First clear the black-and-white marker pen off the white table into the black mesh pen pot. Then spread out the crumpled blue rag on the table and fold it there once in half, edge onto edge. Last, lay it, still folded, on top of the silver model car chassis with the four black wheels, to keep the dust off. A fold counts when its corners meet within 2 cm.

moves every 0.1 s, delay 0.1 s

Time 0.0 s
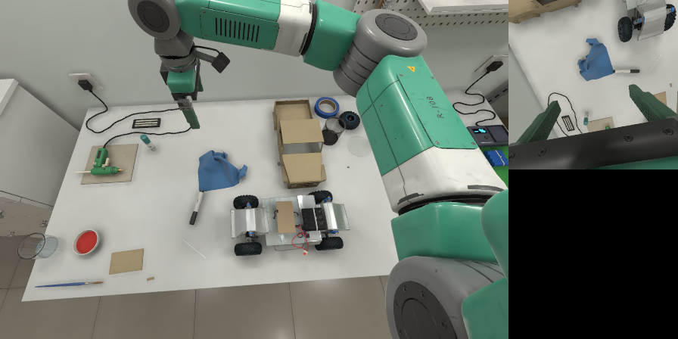C565 R466600345500600500505500400110e550553330

hold
R500503500
R500510500e500509500
R500519500e500518500
R500526500e500525500
R500527500e500526500
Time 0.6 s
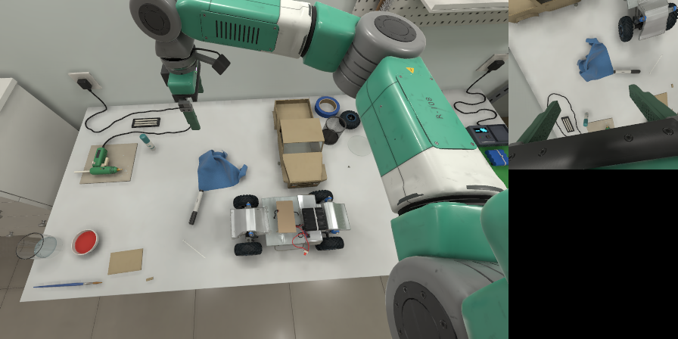C565 R466601345500600500505500400110e550555330

R500524500e500524500
R500517500e500520500
R500508500
hold
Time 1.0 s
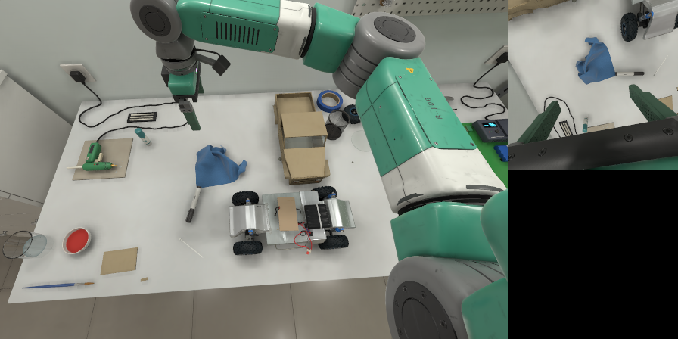C565 R466601345500600500505500400110e550554330

hold
R500501500
hold
R500501500500500500496
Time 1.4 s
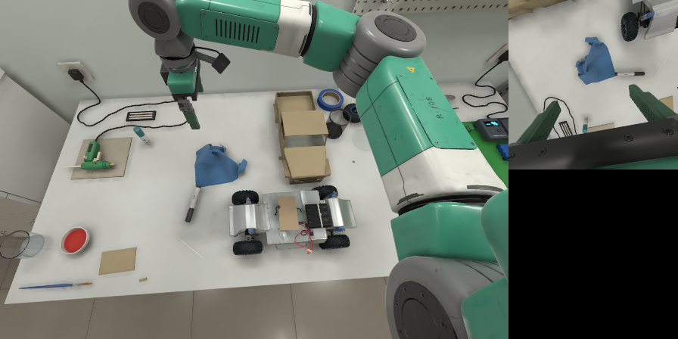C565 R466601345500600500505500400110e550553330

R499503499499503500500
R498508498499508499492
R497515495497515497500
R495522492496522496490
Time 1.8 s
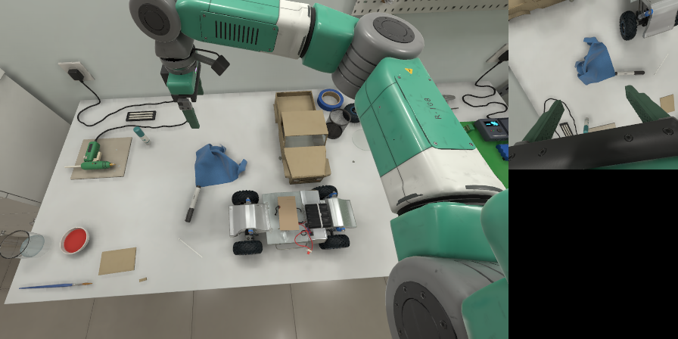C565 R465603344501600499498499400099e549555330

R493529489494529495500
R492533488494533494490e485516498
R492535488493536494500
R491535487494537494490
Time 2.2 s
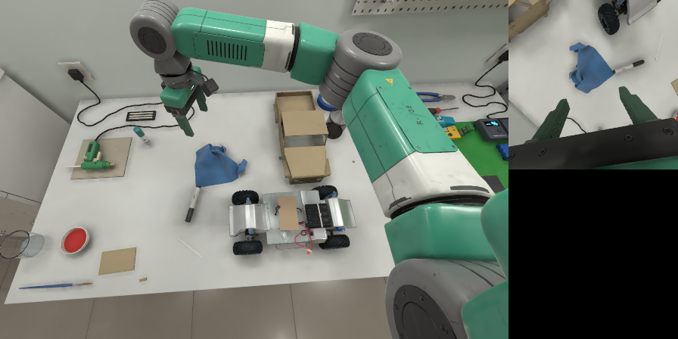C565 R463613340506599490460493408079e543561329

R491535487494537494500
R490536487493536494491
R490536488493537495500e492523494
R490535487493537495490e494521494
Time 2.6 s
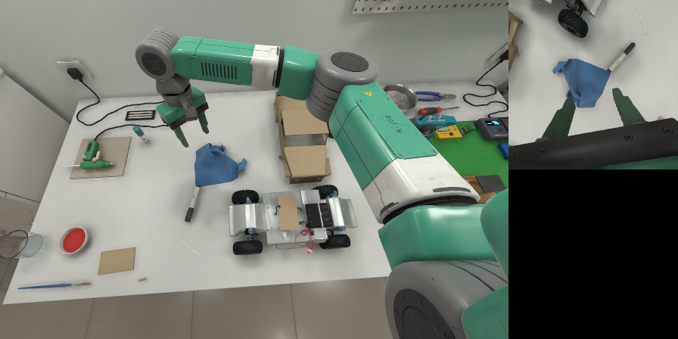C565 R459626335506597478421491439060e539570327

R489535487494537494500
R489535487493536494493
R490533489494534495500
R491530490494531496497
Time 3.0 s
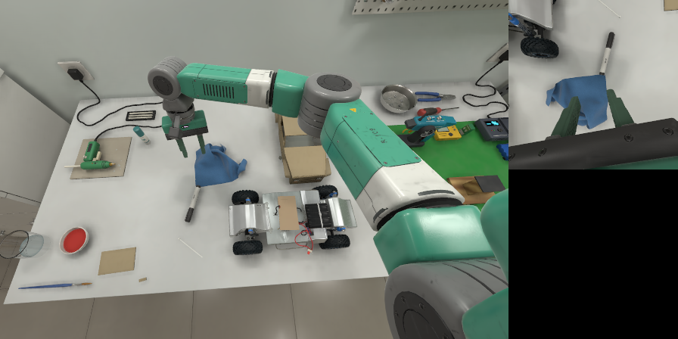C565 R455640331501595467401495484043e537579324

R493523492496524496500
R494516495497517497500e500509496
R497509497499510499500e502504499
R499504499
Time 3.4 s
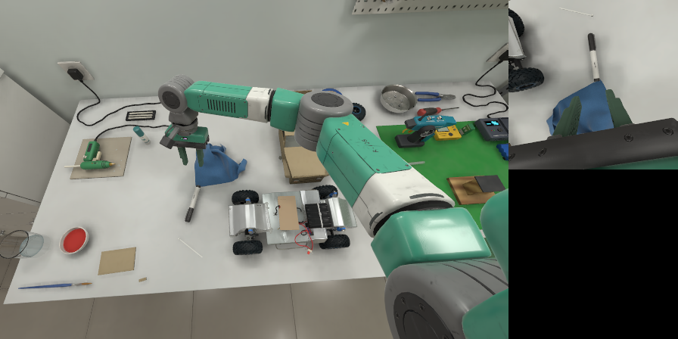C565 R452649328495593463401500514040e537584322

R500501500500501500500
hold
hold
R499508496
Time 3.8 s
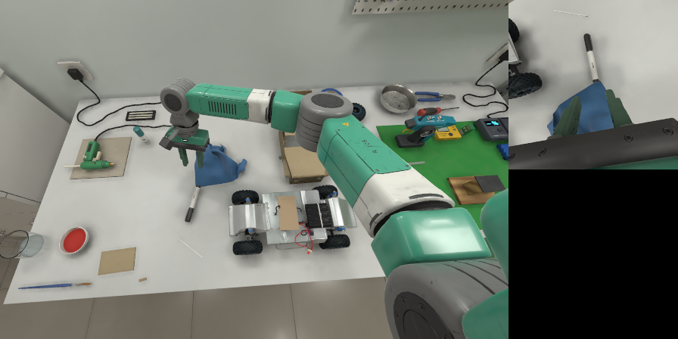C565 R452649328494593463401500516040e537584322

R498518492
R496530487
R495537484
R495539484e494517490
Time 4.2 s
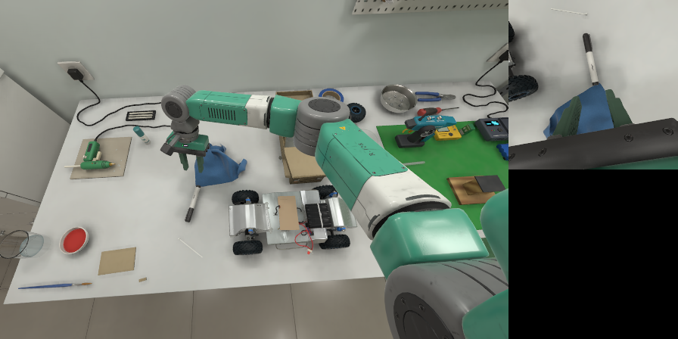C565 R451657324494593463401500516040e535589319

R496537485e494515491
R497529489e495511493
R498523491
R498520493
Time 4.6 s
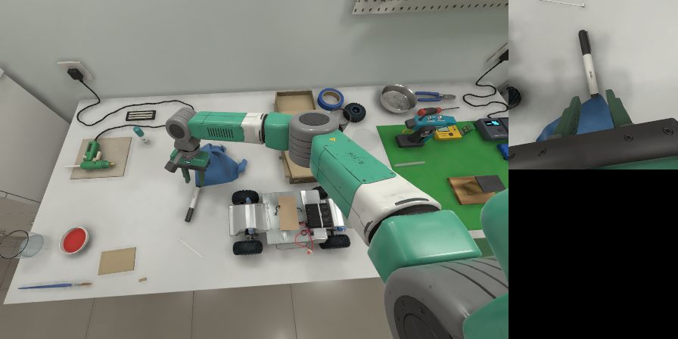C565 R450670319494593463401500516040e533594316

R498520493
R499519493
R499516494
R500511497
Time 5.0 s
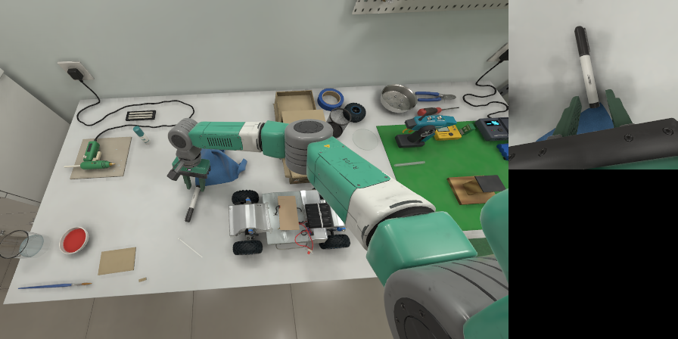C565 R449677316494593463401500516040e531598314

hold
hold
hold
R500501499
R500503500
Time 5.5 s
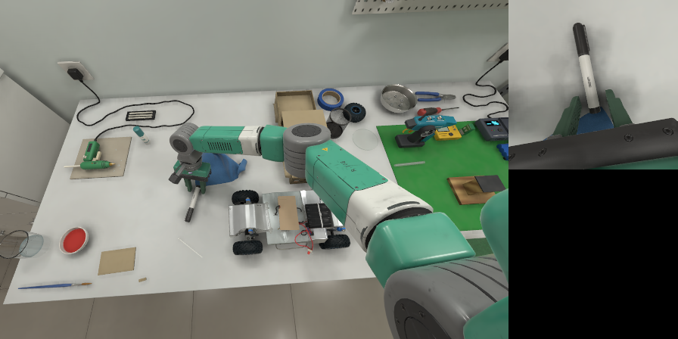C565 R449679316494593463401500516040e531598313

hold
R500502500
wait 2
R500501500500500500460
R500500500
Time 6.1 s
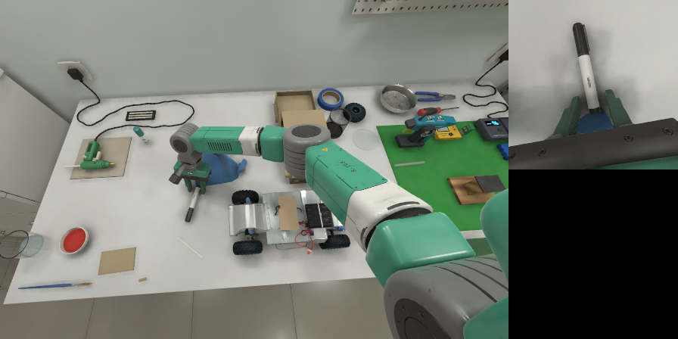C565 R449680316494593463401500516040e531598313

hold
hold
hold
hold
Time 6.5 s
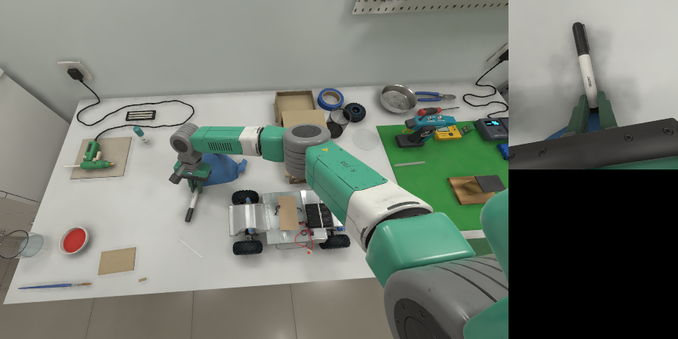C565 R449679316494593463401500516016e531598313

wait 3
Re501510493
Re502517488
R500500499e501521485
R500497500e501516488
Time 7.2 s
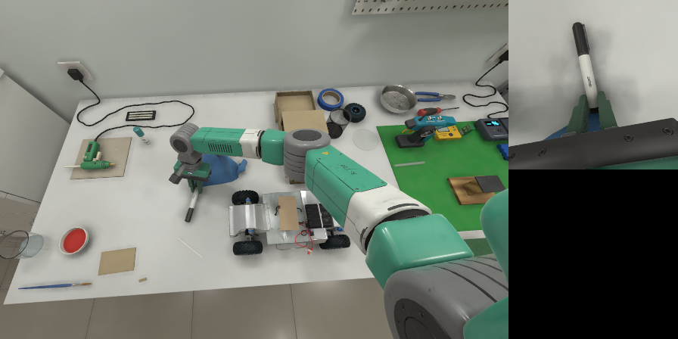C565 R449680316494593463401500516016e532603310

R500488500
R500478500
R501469502
R502461504
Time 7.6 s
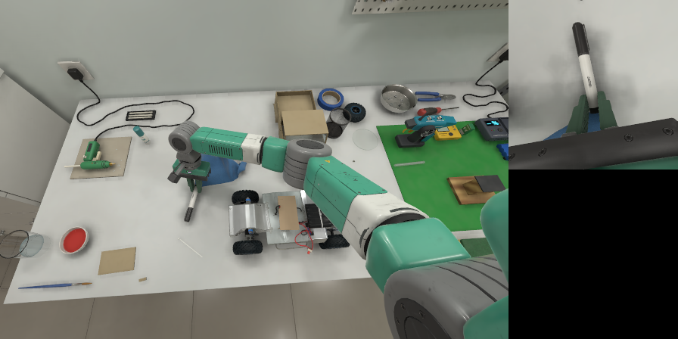C565 R449674316494593463401500516016e534604309

R504454505e510484514
R507448507500500500500e513478518
R511444511501500500500e515476519
R517445513502499499500e517478516
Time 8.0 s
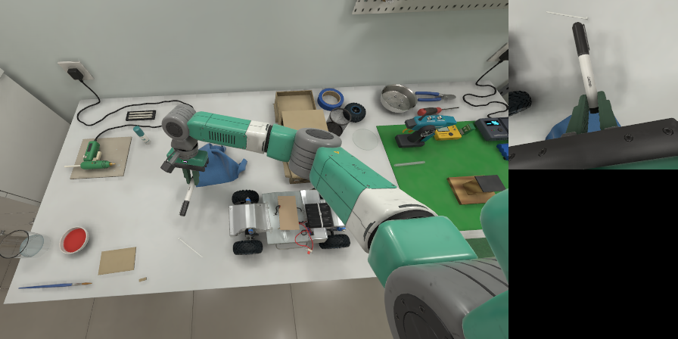C565 R451656318494593464401499516016e539597315

R525448516505497499500e523479515
R536452521509496499500
R547457527514494499500e542476514
R555462531517493499500e551466515
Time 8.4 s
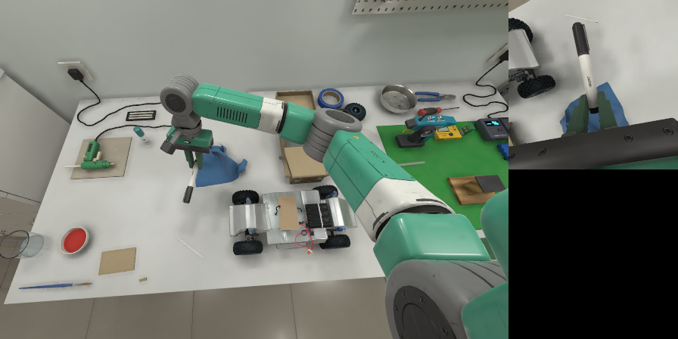C565 R462637325495596473401498512016e550590321

R560467533519492498500e557465511
R563471533520492498500e559471504
R564474532521492499500e561477496
R566476532521492499500e566482488
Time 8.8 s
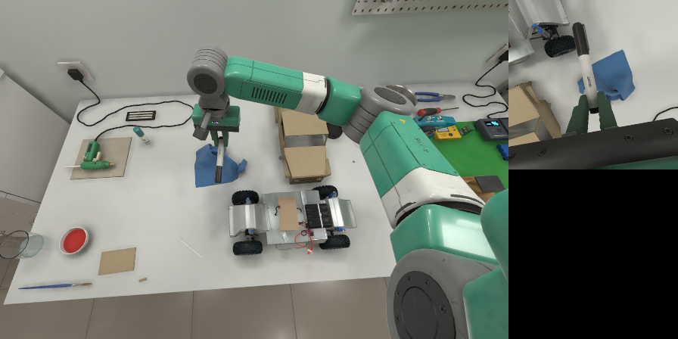C565 R484624337497600498400497502016e573578323

R568479531521492500500e566483481
R569481528520492500500e570488472
R570483525520492501500e570490463
R568486523519492502500e568496454
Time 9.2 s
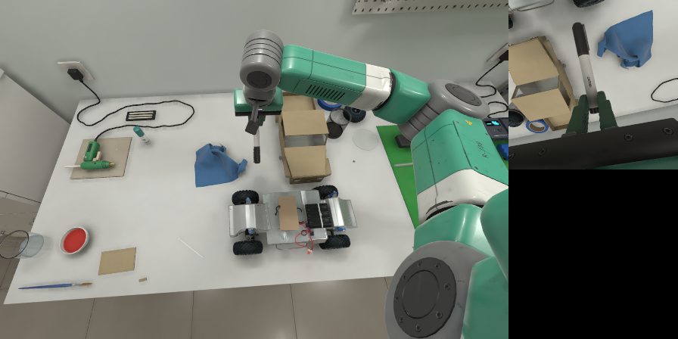C565 R510616349495597525401498490016e599573313

R569489521518492502500e564506444
R570491519518492502500
R571492518518493503500
R563494515515494503500
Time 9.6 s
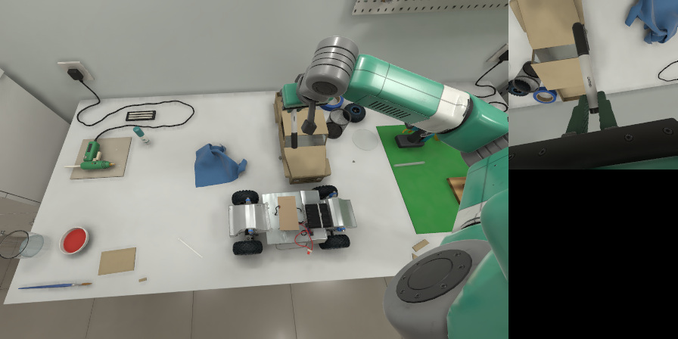C565 R536612357488588546402498479016e622577290

R542497509510496502500e521519452
R520498505505498501500e504525474
R506496505504498501500e488538488
R501489509506498500500e466567493
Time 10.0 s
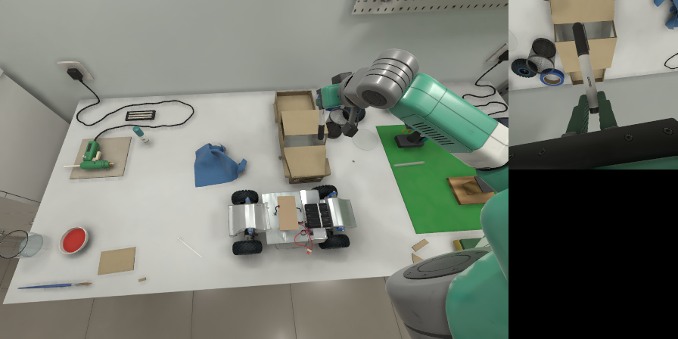C565 R551610361483581556404498473016e627586276

R504491508e438595491
R511504500501501500500e423595487
R515511496e443563485
R513509497500501500500
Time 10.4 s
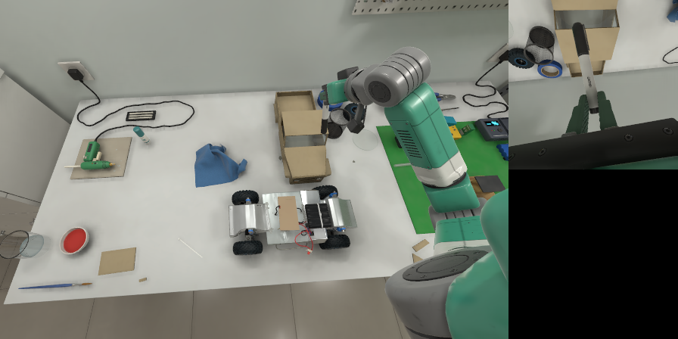C565 R554610362481579559404498472016e604617271

R511501501501500500500
R509499502502499500500
R509499502502499501500
R509500502502499501500
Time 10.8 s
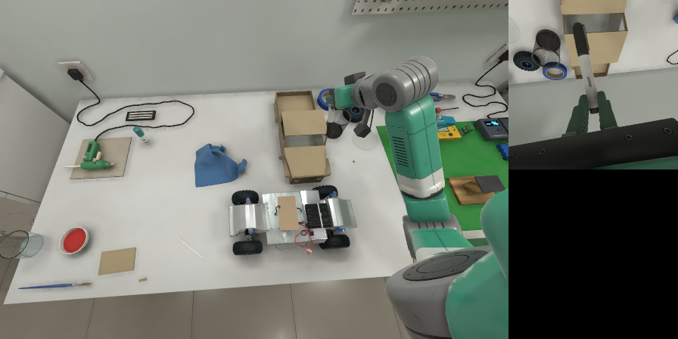C565 R558610362481577560404499471016e603619268

R509499502502499501500
R509499502502499500500e495506495
R510499502502499500500e490509495
R521498505505498501500e479518491
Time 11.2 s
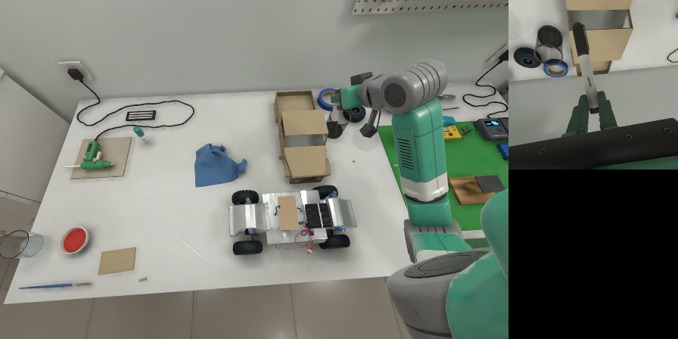C565 R561609363479576562405499470016e601621266

R536497508509497502500e472522487
R540497508509496502500e473520489
R531498506507497501500e480513494
R517499504504499500500
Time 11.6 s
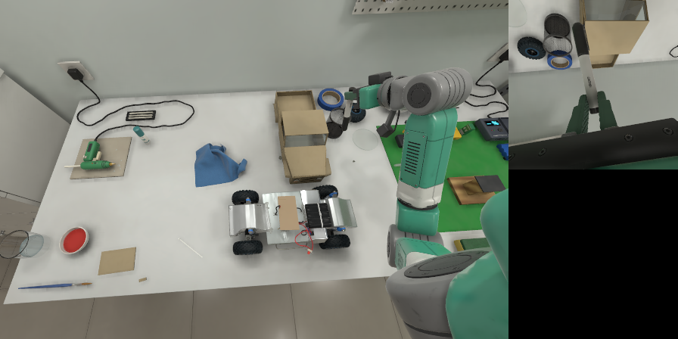C565 R573608366474569568406499465016e592627263

R507500502502500500500
hold
hold
hold
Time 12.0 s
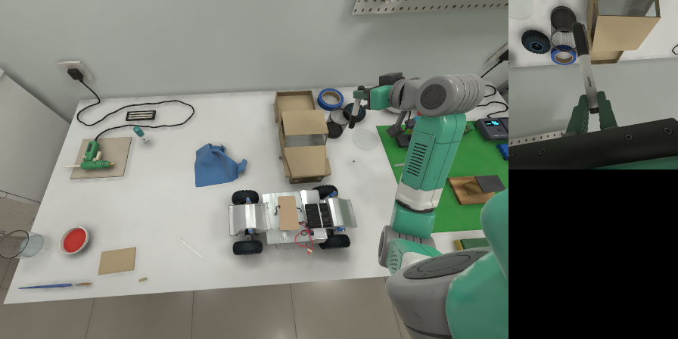C565 R576608366474567569406500465016e591628262

hold
R500501500e496499498
Re493497496
Re490494494
Re486492493
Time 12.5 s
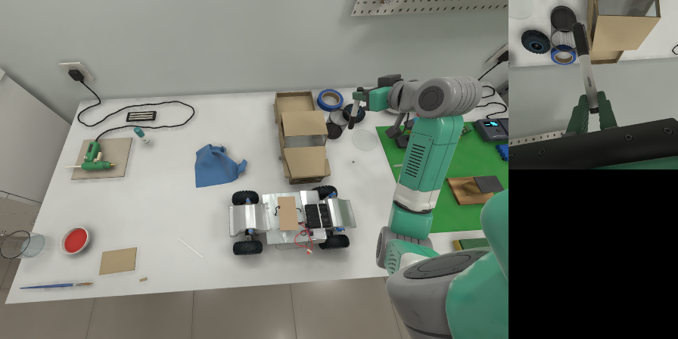C565 R576611366474567569406500465016e589629261

Re482490492
Re479489492
Re479488492
Re479487493
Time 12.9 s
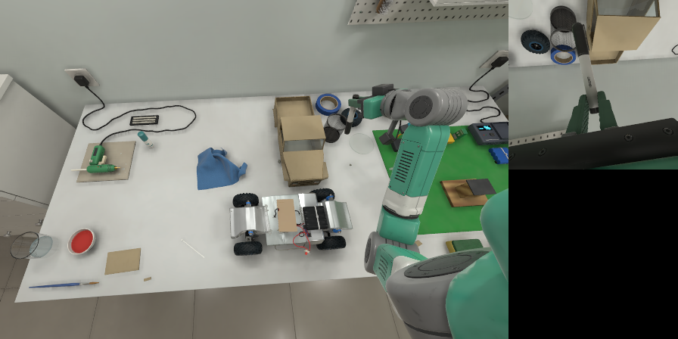C565 R576619366474567569406500465016e582633258

R500500500e481487494
Re484488495
R500499500e487490496
Re491492497
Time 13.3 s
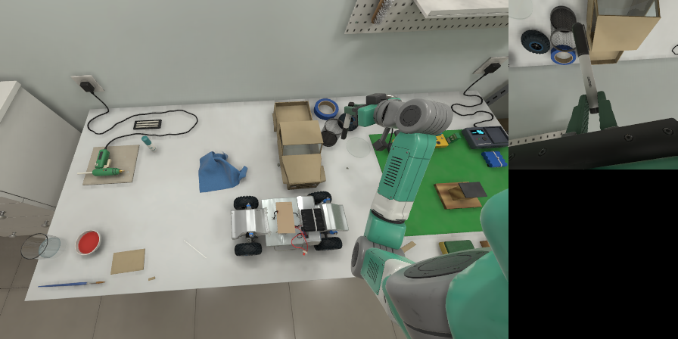C565 R576626366474567569406500465016e576635256

hold
hold
hold
hold
R500500502
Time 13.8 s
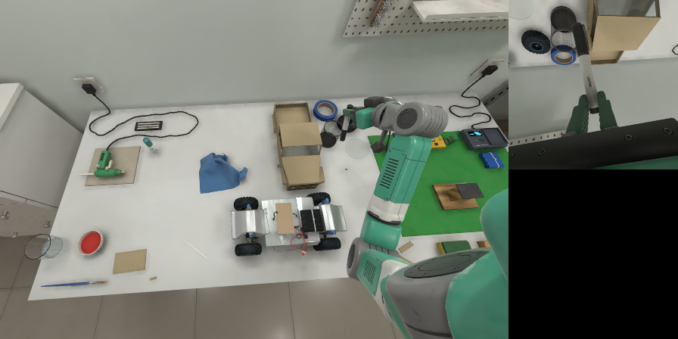C565 R576627366474567569406500465016e574636256

R503503508501501501500
R506507518503502501500e498499506
R510513530505503502500e496498511
R512518540506503502500e495497516
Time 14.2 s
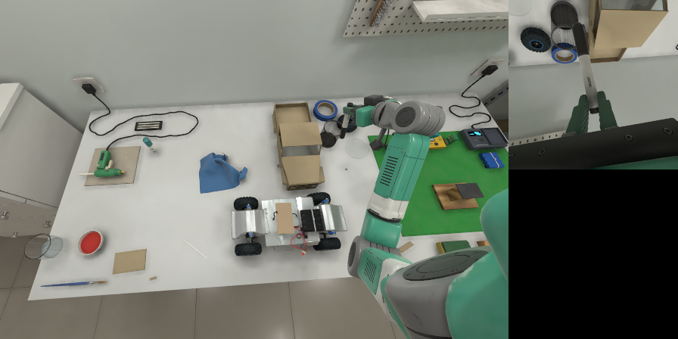C565 R578630372474565572406500466016e574635258

R514524544507504502500e495497517
R513529542507504501500e493498516
R509535531505504501500
R506538519
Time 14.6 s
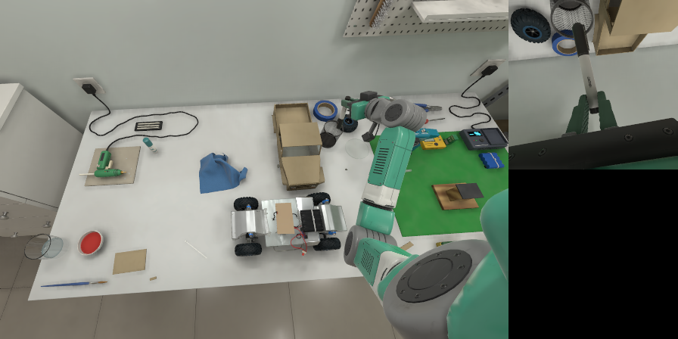C565 R582640388476558577405500470016e573634264

R504541508502501500500
R501543503
R500541500
R500538499
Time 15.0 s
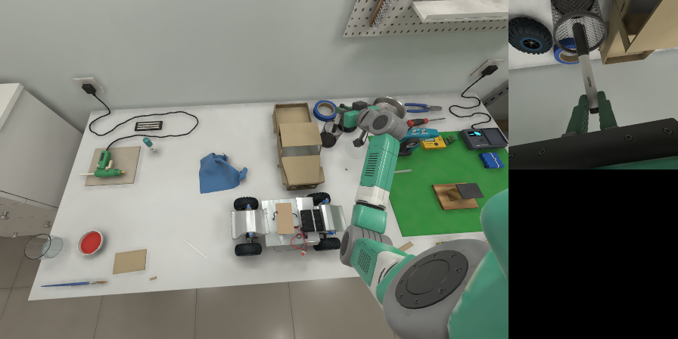C565 R583656390476557579404500471016e570635263

R500532500
R500527500
R500522500
R500518499
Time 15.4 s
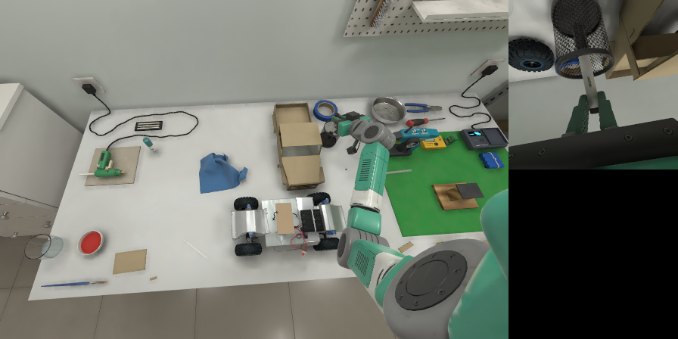C565 R583667390476557579404500471016e569636262

R500512499
hold
hold
hold
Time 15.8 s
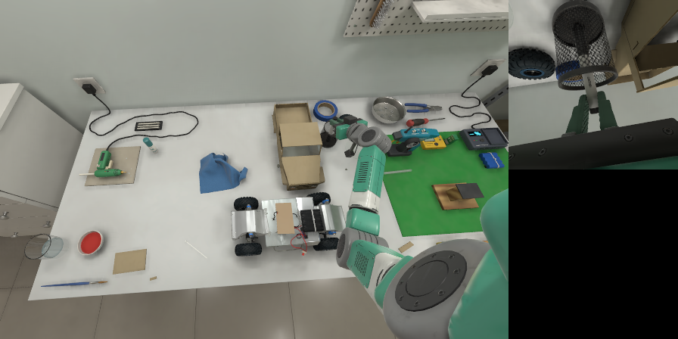C565 R583670390476557579404500471016e569636262

hold
R500500500500500500524
hold
hold
hold
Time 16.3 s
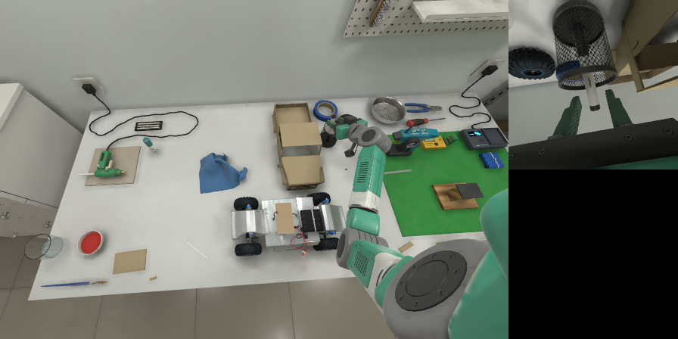C565 R583670390476557579404500471040e569636262

R501495499
R501487496
R503477492
R503468488499500500500
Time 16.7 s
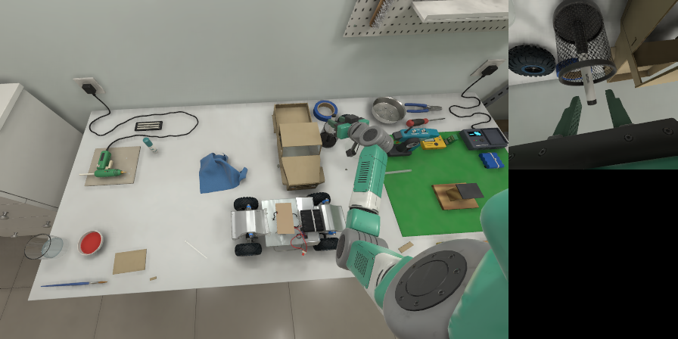C565 R584664388476557579404500471040e568636261

R502464486495501500500
R498464484488502498500
R494468483480503497518e514494512
R491473482473504496500
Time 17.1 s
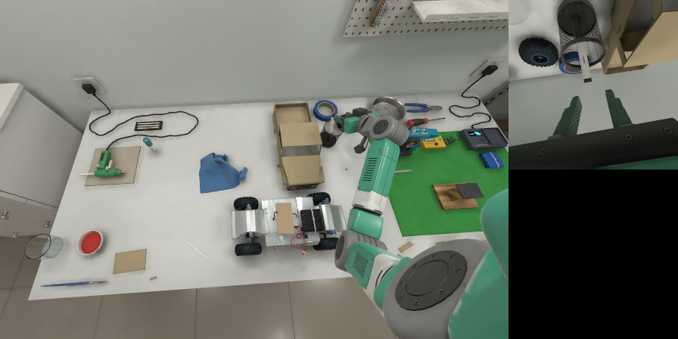C565 R583652382479567571404498473048e569636262

R490478482468505495525
R488481482465505494500
R487483482463506494512
R487484482463506494500
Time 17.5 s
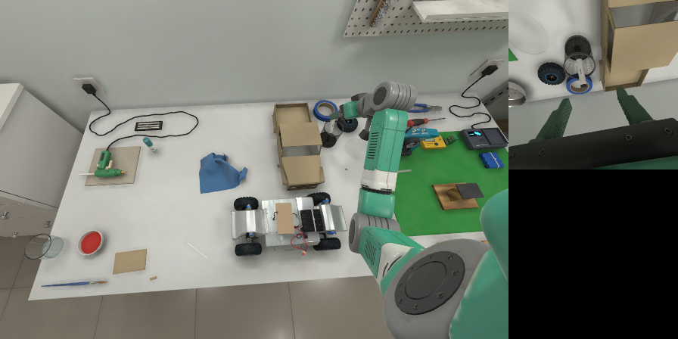C565 R579645375489592537402496482085e578629276

R485483486468505495513e531462546
R489486489475503496500e547456533
R495491489480503497500e553453524
R497494488481503498500e545454521
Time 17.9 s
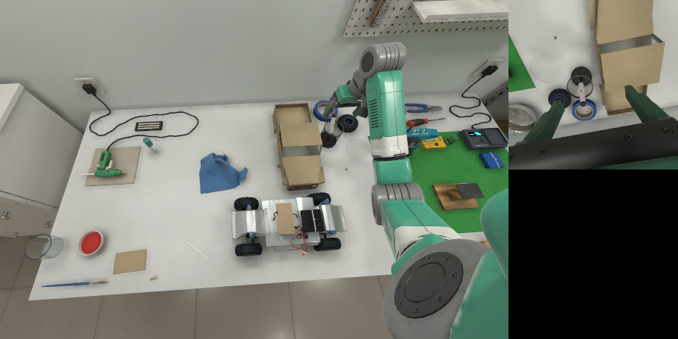C565 R575640371497600504401497489098e592614290

R495494489482503498509e533454523
R493491489480503498500e526448528
R493489489478503497503e518444531
R493489490480503498500e510452528
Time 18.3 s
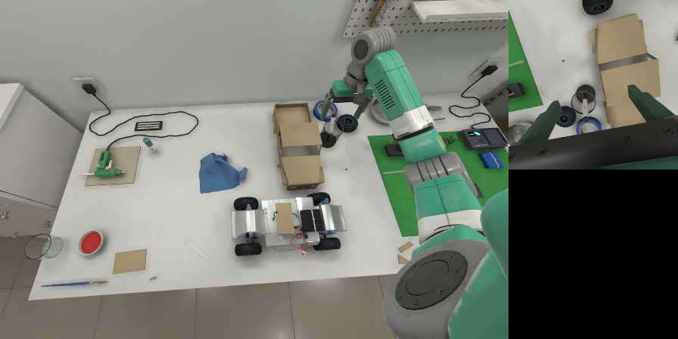C565 R572637366500598479400499493110e603595299

R495491493486503498500e504465520
R497495496492502499500e501481510
hold
hold
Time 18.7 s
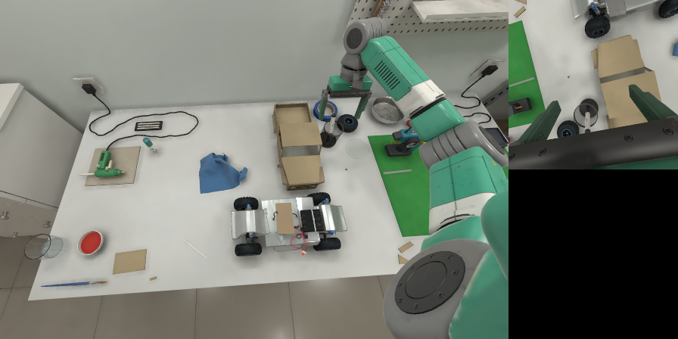C565 R571634365502594467400500496110e604586305

hold
R500500500 B502500500
B509500500
B518501500
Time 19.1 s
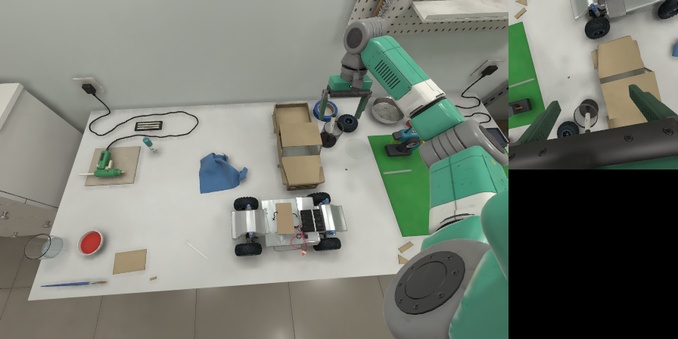C565 R571634365502594466400500496110e603586305

B529501500
B539501500
B547501500
B554501500
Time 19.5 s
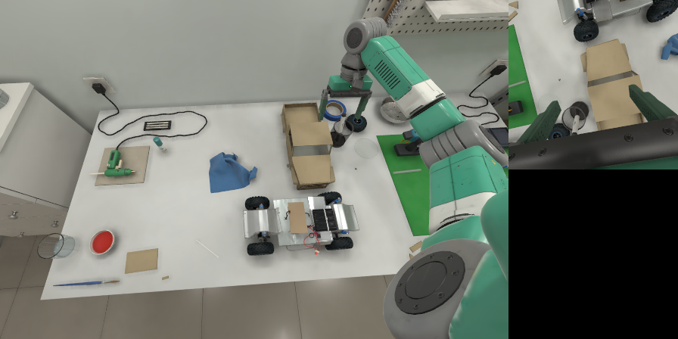C565 R571634365502594466400500496110e603586305

B560501500
B565502500
B569502500
B571502500
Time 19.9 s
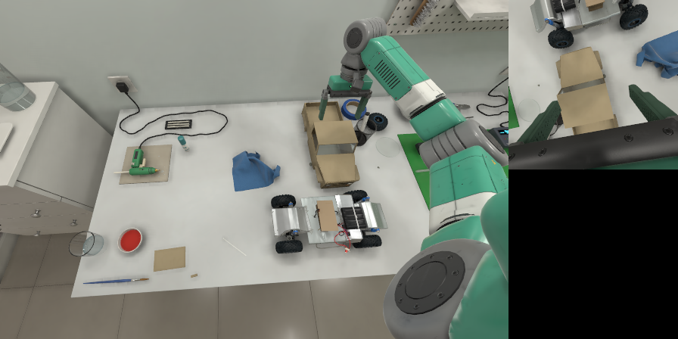C565 R571634365502594466400500496110e604586305

B573502500
B572502500
B570502500
B566502500
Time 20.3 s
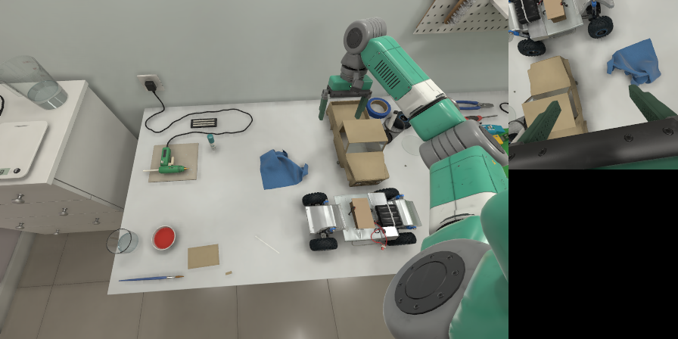C565 R571634365502594466400500496110e604586305

B560501500
B553501500
B547501500
B539501500
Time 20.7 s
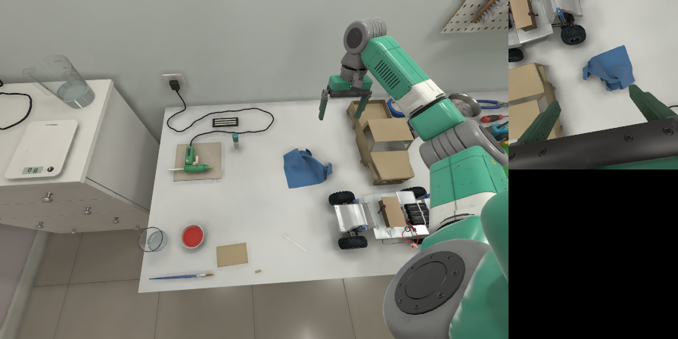C565 R571634365502594466400500496110e604586305

B530501500
B520501500
B510500500
hold
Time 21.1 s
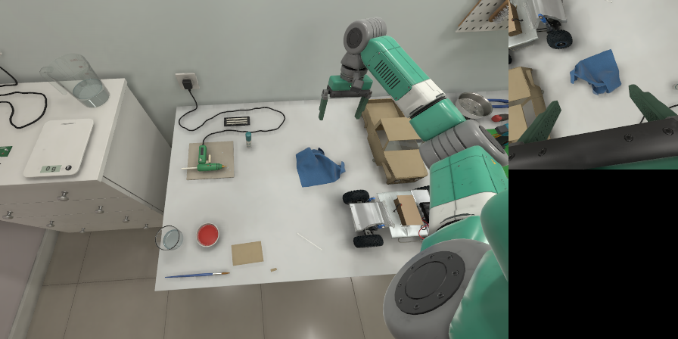C565 R571634365502594466400500496110e604586305

hold
hold
hold
R497509495502503500494e506502494
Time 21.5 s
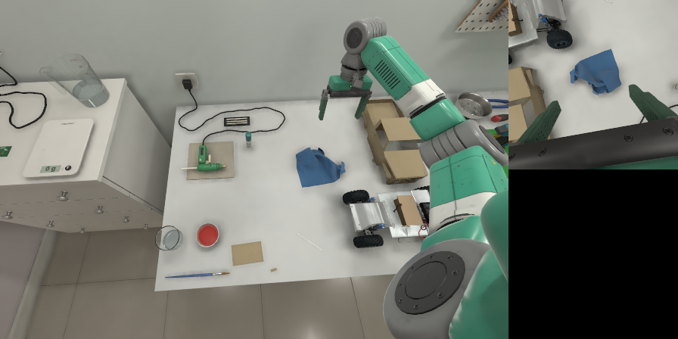C565 R571634365502594466400500496110e604586305

R494520489503507499480e511505488
R491536480506513498500e519507479
R487547474508517497482e521510473
R485557467510521497500e519522464
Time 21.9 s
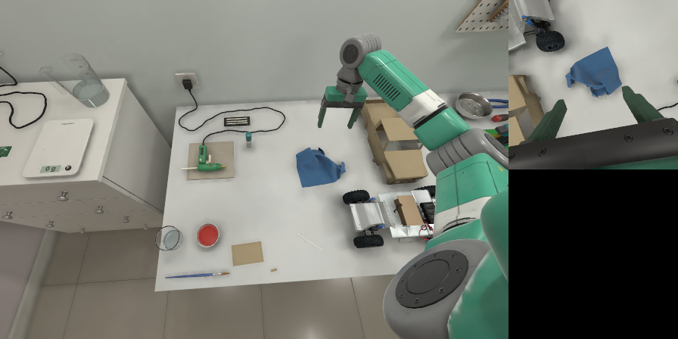C565 R568646358500596473401503510071e609588298

R483563464510523497483e512535458
R482565463511524497500
R482565463511524497485
R482562465511523497500
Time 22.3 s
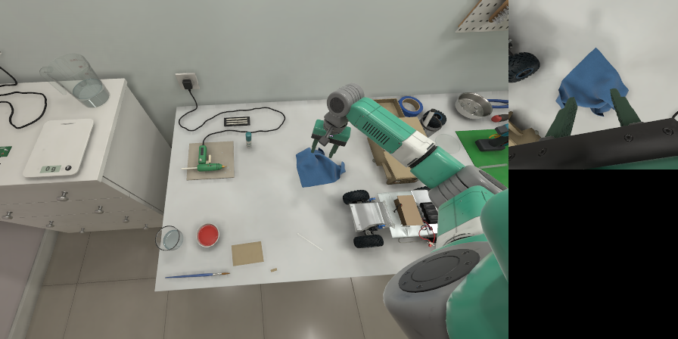C565 R561674343498599489410504544039e612603282

R484557468511521497493e492535456
R488546476509517498500e495521470
R492536483506511499500e500508485
R496527492503506499500e500502496
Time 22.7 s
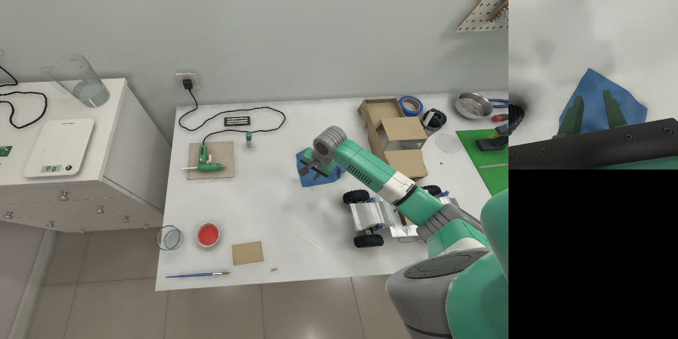C565 R557689335500600499421501561032e610613269

R498524495e501498503
R499522497501501500500e501495508
R501519500e501496508
R501511501
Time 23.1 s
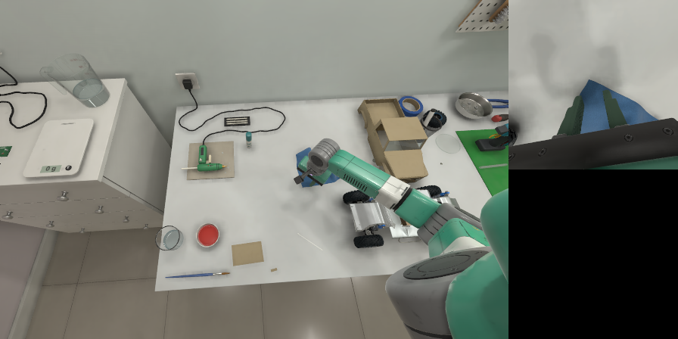C565 R556698333500600500423500563032e610611271

R500504500500500500500
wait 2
R500502500500500500490
R500502500500500500490
R500502499500500500490
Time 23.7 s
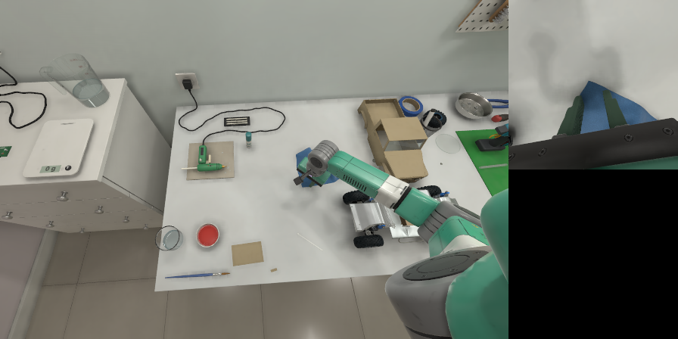C565 R556699333500600500423500563022e610611272

R500502499500500500490
R500502499500500500490
R500502499499500500494
R500502499499500500494
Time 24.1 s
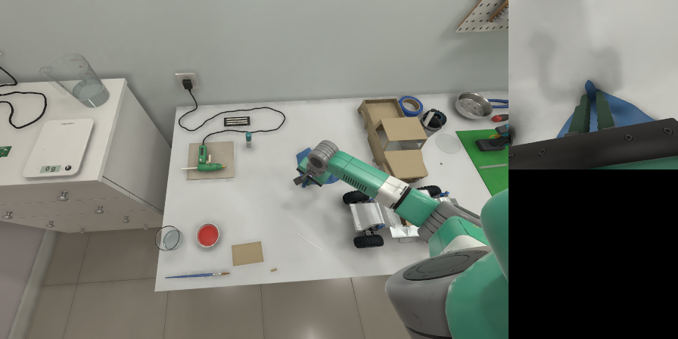C565 R556699333500600501423500563003e610611271

hold
R500502499500500500500
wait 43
R498494498
R494486495e506490505
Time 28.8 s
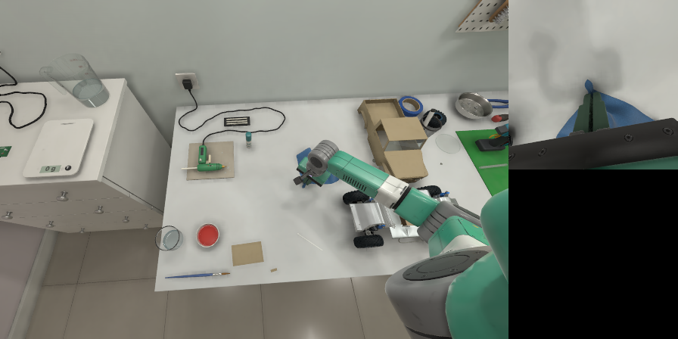C565 R556699333500600500423500563002e610611272

R489479492e510484510
R483479489e507487509
R476486484e500498504
R469493479e494504503
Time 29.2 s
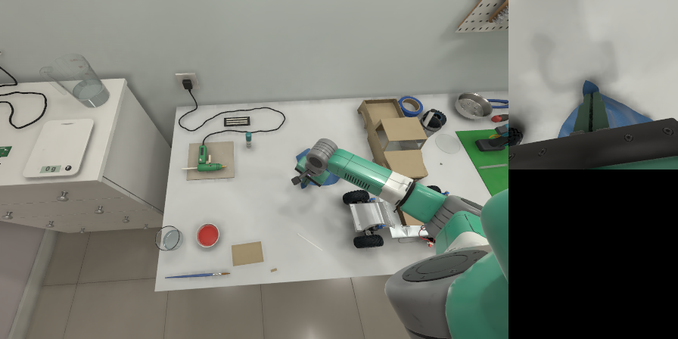C565 R551692330500600500423500563002e612608274

R467499478e493501510
R468503479e492500513
R474509482e491504510
R479513485
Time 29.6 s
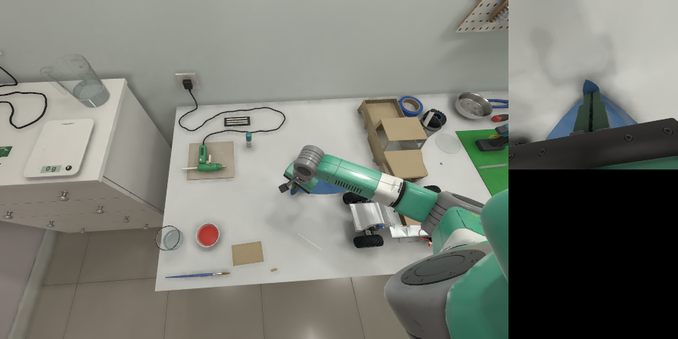C565 R540692322500600500423500563002e609609278

R485515489
R489514493500500500533
R494510496
hold
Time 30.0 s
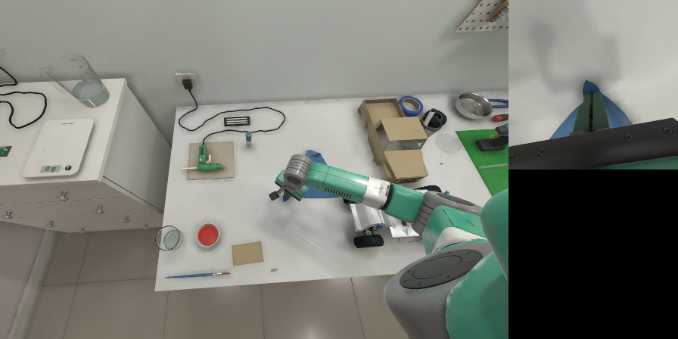C565 R534697318501600500423500563017e606612278

hold
R501498500
R500489500
R501478501
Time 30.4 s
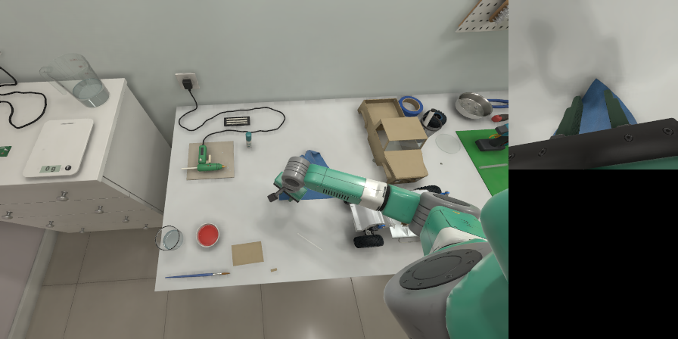C565 R534697318500600500423500563035e606611278

R502467504499498501500
R504459508498496501515
R508451517495491501500
R512445526493486502520
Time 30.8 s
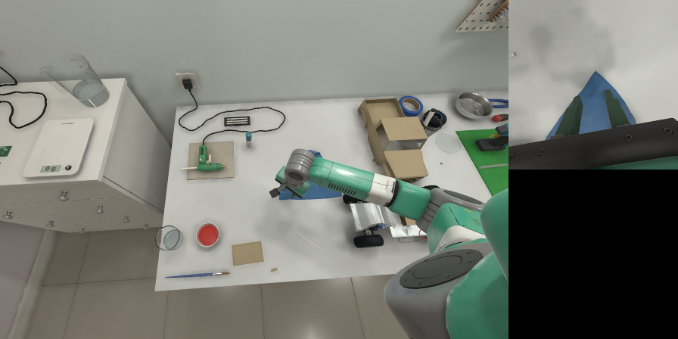C565 R535683319499600499421500561050e610606281

R516440534491481503500
R519437537490479503514
R519436538490478503500
R519435539490479503515e500456533
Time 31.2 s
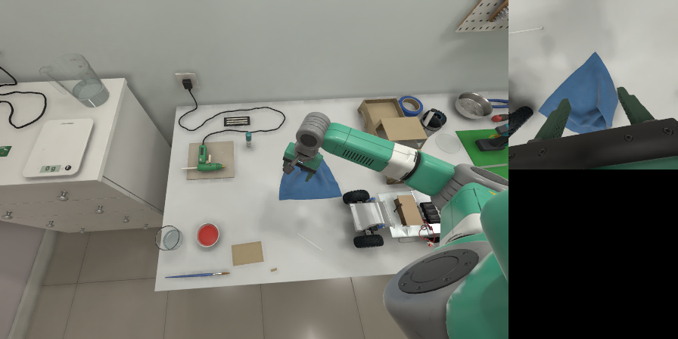C565 R541661332498599487408503540079e613592292

R520436539489479504500e496456532
R520435539489479504511e493452533
R518441536490480503500e491448531
R516448531492482502504e490447528
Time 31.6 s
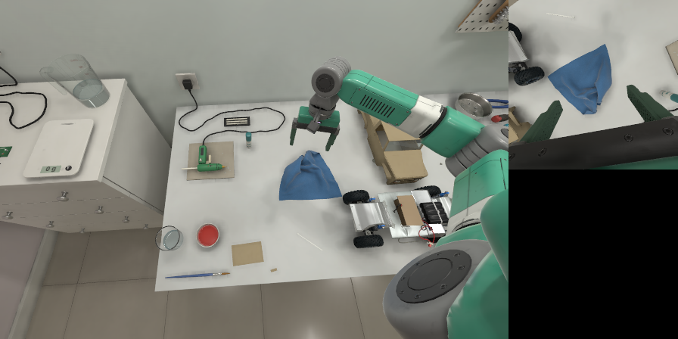C565 R548637346499596473401502512106e611574304

R512460524494487502500e490457521
R508473516496492502500e492469514
R504486508497496501500
R502495503499498500500
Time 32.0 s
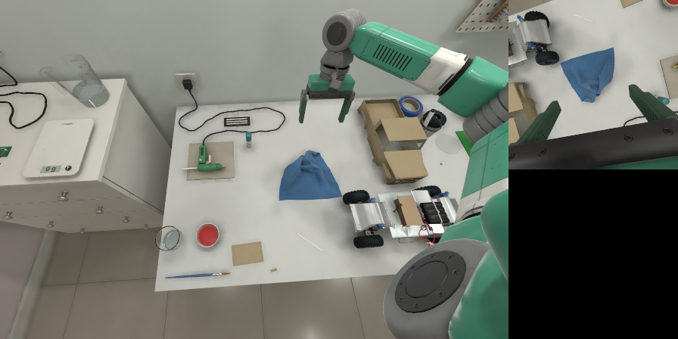C565 R552622355501594466400500496110e608561310

hold
hold
hold
hold
R499509500501504499495
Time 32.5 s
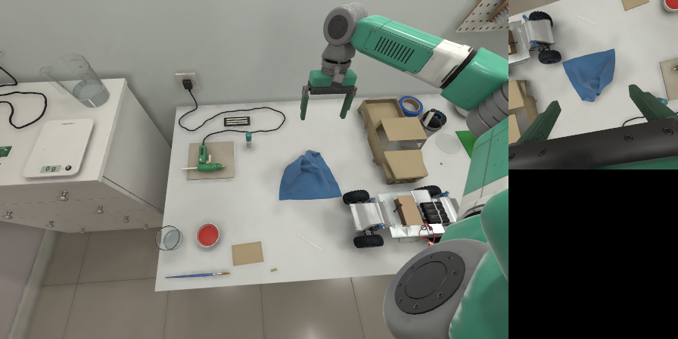C565 R553622355502594466400500495110e608561310

R498520500502508498482
R496536500504514496500
R495547500506518495484e501522494
R493559500508523494500e500526493
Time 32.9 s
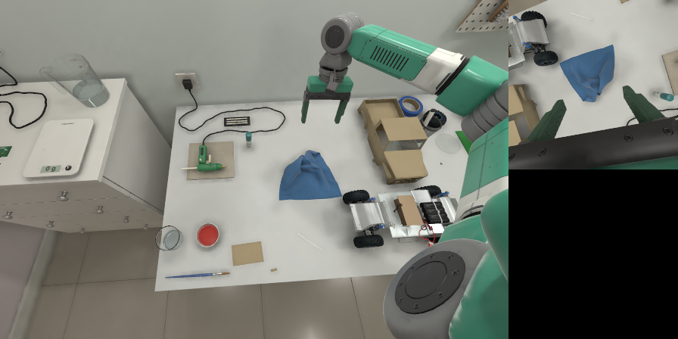C565 R552631355501595469400503508082e608567309

R493567499509526494483e498530493
R492570500509527494500
R492571500510528494484
R492571500510528493500
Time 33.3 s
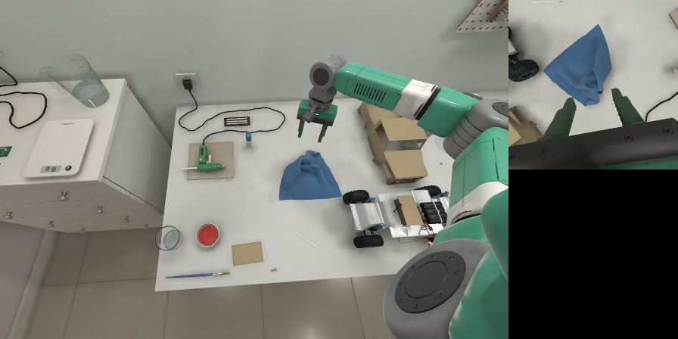C565 R549656355500598479409509541048e606579306

R492569500510528493489e486536493
R493563500509525494500e484532494
R495555500508521495496e485527495
R497541500506514497500
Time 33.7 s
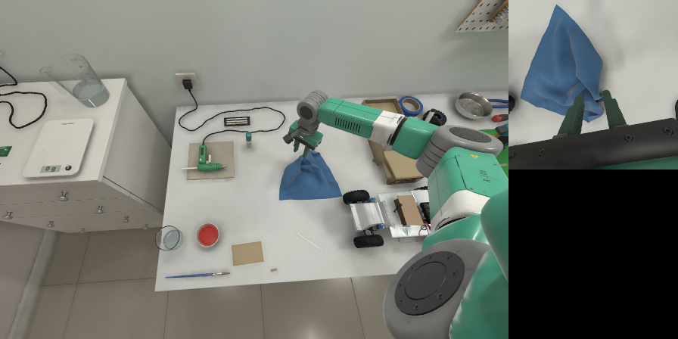C565 R546682355503599489430510570027e600592304

R498532500504509498500
R499524500502505499500
R499522500501503499500
R500519500
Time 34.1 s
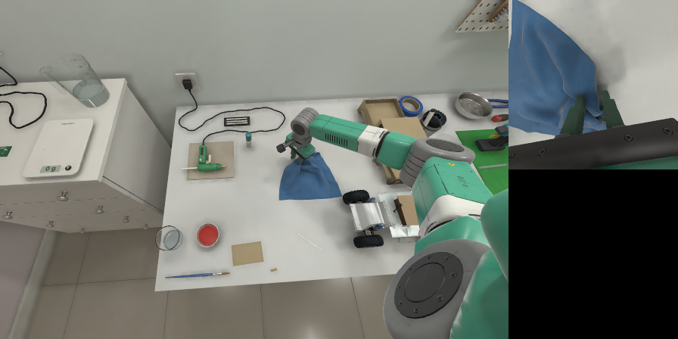C565 R546694355505600493439509578027e596598303

R500516500
R500511500
hold
hold
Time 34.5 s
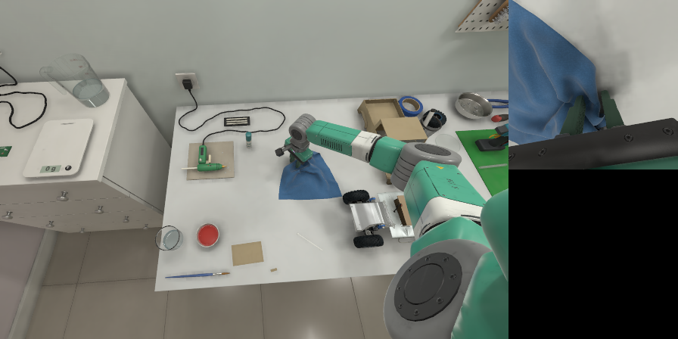C565 R545699355505600493439508579027e594600302

hold
R501501499500500500494
R502501498500500500487
R503502497
R503502496500500500495
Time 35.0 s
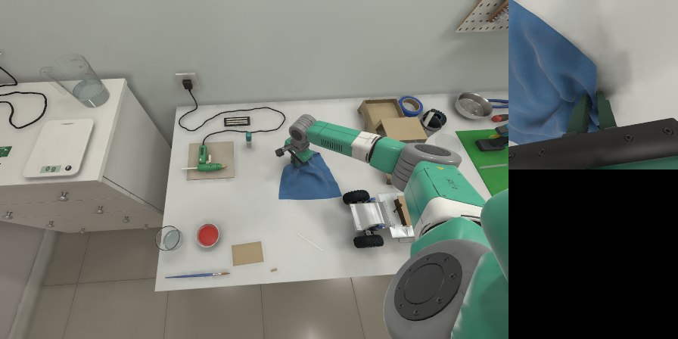C565 R546699354505600493439508579014e595600302

R504502495
R504502495500500500495
R504502495
R503502496
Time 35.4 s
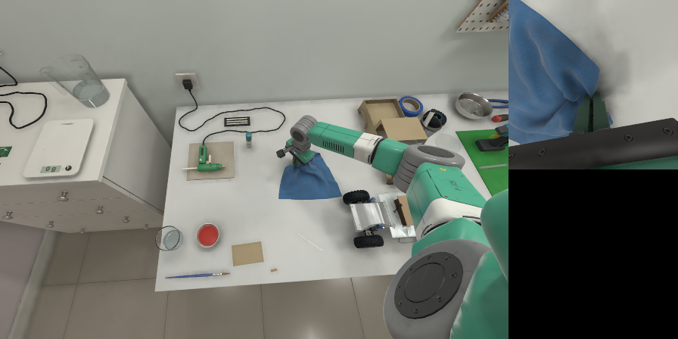C565 R547699353505600494439508579003e596600301

R502502496
hold
hold
hold
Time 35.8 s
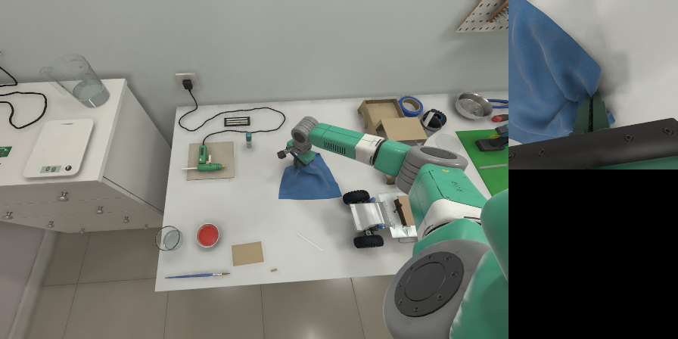C565 R547699352505600494439508579003e597600300

R498493500
R495484502e503490505
R491476507500497501500
R487474510501494501500
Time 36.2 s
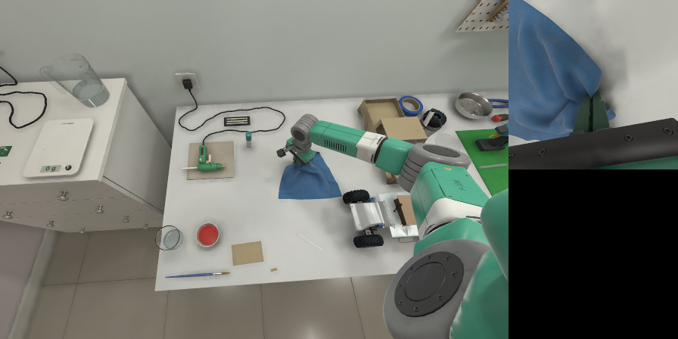C565 R546694353505600494438508578003e598597302

R482480513501486501500
R477488516501479502500
R474495519502473503500
R474499520503471504500e481493516
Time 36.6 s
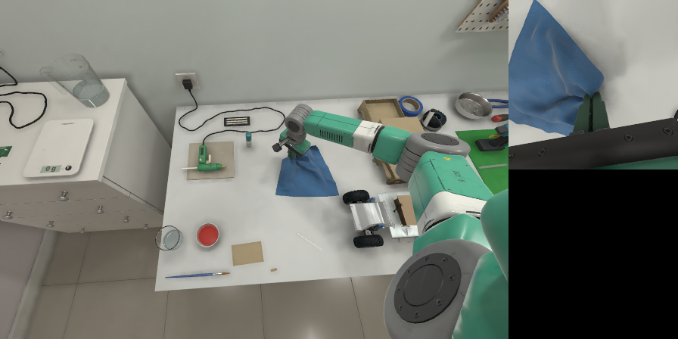C565 R538688359504600496421505561003e593594307

R475503518503472503500
R476506518502476503500
R480513514501484502500
R484519511501491501500
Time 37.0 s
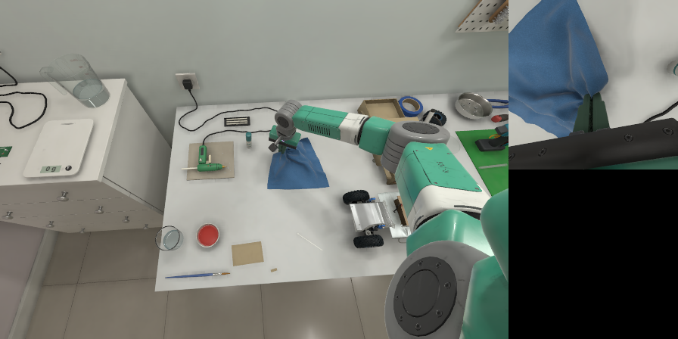C565 R529691366500600499406501533003e584593312

R488520509
R491518507501499500533
R495511504
hold
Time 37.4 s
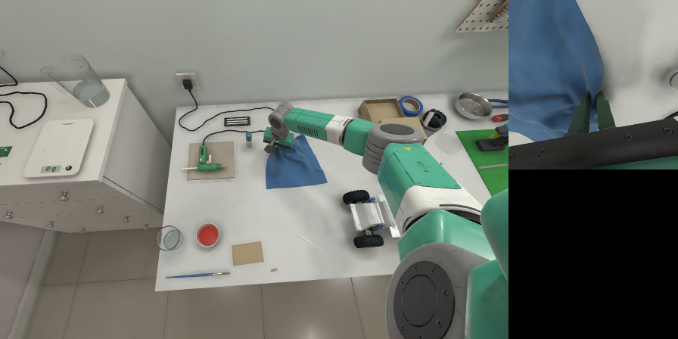C565 R525697368500600500405500530034e577597313

hold
R500498501
R500491500
R500481500
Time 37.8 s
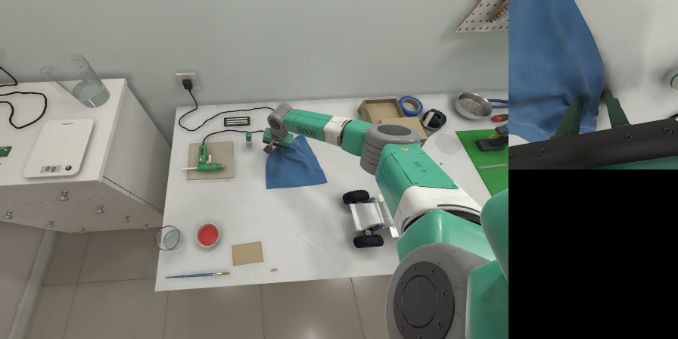C565 R525695368500600500405500530036e577597313

R502469500499499500500e515483505
R504461499498498500513e518479505
R509453497496496501500e523475504
R515448495493494501516e525473502
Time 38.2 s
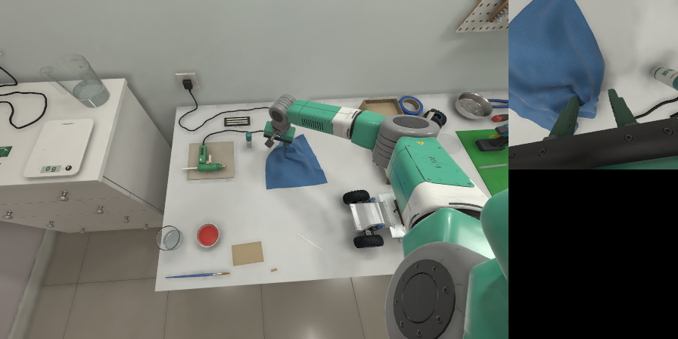C565 R526683368500600498404500528049e584589314

R521441493491492501500e526471502
R524436492489490501516e526467501
R526433491488489501500e524465500
R527432491488489501515e521465500
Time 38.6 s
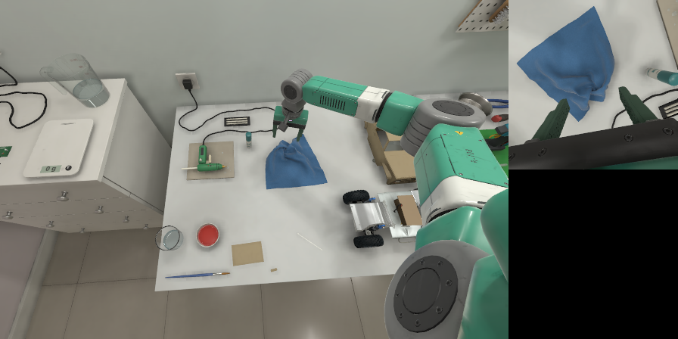C565 R535659365499599487401502516080e595577315

R526432491488489502500e518465500
R526433491488490502511
R524439492489491501500
R520446493490492501504
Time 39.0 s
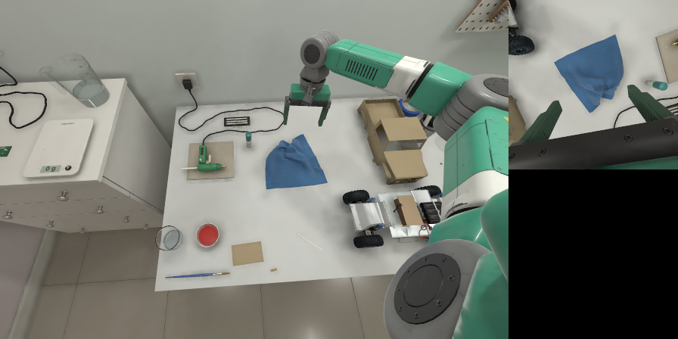C565 R545634362500596473400501502106e601565314

R515461494492493501500
R510473496494495500500
R505486498
hold
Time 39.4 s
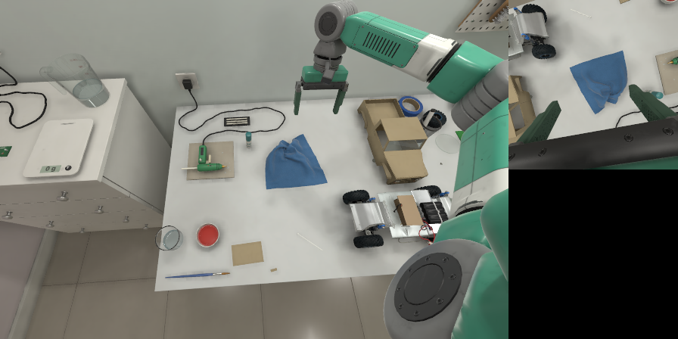C565 R549622361502594466400500495110e603560314

hold
hold
hold
R501510503501502500495e500500500
R502520507503503500483
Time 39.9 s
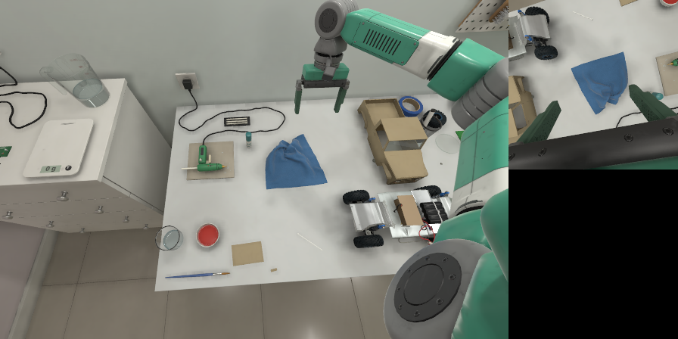C565 R549622361502594466400500495108e602559314

R503536512505506499500
R504547517507508499485
R505559521509510499500
R506565524511511499485e492530498
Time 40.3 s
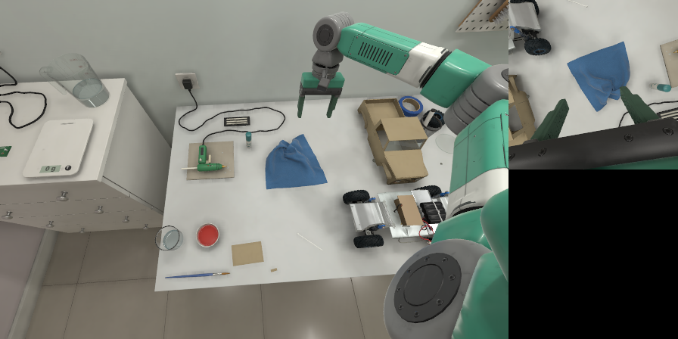C565 R550636366500596472400501504078e601567314

R506570525511511498500e488530499
R506569526511511498485e484531500
R506569526511511498500e481533499
R506568525512512498488e478533499
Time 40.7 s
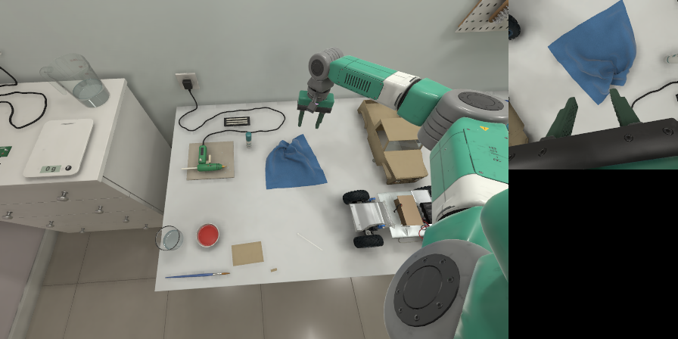C565 R552662375499599484402502519048e594579314

R506563523511511498500e476531499
R505556520510509499496e475528499
R504543515507506499500e477522500
R502532510505504499500e481516500
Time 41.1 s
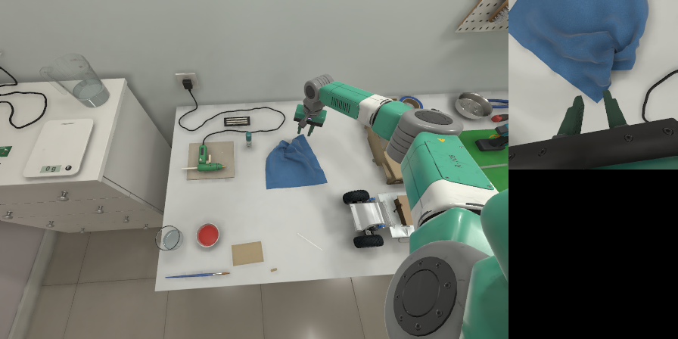C565 R554686383500600496405501532032e584590314

R501525507e483512499
R501523504503502500500e484511500
R500520502e485510500
R500517500
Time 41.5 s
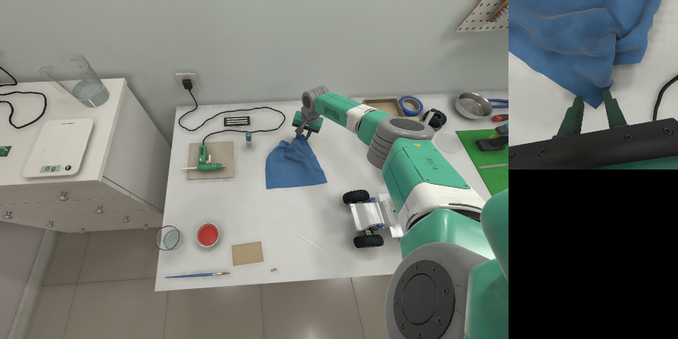C565 R555696385500600500406500535032e578595314

R500511500
hold
hold
hold
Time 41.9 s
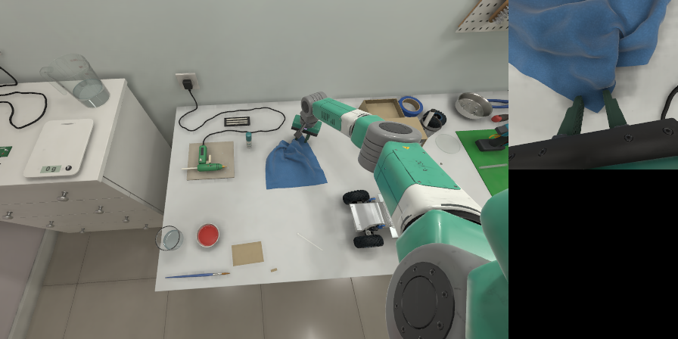C565 R555699386500600500406500535032e576596314

R500501500500500500490
R500501500500500500490
R500501500500500500490
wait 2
R500501499500500500490
R500501499500500500490
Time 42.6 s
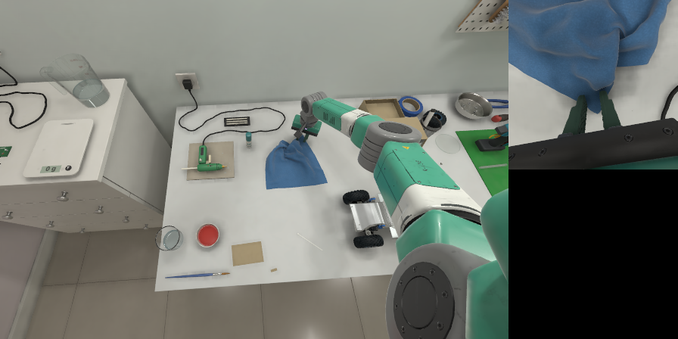C565 R555699386500600500406500535013e576596314

R500501499500500500494
R500501500500500500494
R499501500500500500495
hold
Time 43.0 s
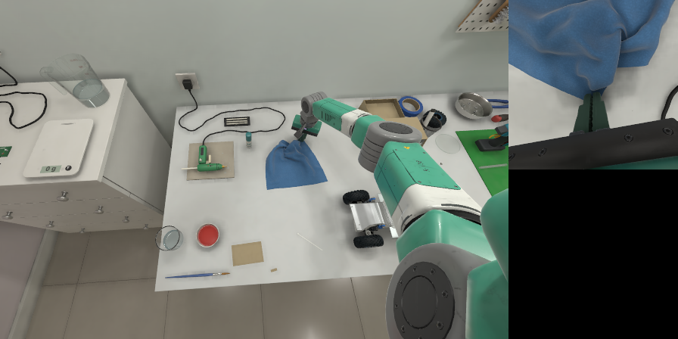C565 R555699386500600500406500535000e576596314

hold
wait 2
R500495499500497500500
R500489498499493500510
R502487497499486500509
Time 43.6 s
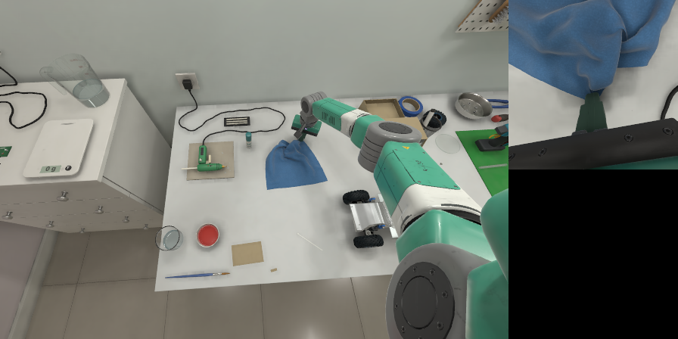C565 R555698385500600500406500533000e578595314

R503489497500479501515
R504491495500471501500
R505492494500467501509
R504493494499465501500e512493499
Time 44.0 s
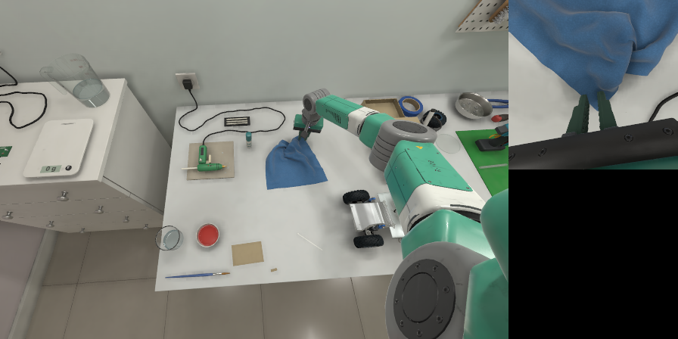C565 R556694384499600500400499503024e584593312

R503496494499467502505e510494499
R503499495499470501500e506496499
R503502496500474501500e504500498
R502508497500481501500
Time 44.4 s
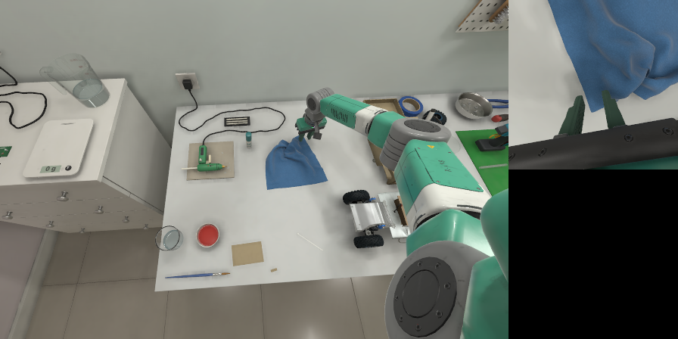C565 R557692382498600499408498462029e587592312

R502513498500489501500
R501517499500495500500
R500516500
R499510500
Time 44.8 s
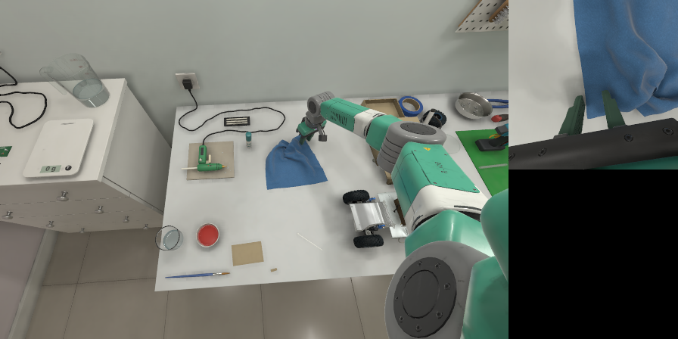C565 R558697381497600498414497449029e583595312

R500504500
hold
hold
R499501499500500500493
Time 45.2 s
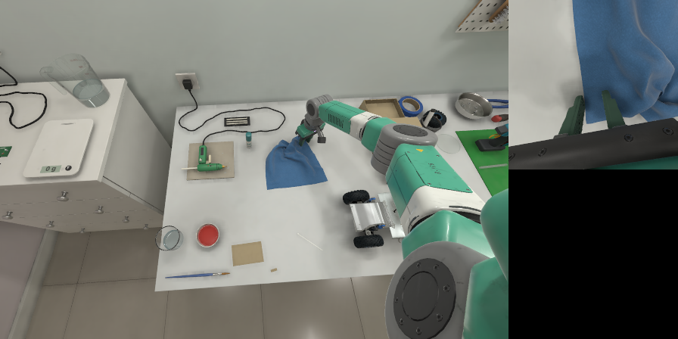C565 R558699381497600499414497449029e583595312

R497501498500500500490
R496501497500500500490
R495501497500500500491
R496501497500500500495
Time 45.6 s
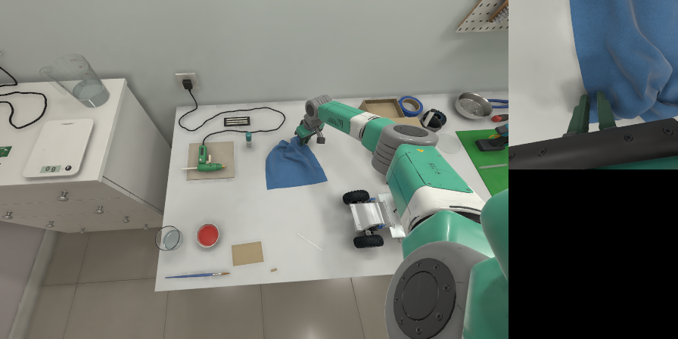C565 R557699381498600499414497449010e583595311

R495501497499500500495
R495501497
R496501497
R497501497
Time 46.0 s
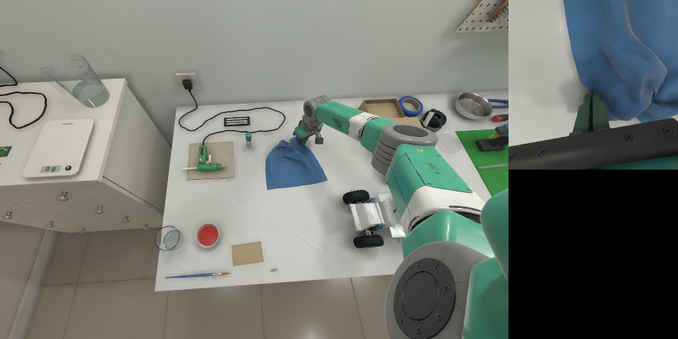C565 R555699380498600498414497449003e583596311

R499501498
hold
hold
R501492499
R503483498
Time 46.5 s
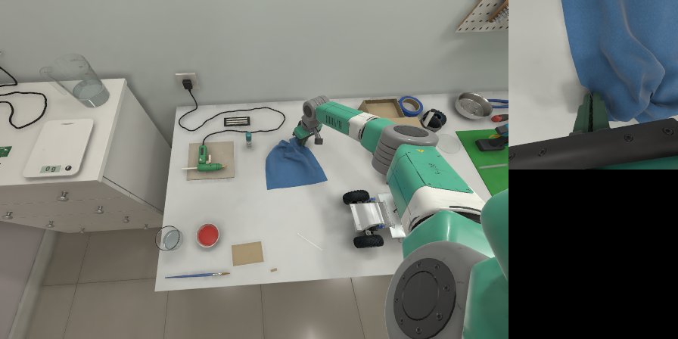C565 R555698379498600498414497449003e584595311

R505472499e522483499
R507467500500501500500e524479499
R510466501500505500500
R514470502500511500500
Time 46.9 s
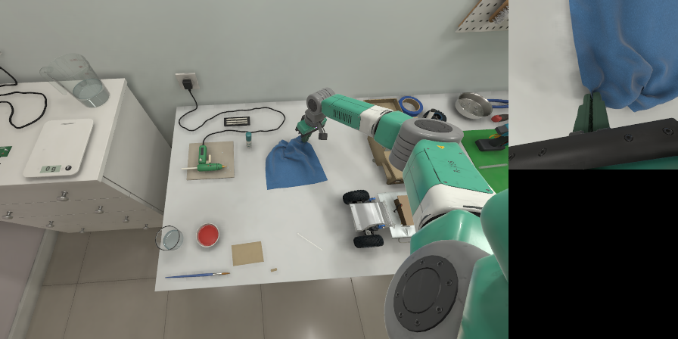C565 R558687379498600499413498451003e593588311

R519481505500518499500
R522491507500524499500
R523503508500524499500
R522511506500521499500
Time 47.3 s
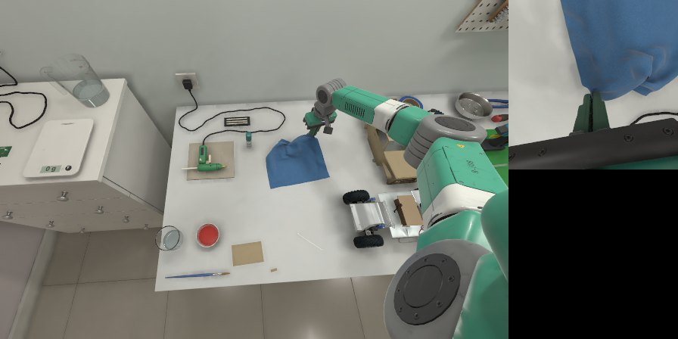C565 R565682382499600499403499476003e596587309

R519518505501514499500
R516522503501508499500
R513525501500503499500e487510502
R511525501
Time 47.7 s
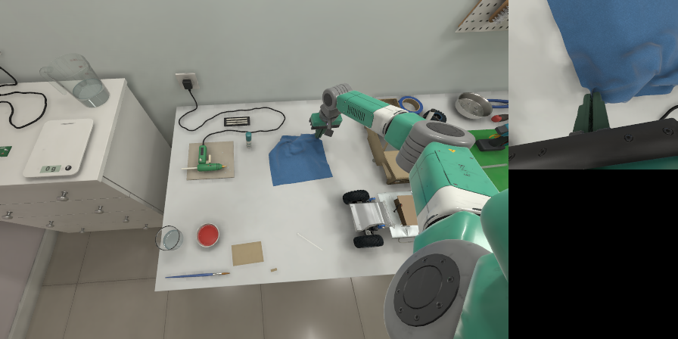C565 R572690383500600500401500490003e593591309

R509522501
R508518500501500500532
R505511500
hold
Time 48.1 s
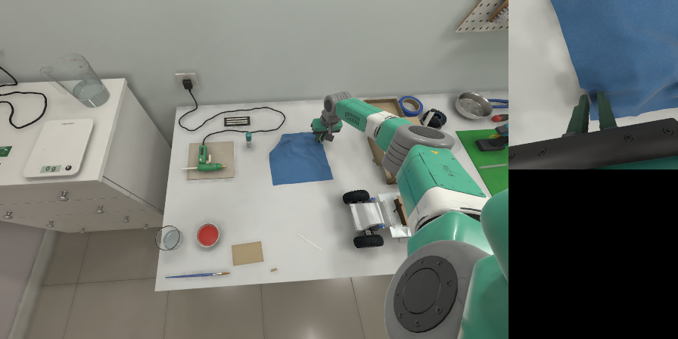C565 R575697383500600500401500490035e588595310

hold
R500498501
R500490500
R500480500
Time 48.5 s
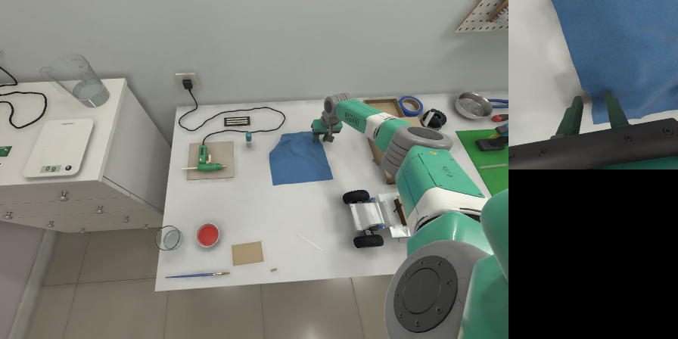C565 R575696383500600500401500490035e589594309

R499469499499501500500
R495461497498501500514e522477500
R489452493495501500500
R484447489493501499524
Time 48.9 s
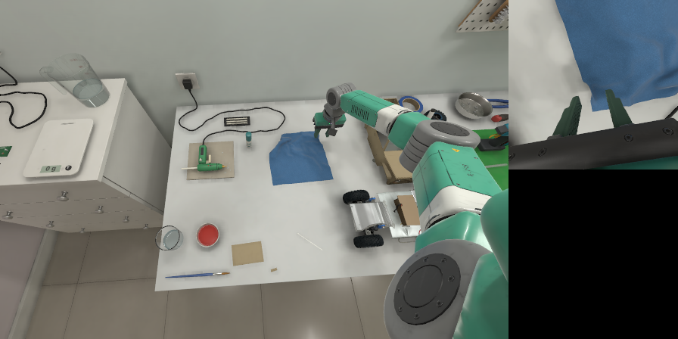C565 R573682382500600498400500491049e598586309

R477441485491501500500
R473436483489501500515e509467507
R472433481488501500500e505466509
R471432481488502499515e501465510
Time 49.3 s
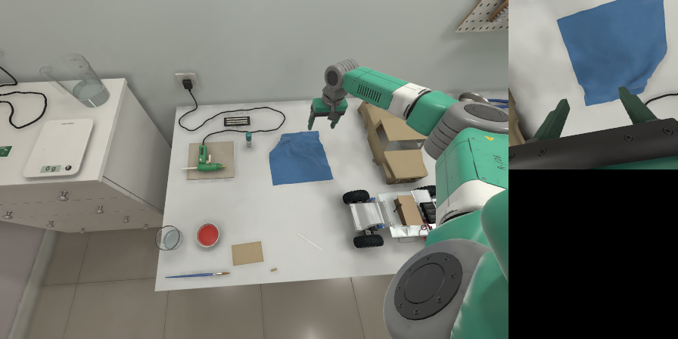C565 R564659376501599486400500492079e602574311

R471432481488502500500e497469511
R471433481488502500511e494468512
R474439483489501500500
R477447485490501500504
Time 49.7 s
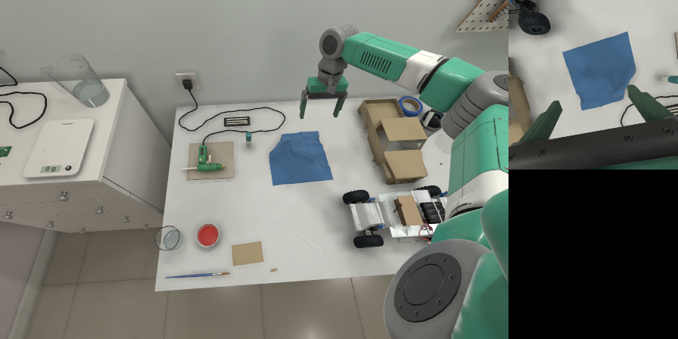C565 R554634369502596473400500495106e601562314

R483461489492501500500
R487473492
R493486496497500500500
hold
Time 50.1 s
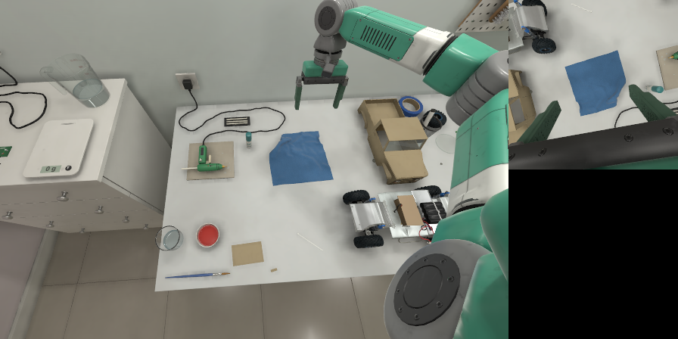C565 R549622366502594467400500495110e600558316

hold
hold
R496509499501500500495
R491520498503500500483
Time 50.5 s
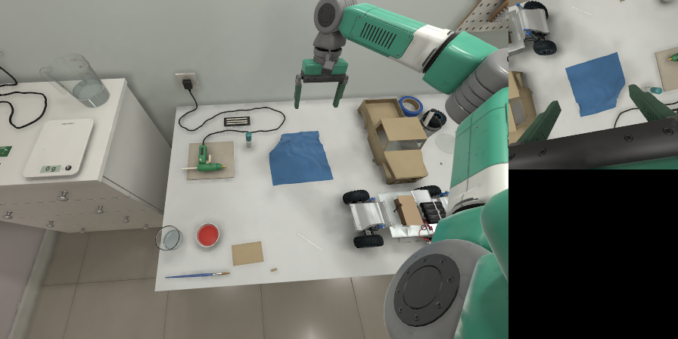C565 R549623366502594466400500495105e599558316

R484536497505499500500e497514500
R480548496507498500485
R475558496508498500500
R472564495510498500484
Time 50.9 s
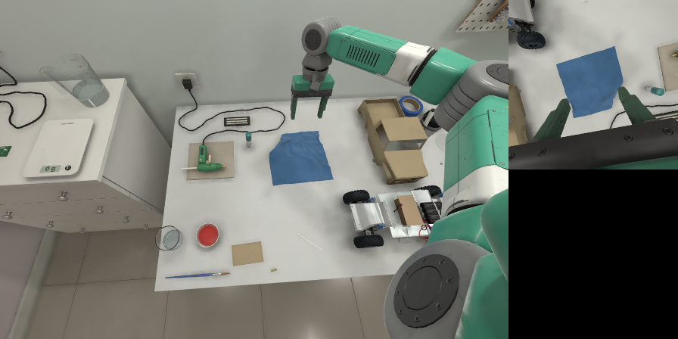C565 R542639364503596474400501494078e597566316

R470568495511498500500e486533499
R470568494511498500485e483533499
R470568495511498501500e481532499
R470567495511497501488e478534498
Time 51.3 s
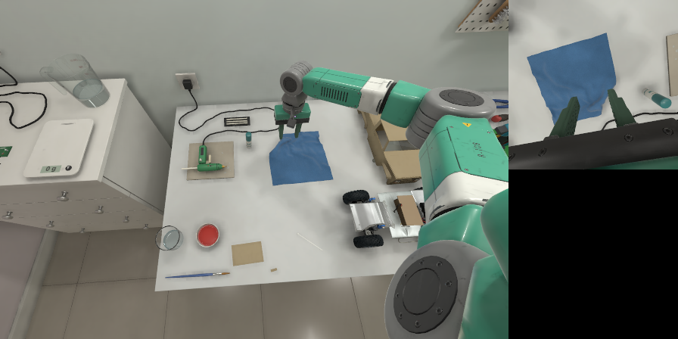C565 R530665362503599487400502491046e590579316

R473563496510497501500e477532497
R476555496509498500496e477529497
R483544497507499500500e481523497
R488534498505499500500
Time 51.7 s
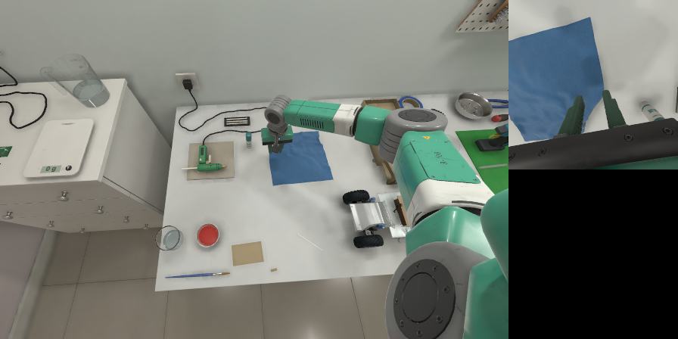C565 R521687360503600497401503488030e581590315

R494526500
R497523500502500500500
R499521500
R500518500
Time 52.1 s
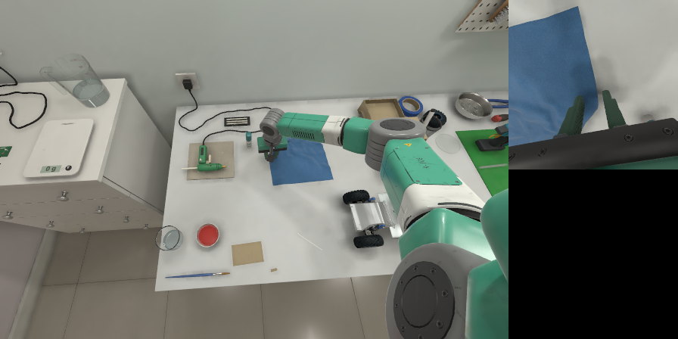C565 R519696360503600500401503488030e577595314

R500511500
hold
hold
R502500501500500500493
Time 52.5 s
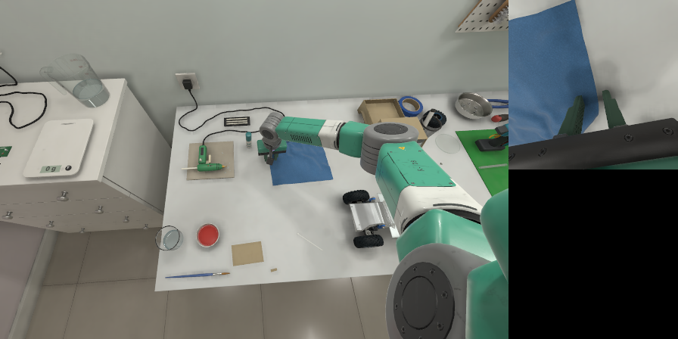C565 R519699360503600500401503488030e576597313

R503500501500500500485
R505500501
R504501500500500500494
R505501500
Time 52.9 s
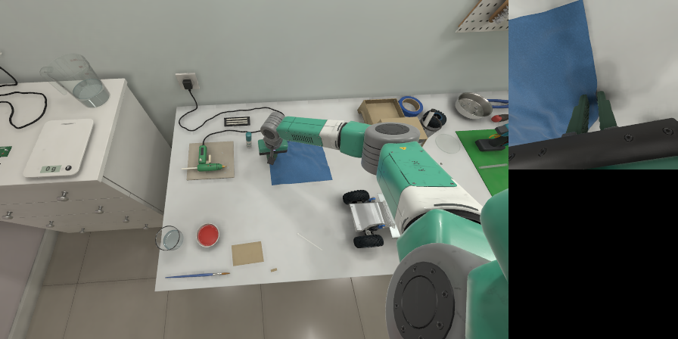C565 R521699361503600500401503488008e577596313

R505501500500500500495
R506501500
R505501500
hold
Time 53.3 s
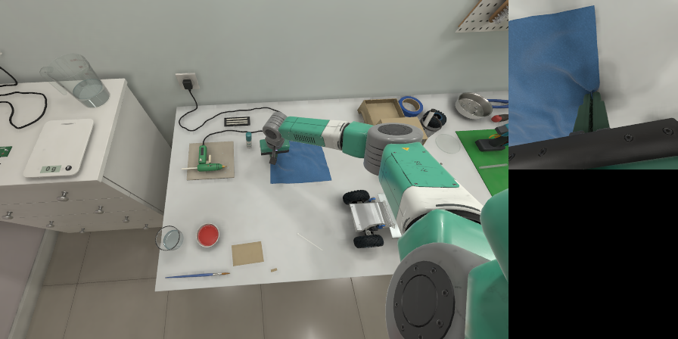C565 R523699361503600500401503488002e578596313

hold
hold
R506493501500500501500
R511484501500500502500e517489500
R518476502500500502500
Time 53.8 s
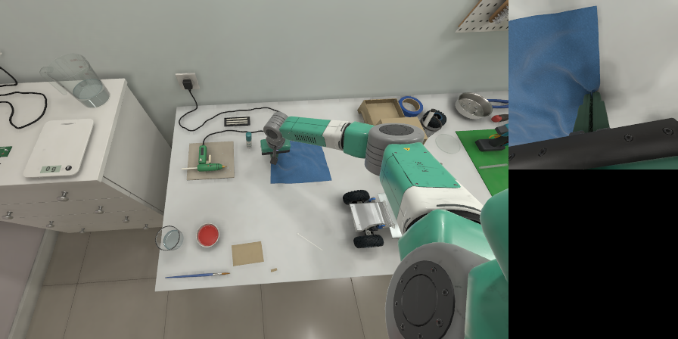C565 R524698361503600500401503488002e581595313

R520473503500500502500
R524472503
R528471503499500501500
R531471504499500501500
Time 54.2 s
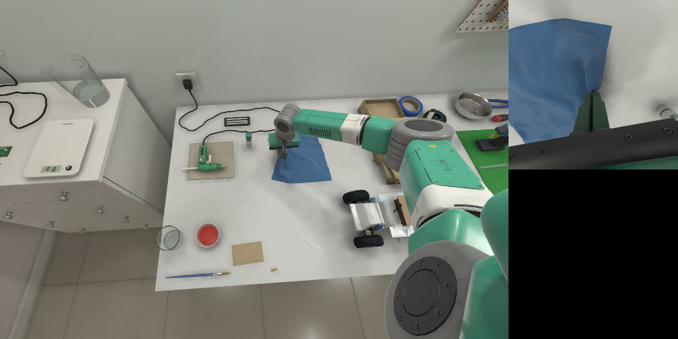C565 R532687362500600501401500488002e592589311

R534472503499500502500e531481490
R537478504499500504500e531484487
R539485504499500507500e531490482
R540496504499500509500
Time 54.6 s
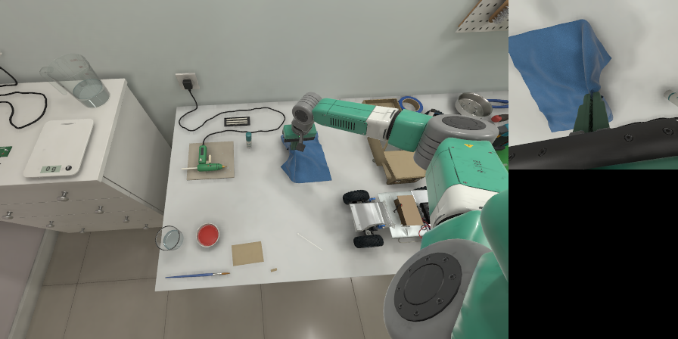C565 R545677363496600500401496488002e604583306

R540507504499500511500
R537518504498500511500
R533523504498500511500
R528525504499500509500
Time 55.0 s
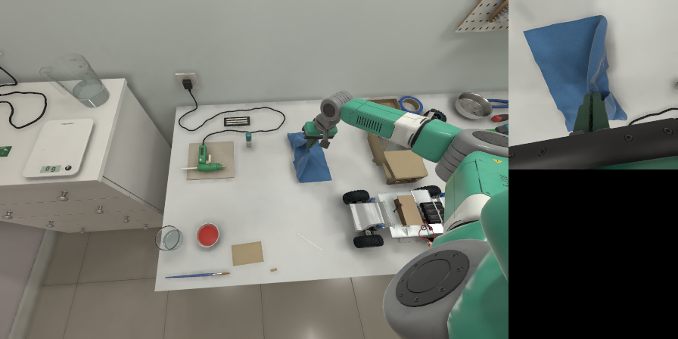C565 R560681365482598497402482488002e610588298

R524524502500500508500
R520523502500500507500
R519522502499501507500
R516520502499501506500
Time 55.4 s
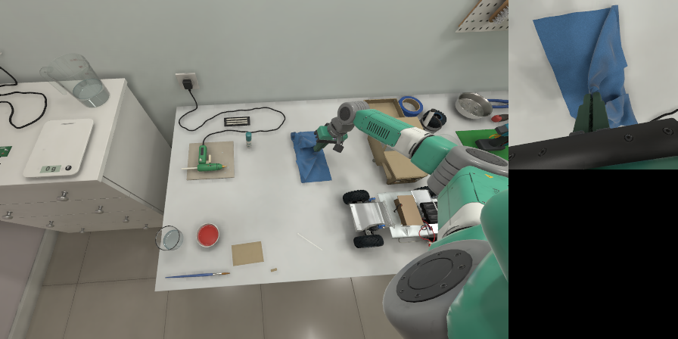C565 R570691366470595496405470489002e608595295

R513516502500500505528
R508510501
hold
hold
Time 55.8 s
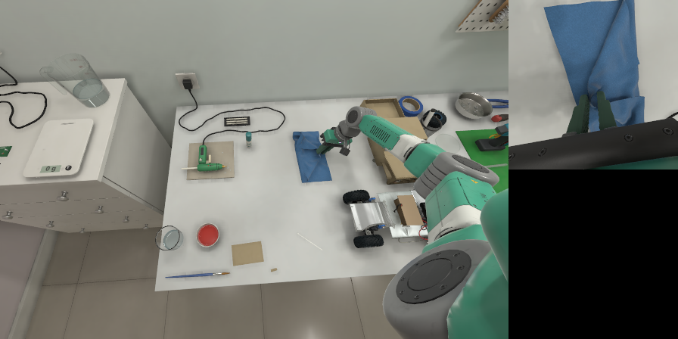C565 R573695367466594496407466489030e606598294

R500499500
R501491500e506492500
R503481500
R505469501
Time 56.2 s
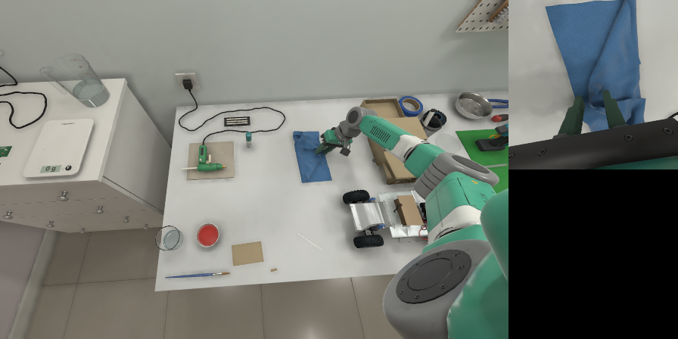C565 R574694367466594496407466489030e608596294

R505462502499500499509
R501456503497500498500
R497453506495500495524e509471511
R492446508493500492500e504462520
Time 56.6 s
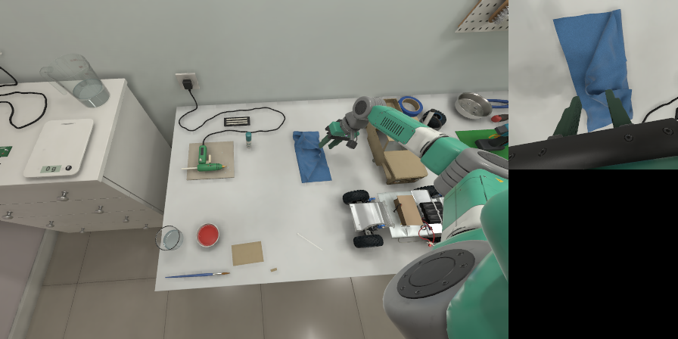C565 R575679368468595495406468490049e613588294

R489438510491500490517e497456528
R486433511489501489500e489456532
R485433511488500488518e482455533
R484432511488500488500e477456533
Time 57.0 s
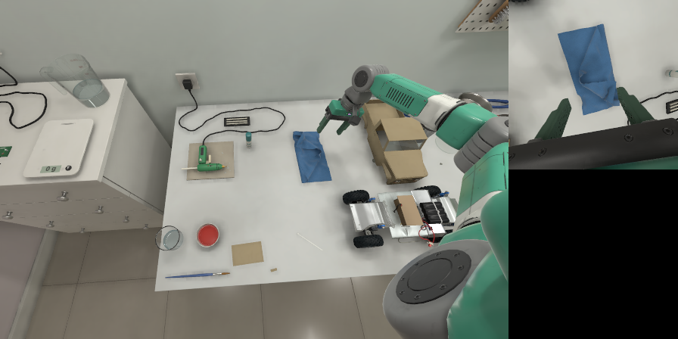C565 R571655371481597484402480493085e611571305

R485433511489500488512e474458530
R487439510490500489500e471465528
R488447508491500491505e473470522
R491461506493500493500
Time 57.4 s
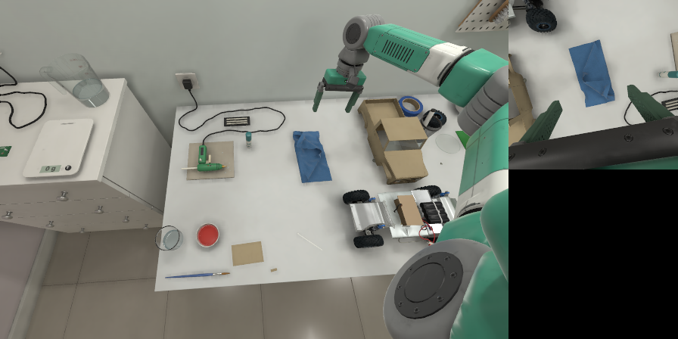C565 R566631375496596471400494495110e601557315

R494474504495500495500
R497487502
hold
hold
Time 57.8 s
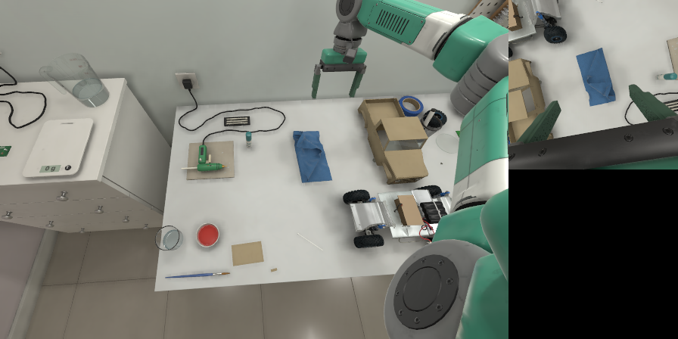C565 R563621376502594466400500495110e597553318

hold
R500500500
R500505499501499500493
R499513498502496500500
R497527496504491501477
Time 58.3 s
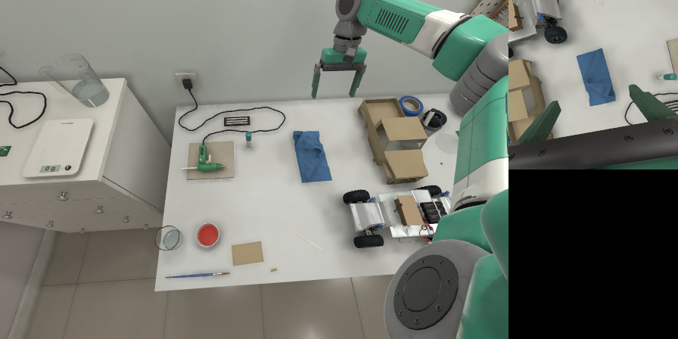C565 R563622376502594467400500494103e597554318

R495541494506485501500
R494554492508481502480e508521493
R493564490510478502500e508524492
R493568490511476502479e508527490
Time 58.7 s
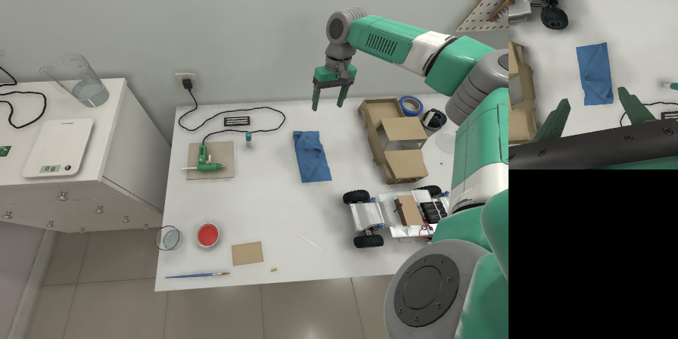C565 R561639374506597475403499474067e600561315

R492570490511475502500e506532489
R491570490511474502479e504533489
R490569490511475502500e502532489
R491566490511476502485e500531489
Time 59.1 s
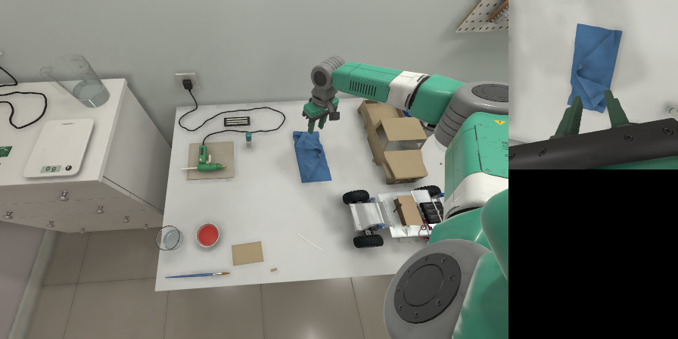C565 R558666370509599491417503444026e601574312

R492559492510479502500e499528489
R494547495508484502497e497524492
R497536496506489502500e497517495
R498527498504494501500e496514496
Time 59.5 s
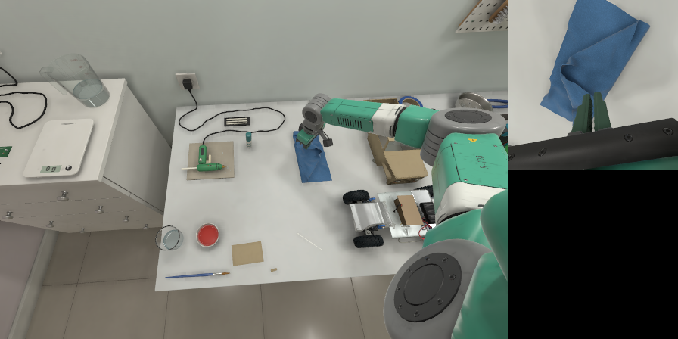C565 R556687367507600504434508426005e600583309

R500523499502497500500
R499520500501499500500
R500519500
R500514500
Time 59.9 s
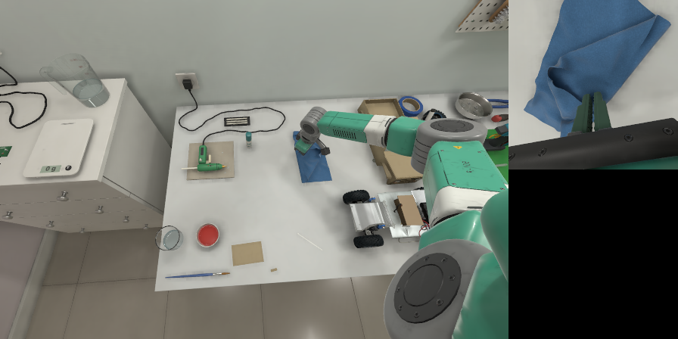C565 R555696367506600507437509423005e597588308

hold
hold
hold
hold
R503501503498500501516
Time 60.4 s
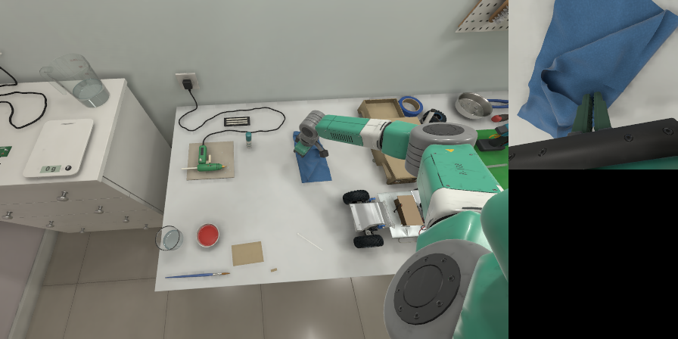C565 R555698367506600507437510423005e596589308

R505501506497500503531
R506501507497500503500
R505502506497500502516
R506501507498500501500
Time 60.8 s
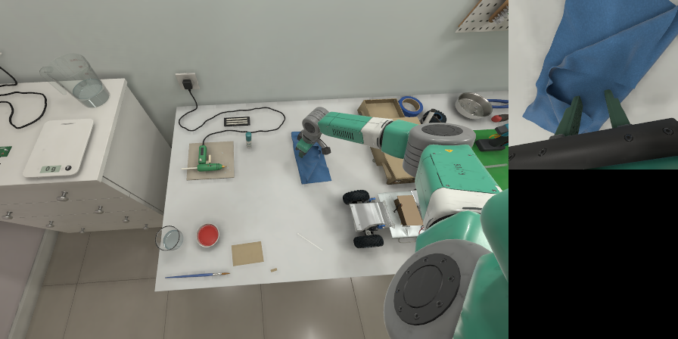C565 R557698369503600503437504423051e595590308

R507501507499500501515
R508501507
R507501507500500500514
R506501508500500500500
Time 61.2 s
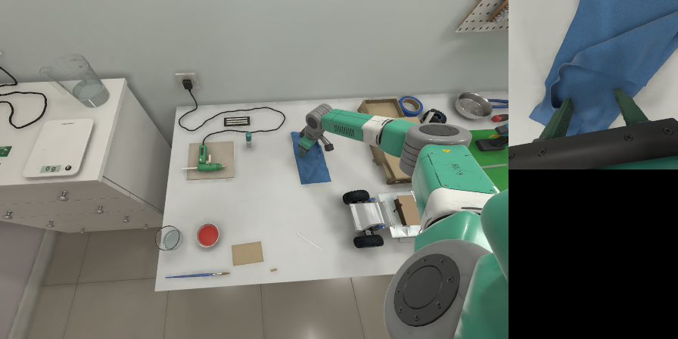C565 R560698372502600502437503423080e594591309

R506501507499500500515
R507501508
R506501508500500500515
R507501508
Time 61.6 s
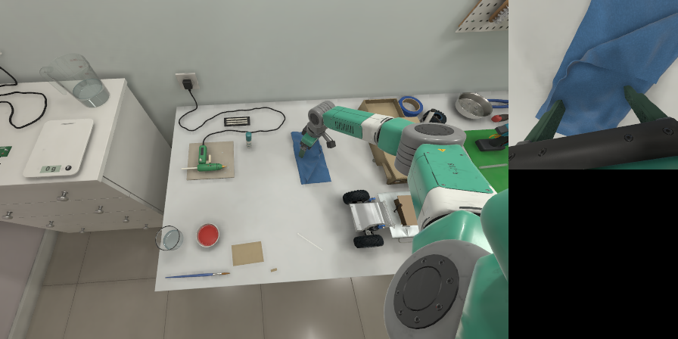C565 R562698375501600501437501423110e592591309

R506501506
R505501505
hold
hold
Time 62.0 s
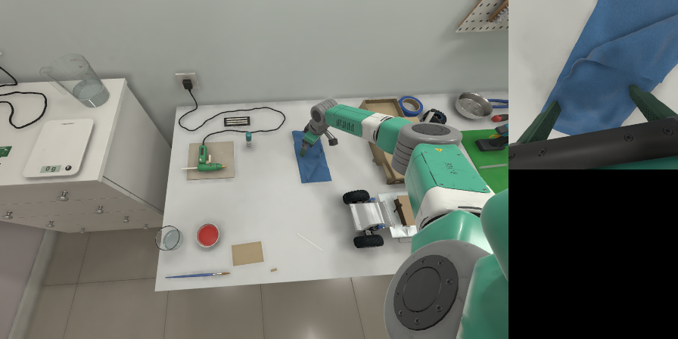C565 R563699377501600501437501423110e591592310

hold
R500491500500501499500
R499482499500504499496
R498480497501513499500e513485501
R497485494501523499473
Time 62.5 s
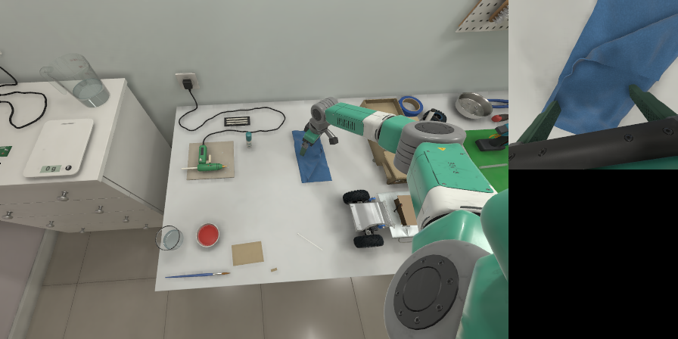C565 R563694377502600501434502425106e594588310

R494492491500532499500
R493495490500536498475
R493497490500538498500
R493497490500538498481e501500499
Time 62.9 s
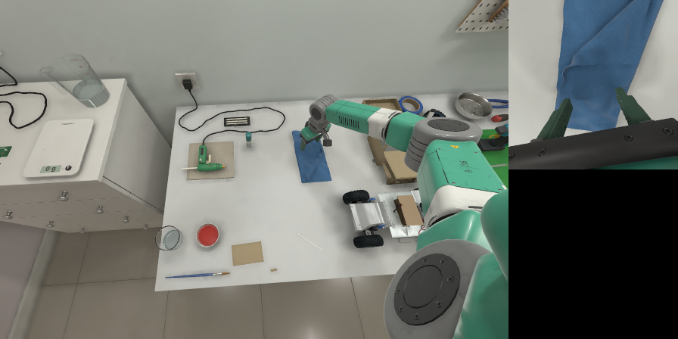C565 R561691373504600501409504458060e596588309

R493498490500539498500e500501500
R493499490500539498477e500502499
R493501490500539498500e499506497
R493502490500538498488e498507497
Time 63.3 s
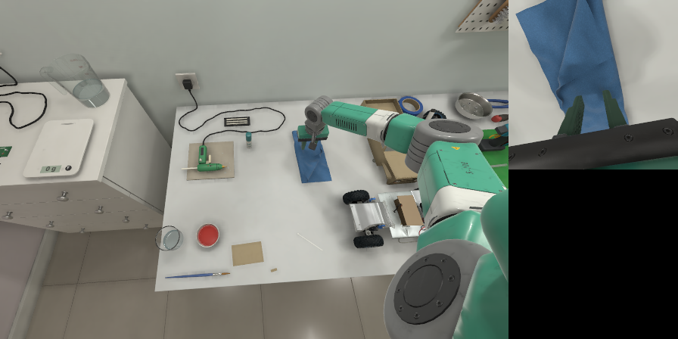C565 R559690369507600498401507508018e597589308

R493504490500536498500e498508497
R493506491500532498500e497508497
R495510493500525499500
R496513496500516499500
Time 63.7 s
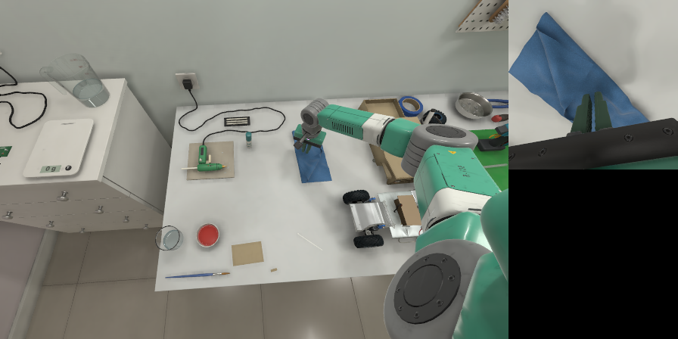C565 R556692366508600495415509552007e595592307

R499517497500508500500
R499517499
R501512500
hold
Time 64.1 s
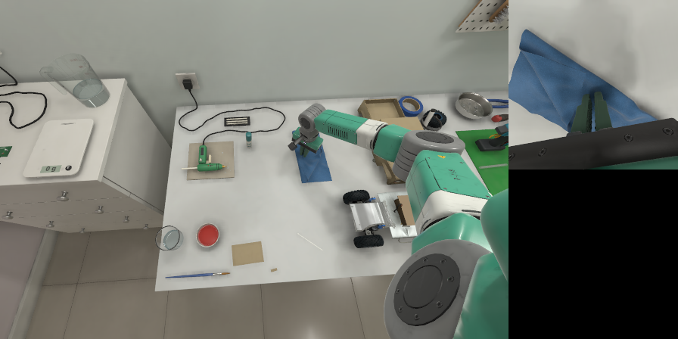C565 R555698365507600494421510560007e592596307

hold
R500501499500500499497
hold
R500501500500500500508
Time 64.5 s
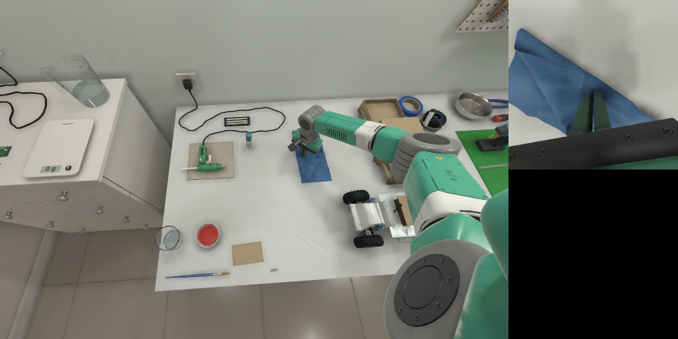C565 R555699365508600494421510560000e592596307

hold
hold
hold
R503501497502500501515
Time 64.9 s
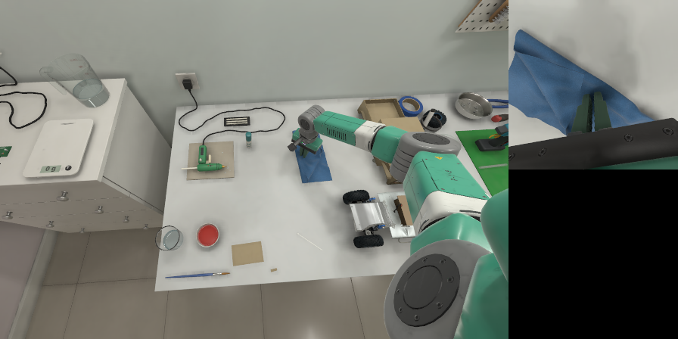C565 R556698365507600494421509561006e592596307

R505501495503500503530
R508502493503500503500
R508502493502500503515
R508501493
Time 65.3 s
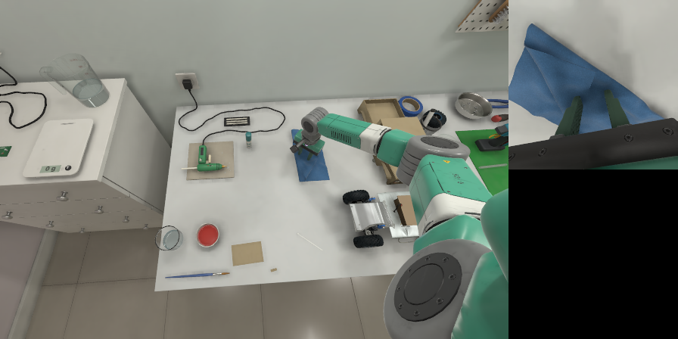C565 R557698364504600498421505561046e598596303

R508501493500500501514
R508501494500499501500
R508501494500499501515
R509501493
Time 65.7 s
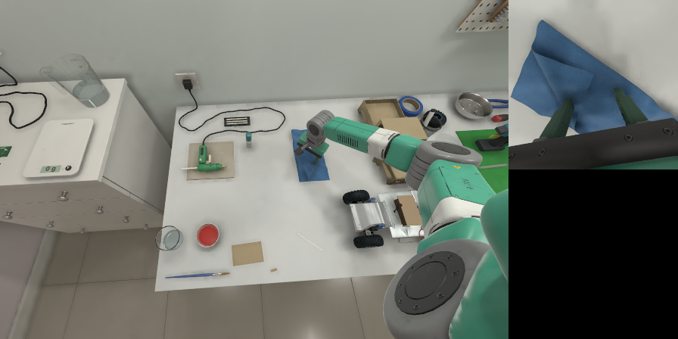C565 R560698361502600498420503561075e602596300

R508501493500500500515e508497495
R508501493e508496496
R508501494500500500514
R508501494
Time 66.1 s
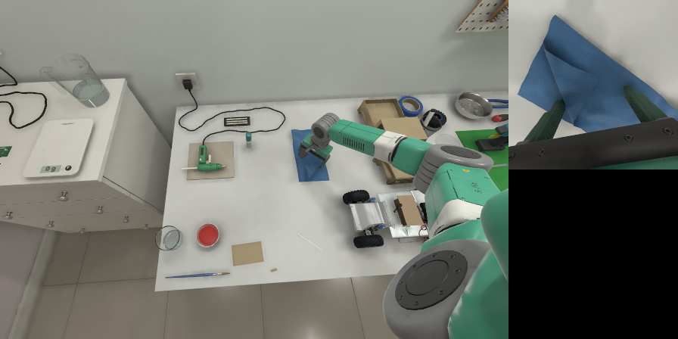C565 R563698359501600499420502561105e605595298

R507501494500500500500
R505501495
hold
hold
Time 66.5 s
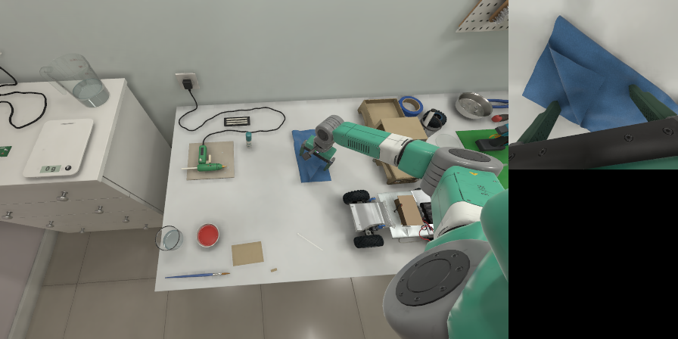C565 R566698357501600499420501561110e607595296

hold
R501491500
R501481500
R501468502499499500500
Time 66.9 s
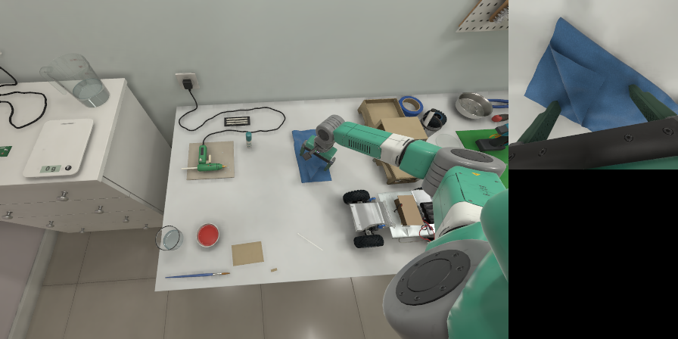C565 R566695357501600499420501561110e608593296

R500460504498497500500
R498452508496492501500e508472510
R498446512494488502500e504468515
R497439517491483503500e499465520
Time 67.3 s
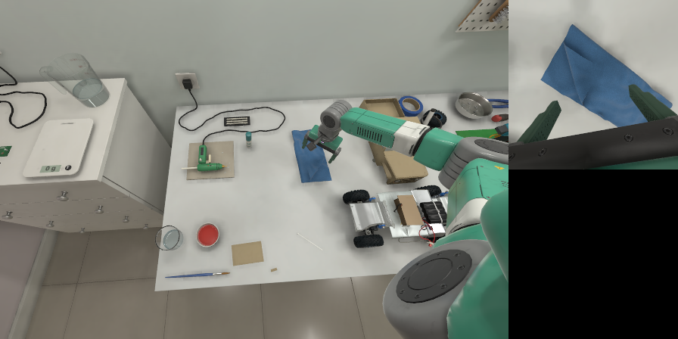C565 R566678360500600495415503553110e612584299

R497434520490480504500e494465523
R497432521489479504500e490465524
R497431521489479504500e486465524
R497431521489479504500e481466526
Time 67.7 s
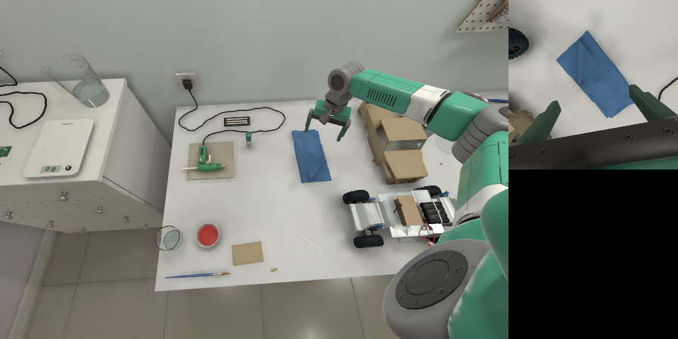C565 R565653367499598482404504529110e609570307

R497431521489479504500e478466525
R498437519490481503500
R498446516491483503500
R498460512493487502500
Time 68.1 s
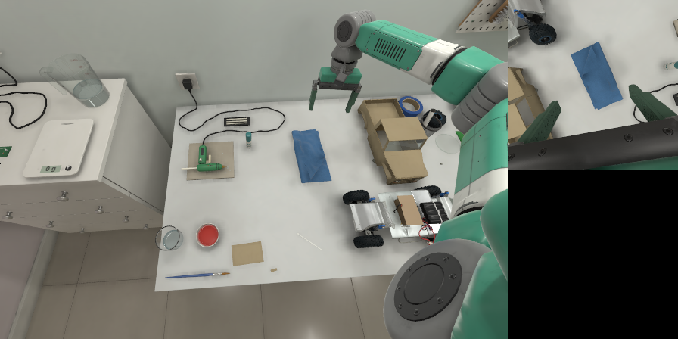C565 R564627375501595469400501501110e601559315

R498473508495491502500
R499486504
hold
hold
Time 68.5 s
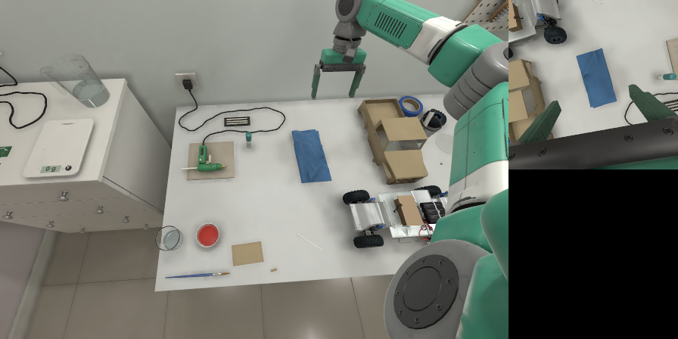C565 R563622376501594466400500495110e597556318

hold
R499509497501502499493
R497520492503505498478
R494536485505508497500e515513489
R492547481507511497480e518517486
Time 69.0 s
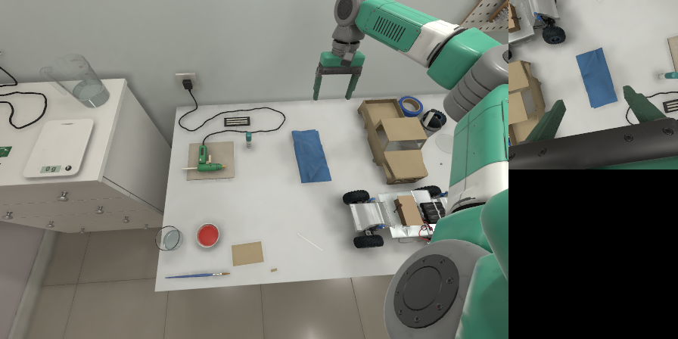C565 R563627374502595468400502499088e600559316

R491558477508513497500
R490564474508515496480
R489567472509516496500
R488567473510516496480e509531484
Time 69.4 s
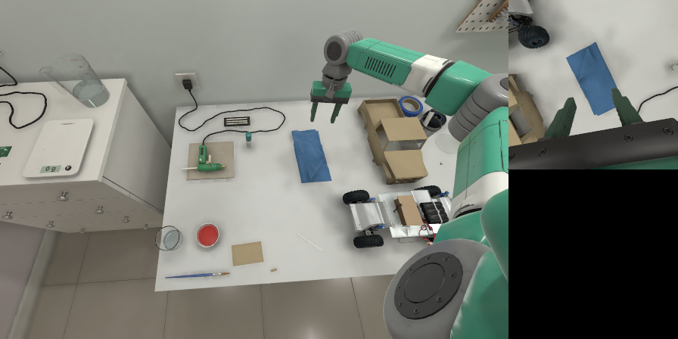C565 R559649366502597477402506518048e606570309

R489566473510515496500
R489567473509515496485
R490562474509515496500
R491555478508513496496
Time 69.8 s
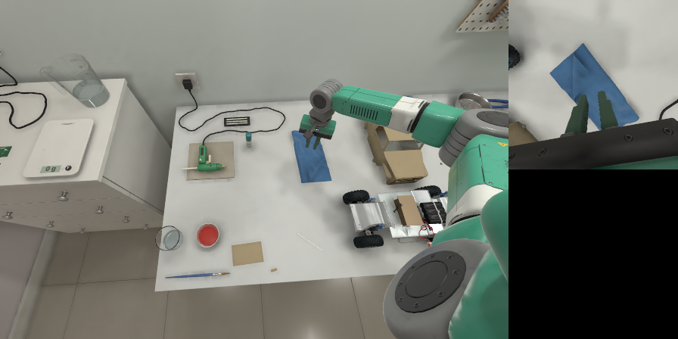C565 R555675355504599488408508538013e607583304

R494543484506509497500e495523491
R496533489504506498500e495516494
R499526495
R499523497502502500500
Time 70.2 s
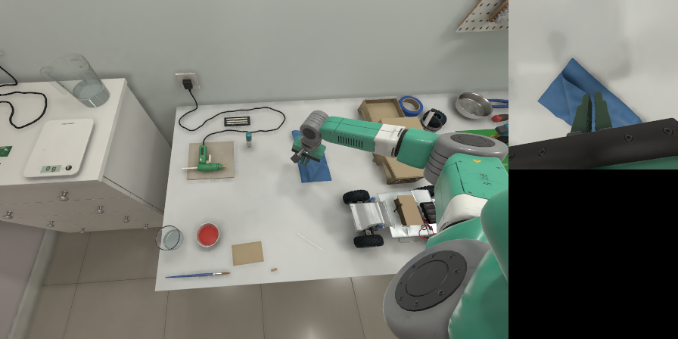C565 R553691349507600495413509549007e604591301

R499520499
R500517499
R500511500
hold
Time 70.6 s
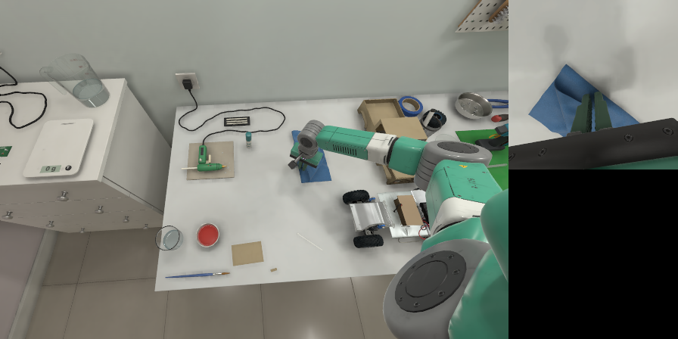C565 R553699349507600496414508551007e602595300

R500501500500500500497
hold
R500501500500500500508
hold
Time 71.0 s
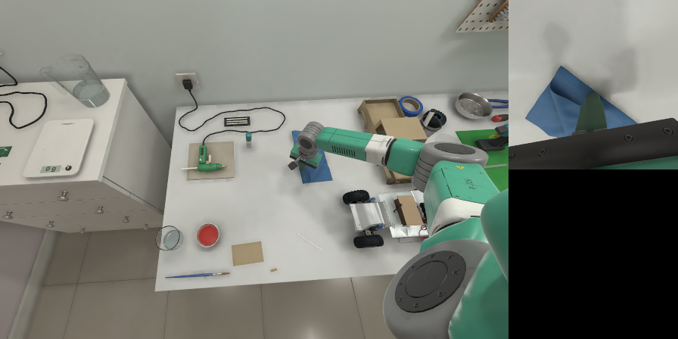C565 R553699349507600496414508551000e602595300

hold
hold
hold
R503501498500500501515
R506501496501500503530
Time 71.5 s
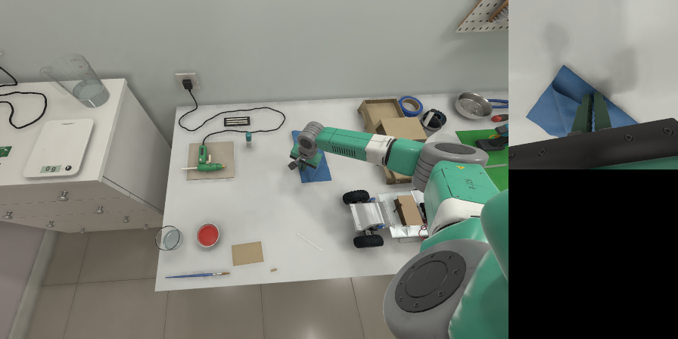C565 R553698349506600497414507551021e603595300

R508501494501500503500
R508501494501500503515
R509501494
R509501494501500501514
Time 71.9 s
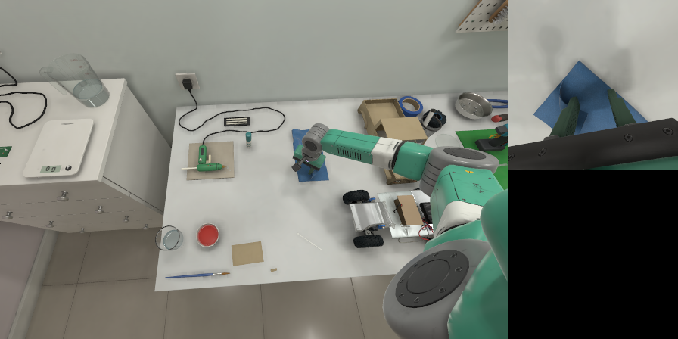C565 R556699347502600498414503551051e607595296

R509501494
R509501495500500500515
R509501495500500500500
R509501495500500500515
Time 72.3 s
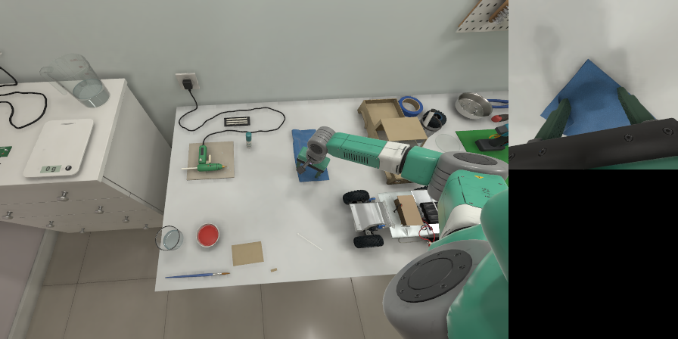C565 R559699345502600499414502551080e610594293

R509501494
R509501494500500500515e506496497
R509501494
R508501495
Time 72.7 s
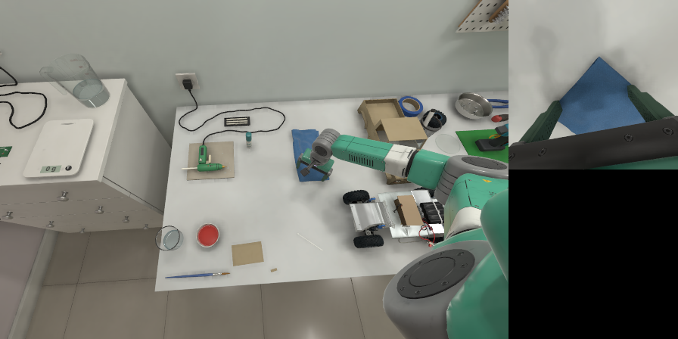C565 R562699343501600500414501551110e613593291

R506500496499500500500
hold
hold
hold
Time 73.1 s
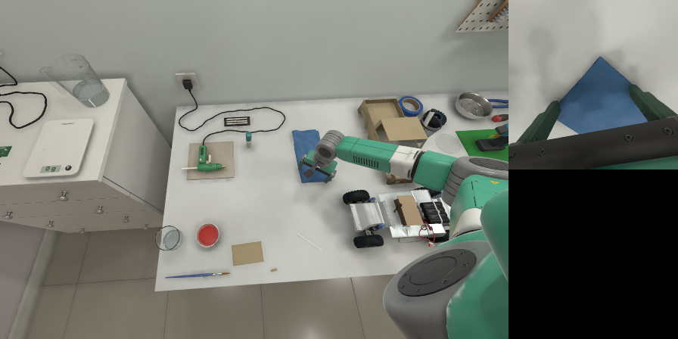C565 R564698342501600499414501551110e614592290

R500491500
R500481500
R501468502499498500500
R500461505497495501500
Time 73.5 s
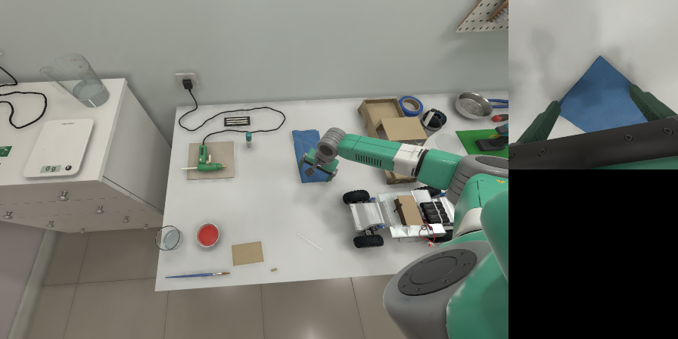C565 R564692342501600499413501550110e616589290

R500453510493489502500
R500447516489483503500
R500440521486476504500
R500437524484473505500e486463533
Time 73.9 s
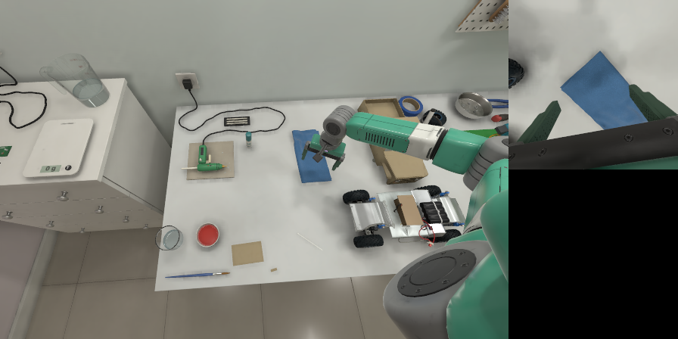C565 R564673347499599488405503531110e617578296

R500440523484474505500
R500447521485477504500
R500462514488483503500
R500475510492488502500
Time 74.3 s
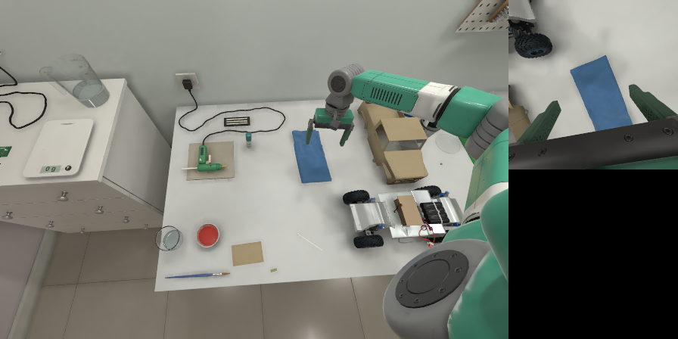C565 R564653355501595469400501501110e611567306

R500487505
R500495502
hold
hold
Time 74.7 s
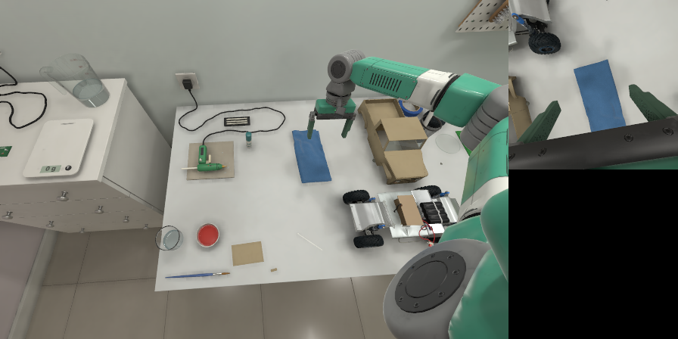C565 R564649356502594466400500496110e609566308

hold
R497509506502500500489
R493519514504500499464
R488533525508500498500e480513512
R484543533511501498460
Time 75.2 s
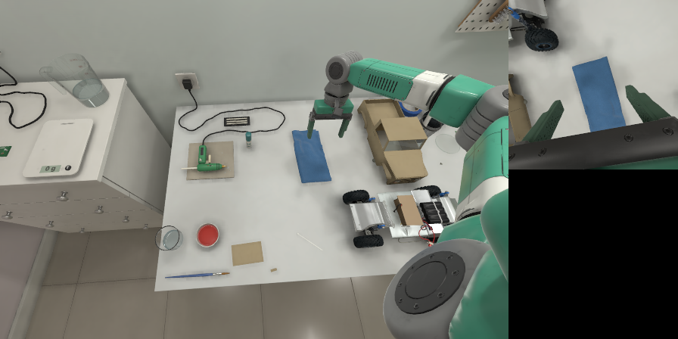C565 R563654360502595469400501496078e605569310

R481554541514502497470
R478559544515502497465
R478558544515501497500
R480553541515501497485e451528513
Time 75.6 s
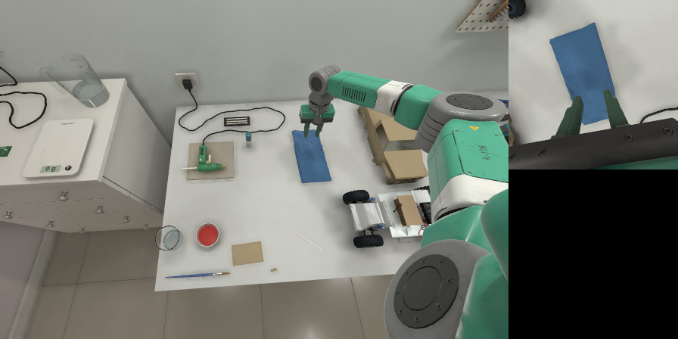C565 R555674375505599485400505499018e589581316

R485544532512501497500
R489535523509501498500
R495528513506500499500
R497525507
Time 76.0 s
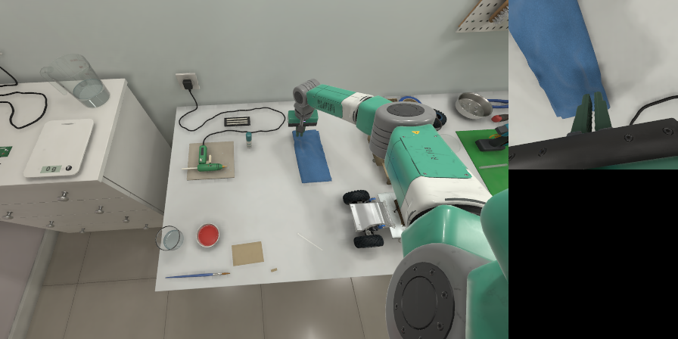C565 R550690386508600497400508501006e574589318

R499522504
R499519502
R500512501
hold
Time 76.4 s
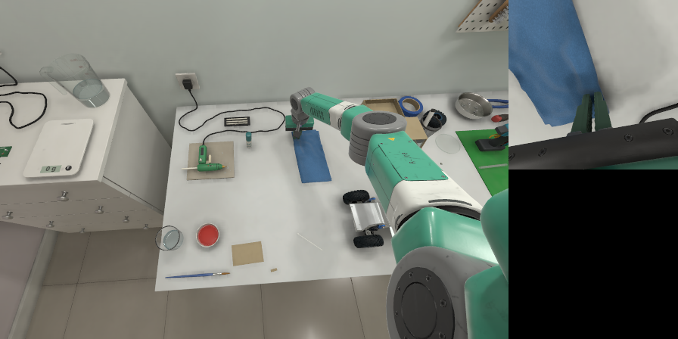C565 R549698387508600499400508500006e566594317

R500501500
hold
hold
R504501500501500501516
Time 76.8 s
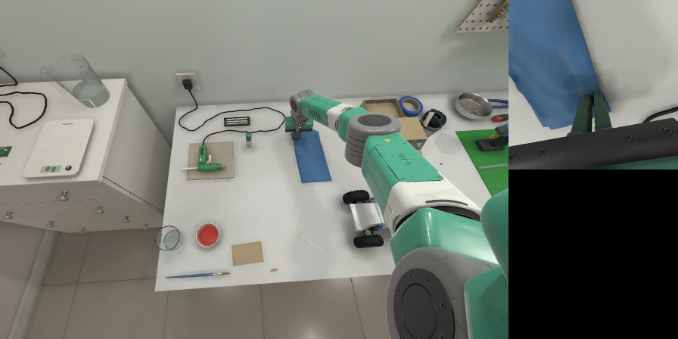C565 R549699387508600500400508500006e567594317

R508501500501500503531
R511500499500500504500
R510501499500500503526
R509501499500500502500
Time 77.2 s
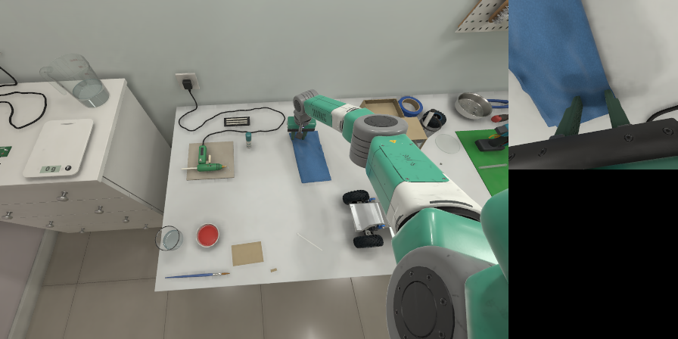C565 R552699387504600500400504500047e571594316

R510501500500500501516
R511501499
R510501499500500501515
R511501499
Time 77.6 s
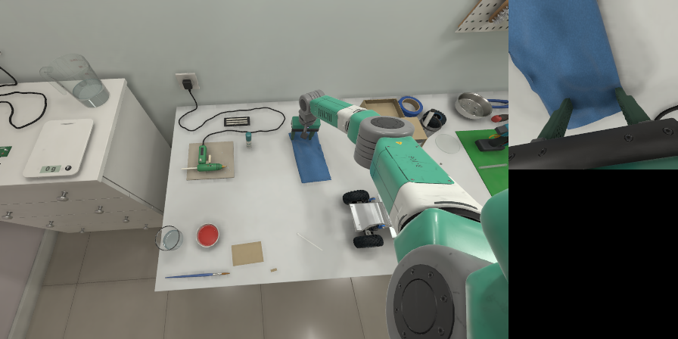C565 R556699387502600500400502500084e573594315

R511501499500500500516
R511500500500500500500
R510501500
hold
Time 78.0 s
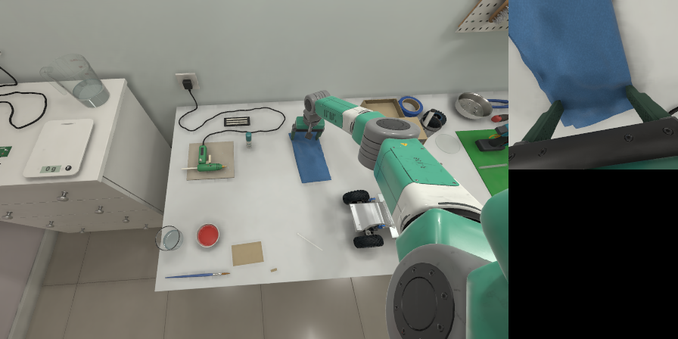C565 R560699387501600500400501500100e575595315

R503500500
hold
hold
hold
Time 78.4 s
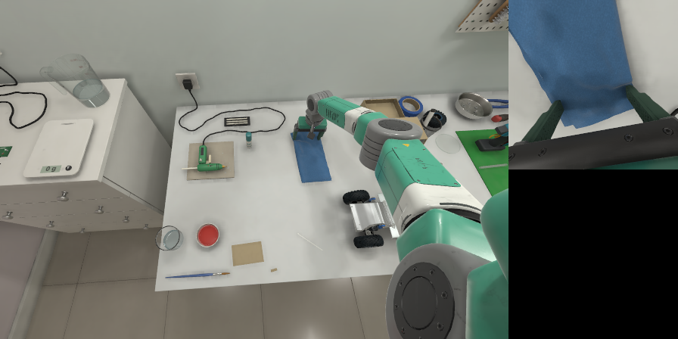C565 R561699387501600500400501501100e576595315

hold
R500491500
R500480499e520486502
R501467497499502500500e530477501
R502461490497504501496e536474498
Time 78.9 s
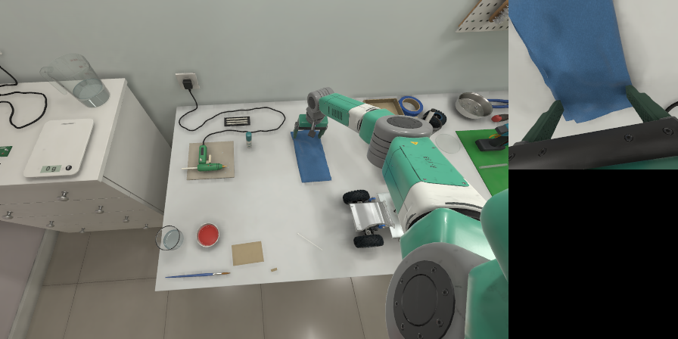C565 R561692387502600500400502501100e582590315

R503456475494510502500e544473492
R505454461491515503494e550474484
R505453450489520504500e551475479
R505452445487522504500e548476475
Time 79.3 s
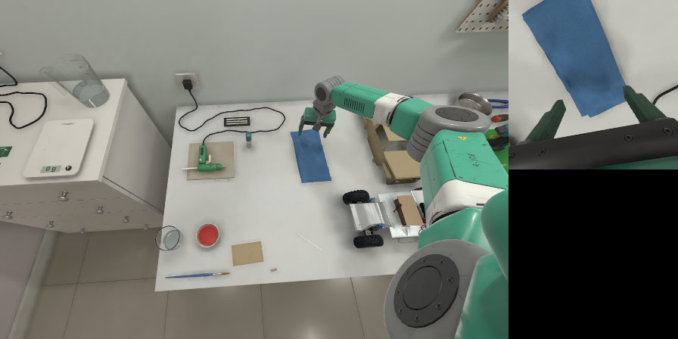C565 R562675374498600492402500518093e600580310

R504454447487521504500e542479474
R504459454488519504497e534483476
R502470466491514503500
R502479477494510502500
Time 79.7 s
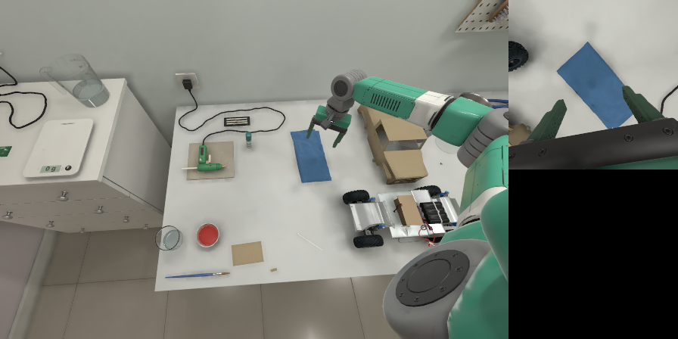C565 R564659357490598480409500542090e615573301

R500490488496505502500
R500496495
hold
hold
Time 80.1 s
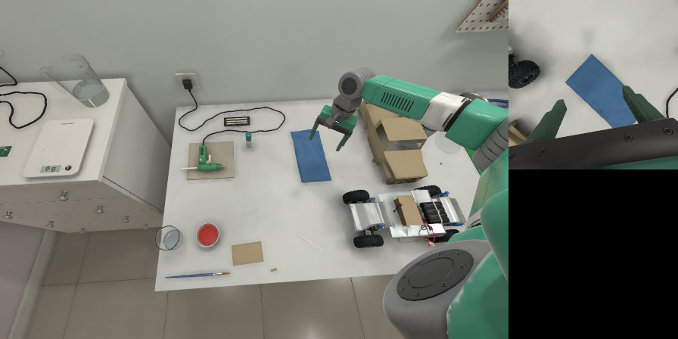C565 R565657354488597477411500546090e617572299

hold
R501505508503497499491
R502510519506494498473
R503518533511489497500
R504524545515485497475e482507515
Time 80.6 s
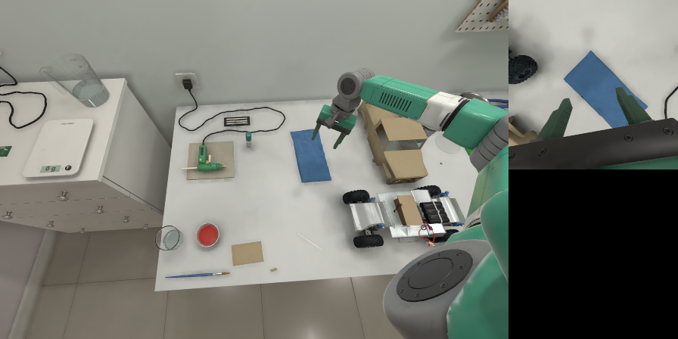C565 R565659358490598481409499541063e614573301

R505531556519482496500e477511518
R506534564521480495473e473514518
R506535565522479495500e471518516
R506534562522479495490e470520515
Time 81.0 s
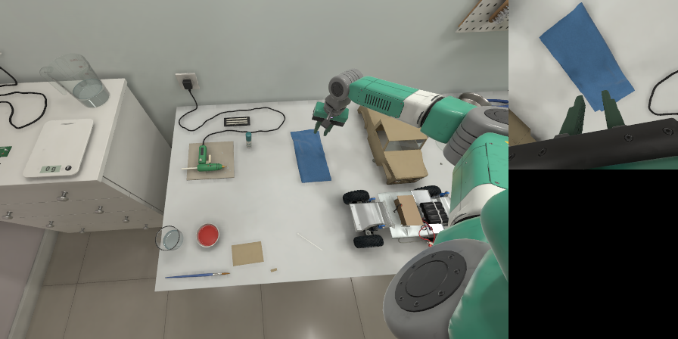C565 R567671380497600503402496518016e604579308

R505531551518484496500
R503529539514488497500
R502530527509493498500
R501531519505496499500
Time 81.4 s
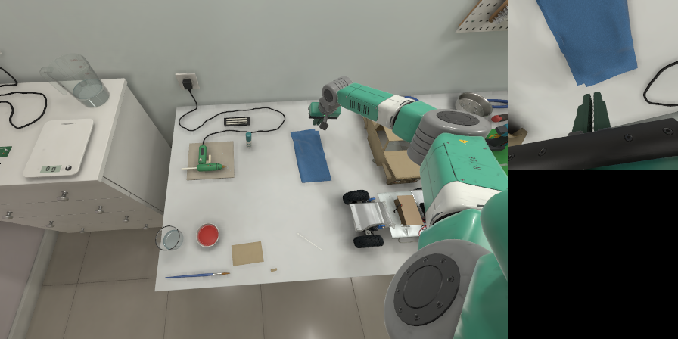C565 R568683398498597523400499497004e592587312

R501528511
R501522507
R501513504
hold
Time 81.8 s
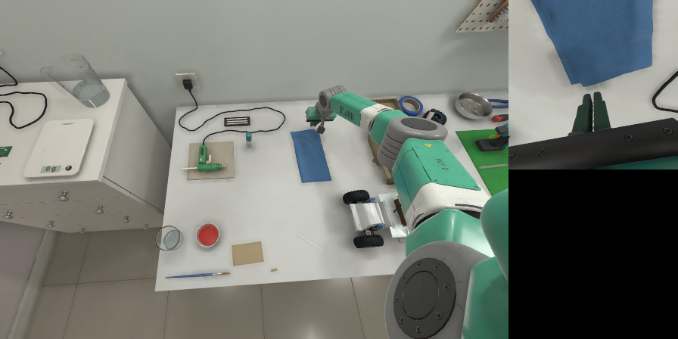C565 R569693402498597525400499495004e582593313

R500501501501500499500
hold
hold
hold
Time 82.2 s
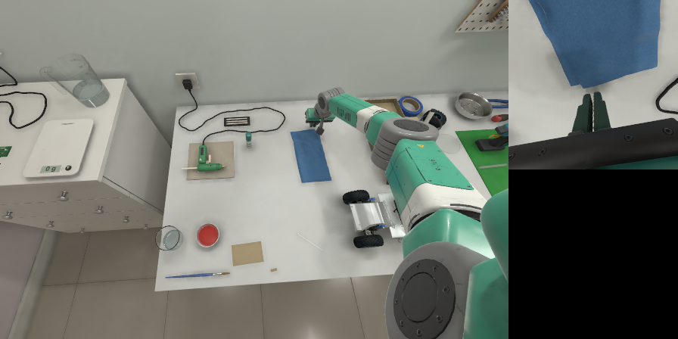C565 R569694402499597526400500495004e582593313

R500505499
R500510497
R499513496
R500512497
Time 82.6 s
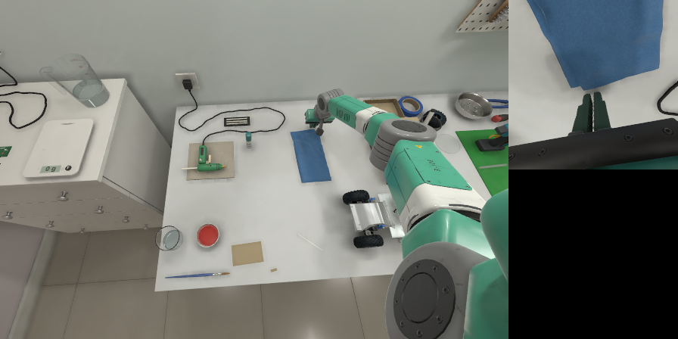C565 R569696401499597526400500495004e580595313

hold
hold
R500501500
hold
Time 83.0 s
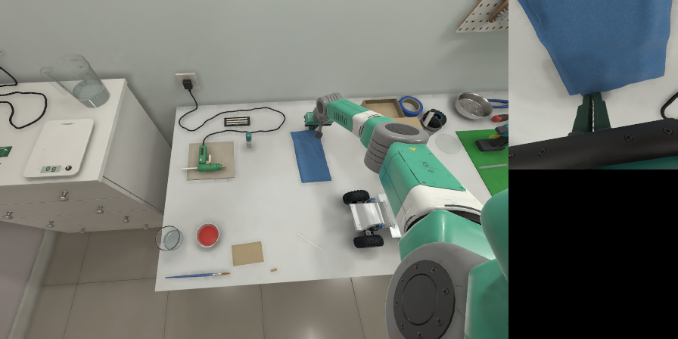C565 R569698401499597526400500495004e579596313

hold
hold
R503501499
R507501499
R510501498
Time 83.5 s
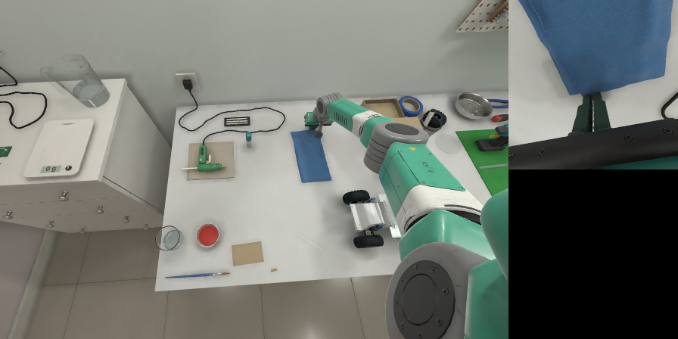C565 R570698401499597526400500495004e579596313

R511501498
R510501498
R509501498
R506502498
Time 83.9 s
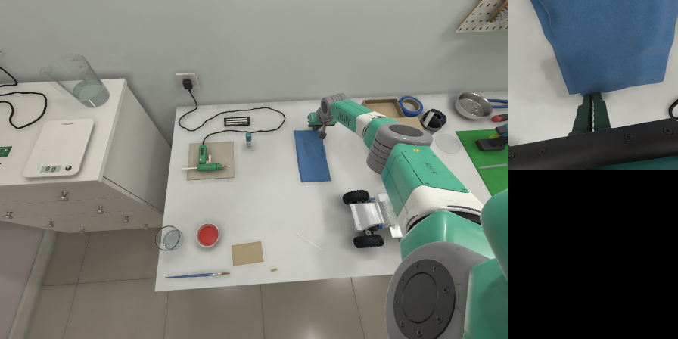C565 R573698401499597526400500495004e581596312

hold
R502501499
hold
hold
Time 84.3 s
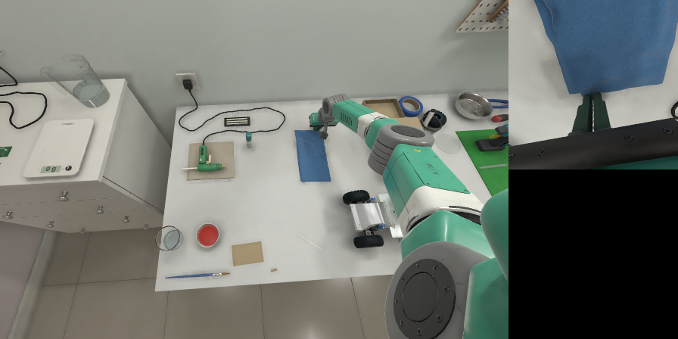C565 R574698400499597526400500495004e581596312

hold
R500496499
R501492499500500500528
R504493499500500502500
R506498500500499503500
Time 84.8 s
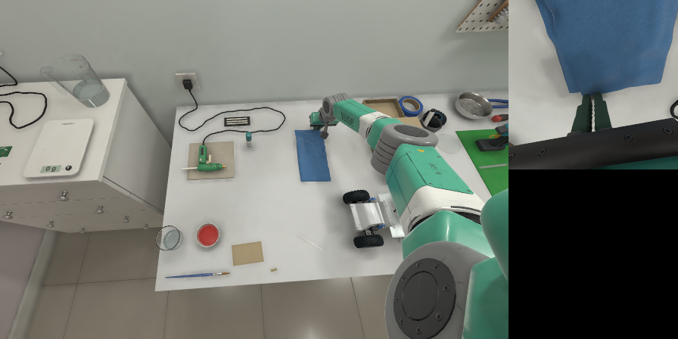C565 R574696400499597526400500495027e584595311

R505501499
R502501500500500501500
R500504500
R500507500
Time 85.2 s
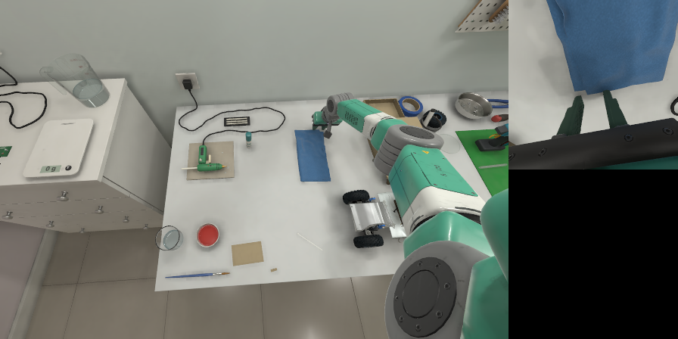C565 R576696400496597526400497495032e584596311

R500507500
hold
hold
hold
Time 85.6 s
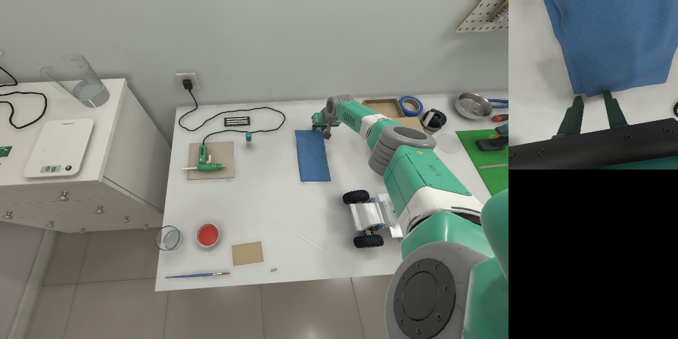C565 R576698400496596526400497495032e582597311

R498501499500500500493
R497501499500500500487
R496501499
R496501499500500500494
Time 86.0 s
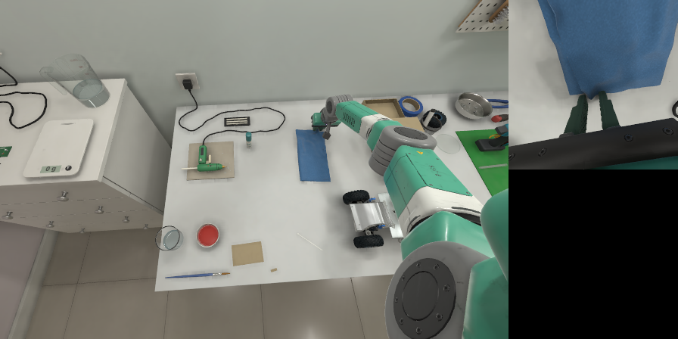C565 R575698400496596526400497495019e582597311

R495501499
R496501499500500500495
R495501500e497497503
R495501499500500500495
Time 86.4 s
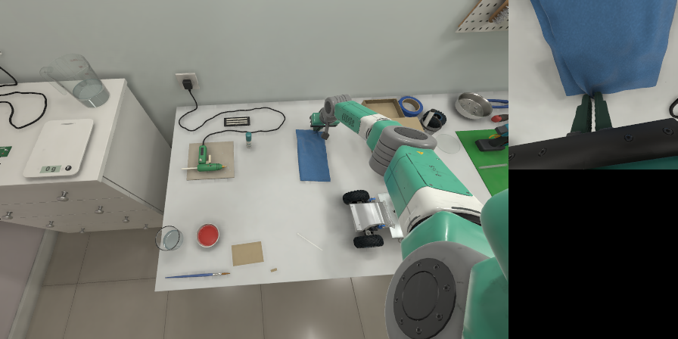C565 R573698400496596526400497495007e582596311

R495501499
R496501499
R497501500
hold
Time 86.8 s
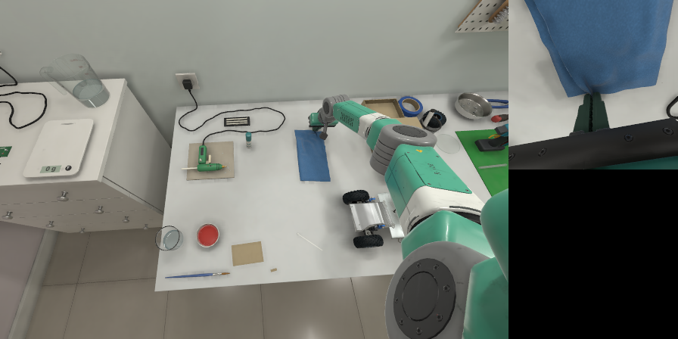C565 R572698400496596526400497495002e582596312

hold
R500501499
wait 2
R499494498
R497487497
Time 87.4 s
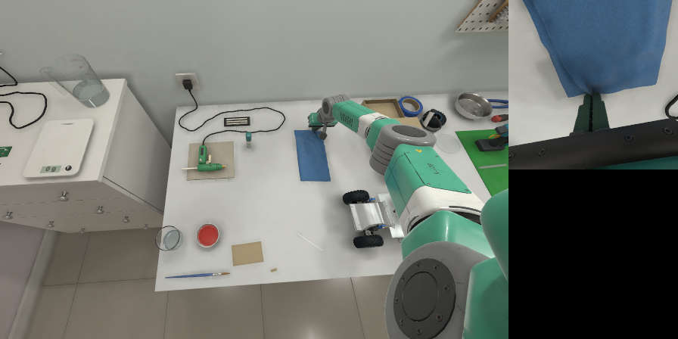C565 R572698400496596526400497495002e583596311

R497480496
R497478496
R497478494499500500500
R499479493
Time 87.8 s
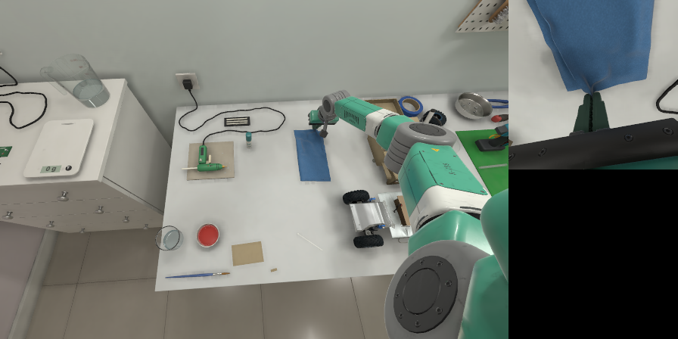C565 R570691399496596526400497495002e592591310

R502480493e520485496
R506484493
R510494496
R511505499
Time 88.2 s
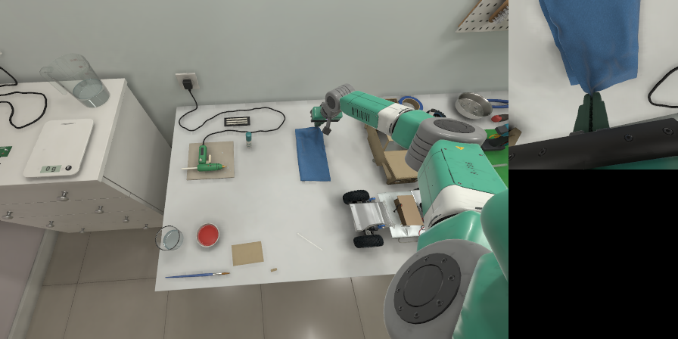C565 R572684396496596526400497495002e599586308

R510514502
R508518504
R506518505
R504517504
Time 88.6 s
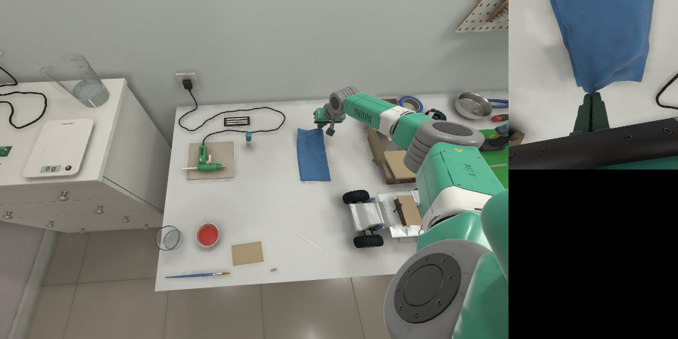C565 R575689397496597525400497495002e594590309

R504515504
R503514503
R502509502
hold
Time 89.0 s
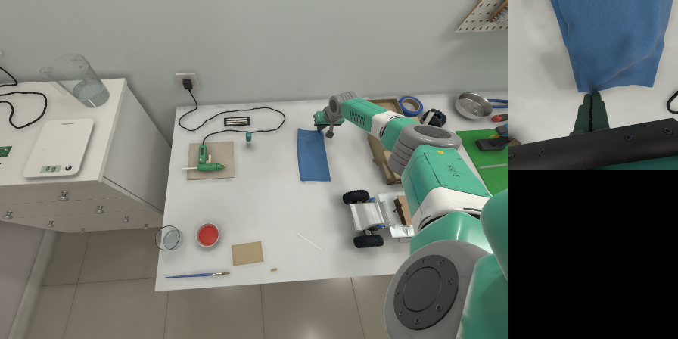C565 R577695398496597525400497495002e589594310

hold
hold
hold
R500503500500498498500
R500506500500496496500
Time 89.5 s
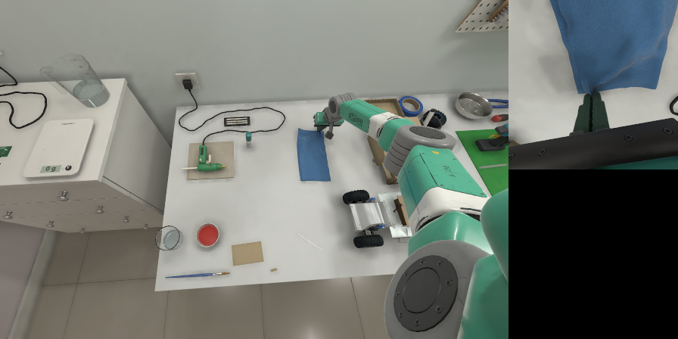C565 R577695398496597526400498494002e589594310

R500508500501496496500
R500507500501496496500
R500505500
hold
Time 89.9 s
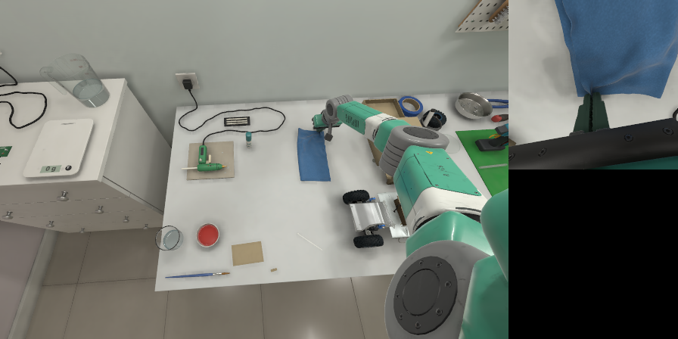C565 R577698398500596526401503489002e586595310

hold
hold
R503501500500501499511
R505500500500501497522
R507500500500501496500
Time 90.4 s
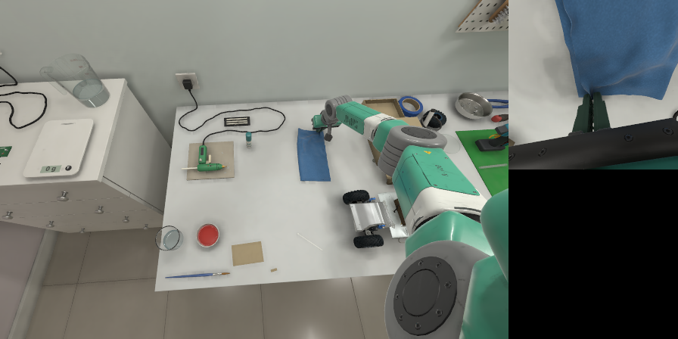C565 R577698398501596526401504490022e586595310

R506500500500501496510
R508500500500501496500
R506500500500501497500
R505500500
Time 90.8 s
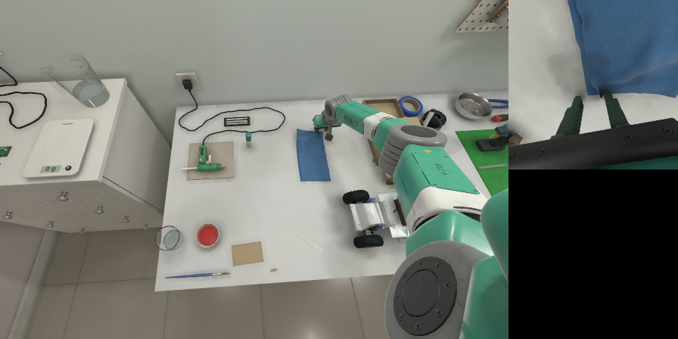C565 R580698398506596527401508491034e586594311

hold
R501501500500500499500
hold
hold
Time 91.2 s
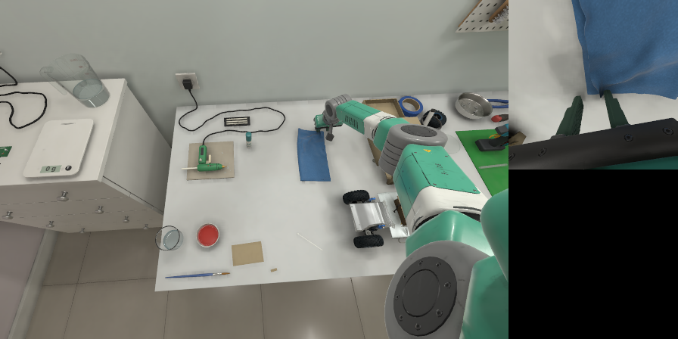C565 R581698399507596527401509491034e586594311

R500499499500499501500
R501498500500499502500
R506499500
R511500501500500501500
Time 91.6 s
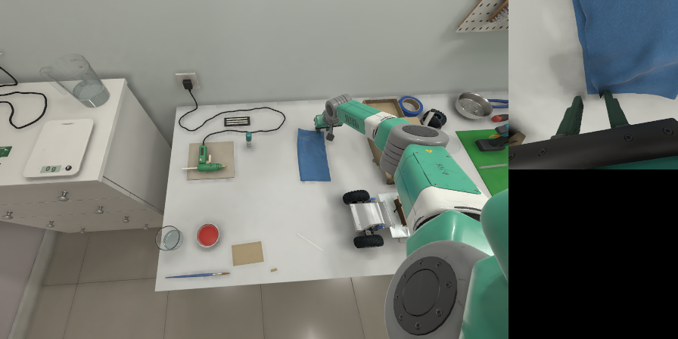C565 R581697399505596527401508490034e587594310

R514500501500500501500
R516500502
R515500502500500501500
R513498502
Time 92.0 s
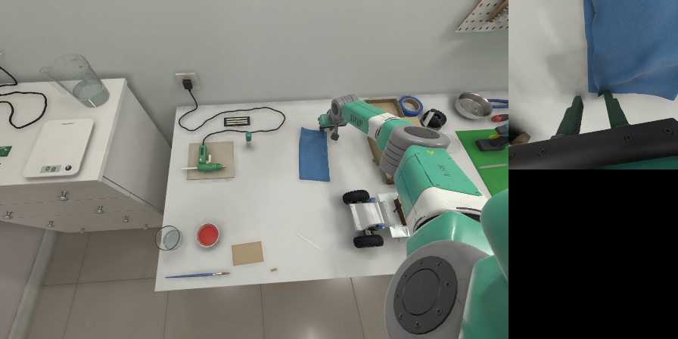C565 R586697399504596526401507490034e587595310

R508490501500500501500e510492500
R502480500499500501507e520484499
R493472494496500501500e525478499
R484468487492501501516
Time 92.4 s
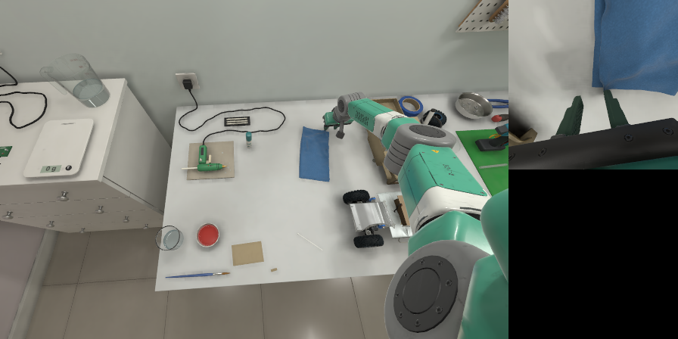C565 R589692399503597526401506490041e593590310

R473466480487502501500
R466465477484503501512
R463465474482503502500
R464466474482503502505
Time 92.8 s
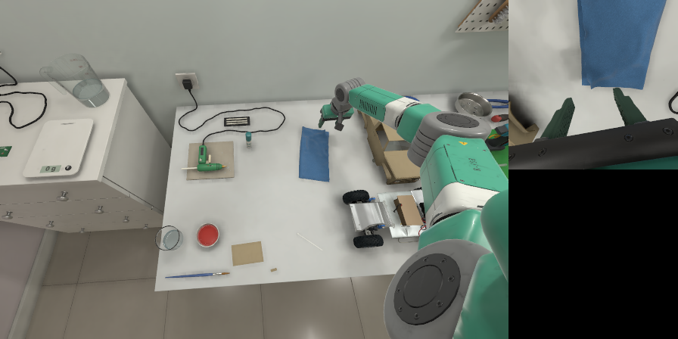C565 R579679392503599510400503492065e597582311

R472473479485502502500
R478480486489502501500
R488489492
hold
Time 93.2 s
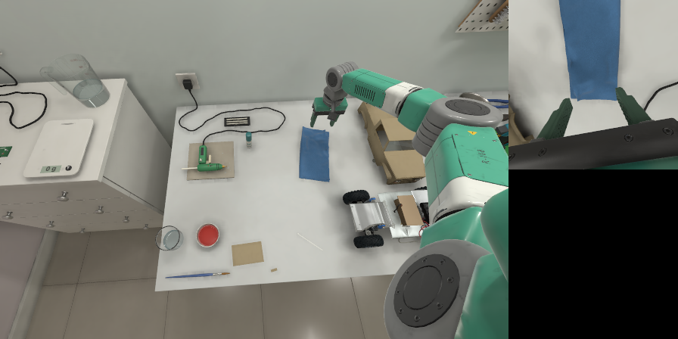C565 R569670385501600493400501495070e596578314

hold
R500500500499500501500
hold
hold
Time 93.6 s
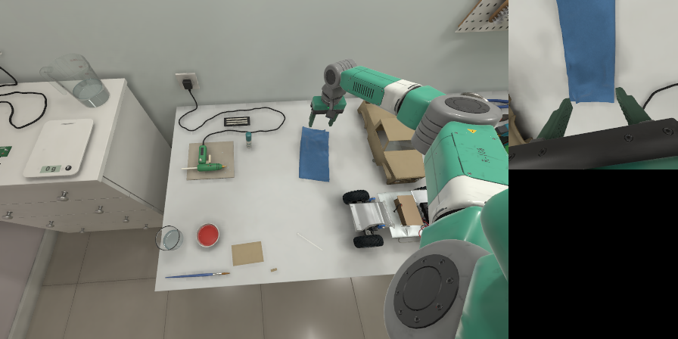C565 R568669384500600491400500495070e595578314

hold
R500502500
R500509500e500505502
R500518500e500514502
R500526500e500524501
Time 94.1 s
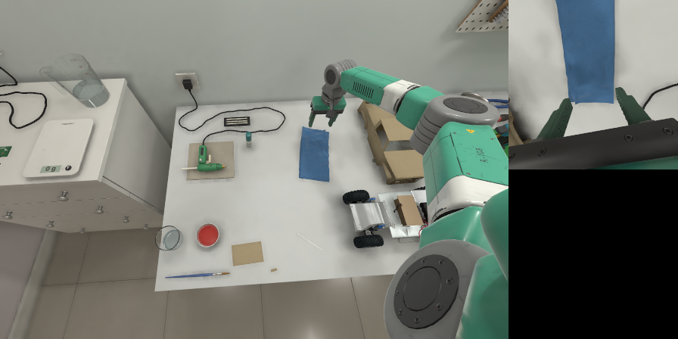C565 R568670384500600491400500495070e595577314

R500528500e499527500
R500529500e498528500
R500525500e499525500
R500517500e502520500
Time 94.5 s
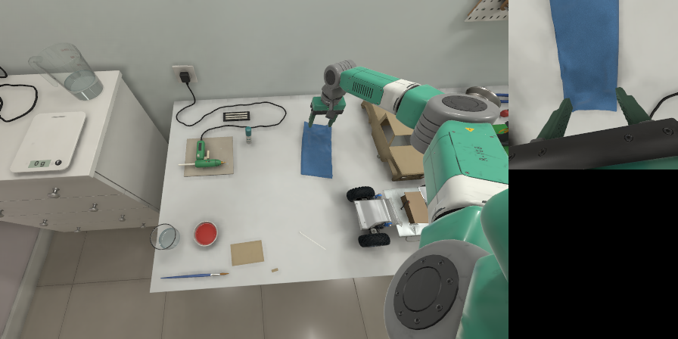C565 R568671384500600491400500495070e595579314

R500508500
hold
hold
hold
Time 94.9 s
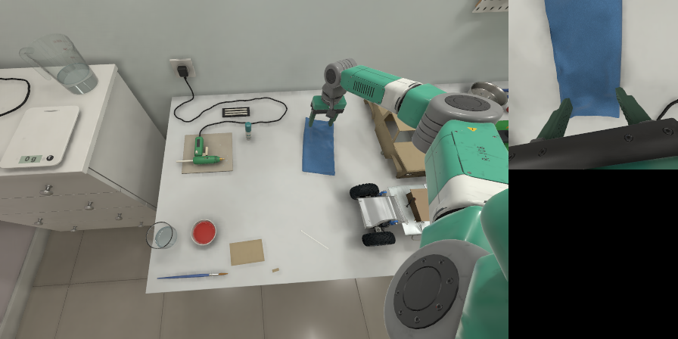C565 R568669384500600491400500495070e595577314

hold
R500501500500499500492
R502502502501496500500
R505503504501491500482
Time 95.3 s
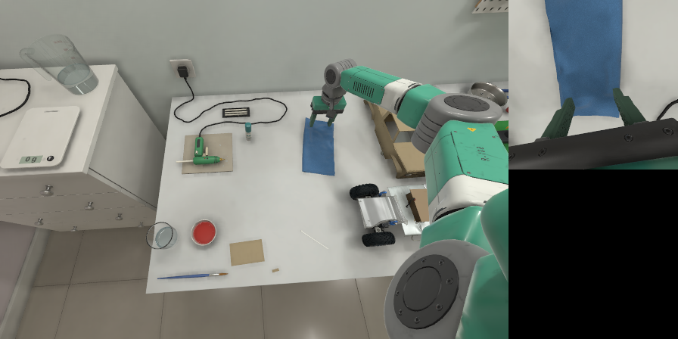C565 R568670384500600492400500493062e595577314

R510505507502485500500
R513506509503479500475
R516508511505474500500
R517510512505473500485
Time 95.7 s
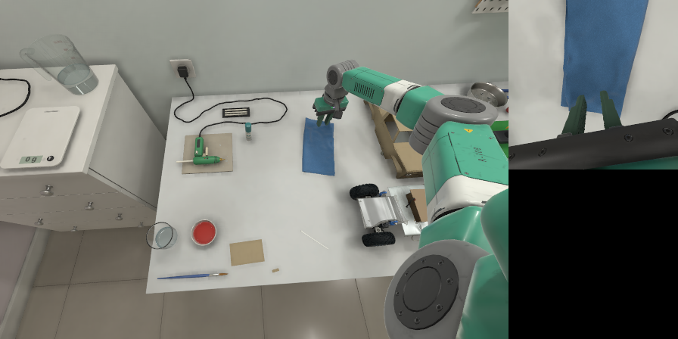C565 R573672387502600496405500469019e595579314

R516513512504475499500
R512514510503480499500
R507516506503486500500
R504518503502493500500
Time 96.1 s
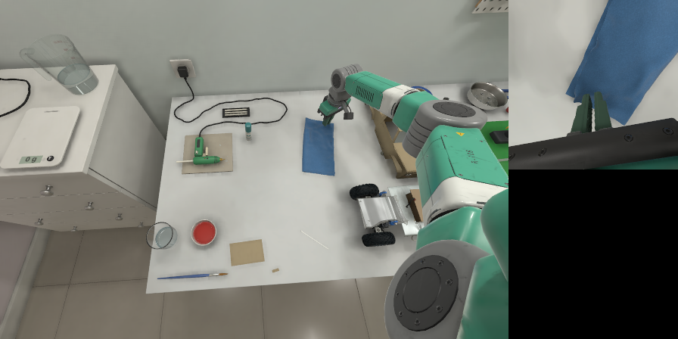C565 R577677391502600501417502444006e593582314

R502518501501497500500
R500516501
R500510500
hold
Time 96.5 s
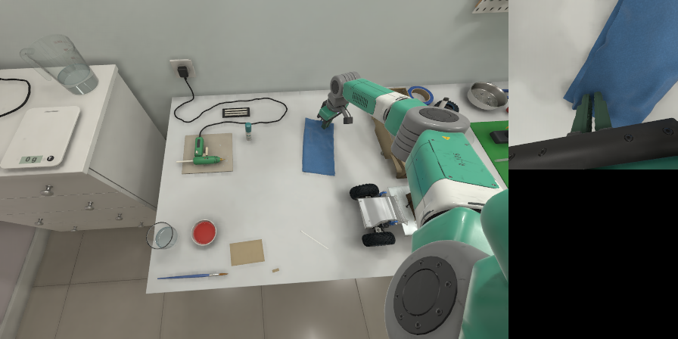C565 R578683392502600501419502441006e589586314

hold
hold
R503501501500500500513
R505501503499500500527
R507501505
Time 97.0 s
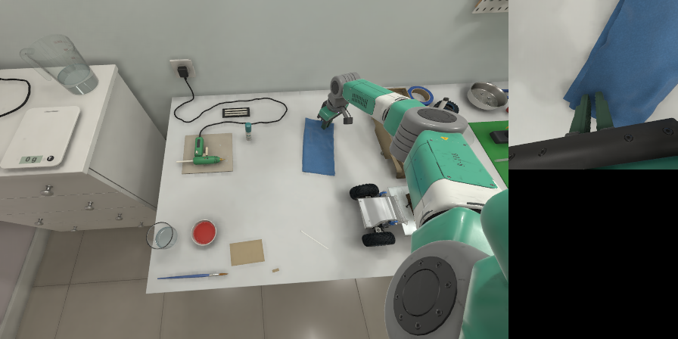C565 R579683392502600501419502441031e588586314

R506502505499501501516
R507502505
R507501504
R505501503
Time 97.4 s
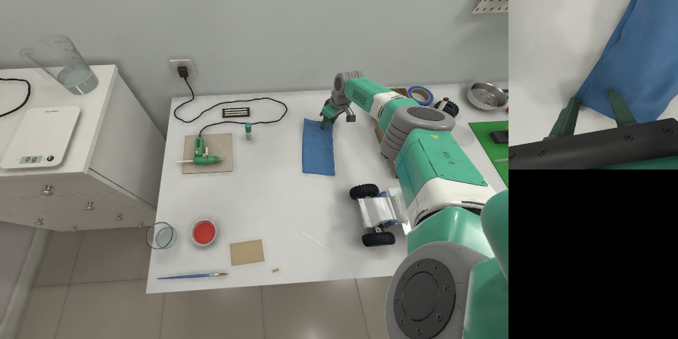C565 R581683394501600500419500442047e584587316

hold
hold
hold
R500491500
R499480499500498500503e521484498
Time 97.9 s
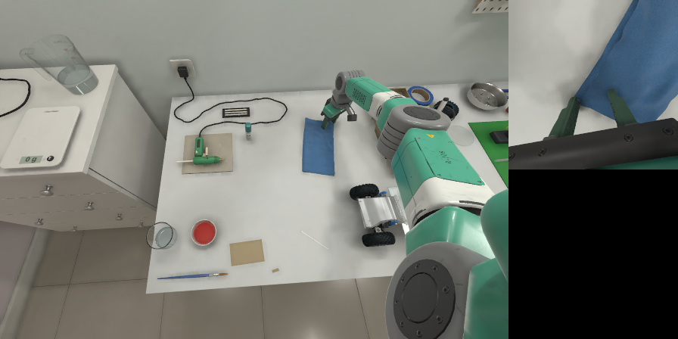C565 R582683395501600500419501442047e584586316

R495469497500493500500
R490464494500487500503
R483460490500480500500
R480458487499476500500
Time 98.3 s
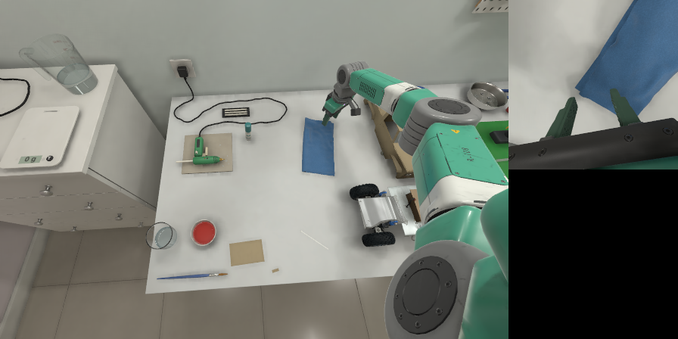C565 R579671393501600501426501433053e596577314

R482465489499478501500
R486475492499484501500e511483498
R492487495499491501500
hold
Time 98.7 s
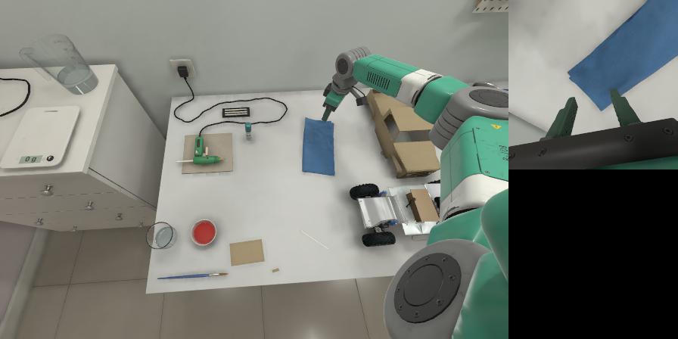C565 R573659390501600501445501416053e601570313

hold
hold
hold
R499500500
B500500499
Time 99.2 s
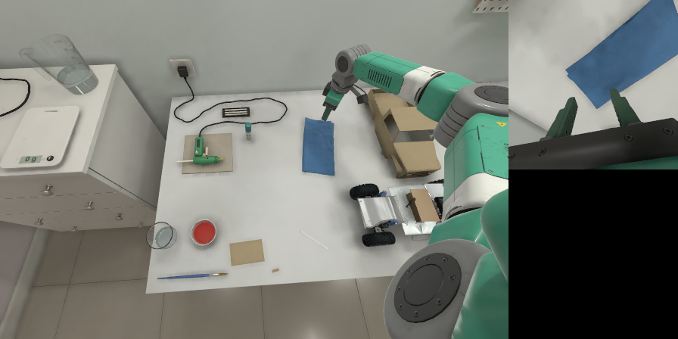C565 R573658389500600500447500415053e601570313

R498500501 B500500498
R497500501500499500500 B500500497
R495500501 B500500496
R494500501500499500500 B500500495
R493500501500499500500 B500500494
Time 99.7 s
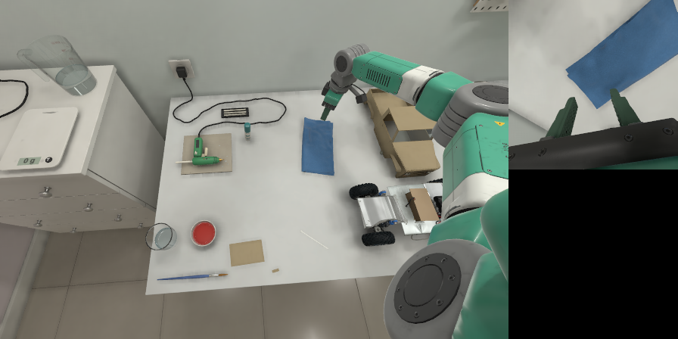C565 R571658390500600500447500415053e600570313

R492500501500498500500 B500500493
R491500501 B500500492
R490500501500498500500 B500500491
R489500501500498500500 B500500490
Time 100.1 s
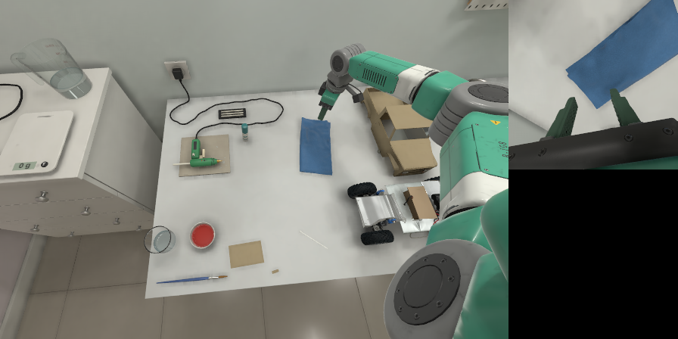C565 R568658390500600500449500414053e599570314

R488500501500497500500 B500500490
R486500501 B500500488
R485500501500497500500 B500500487
R484500501500497500500 B500500486
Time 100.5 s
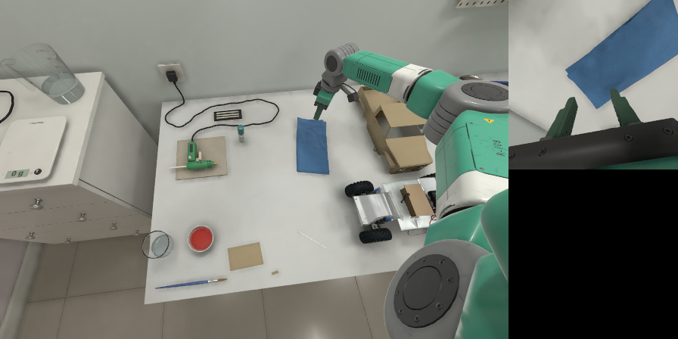C565 R563658390500600500452500412053e597571315

R484500501500497500500 B500500486
R483500501500497500500e490498507 B500500485
R482500501500496500500 B500500484
R481500501500496500500 B500500483
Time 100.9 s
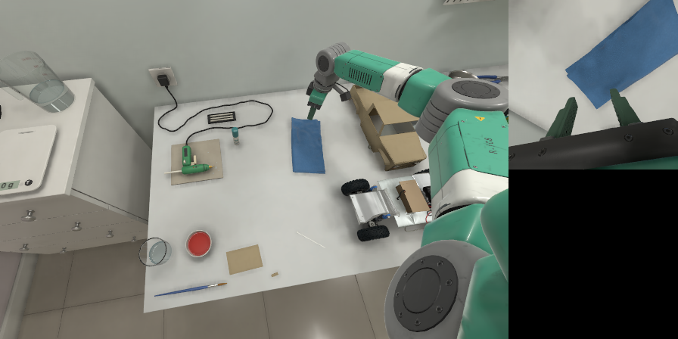C565 R556658391500600500456500410053e593570318

R479500500500496500500 B500500483
R479500500500496500500 B500500482
R478500500500496500500 B500500481
R478500500500496500500 B500500480
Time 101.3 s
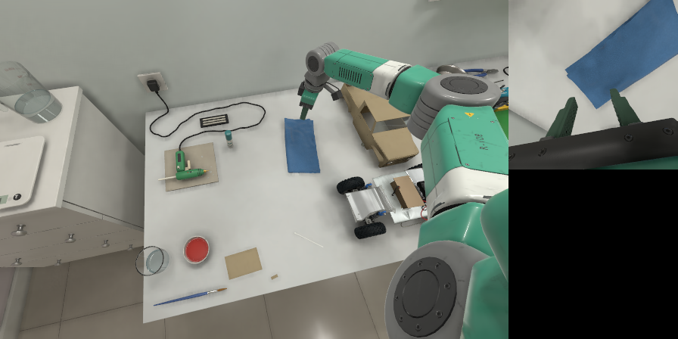C565 R548658391500600500461500408053e589571320

R476500499500496500500 B500500479
R476500499500495500500e487498506 B500500479
R475500498500495500500e487497506 B500500478
R475500498500495500500 B500500478
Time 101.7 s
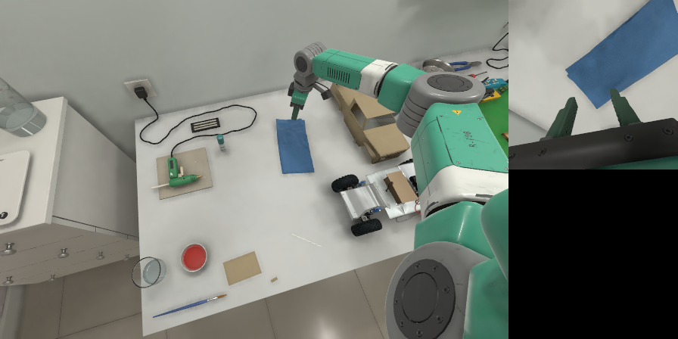C565 R540658390500600500466500406053e584571322

R474500497500495500500 B500500477
R473500497500495500500 B500500477
R473500496500495500500 B500500476
R472500496500495500500 B500500476
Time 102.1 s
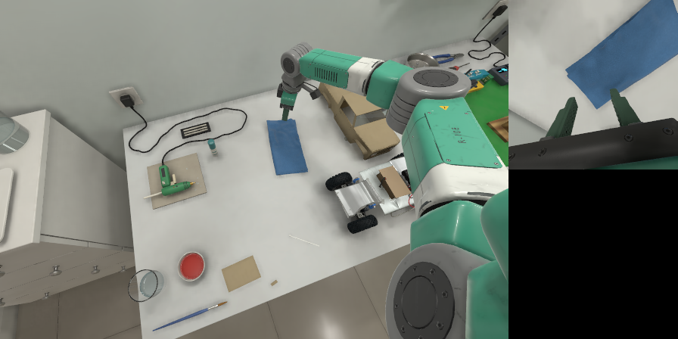C565 R529658389500600500473500404053e578571324

R473500495500495500500 B500500475
R471500495500494500500e484497504 B500500475
R472500494500494500500 B500500474
R471500493500494500500 B499500474
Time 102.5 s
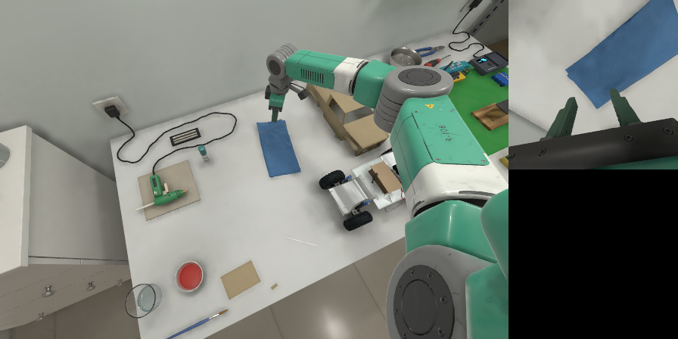C565 R520658387500600500480500402053e573571325

R471500493500495500500 B500500474
R472500492500495500500 B500500474
R470499492500494500500 B500500474
R472500490500494500500 B500500473
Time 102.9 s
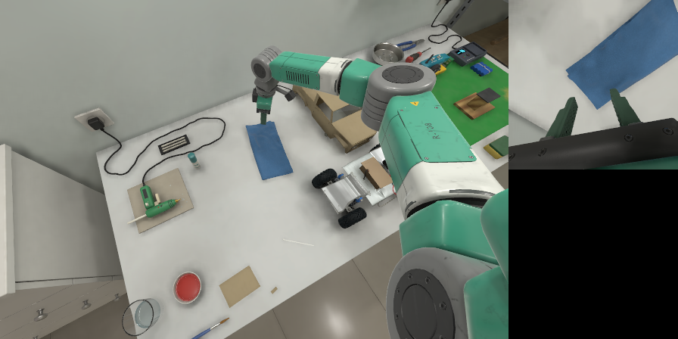C565 R509658384501600500486500401053e567572326

R472500491500494500500 B500500474
R471500490500494500500e484498501 B500500474
R471500489500494500500e482498502 B500500474
R471500489500494500500e481498502 B500500473
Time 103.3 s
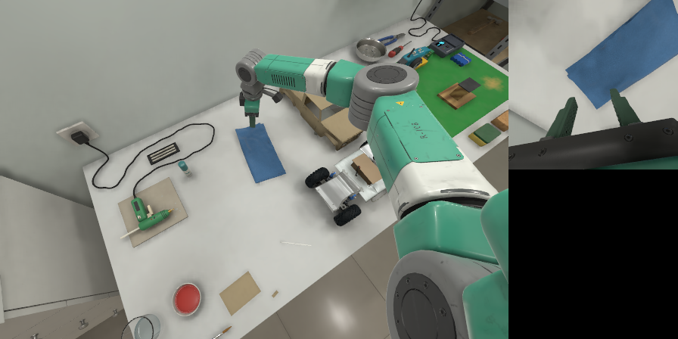C565 R498658380501600500495500400053e560571327

R472501488500494500500 B500500473
R473500488500495501500 B500500474
R473500487500495501500 B500500474
R474500487500495500500 B500500474
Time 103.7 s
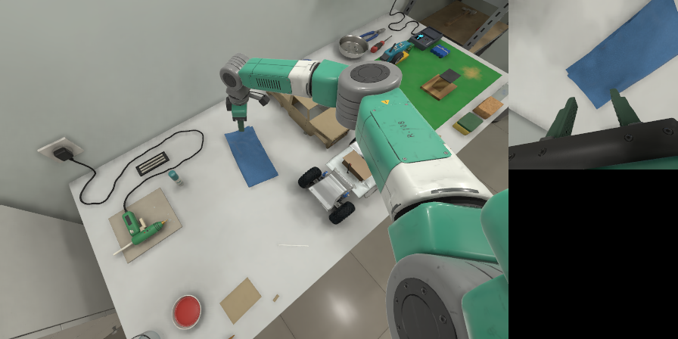C565 R487658376500600500502500400053e554572327

R474500486500494500500 B500500475
R474500486500494500500 B500500475
R475500486500494500500e482497500 B500500475
R475500486500495500500 B500500475
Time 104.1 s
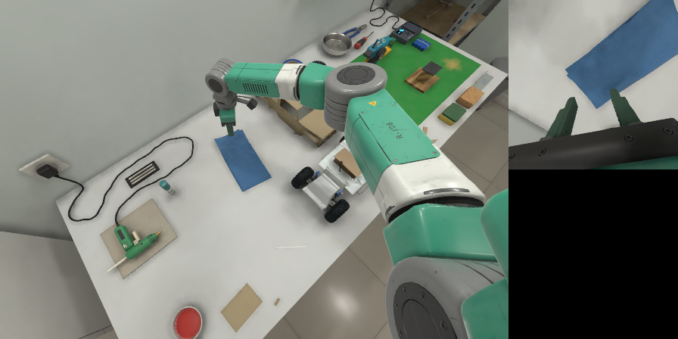C565 R477658370500600500510500400053e547572327

R476499486500495500500 B500500475
R477500484500495500500 B500500476
R478500485500495500500 B500500477
R478500485500495500500 B500500477
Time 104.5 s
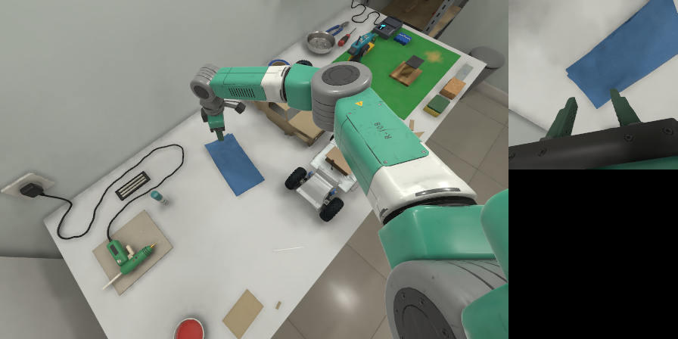C565 R467658364500600501517500401053e540572326

R478500485500495500500 B500500477
R480500485500495500500 B500500478
R480500485500495500500 B500500478
R481500485500495500500 B500500479
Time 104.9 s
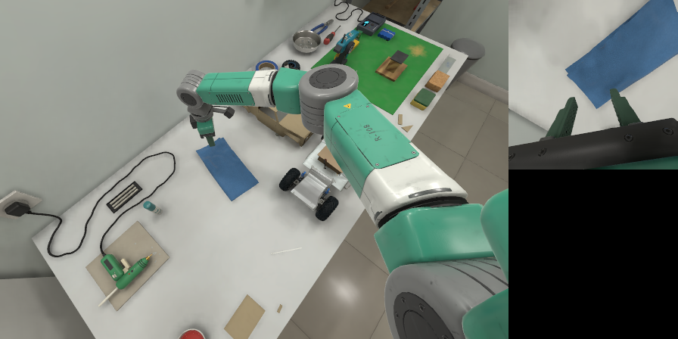C565 R459658358500600501524500403053e535573325

R482500485500495500500 B500500480
R483500486500496500500e486497498 B500500481
R484500486500496500500 B500500481
R484500487500496500500 B500500482
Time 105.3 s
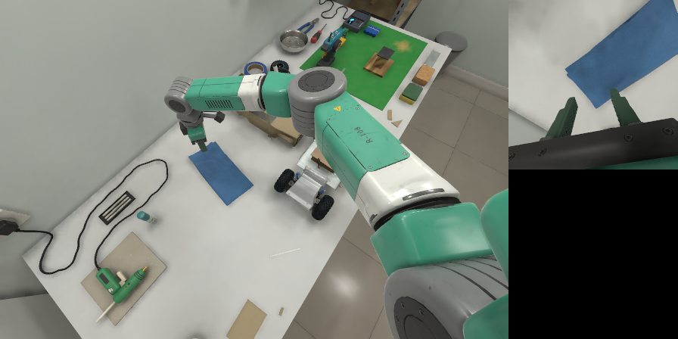C565 R453658353501600501529500404053e530572324

R485500487500496500500 B500500483
R486500487500496500500 B500500484
R487500488500497500500 B500500484
R488500488500497500500 B500500485
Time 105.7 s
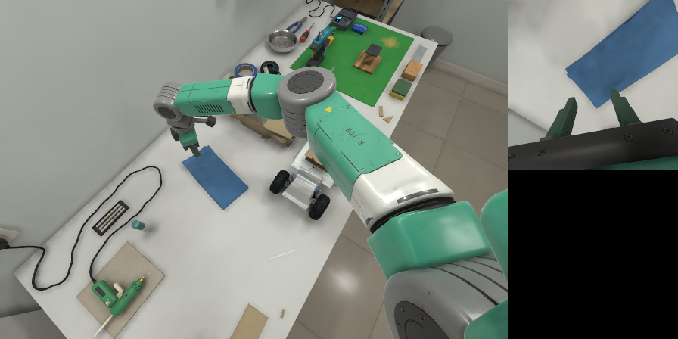C565 R448658348501600501534501406053e526572323

R489500489500497500500 B500500486
R490500489500497500500 B500500487
R490500490499497500500 B500500488
R491500490 B500500489
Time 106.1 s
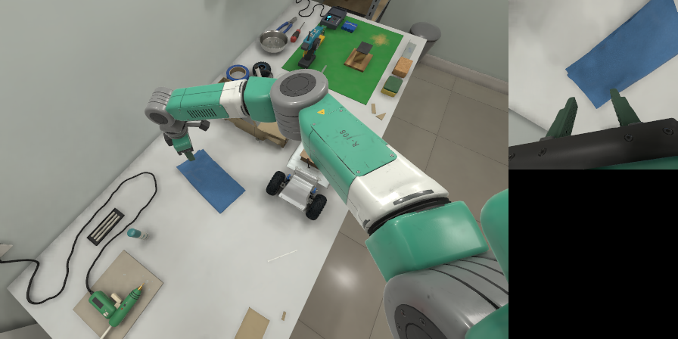C565 R444658344501600501537501407053e523573322

R492500492500498500500 B500500489
R493500492 B500500490
R494500493500498500500 B500500492
R494500494500498500500 B500500493
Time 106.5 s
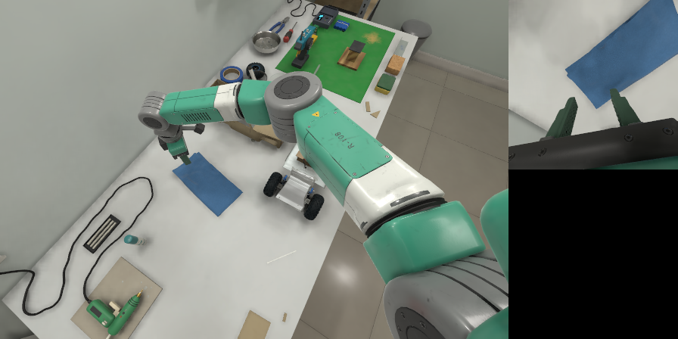C565 R440658340501600500540500408053e520573321

R495500495 B500500494
R496500496500499500500 B500500494
R497500496 B500500496
R498500497500499500500 B500500497
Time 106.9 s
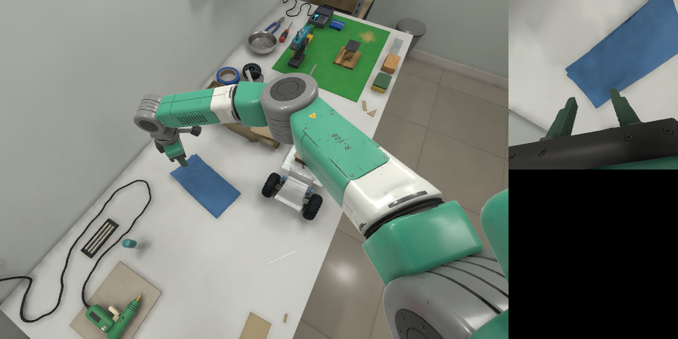C565 R439658339501600500541500409053e519573320

R498500498 B500500498
R498500498
R499500499
hold
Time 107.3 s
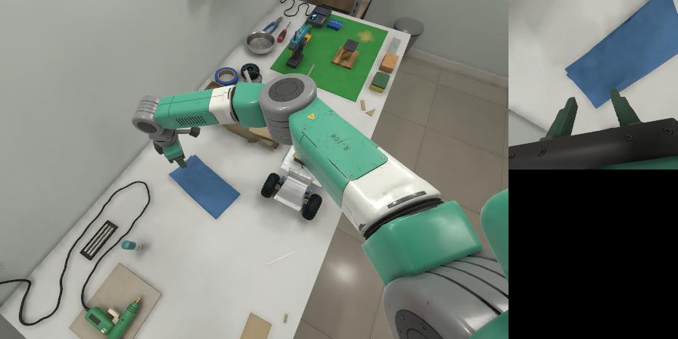C565 R438658338501600500542500409053e518573320

hold
R498505501500496500500
R496511502499491500495
R493520504499485499500
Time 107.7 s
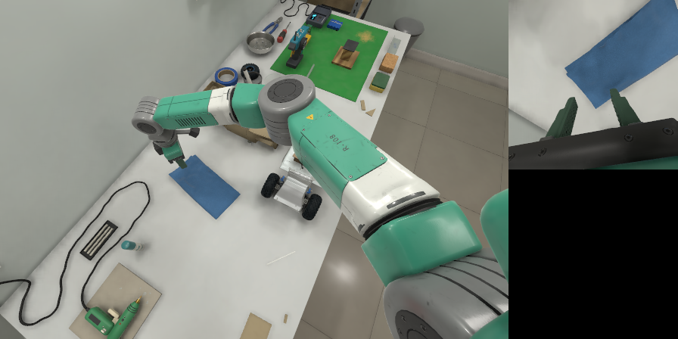C565 R437660338501600500547500411049e517574319

R491526506498480499495
R489529505498478499500
R490529505499480500500
R493526505500484500500
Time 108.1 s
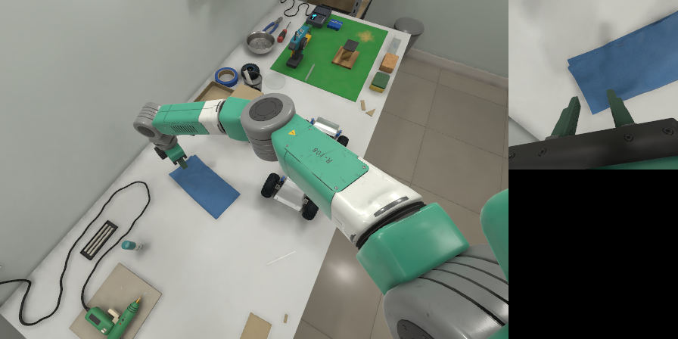C565 R434670340502600497568497427044e508581312

R496523504500489500500
R497520502500493500500
R498520501
R499518500
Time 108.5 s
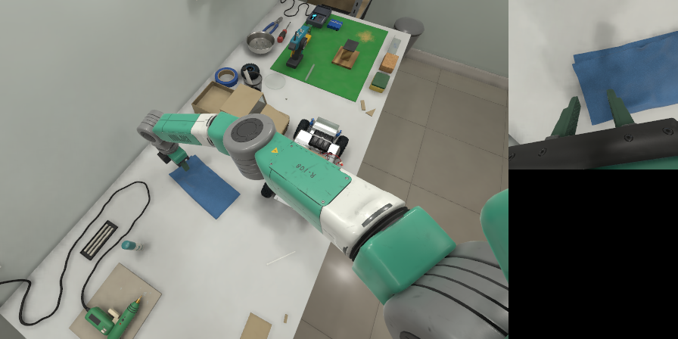C565 R433680341503600497576496435044e501585305

R499516500
R499509501
hold
hold
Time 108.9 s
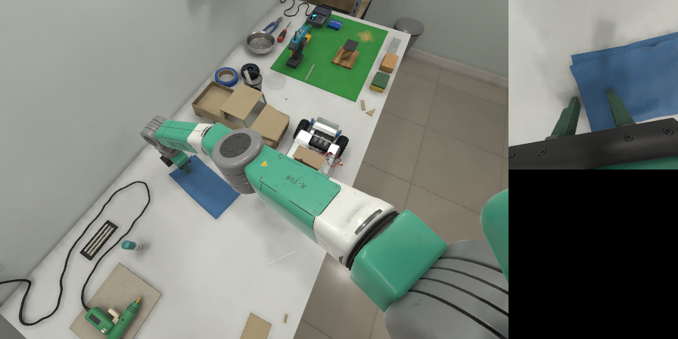C565 R433683341503600497576496435044e497588300

hold
hold
R502501498500499500488
R504501497500499500478
R506501496
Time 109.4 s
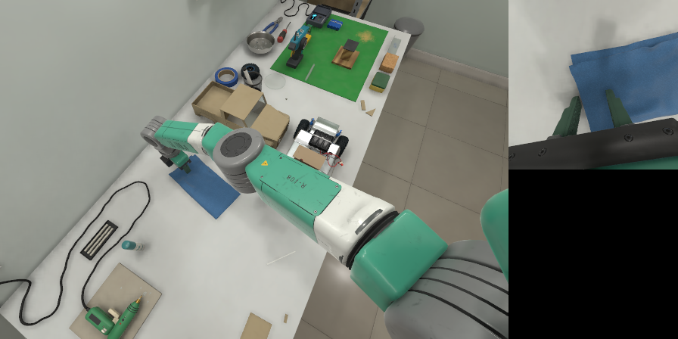C565 R433683341503600498576496435022e499588302

R506501496500500500490
R506501495
R506501494500500500494
R506501494500501500494
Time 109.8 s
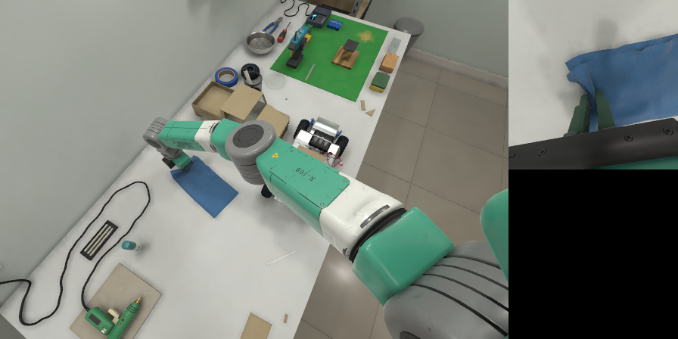C565 R435682339503600498576497436009e504587306

R506501495499501500495e508497507
R504501497499500500495
hold
hold
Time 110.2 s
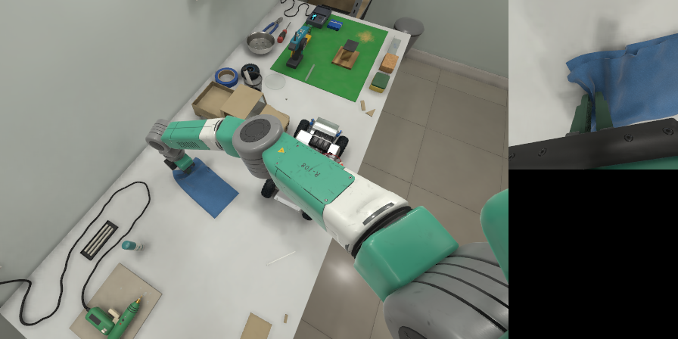C565 R436683338502600497576496435009e507587308

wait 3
R503492497
R506483494
R510473493
R511469492
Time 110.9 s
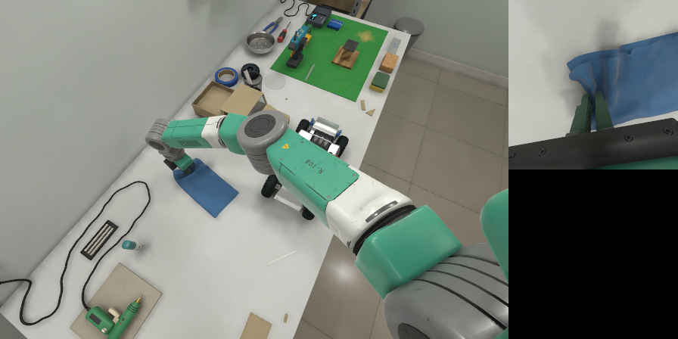C565 R438677336502600498576497435008e512584313

R511465491e524478521
R511464491
R512458490
R513453489
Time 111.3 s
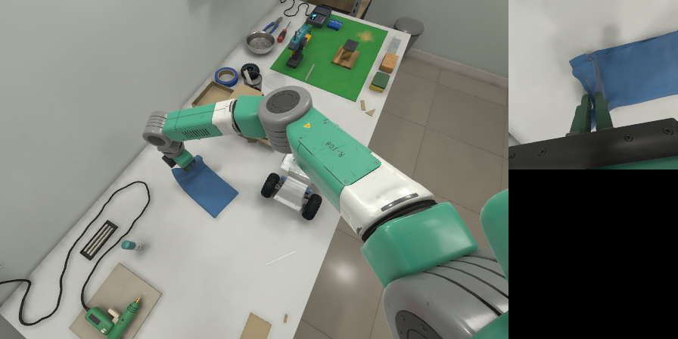C565 R442665333502600498576497435008e522575321

R514446488
R514442487e522467514
R516440487499501499500
R517440487499502499500
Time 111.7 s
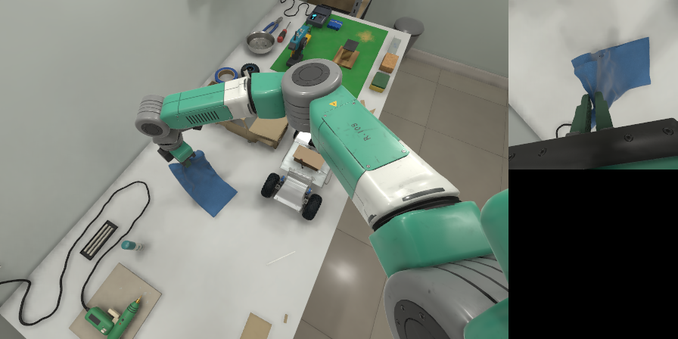C565 R447645329502600498576497435008e531564326

R520442488499505499500
R524443489500508499500e526468506
R529445490500513499500e530468506
R532448491500517500500
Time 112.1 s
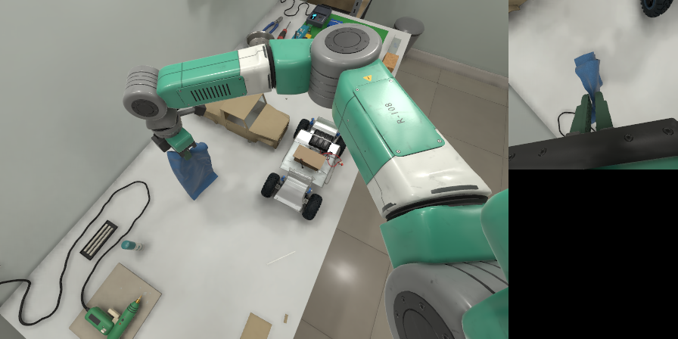C565 R456624324502600498571497430008e542553329

R537452491500522500500e540474502
R541452492500526500500e541470499
R544456493500528500500
R547460492500529500500
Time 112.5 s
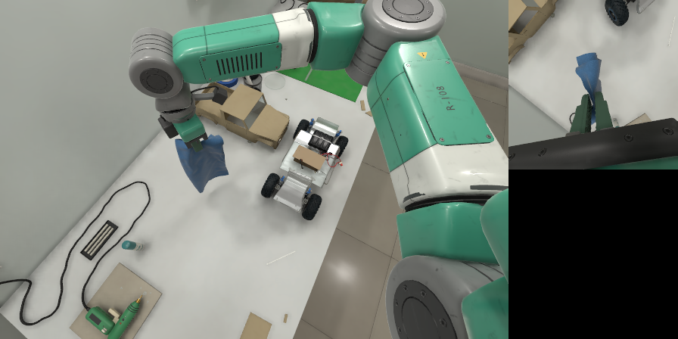C565 R470605321501600499547499412008e558542329

R549463491500529500500
R551468491500529500500e551477486
R553475490500527499500e552480483
R553481489499526499500e552484480
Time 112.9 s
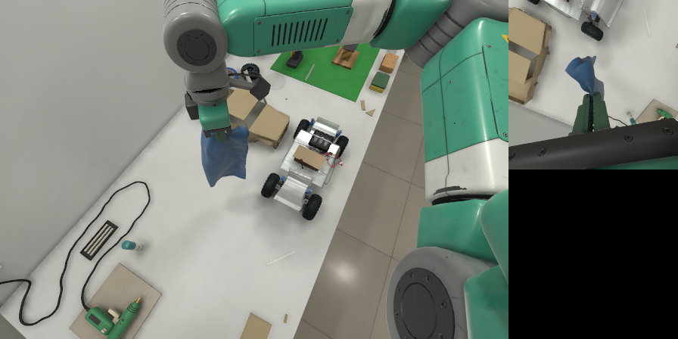C565 R489592318500600500512501401004e578534325

R552486488499524500490e552488476
R553490488499523500500
R554495488499522500500
R554497488499522499500
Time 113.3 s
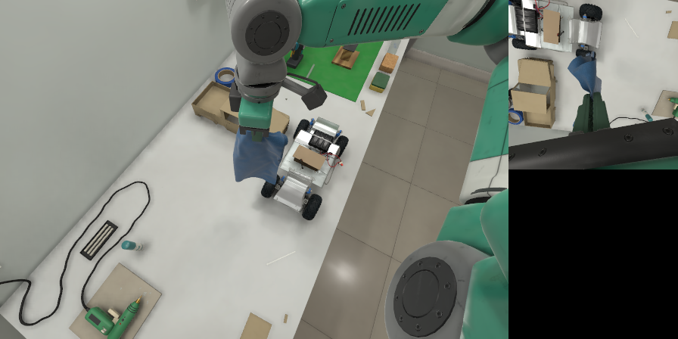C565 R509587314499600500481500402004e598531315

R552498487500521499500e551499462
R548499488500519499500e546498460
R539499491500515500500e536499464
R528499493499511500500
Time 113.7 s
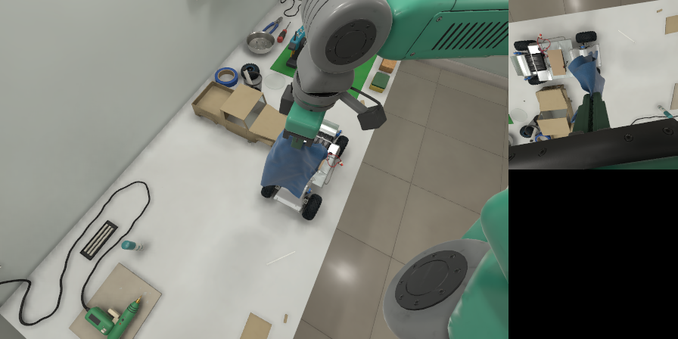C565 R528586309500600501456501410004e616531300

R514499497499506500500
hold
R501500500
hold
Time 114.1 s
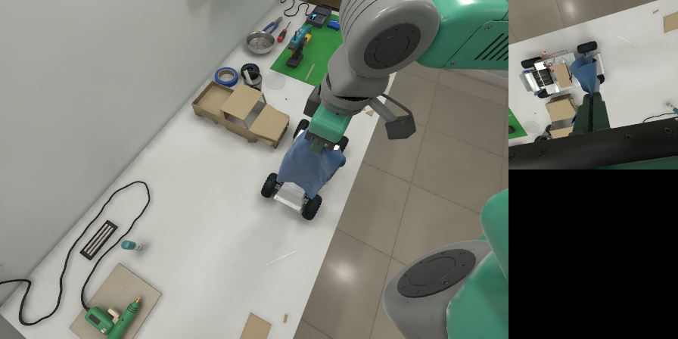C565 R533586308500600500450500414004e619531297

hold
hold
hold
hold
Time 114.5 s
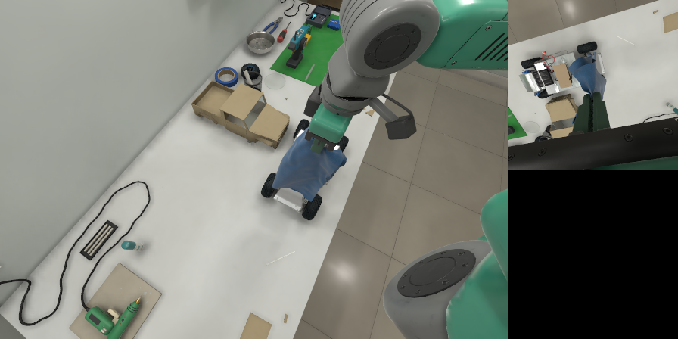C565 R533586308500600500450500414004e619531297

hold
hold
hold
hold
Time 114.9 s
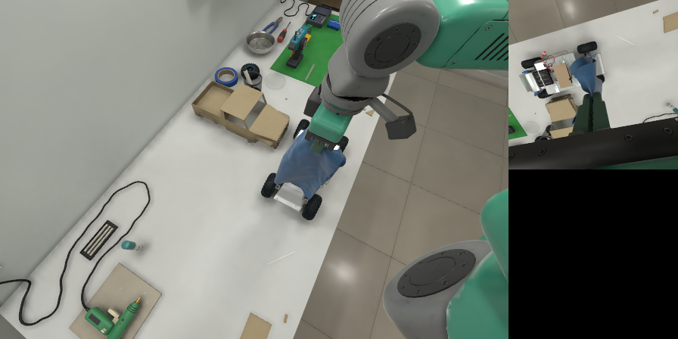C565 R533586308500600500450500414004e619531297

hold
hold
hold
hold
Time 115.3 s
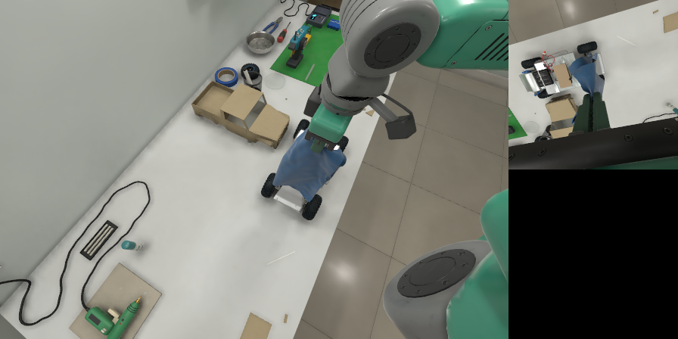C565 R533586308500600500450500414004e619531297

hold
hold
hold
hold
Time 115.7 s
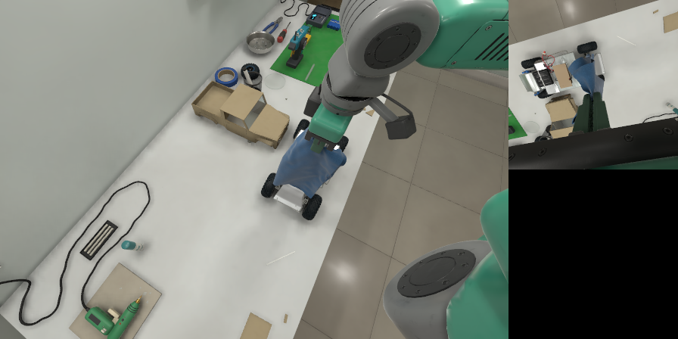C565 R533586308500600500450500414004e619531297

hold
hold
hold
hold
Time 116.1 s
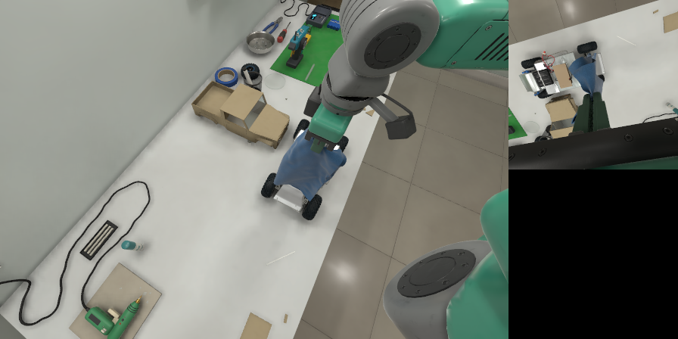C565 R533586308500600500450500414004e619531297

hold
hold
R501506509
R503514517
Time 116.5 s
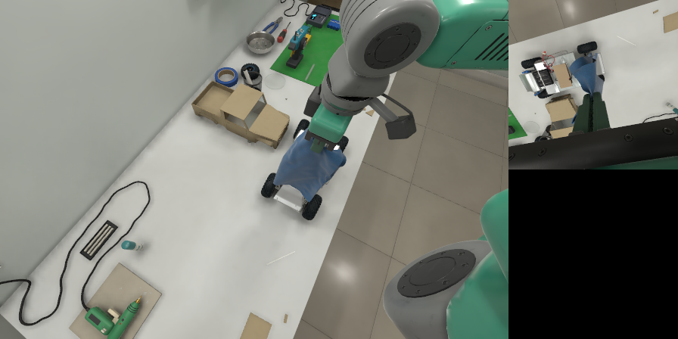C565 R534587308500600500450500414004e619531297

R505523524
R507528525
R509531523e503517500
R510532521500501500500e505516498
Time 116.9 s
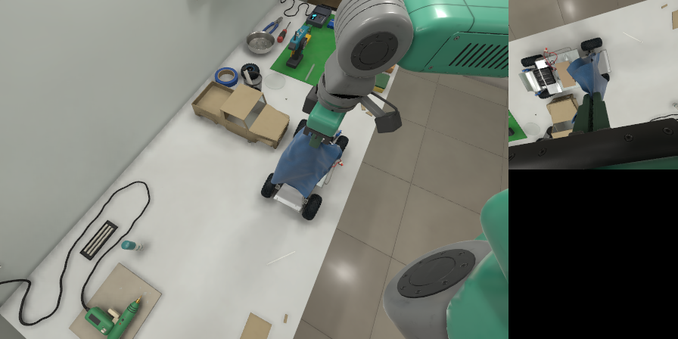C565 R535595316500600499450499414004e620538298

R512531520499501501500e506518496
R513530521497500502500e507522495
R514528522496500503500e505520495
R513527522495500503500
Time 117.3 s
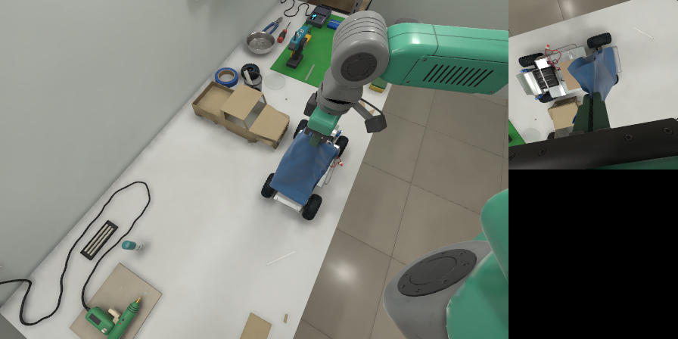C565 R540607324498600496449495414004e622546296

R513527523495500504500
R513527522494500504500
R514528522494501504500
R514527522494501503500
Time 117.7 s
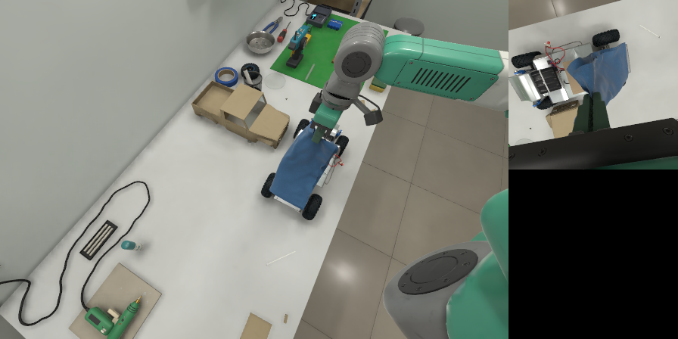C565 R545617333493599488450486415004e623554295

R513526522495500503500
R512524521495500503500
R512523520495500503500
R512521519495500503500e494511505
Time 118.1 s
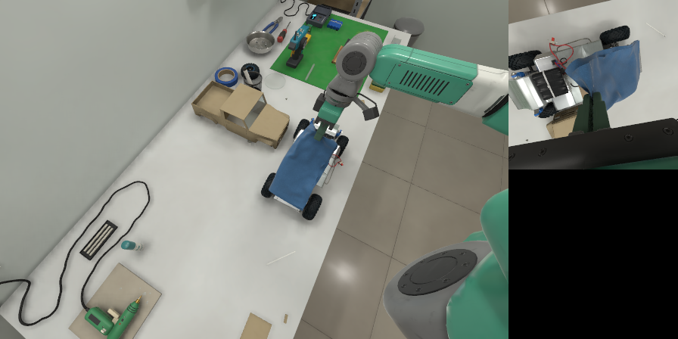C565 R550627341489597480451477416004e621561297

R511520519495500503500
R511520519495500503500
R511521518495500503500
R511520518495500503500
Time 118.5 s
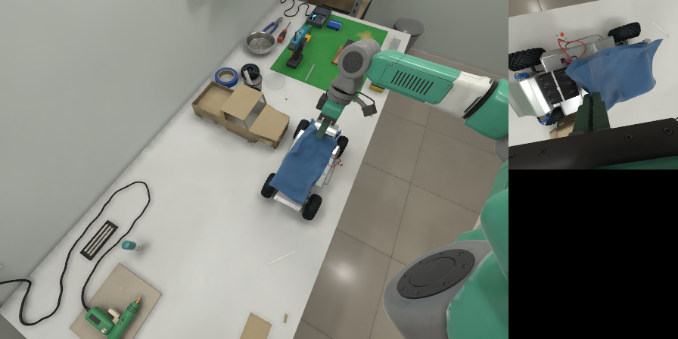C565 R554635348484595473452469418004e618566299

R511520518495500503500
R510519519495500503500
R510518517495501503500
R508515514496500502500
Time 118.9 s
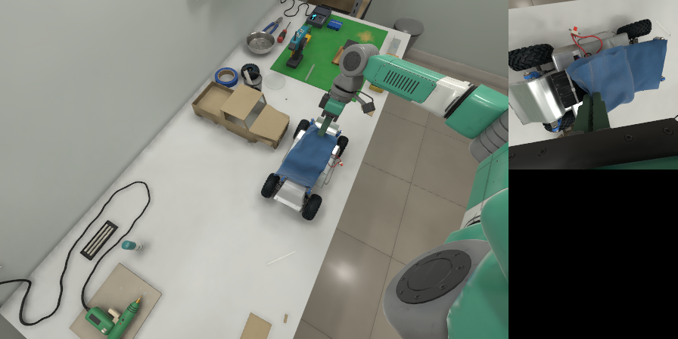C565 R558643355480592466454460421004e613572303

R505509508498500501500
hold
hold
hold
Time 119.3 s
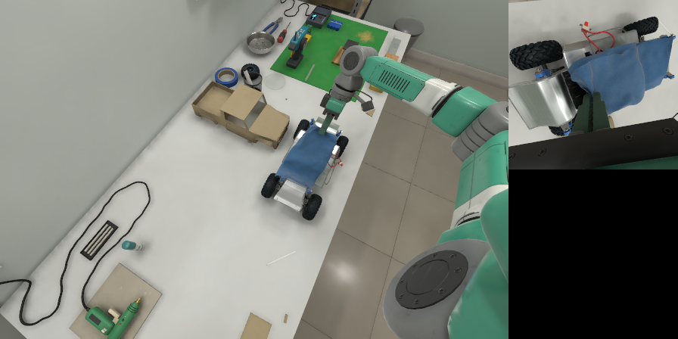C565 R560646358479591464454458422004e611573305

R500500500
R500500500500500500527
hold
hold
hold
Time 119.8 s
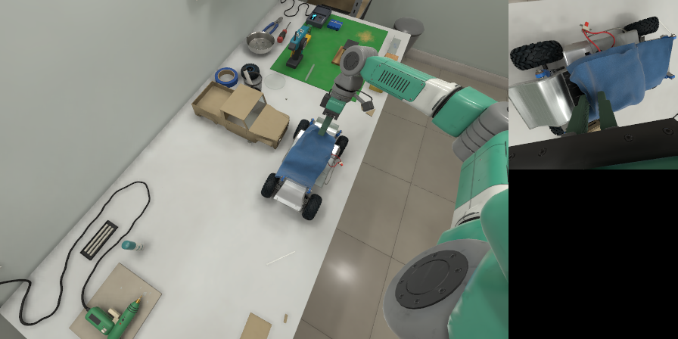C565 R560646358479591464454458422031e611573305

R501495502
R503485504e501490503
R504475507e502485503
R504467508e502480504
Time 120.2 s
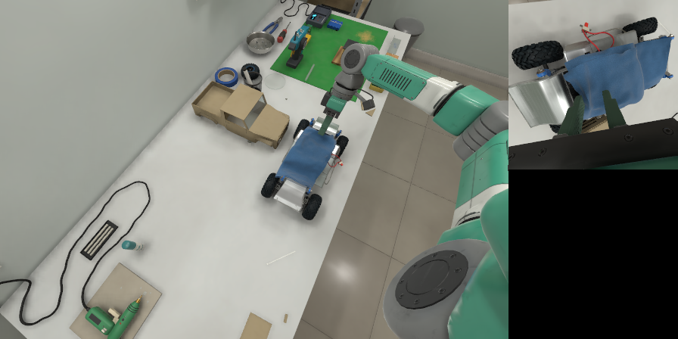C565 R560643359479591464454458422031e611570305

R500463506501500497511
R494461501502499494500
R485458494504498490531
R477455487506498486500e499462505
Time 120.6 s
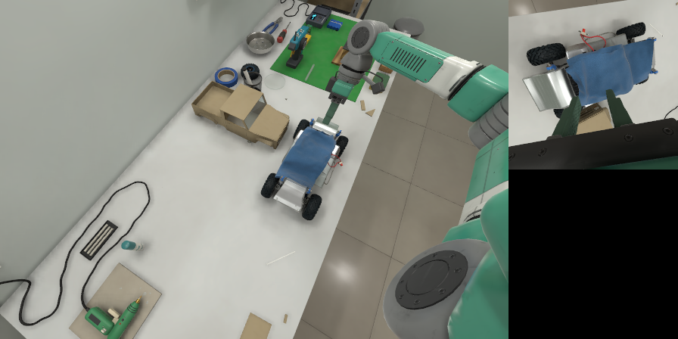C565 R560629361484592466452462421052e612561307

R471452483508497482522e493456510
R468452480508497481500e484453514
R468454480507497481519e480456514
R469454480507498482500e474457515
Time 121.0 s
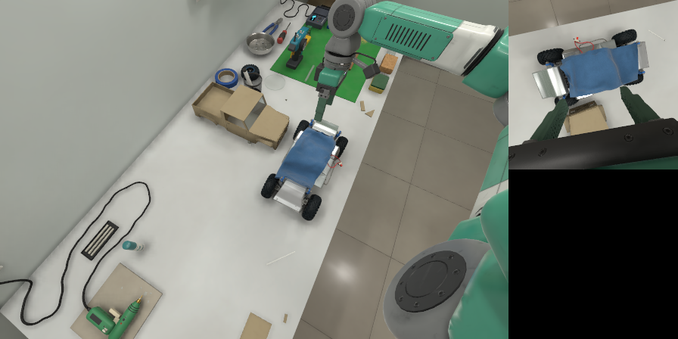C565 R549611354507597476449482416094e607544311

R474460484506498485508e474464513
R480470488504499489500e478474510
R489482493502499493500
R495492497
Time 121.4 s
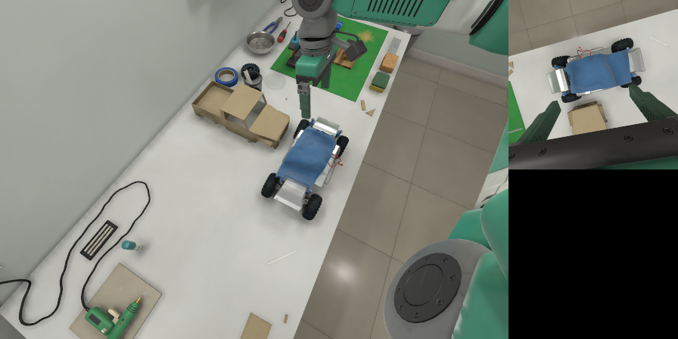C565 R540597348525595484449499414110e599532314

hold
hold
hold
R507507501502500503495
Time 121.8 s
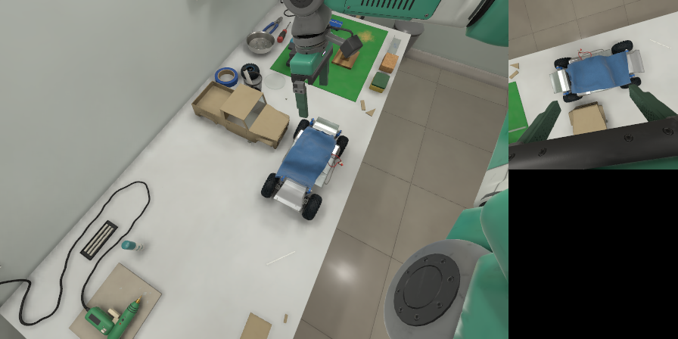C565 R539596348527595484449500414110e598532315

R515516503504500507485
R526526505507500511500
R533533508509500514489e546525467
R537537508510500516500e549529459
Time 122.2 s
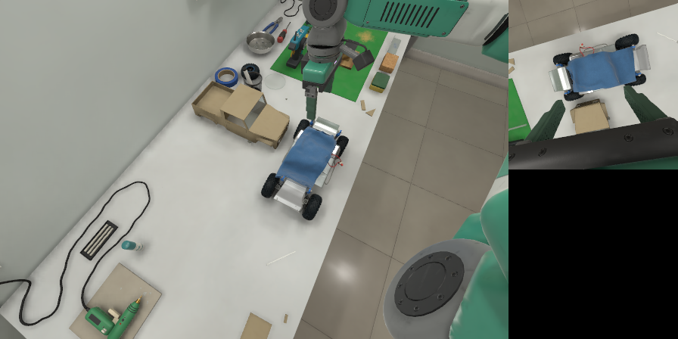C565 R547604350514599492449500414084e611539307

R538538508510500517490e546533455
R538538509510500517500
R538537509510500517490
R537537509510500517500
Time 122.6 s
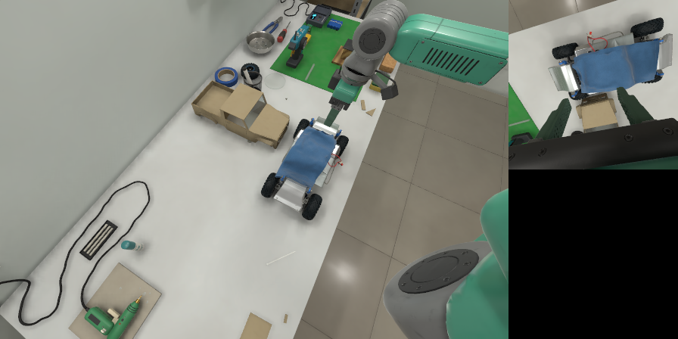C565 R562618354492600504449499414064e627552290

R534535507510500516496e523521456
R528529506508500513500e515482472
R522519505506500509500
R513509504
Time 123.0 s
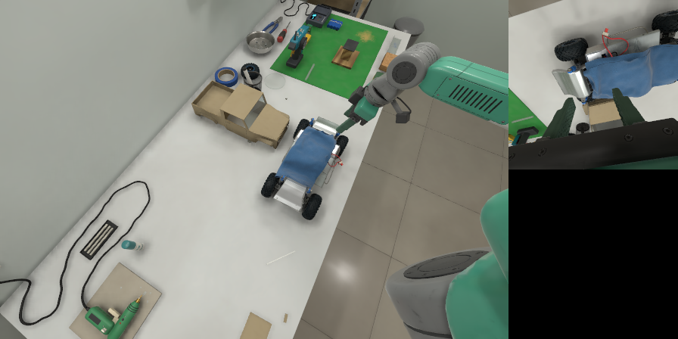C565 R573630356475596514450500413060e634553278

R505504501502501502500
hold
hold
hold
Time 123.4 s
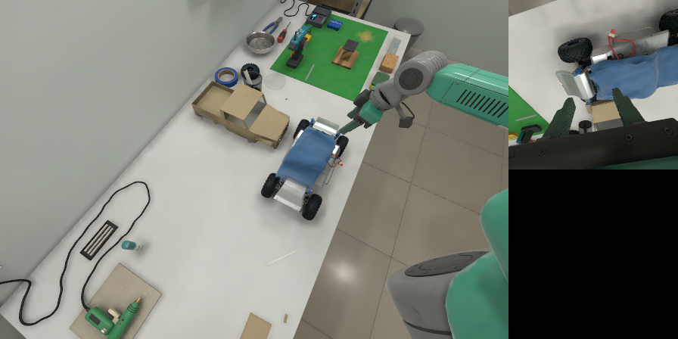C565 R574631356474595516449500414060e634554276

R499501501500495499497
R497503501500490498491
R495505502500483496500
R494507501500477495493
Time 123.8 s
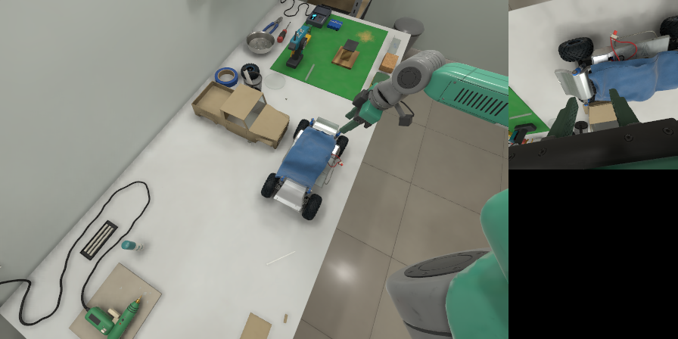C565 R573632357474596513460501409051e633554278

R494508502501473494500
R494508502501471494493
R494509503501471493500e487480525
R493509503501470493493e486479525
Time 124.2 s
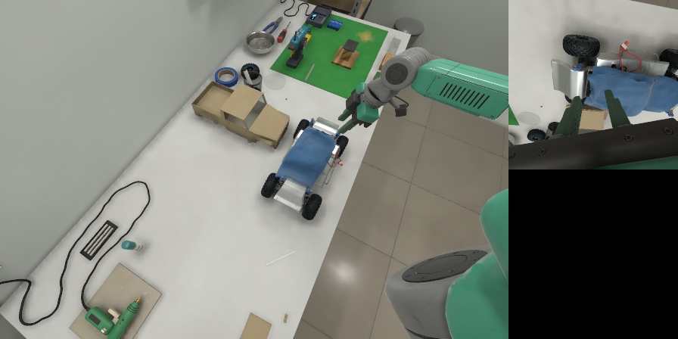C565 R571635357478598505496504400037e630554286

R494508504501471493500e486487523
R493509502501471493494e488501519
R493508503501471493500e488501518
R494508504501470493492e486499519
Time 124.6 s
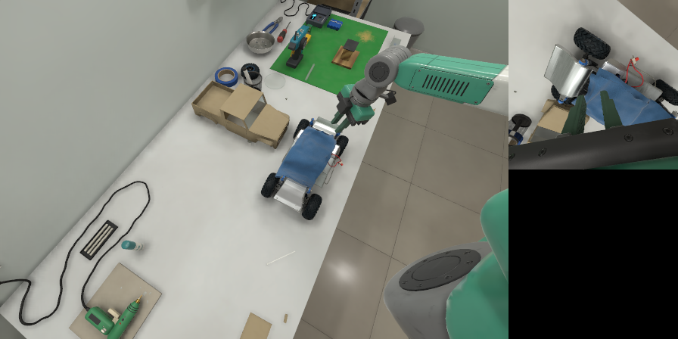C565 R568638359487599500535504407024e624551293

R494509503500471494500e487500517
R494509504501470493492e487500517
R494510504501471493500e487501516
R494512504501472493500e487501515
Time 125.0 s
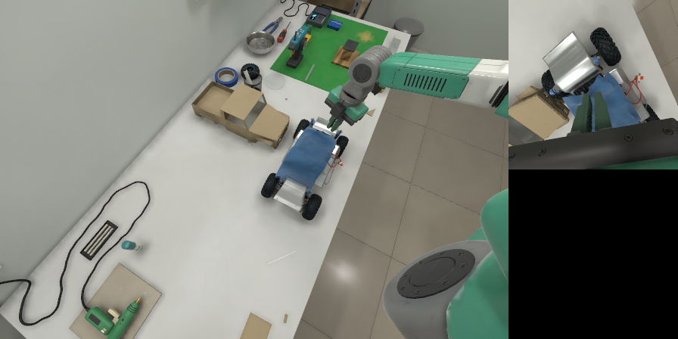C565 R566643360498600497572500431006e619551300

R496513503501476495500e488501514
R497514503501481496500
R498515502500488497500
R498516501
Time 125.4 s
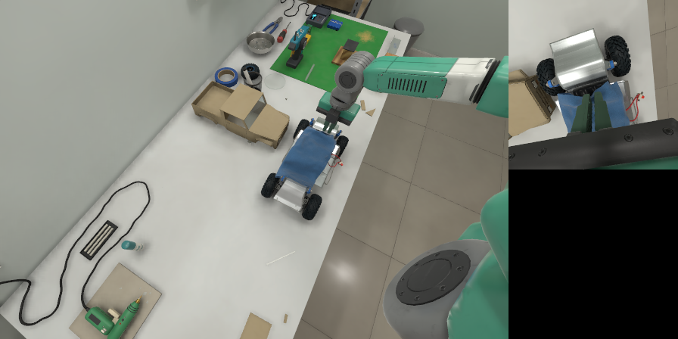C565 R564647361503600498585496448006e615552304

R499515500500498500500
R500514499
R500509500501500500500
R500504500
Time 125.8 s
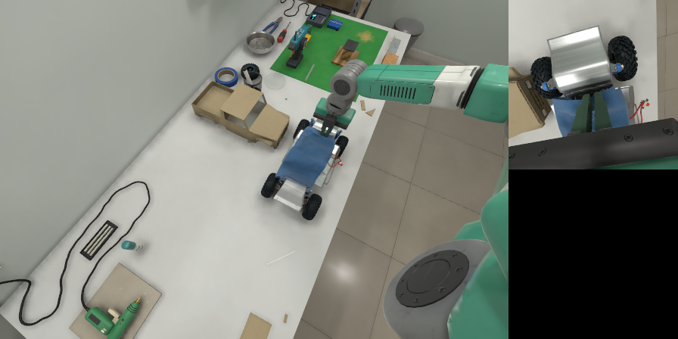C565 R564652361503600498586496450006e614555305

hold
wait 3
R502501498500500501509
R503501497500500501518
R505501496500500501500
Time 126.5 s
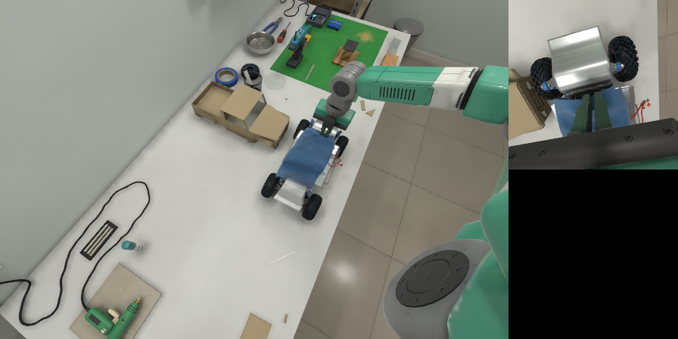C565 R565652361503600498586497449018e615555304

R504501497501500501509
R506501496501500502500
R506501496501500502507
R505501497501500502500
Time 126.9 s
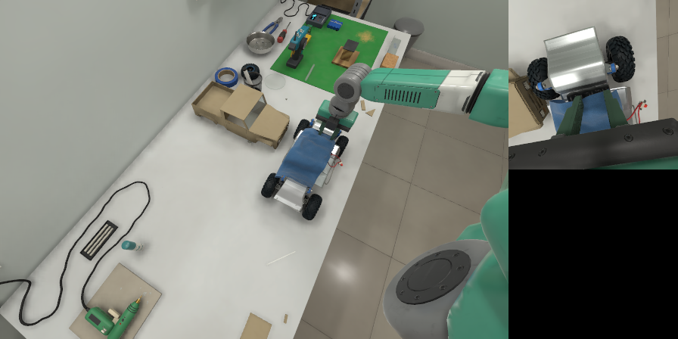C565 R567653360501600499586499449040e618555301

R504501497501500502506
R505501497501500502500
R504501497501500502500
hold
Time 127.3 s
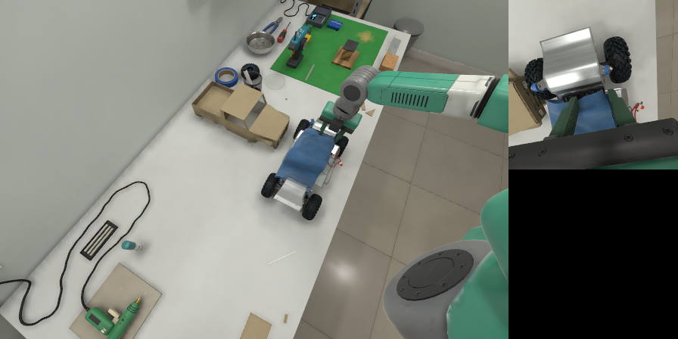C565 R568653359498600501586502450047e620556299

hold
hold
hold
R501492499
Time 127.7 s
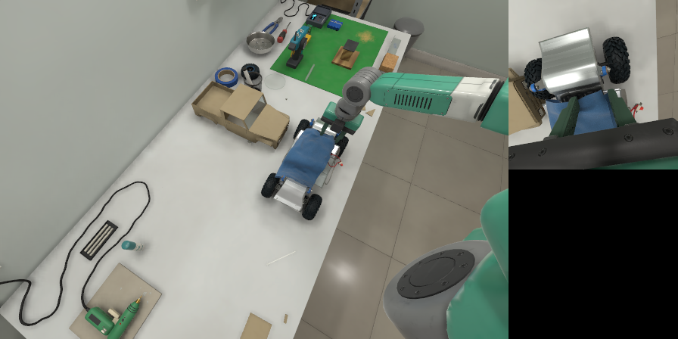C565 R568653359497600501586503449047e620556298

R501483499499500499500
R501473500499500498500
R500470501499500498500
R500471500499500498500
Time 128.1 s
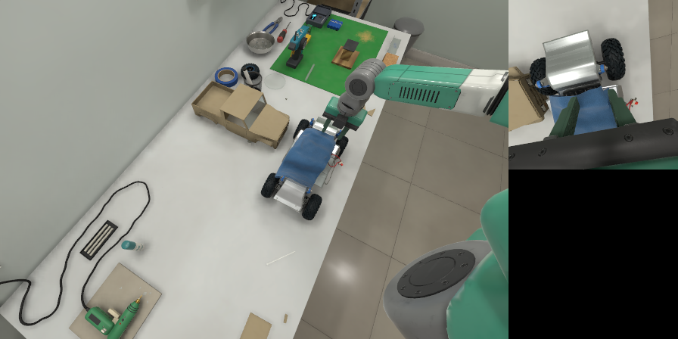C565 R569644358499600501586501449047e621550298

R501478500e499482500
R500487500e498488502
Re499496501
hold
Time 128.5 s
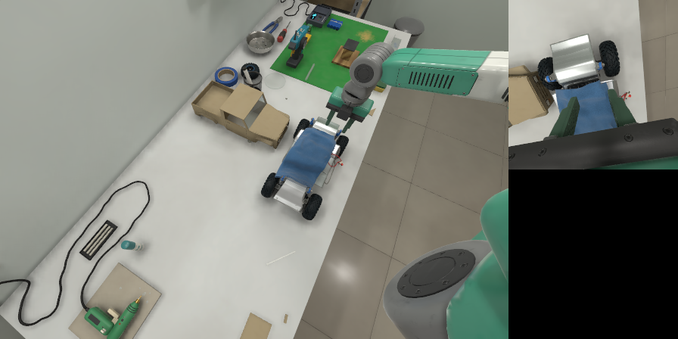C565 R569638358500600500586500449047e621546298

hold
R500499500
hold
R500500500500501500503
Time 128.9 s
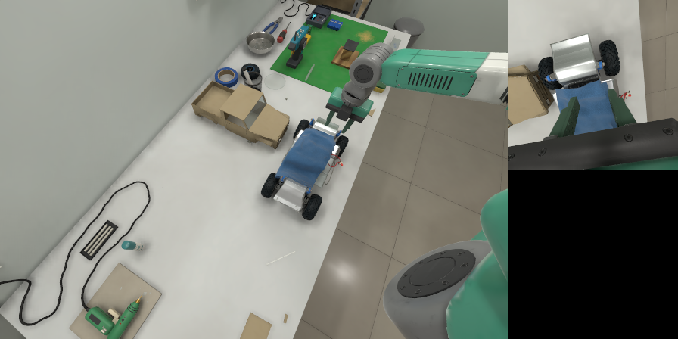C565 R569638358500600500586500449047e621546298

R500499499500505501500
R500497498499511502504
R500494496498519504500
R500492495498525505505
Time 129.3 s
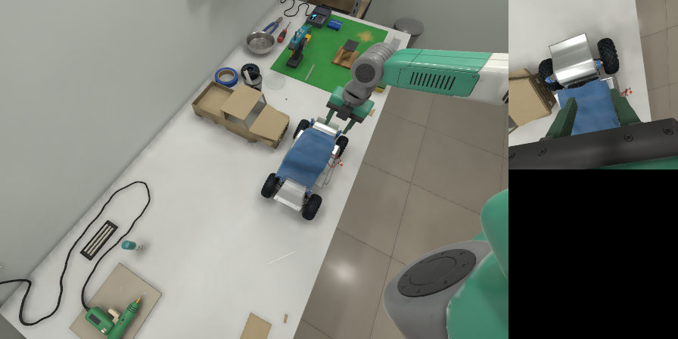C565 R569637358497600499579502438054e622546296

R500491495498529505500e508496489
R499491495498531506505
R500490495498532506500
R500490495498531506505
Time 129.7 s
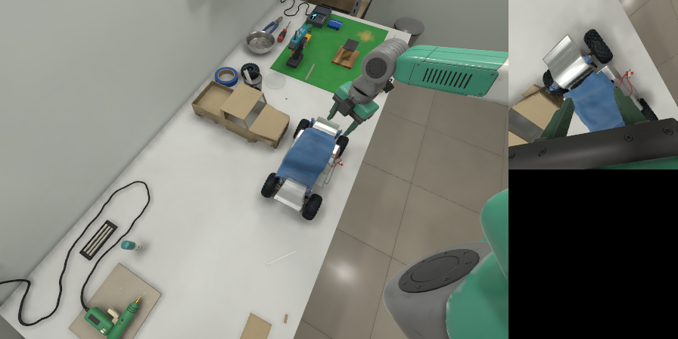C565 R569633356489599499548505413064e625545292

R500490495498532506500e510497485
R499491495498531507505e508496487
R500491496498532507500
R500491495497531506505
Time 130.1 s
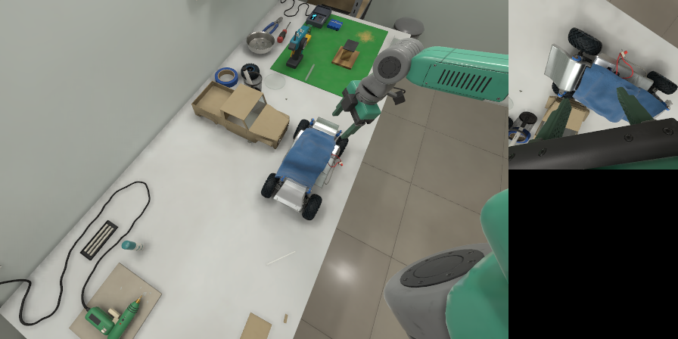C565 R569630354482598503508504400074e629544287

R500490496497530506500
R500491497498527505500
R500493498499522505500e506495488
R500495498499515503500
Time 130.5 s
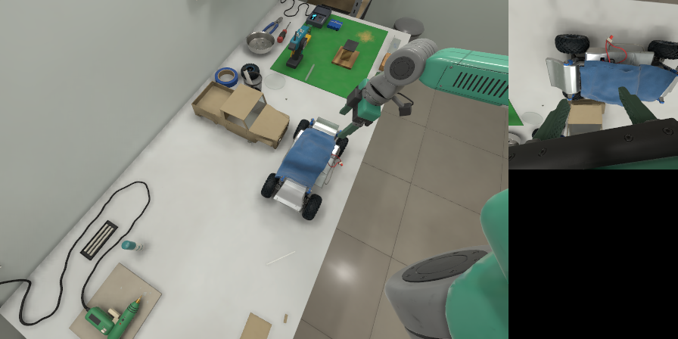C565 R569626353477597508472501404079e631543282

R500498499499508502500
hold
hold
hold
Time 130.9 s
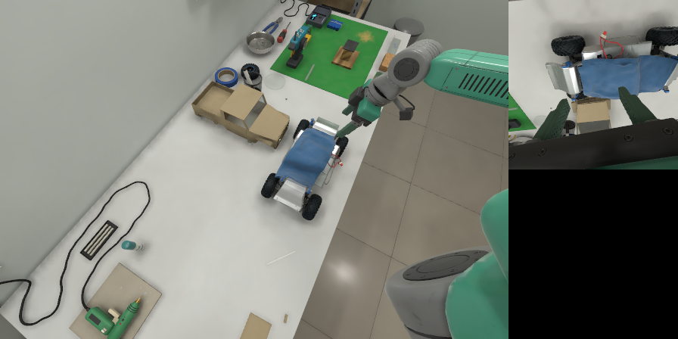C565 R569626352476597509465500406079e632543281

R496494498499501498505
R490487495498502495512
R482478493497504492500
R477472490495505489510
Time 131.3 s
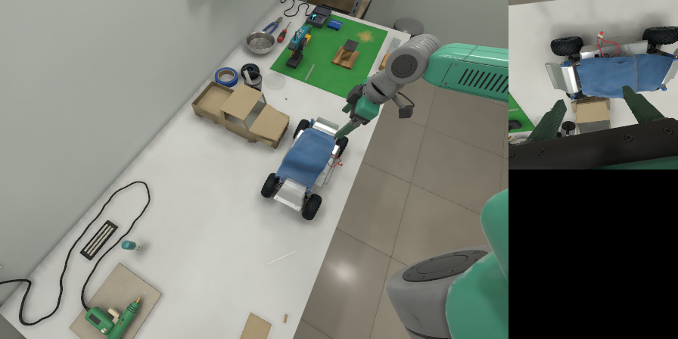C565 R565622351481598507462500407091e630538284

R473465488494507487500e474459526
R470462488493507487506e468457528
R471464488493507487500e469466526
R474468489494506488503e475484524
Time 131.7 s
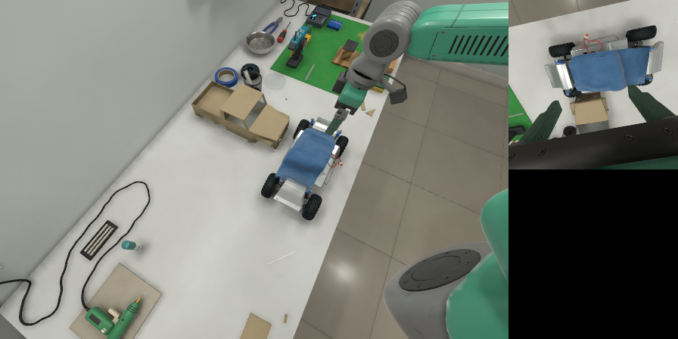C565 R555608346498600501454500411107e619523293

R480475491495505491500e483495518
R486483494496503494500e489502514
R493492497e494503508
Re499503503
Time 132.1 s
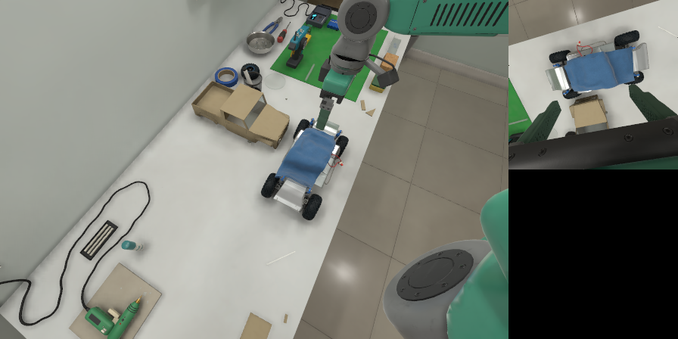C565 R549601344507600496449500414110e614522298

hold
hold
hold
hold
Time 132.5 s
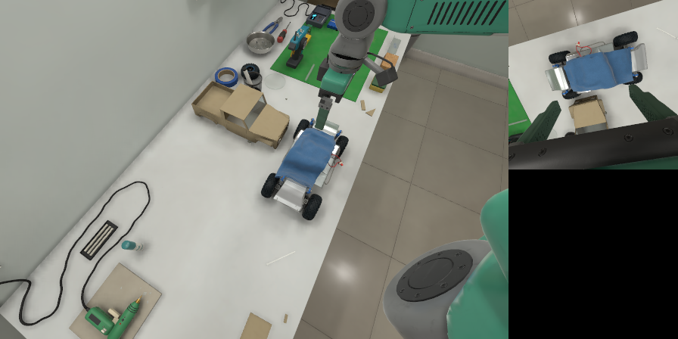C565 R549601344507600495450500414110e614522299

hold
hold
hold
hold
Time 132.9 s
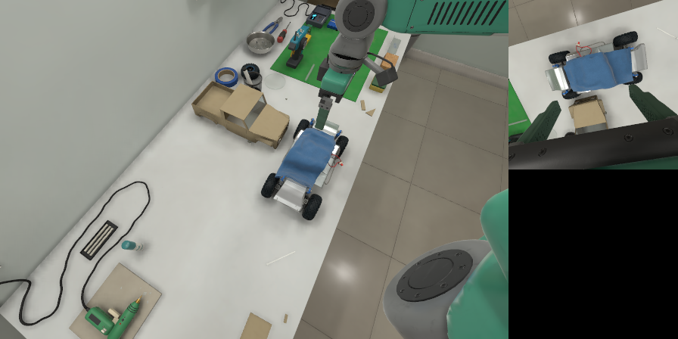C565 R549601344507600495450500414110e614522299

hold
hold
hold
hold
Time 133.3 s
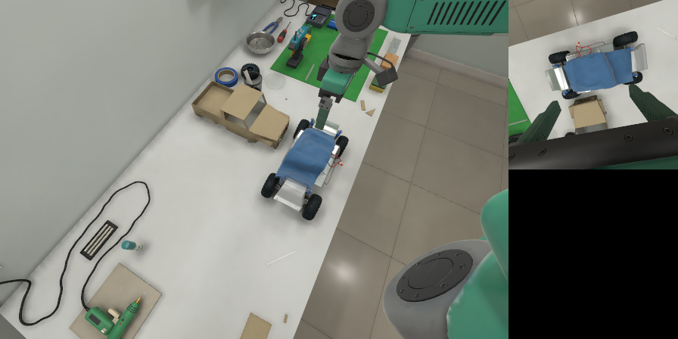C565 R549601344507600495450500414110e614522299

done
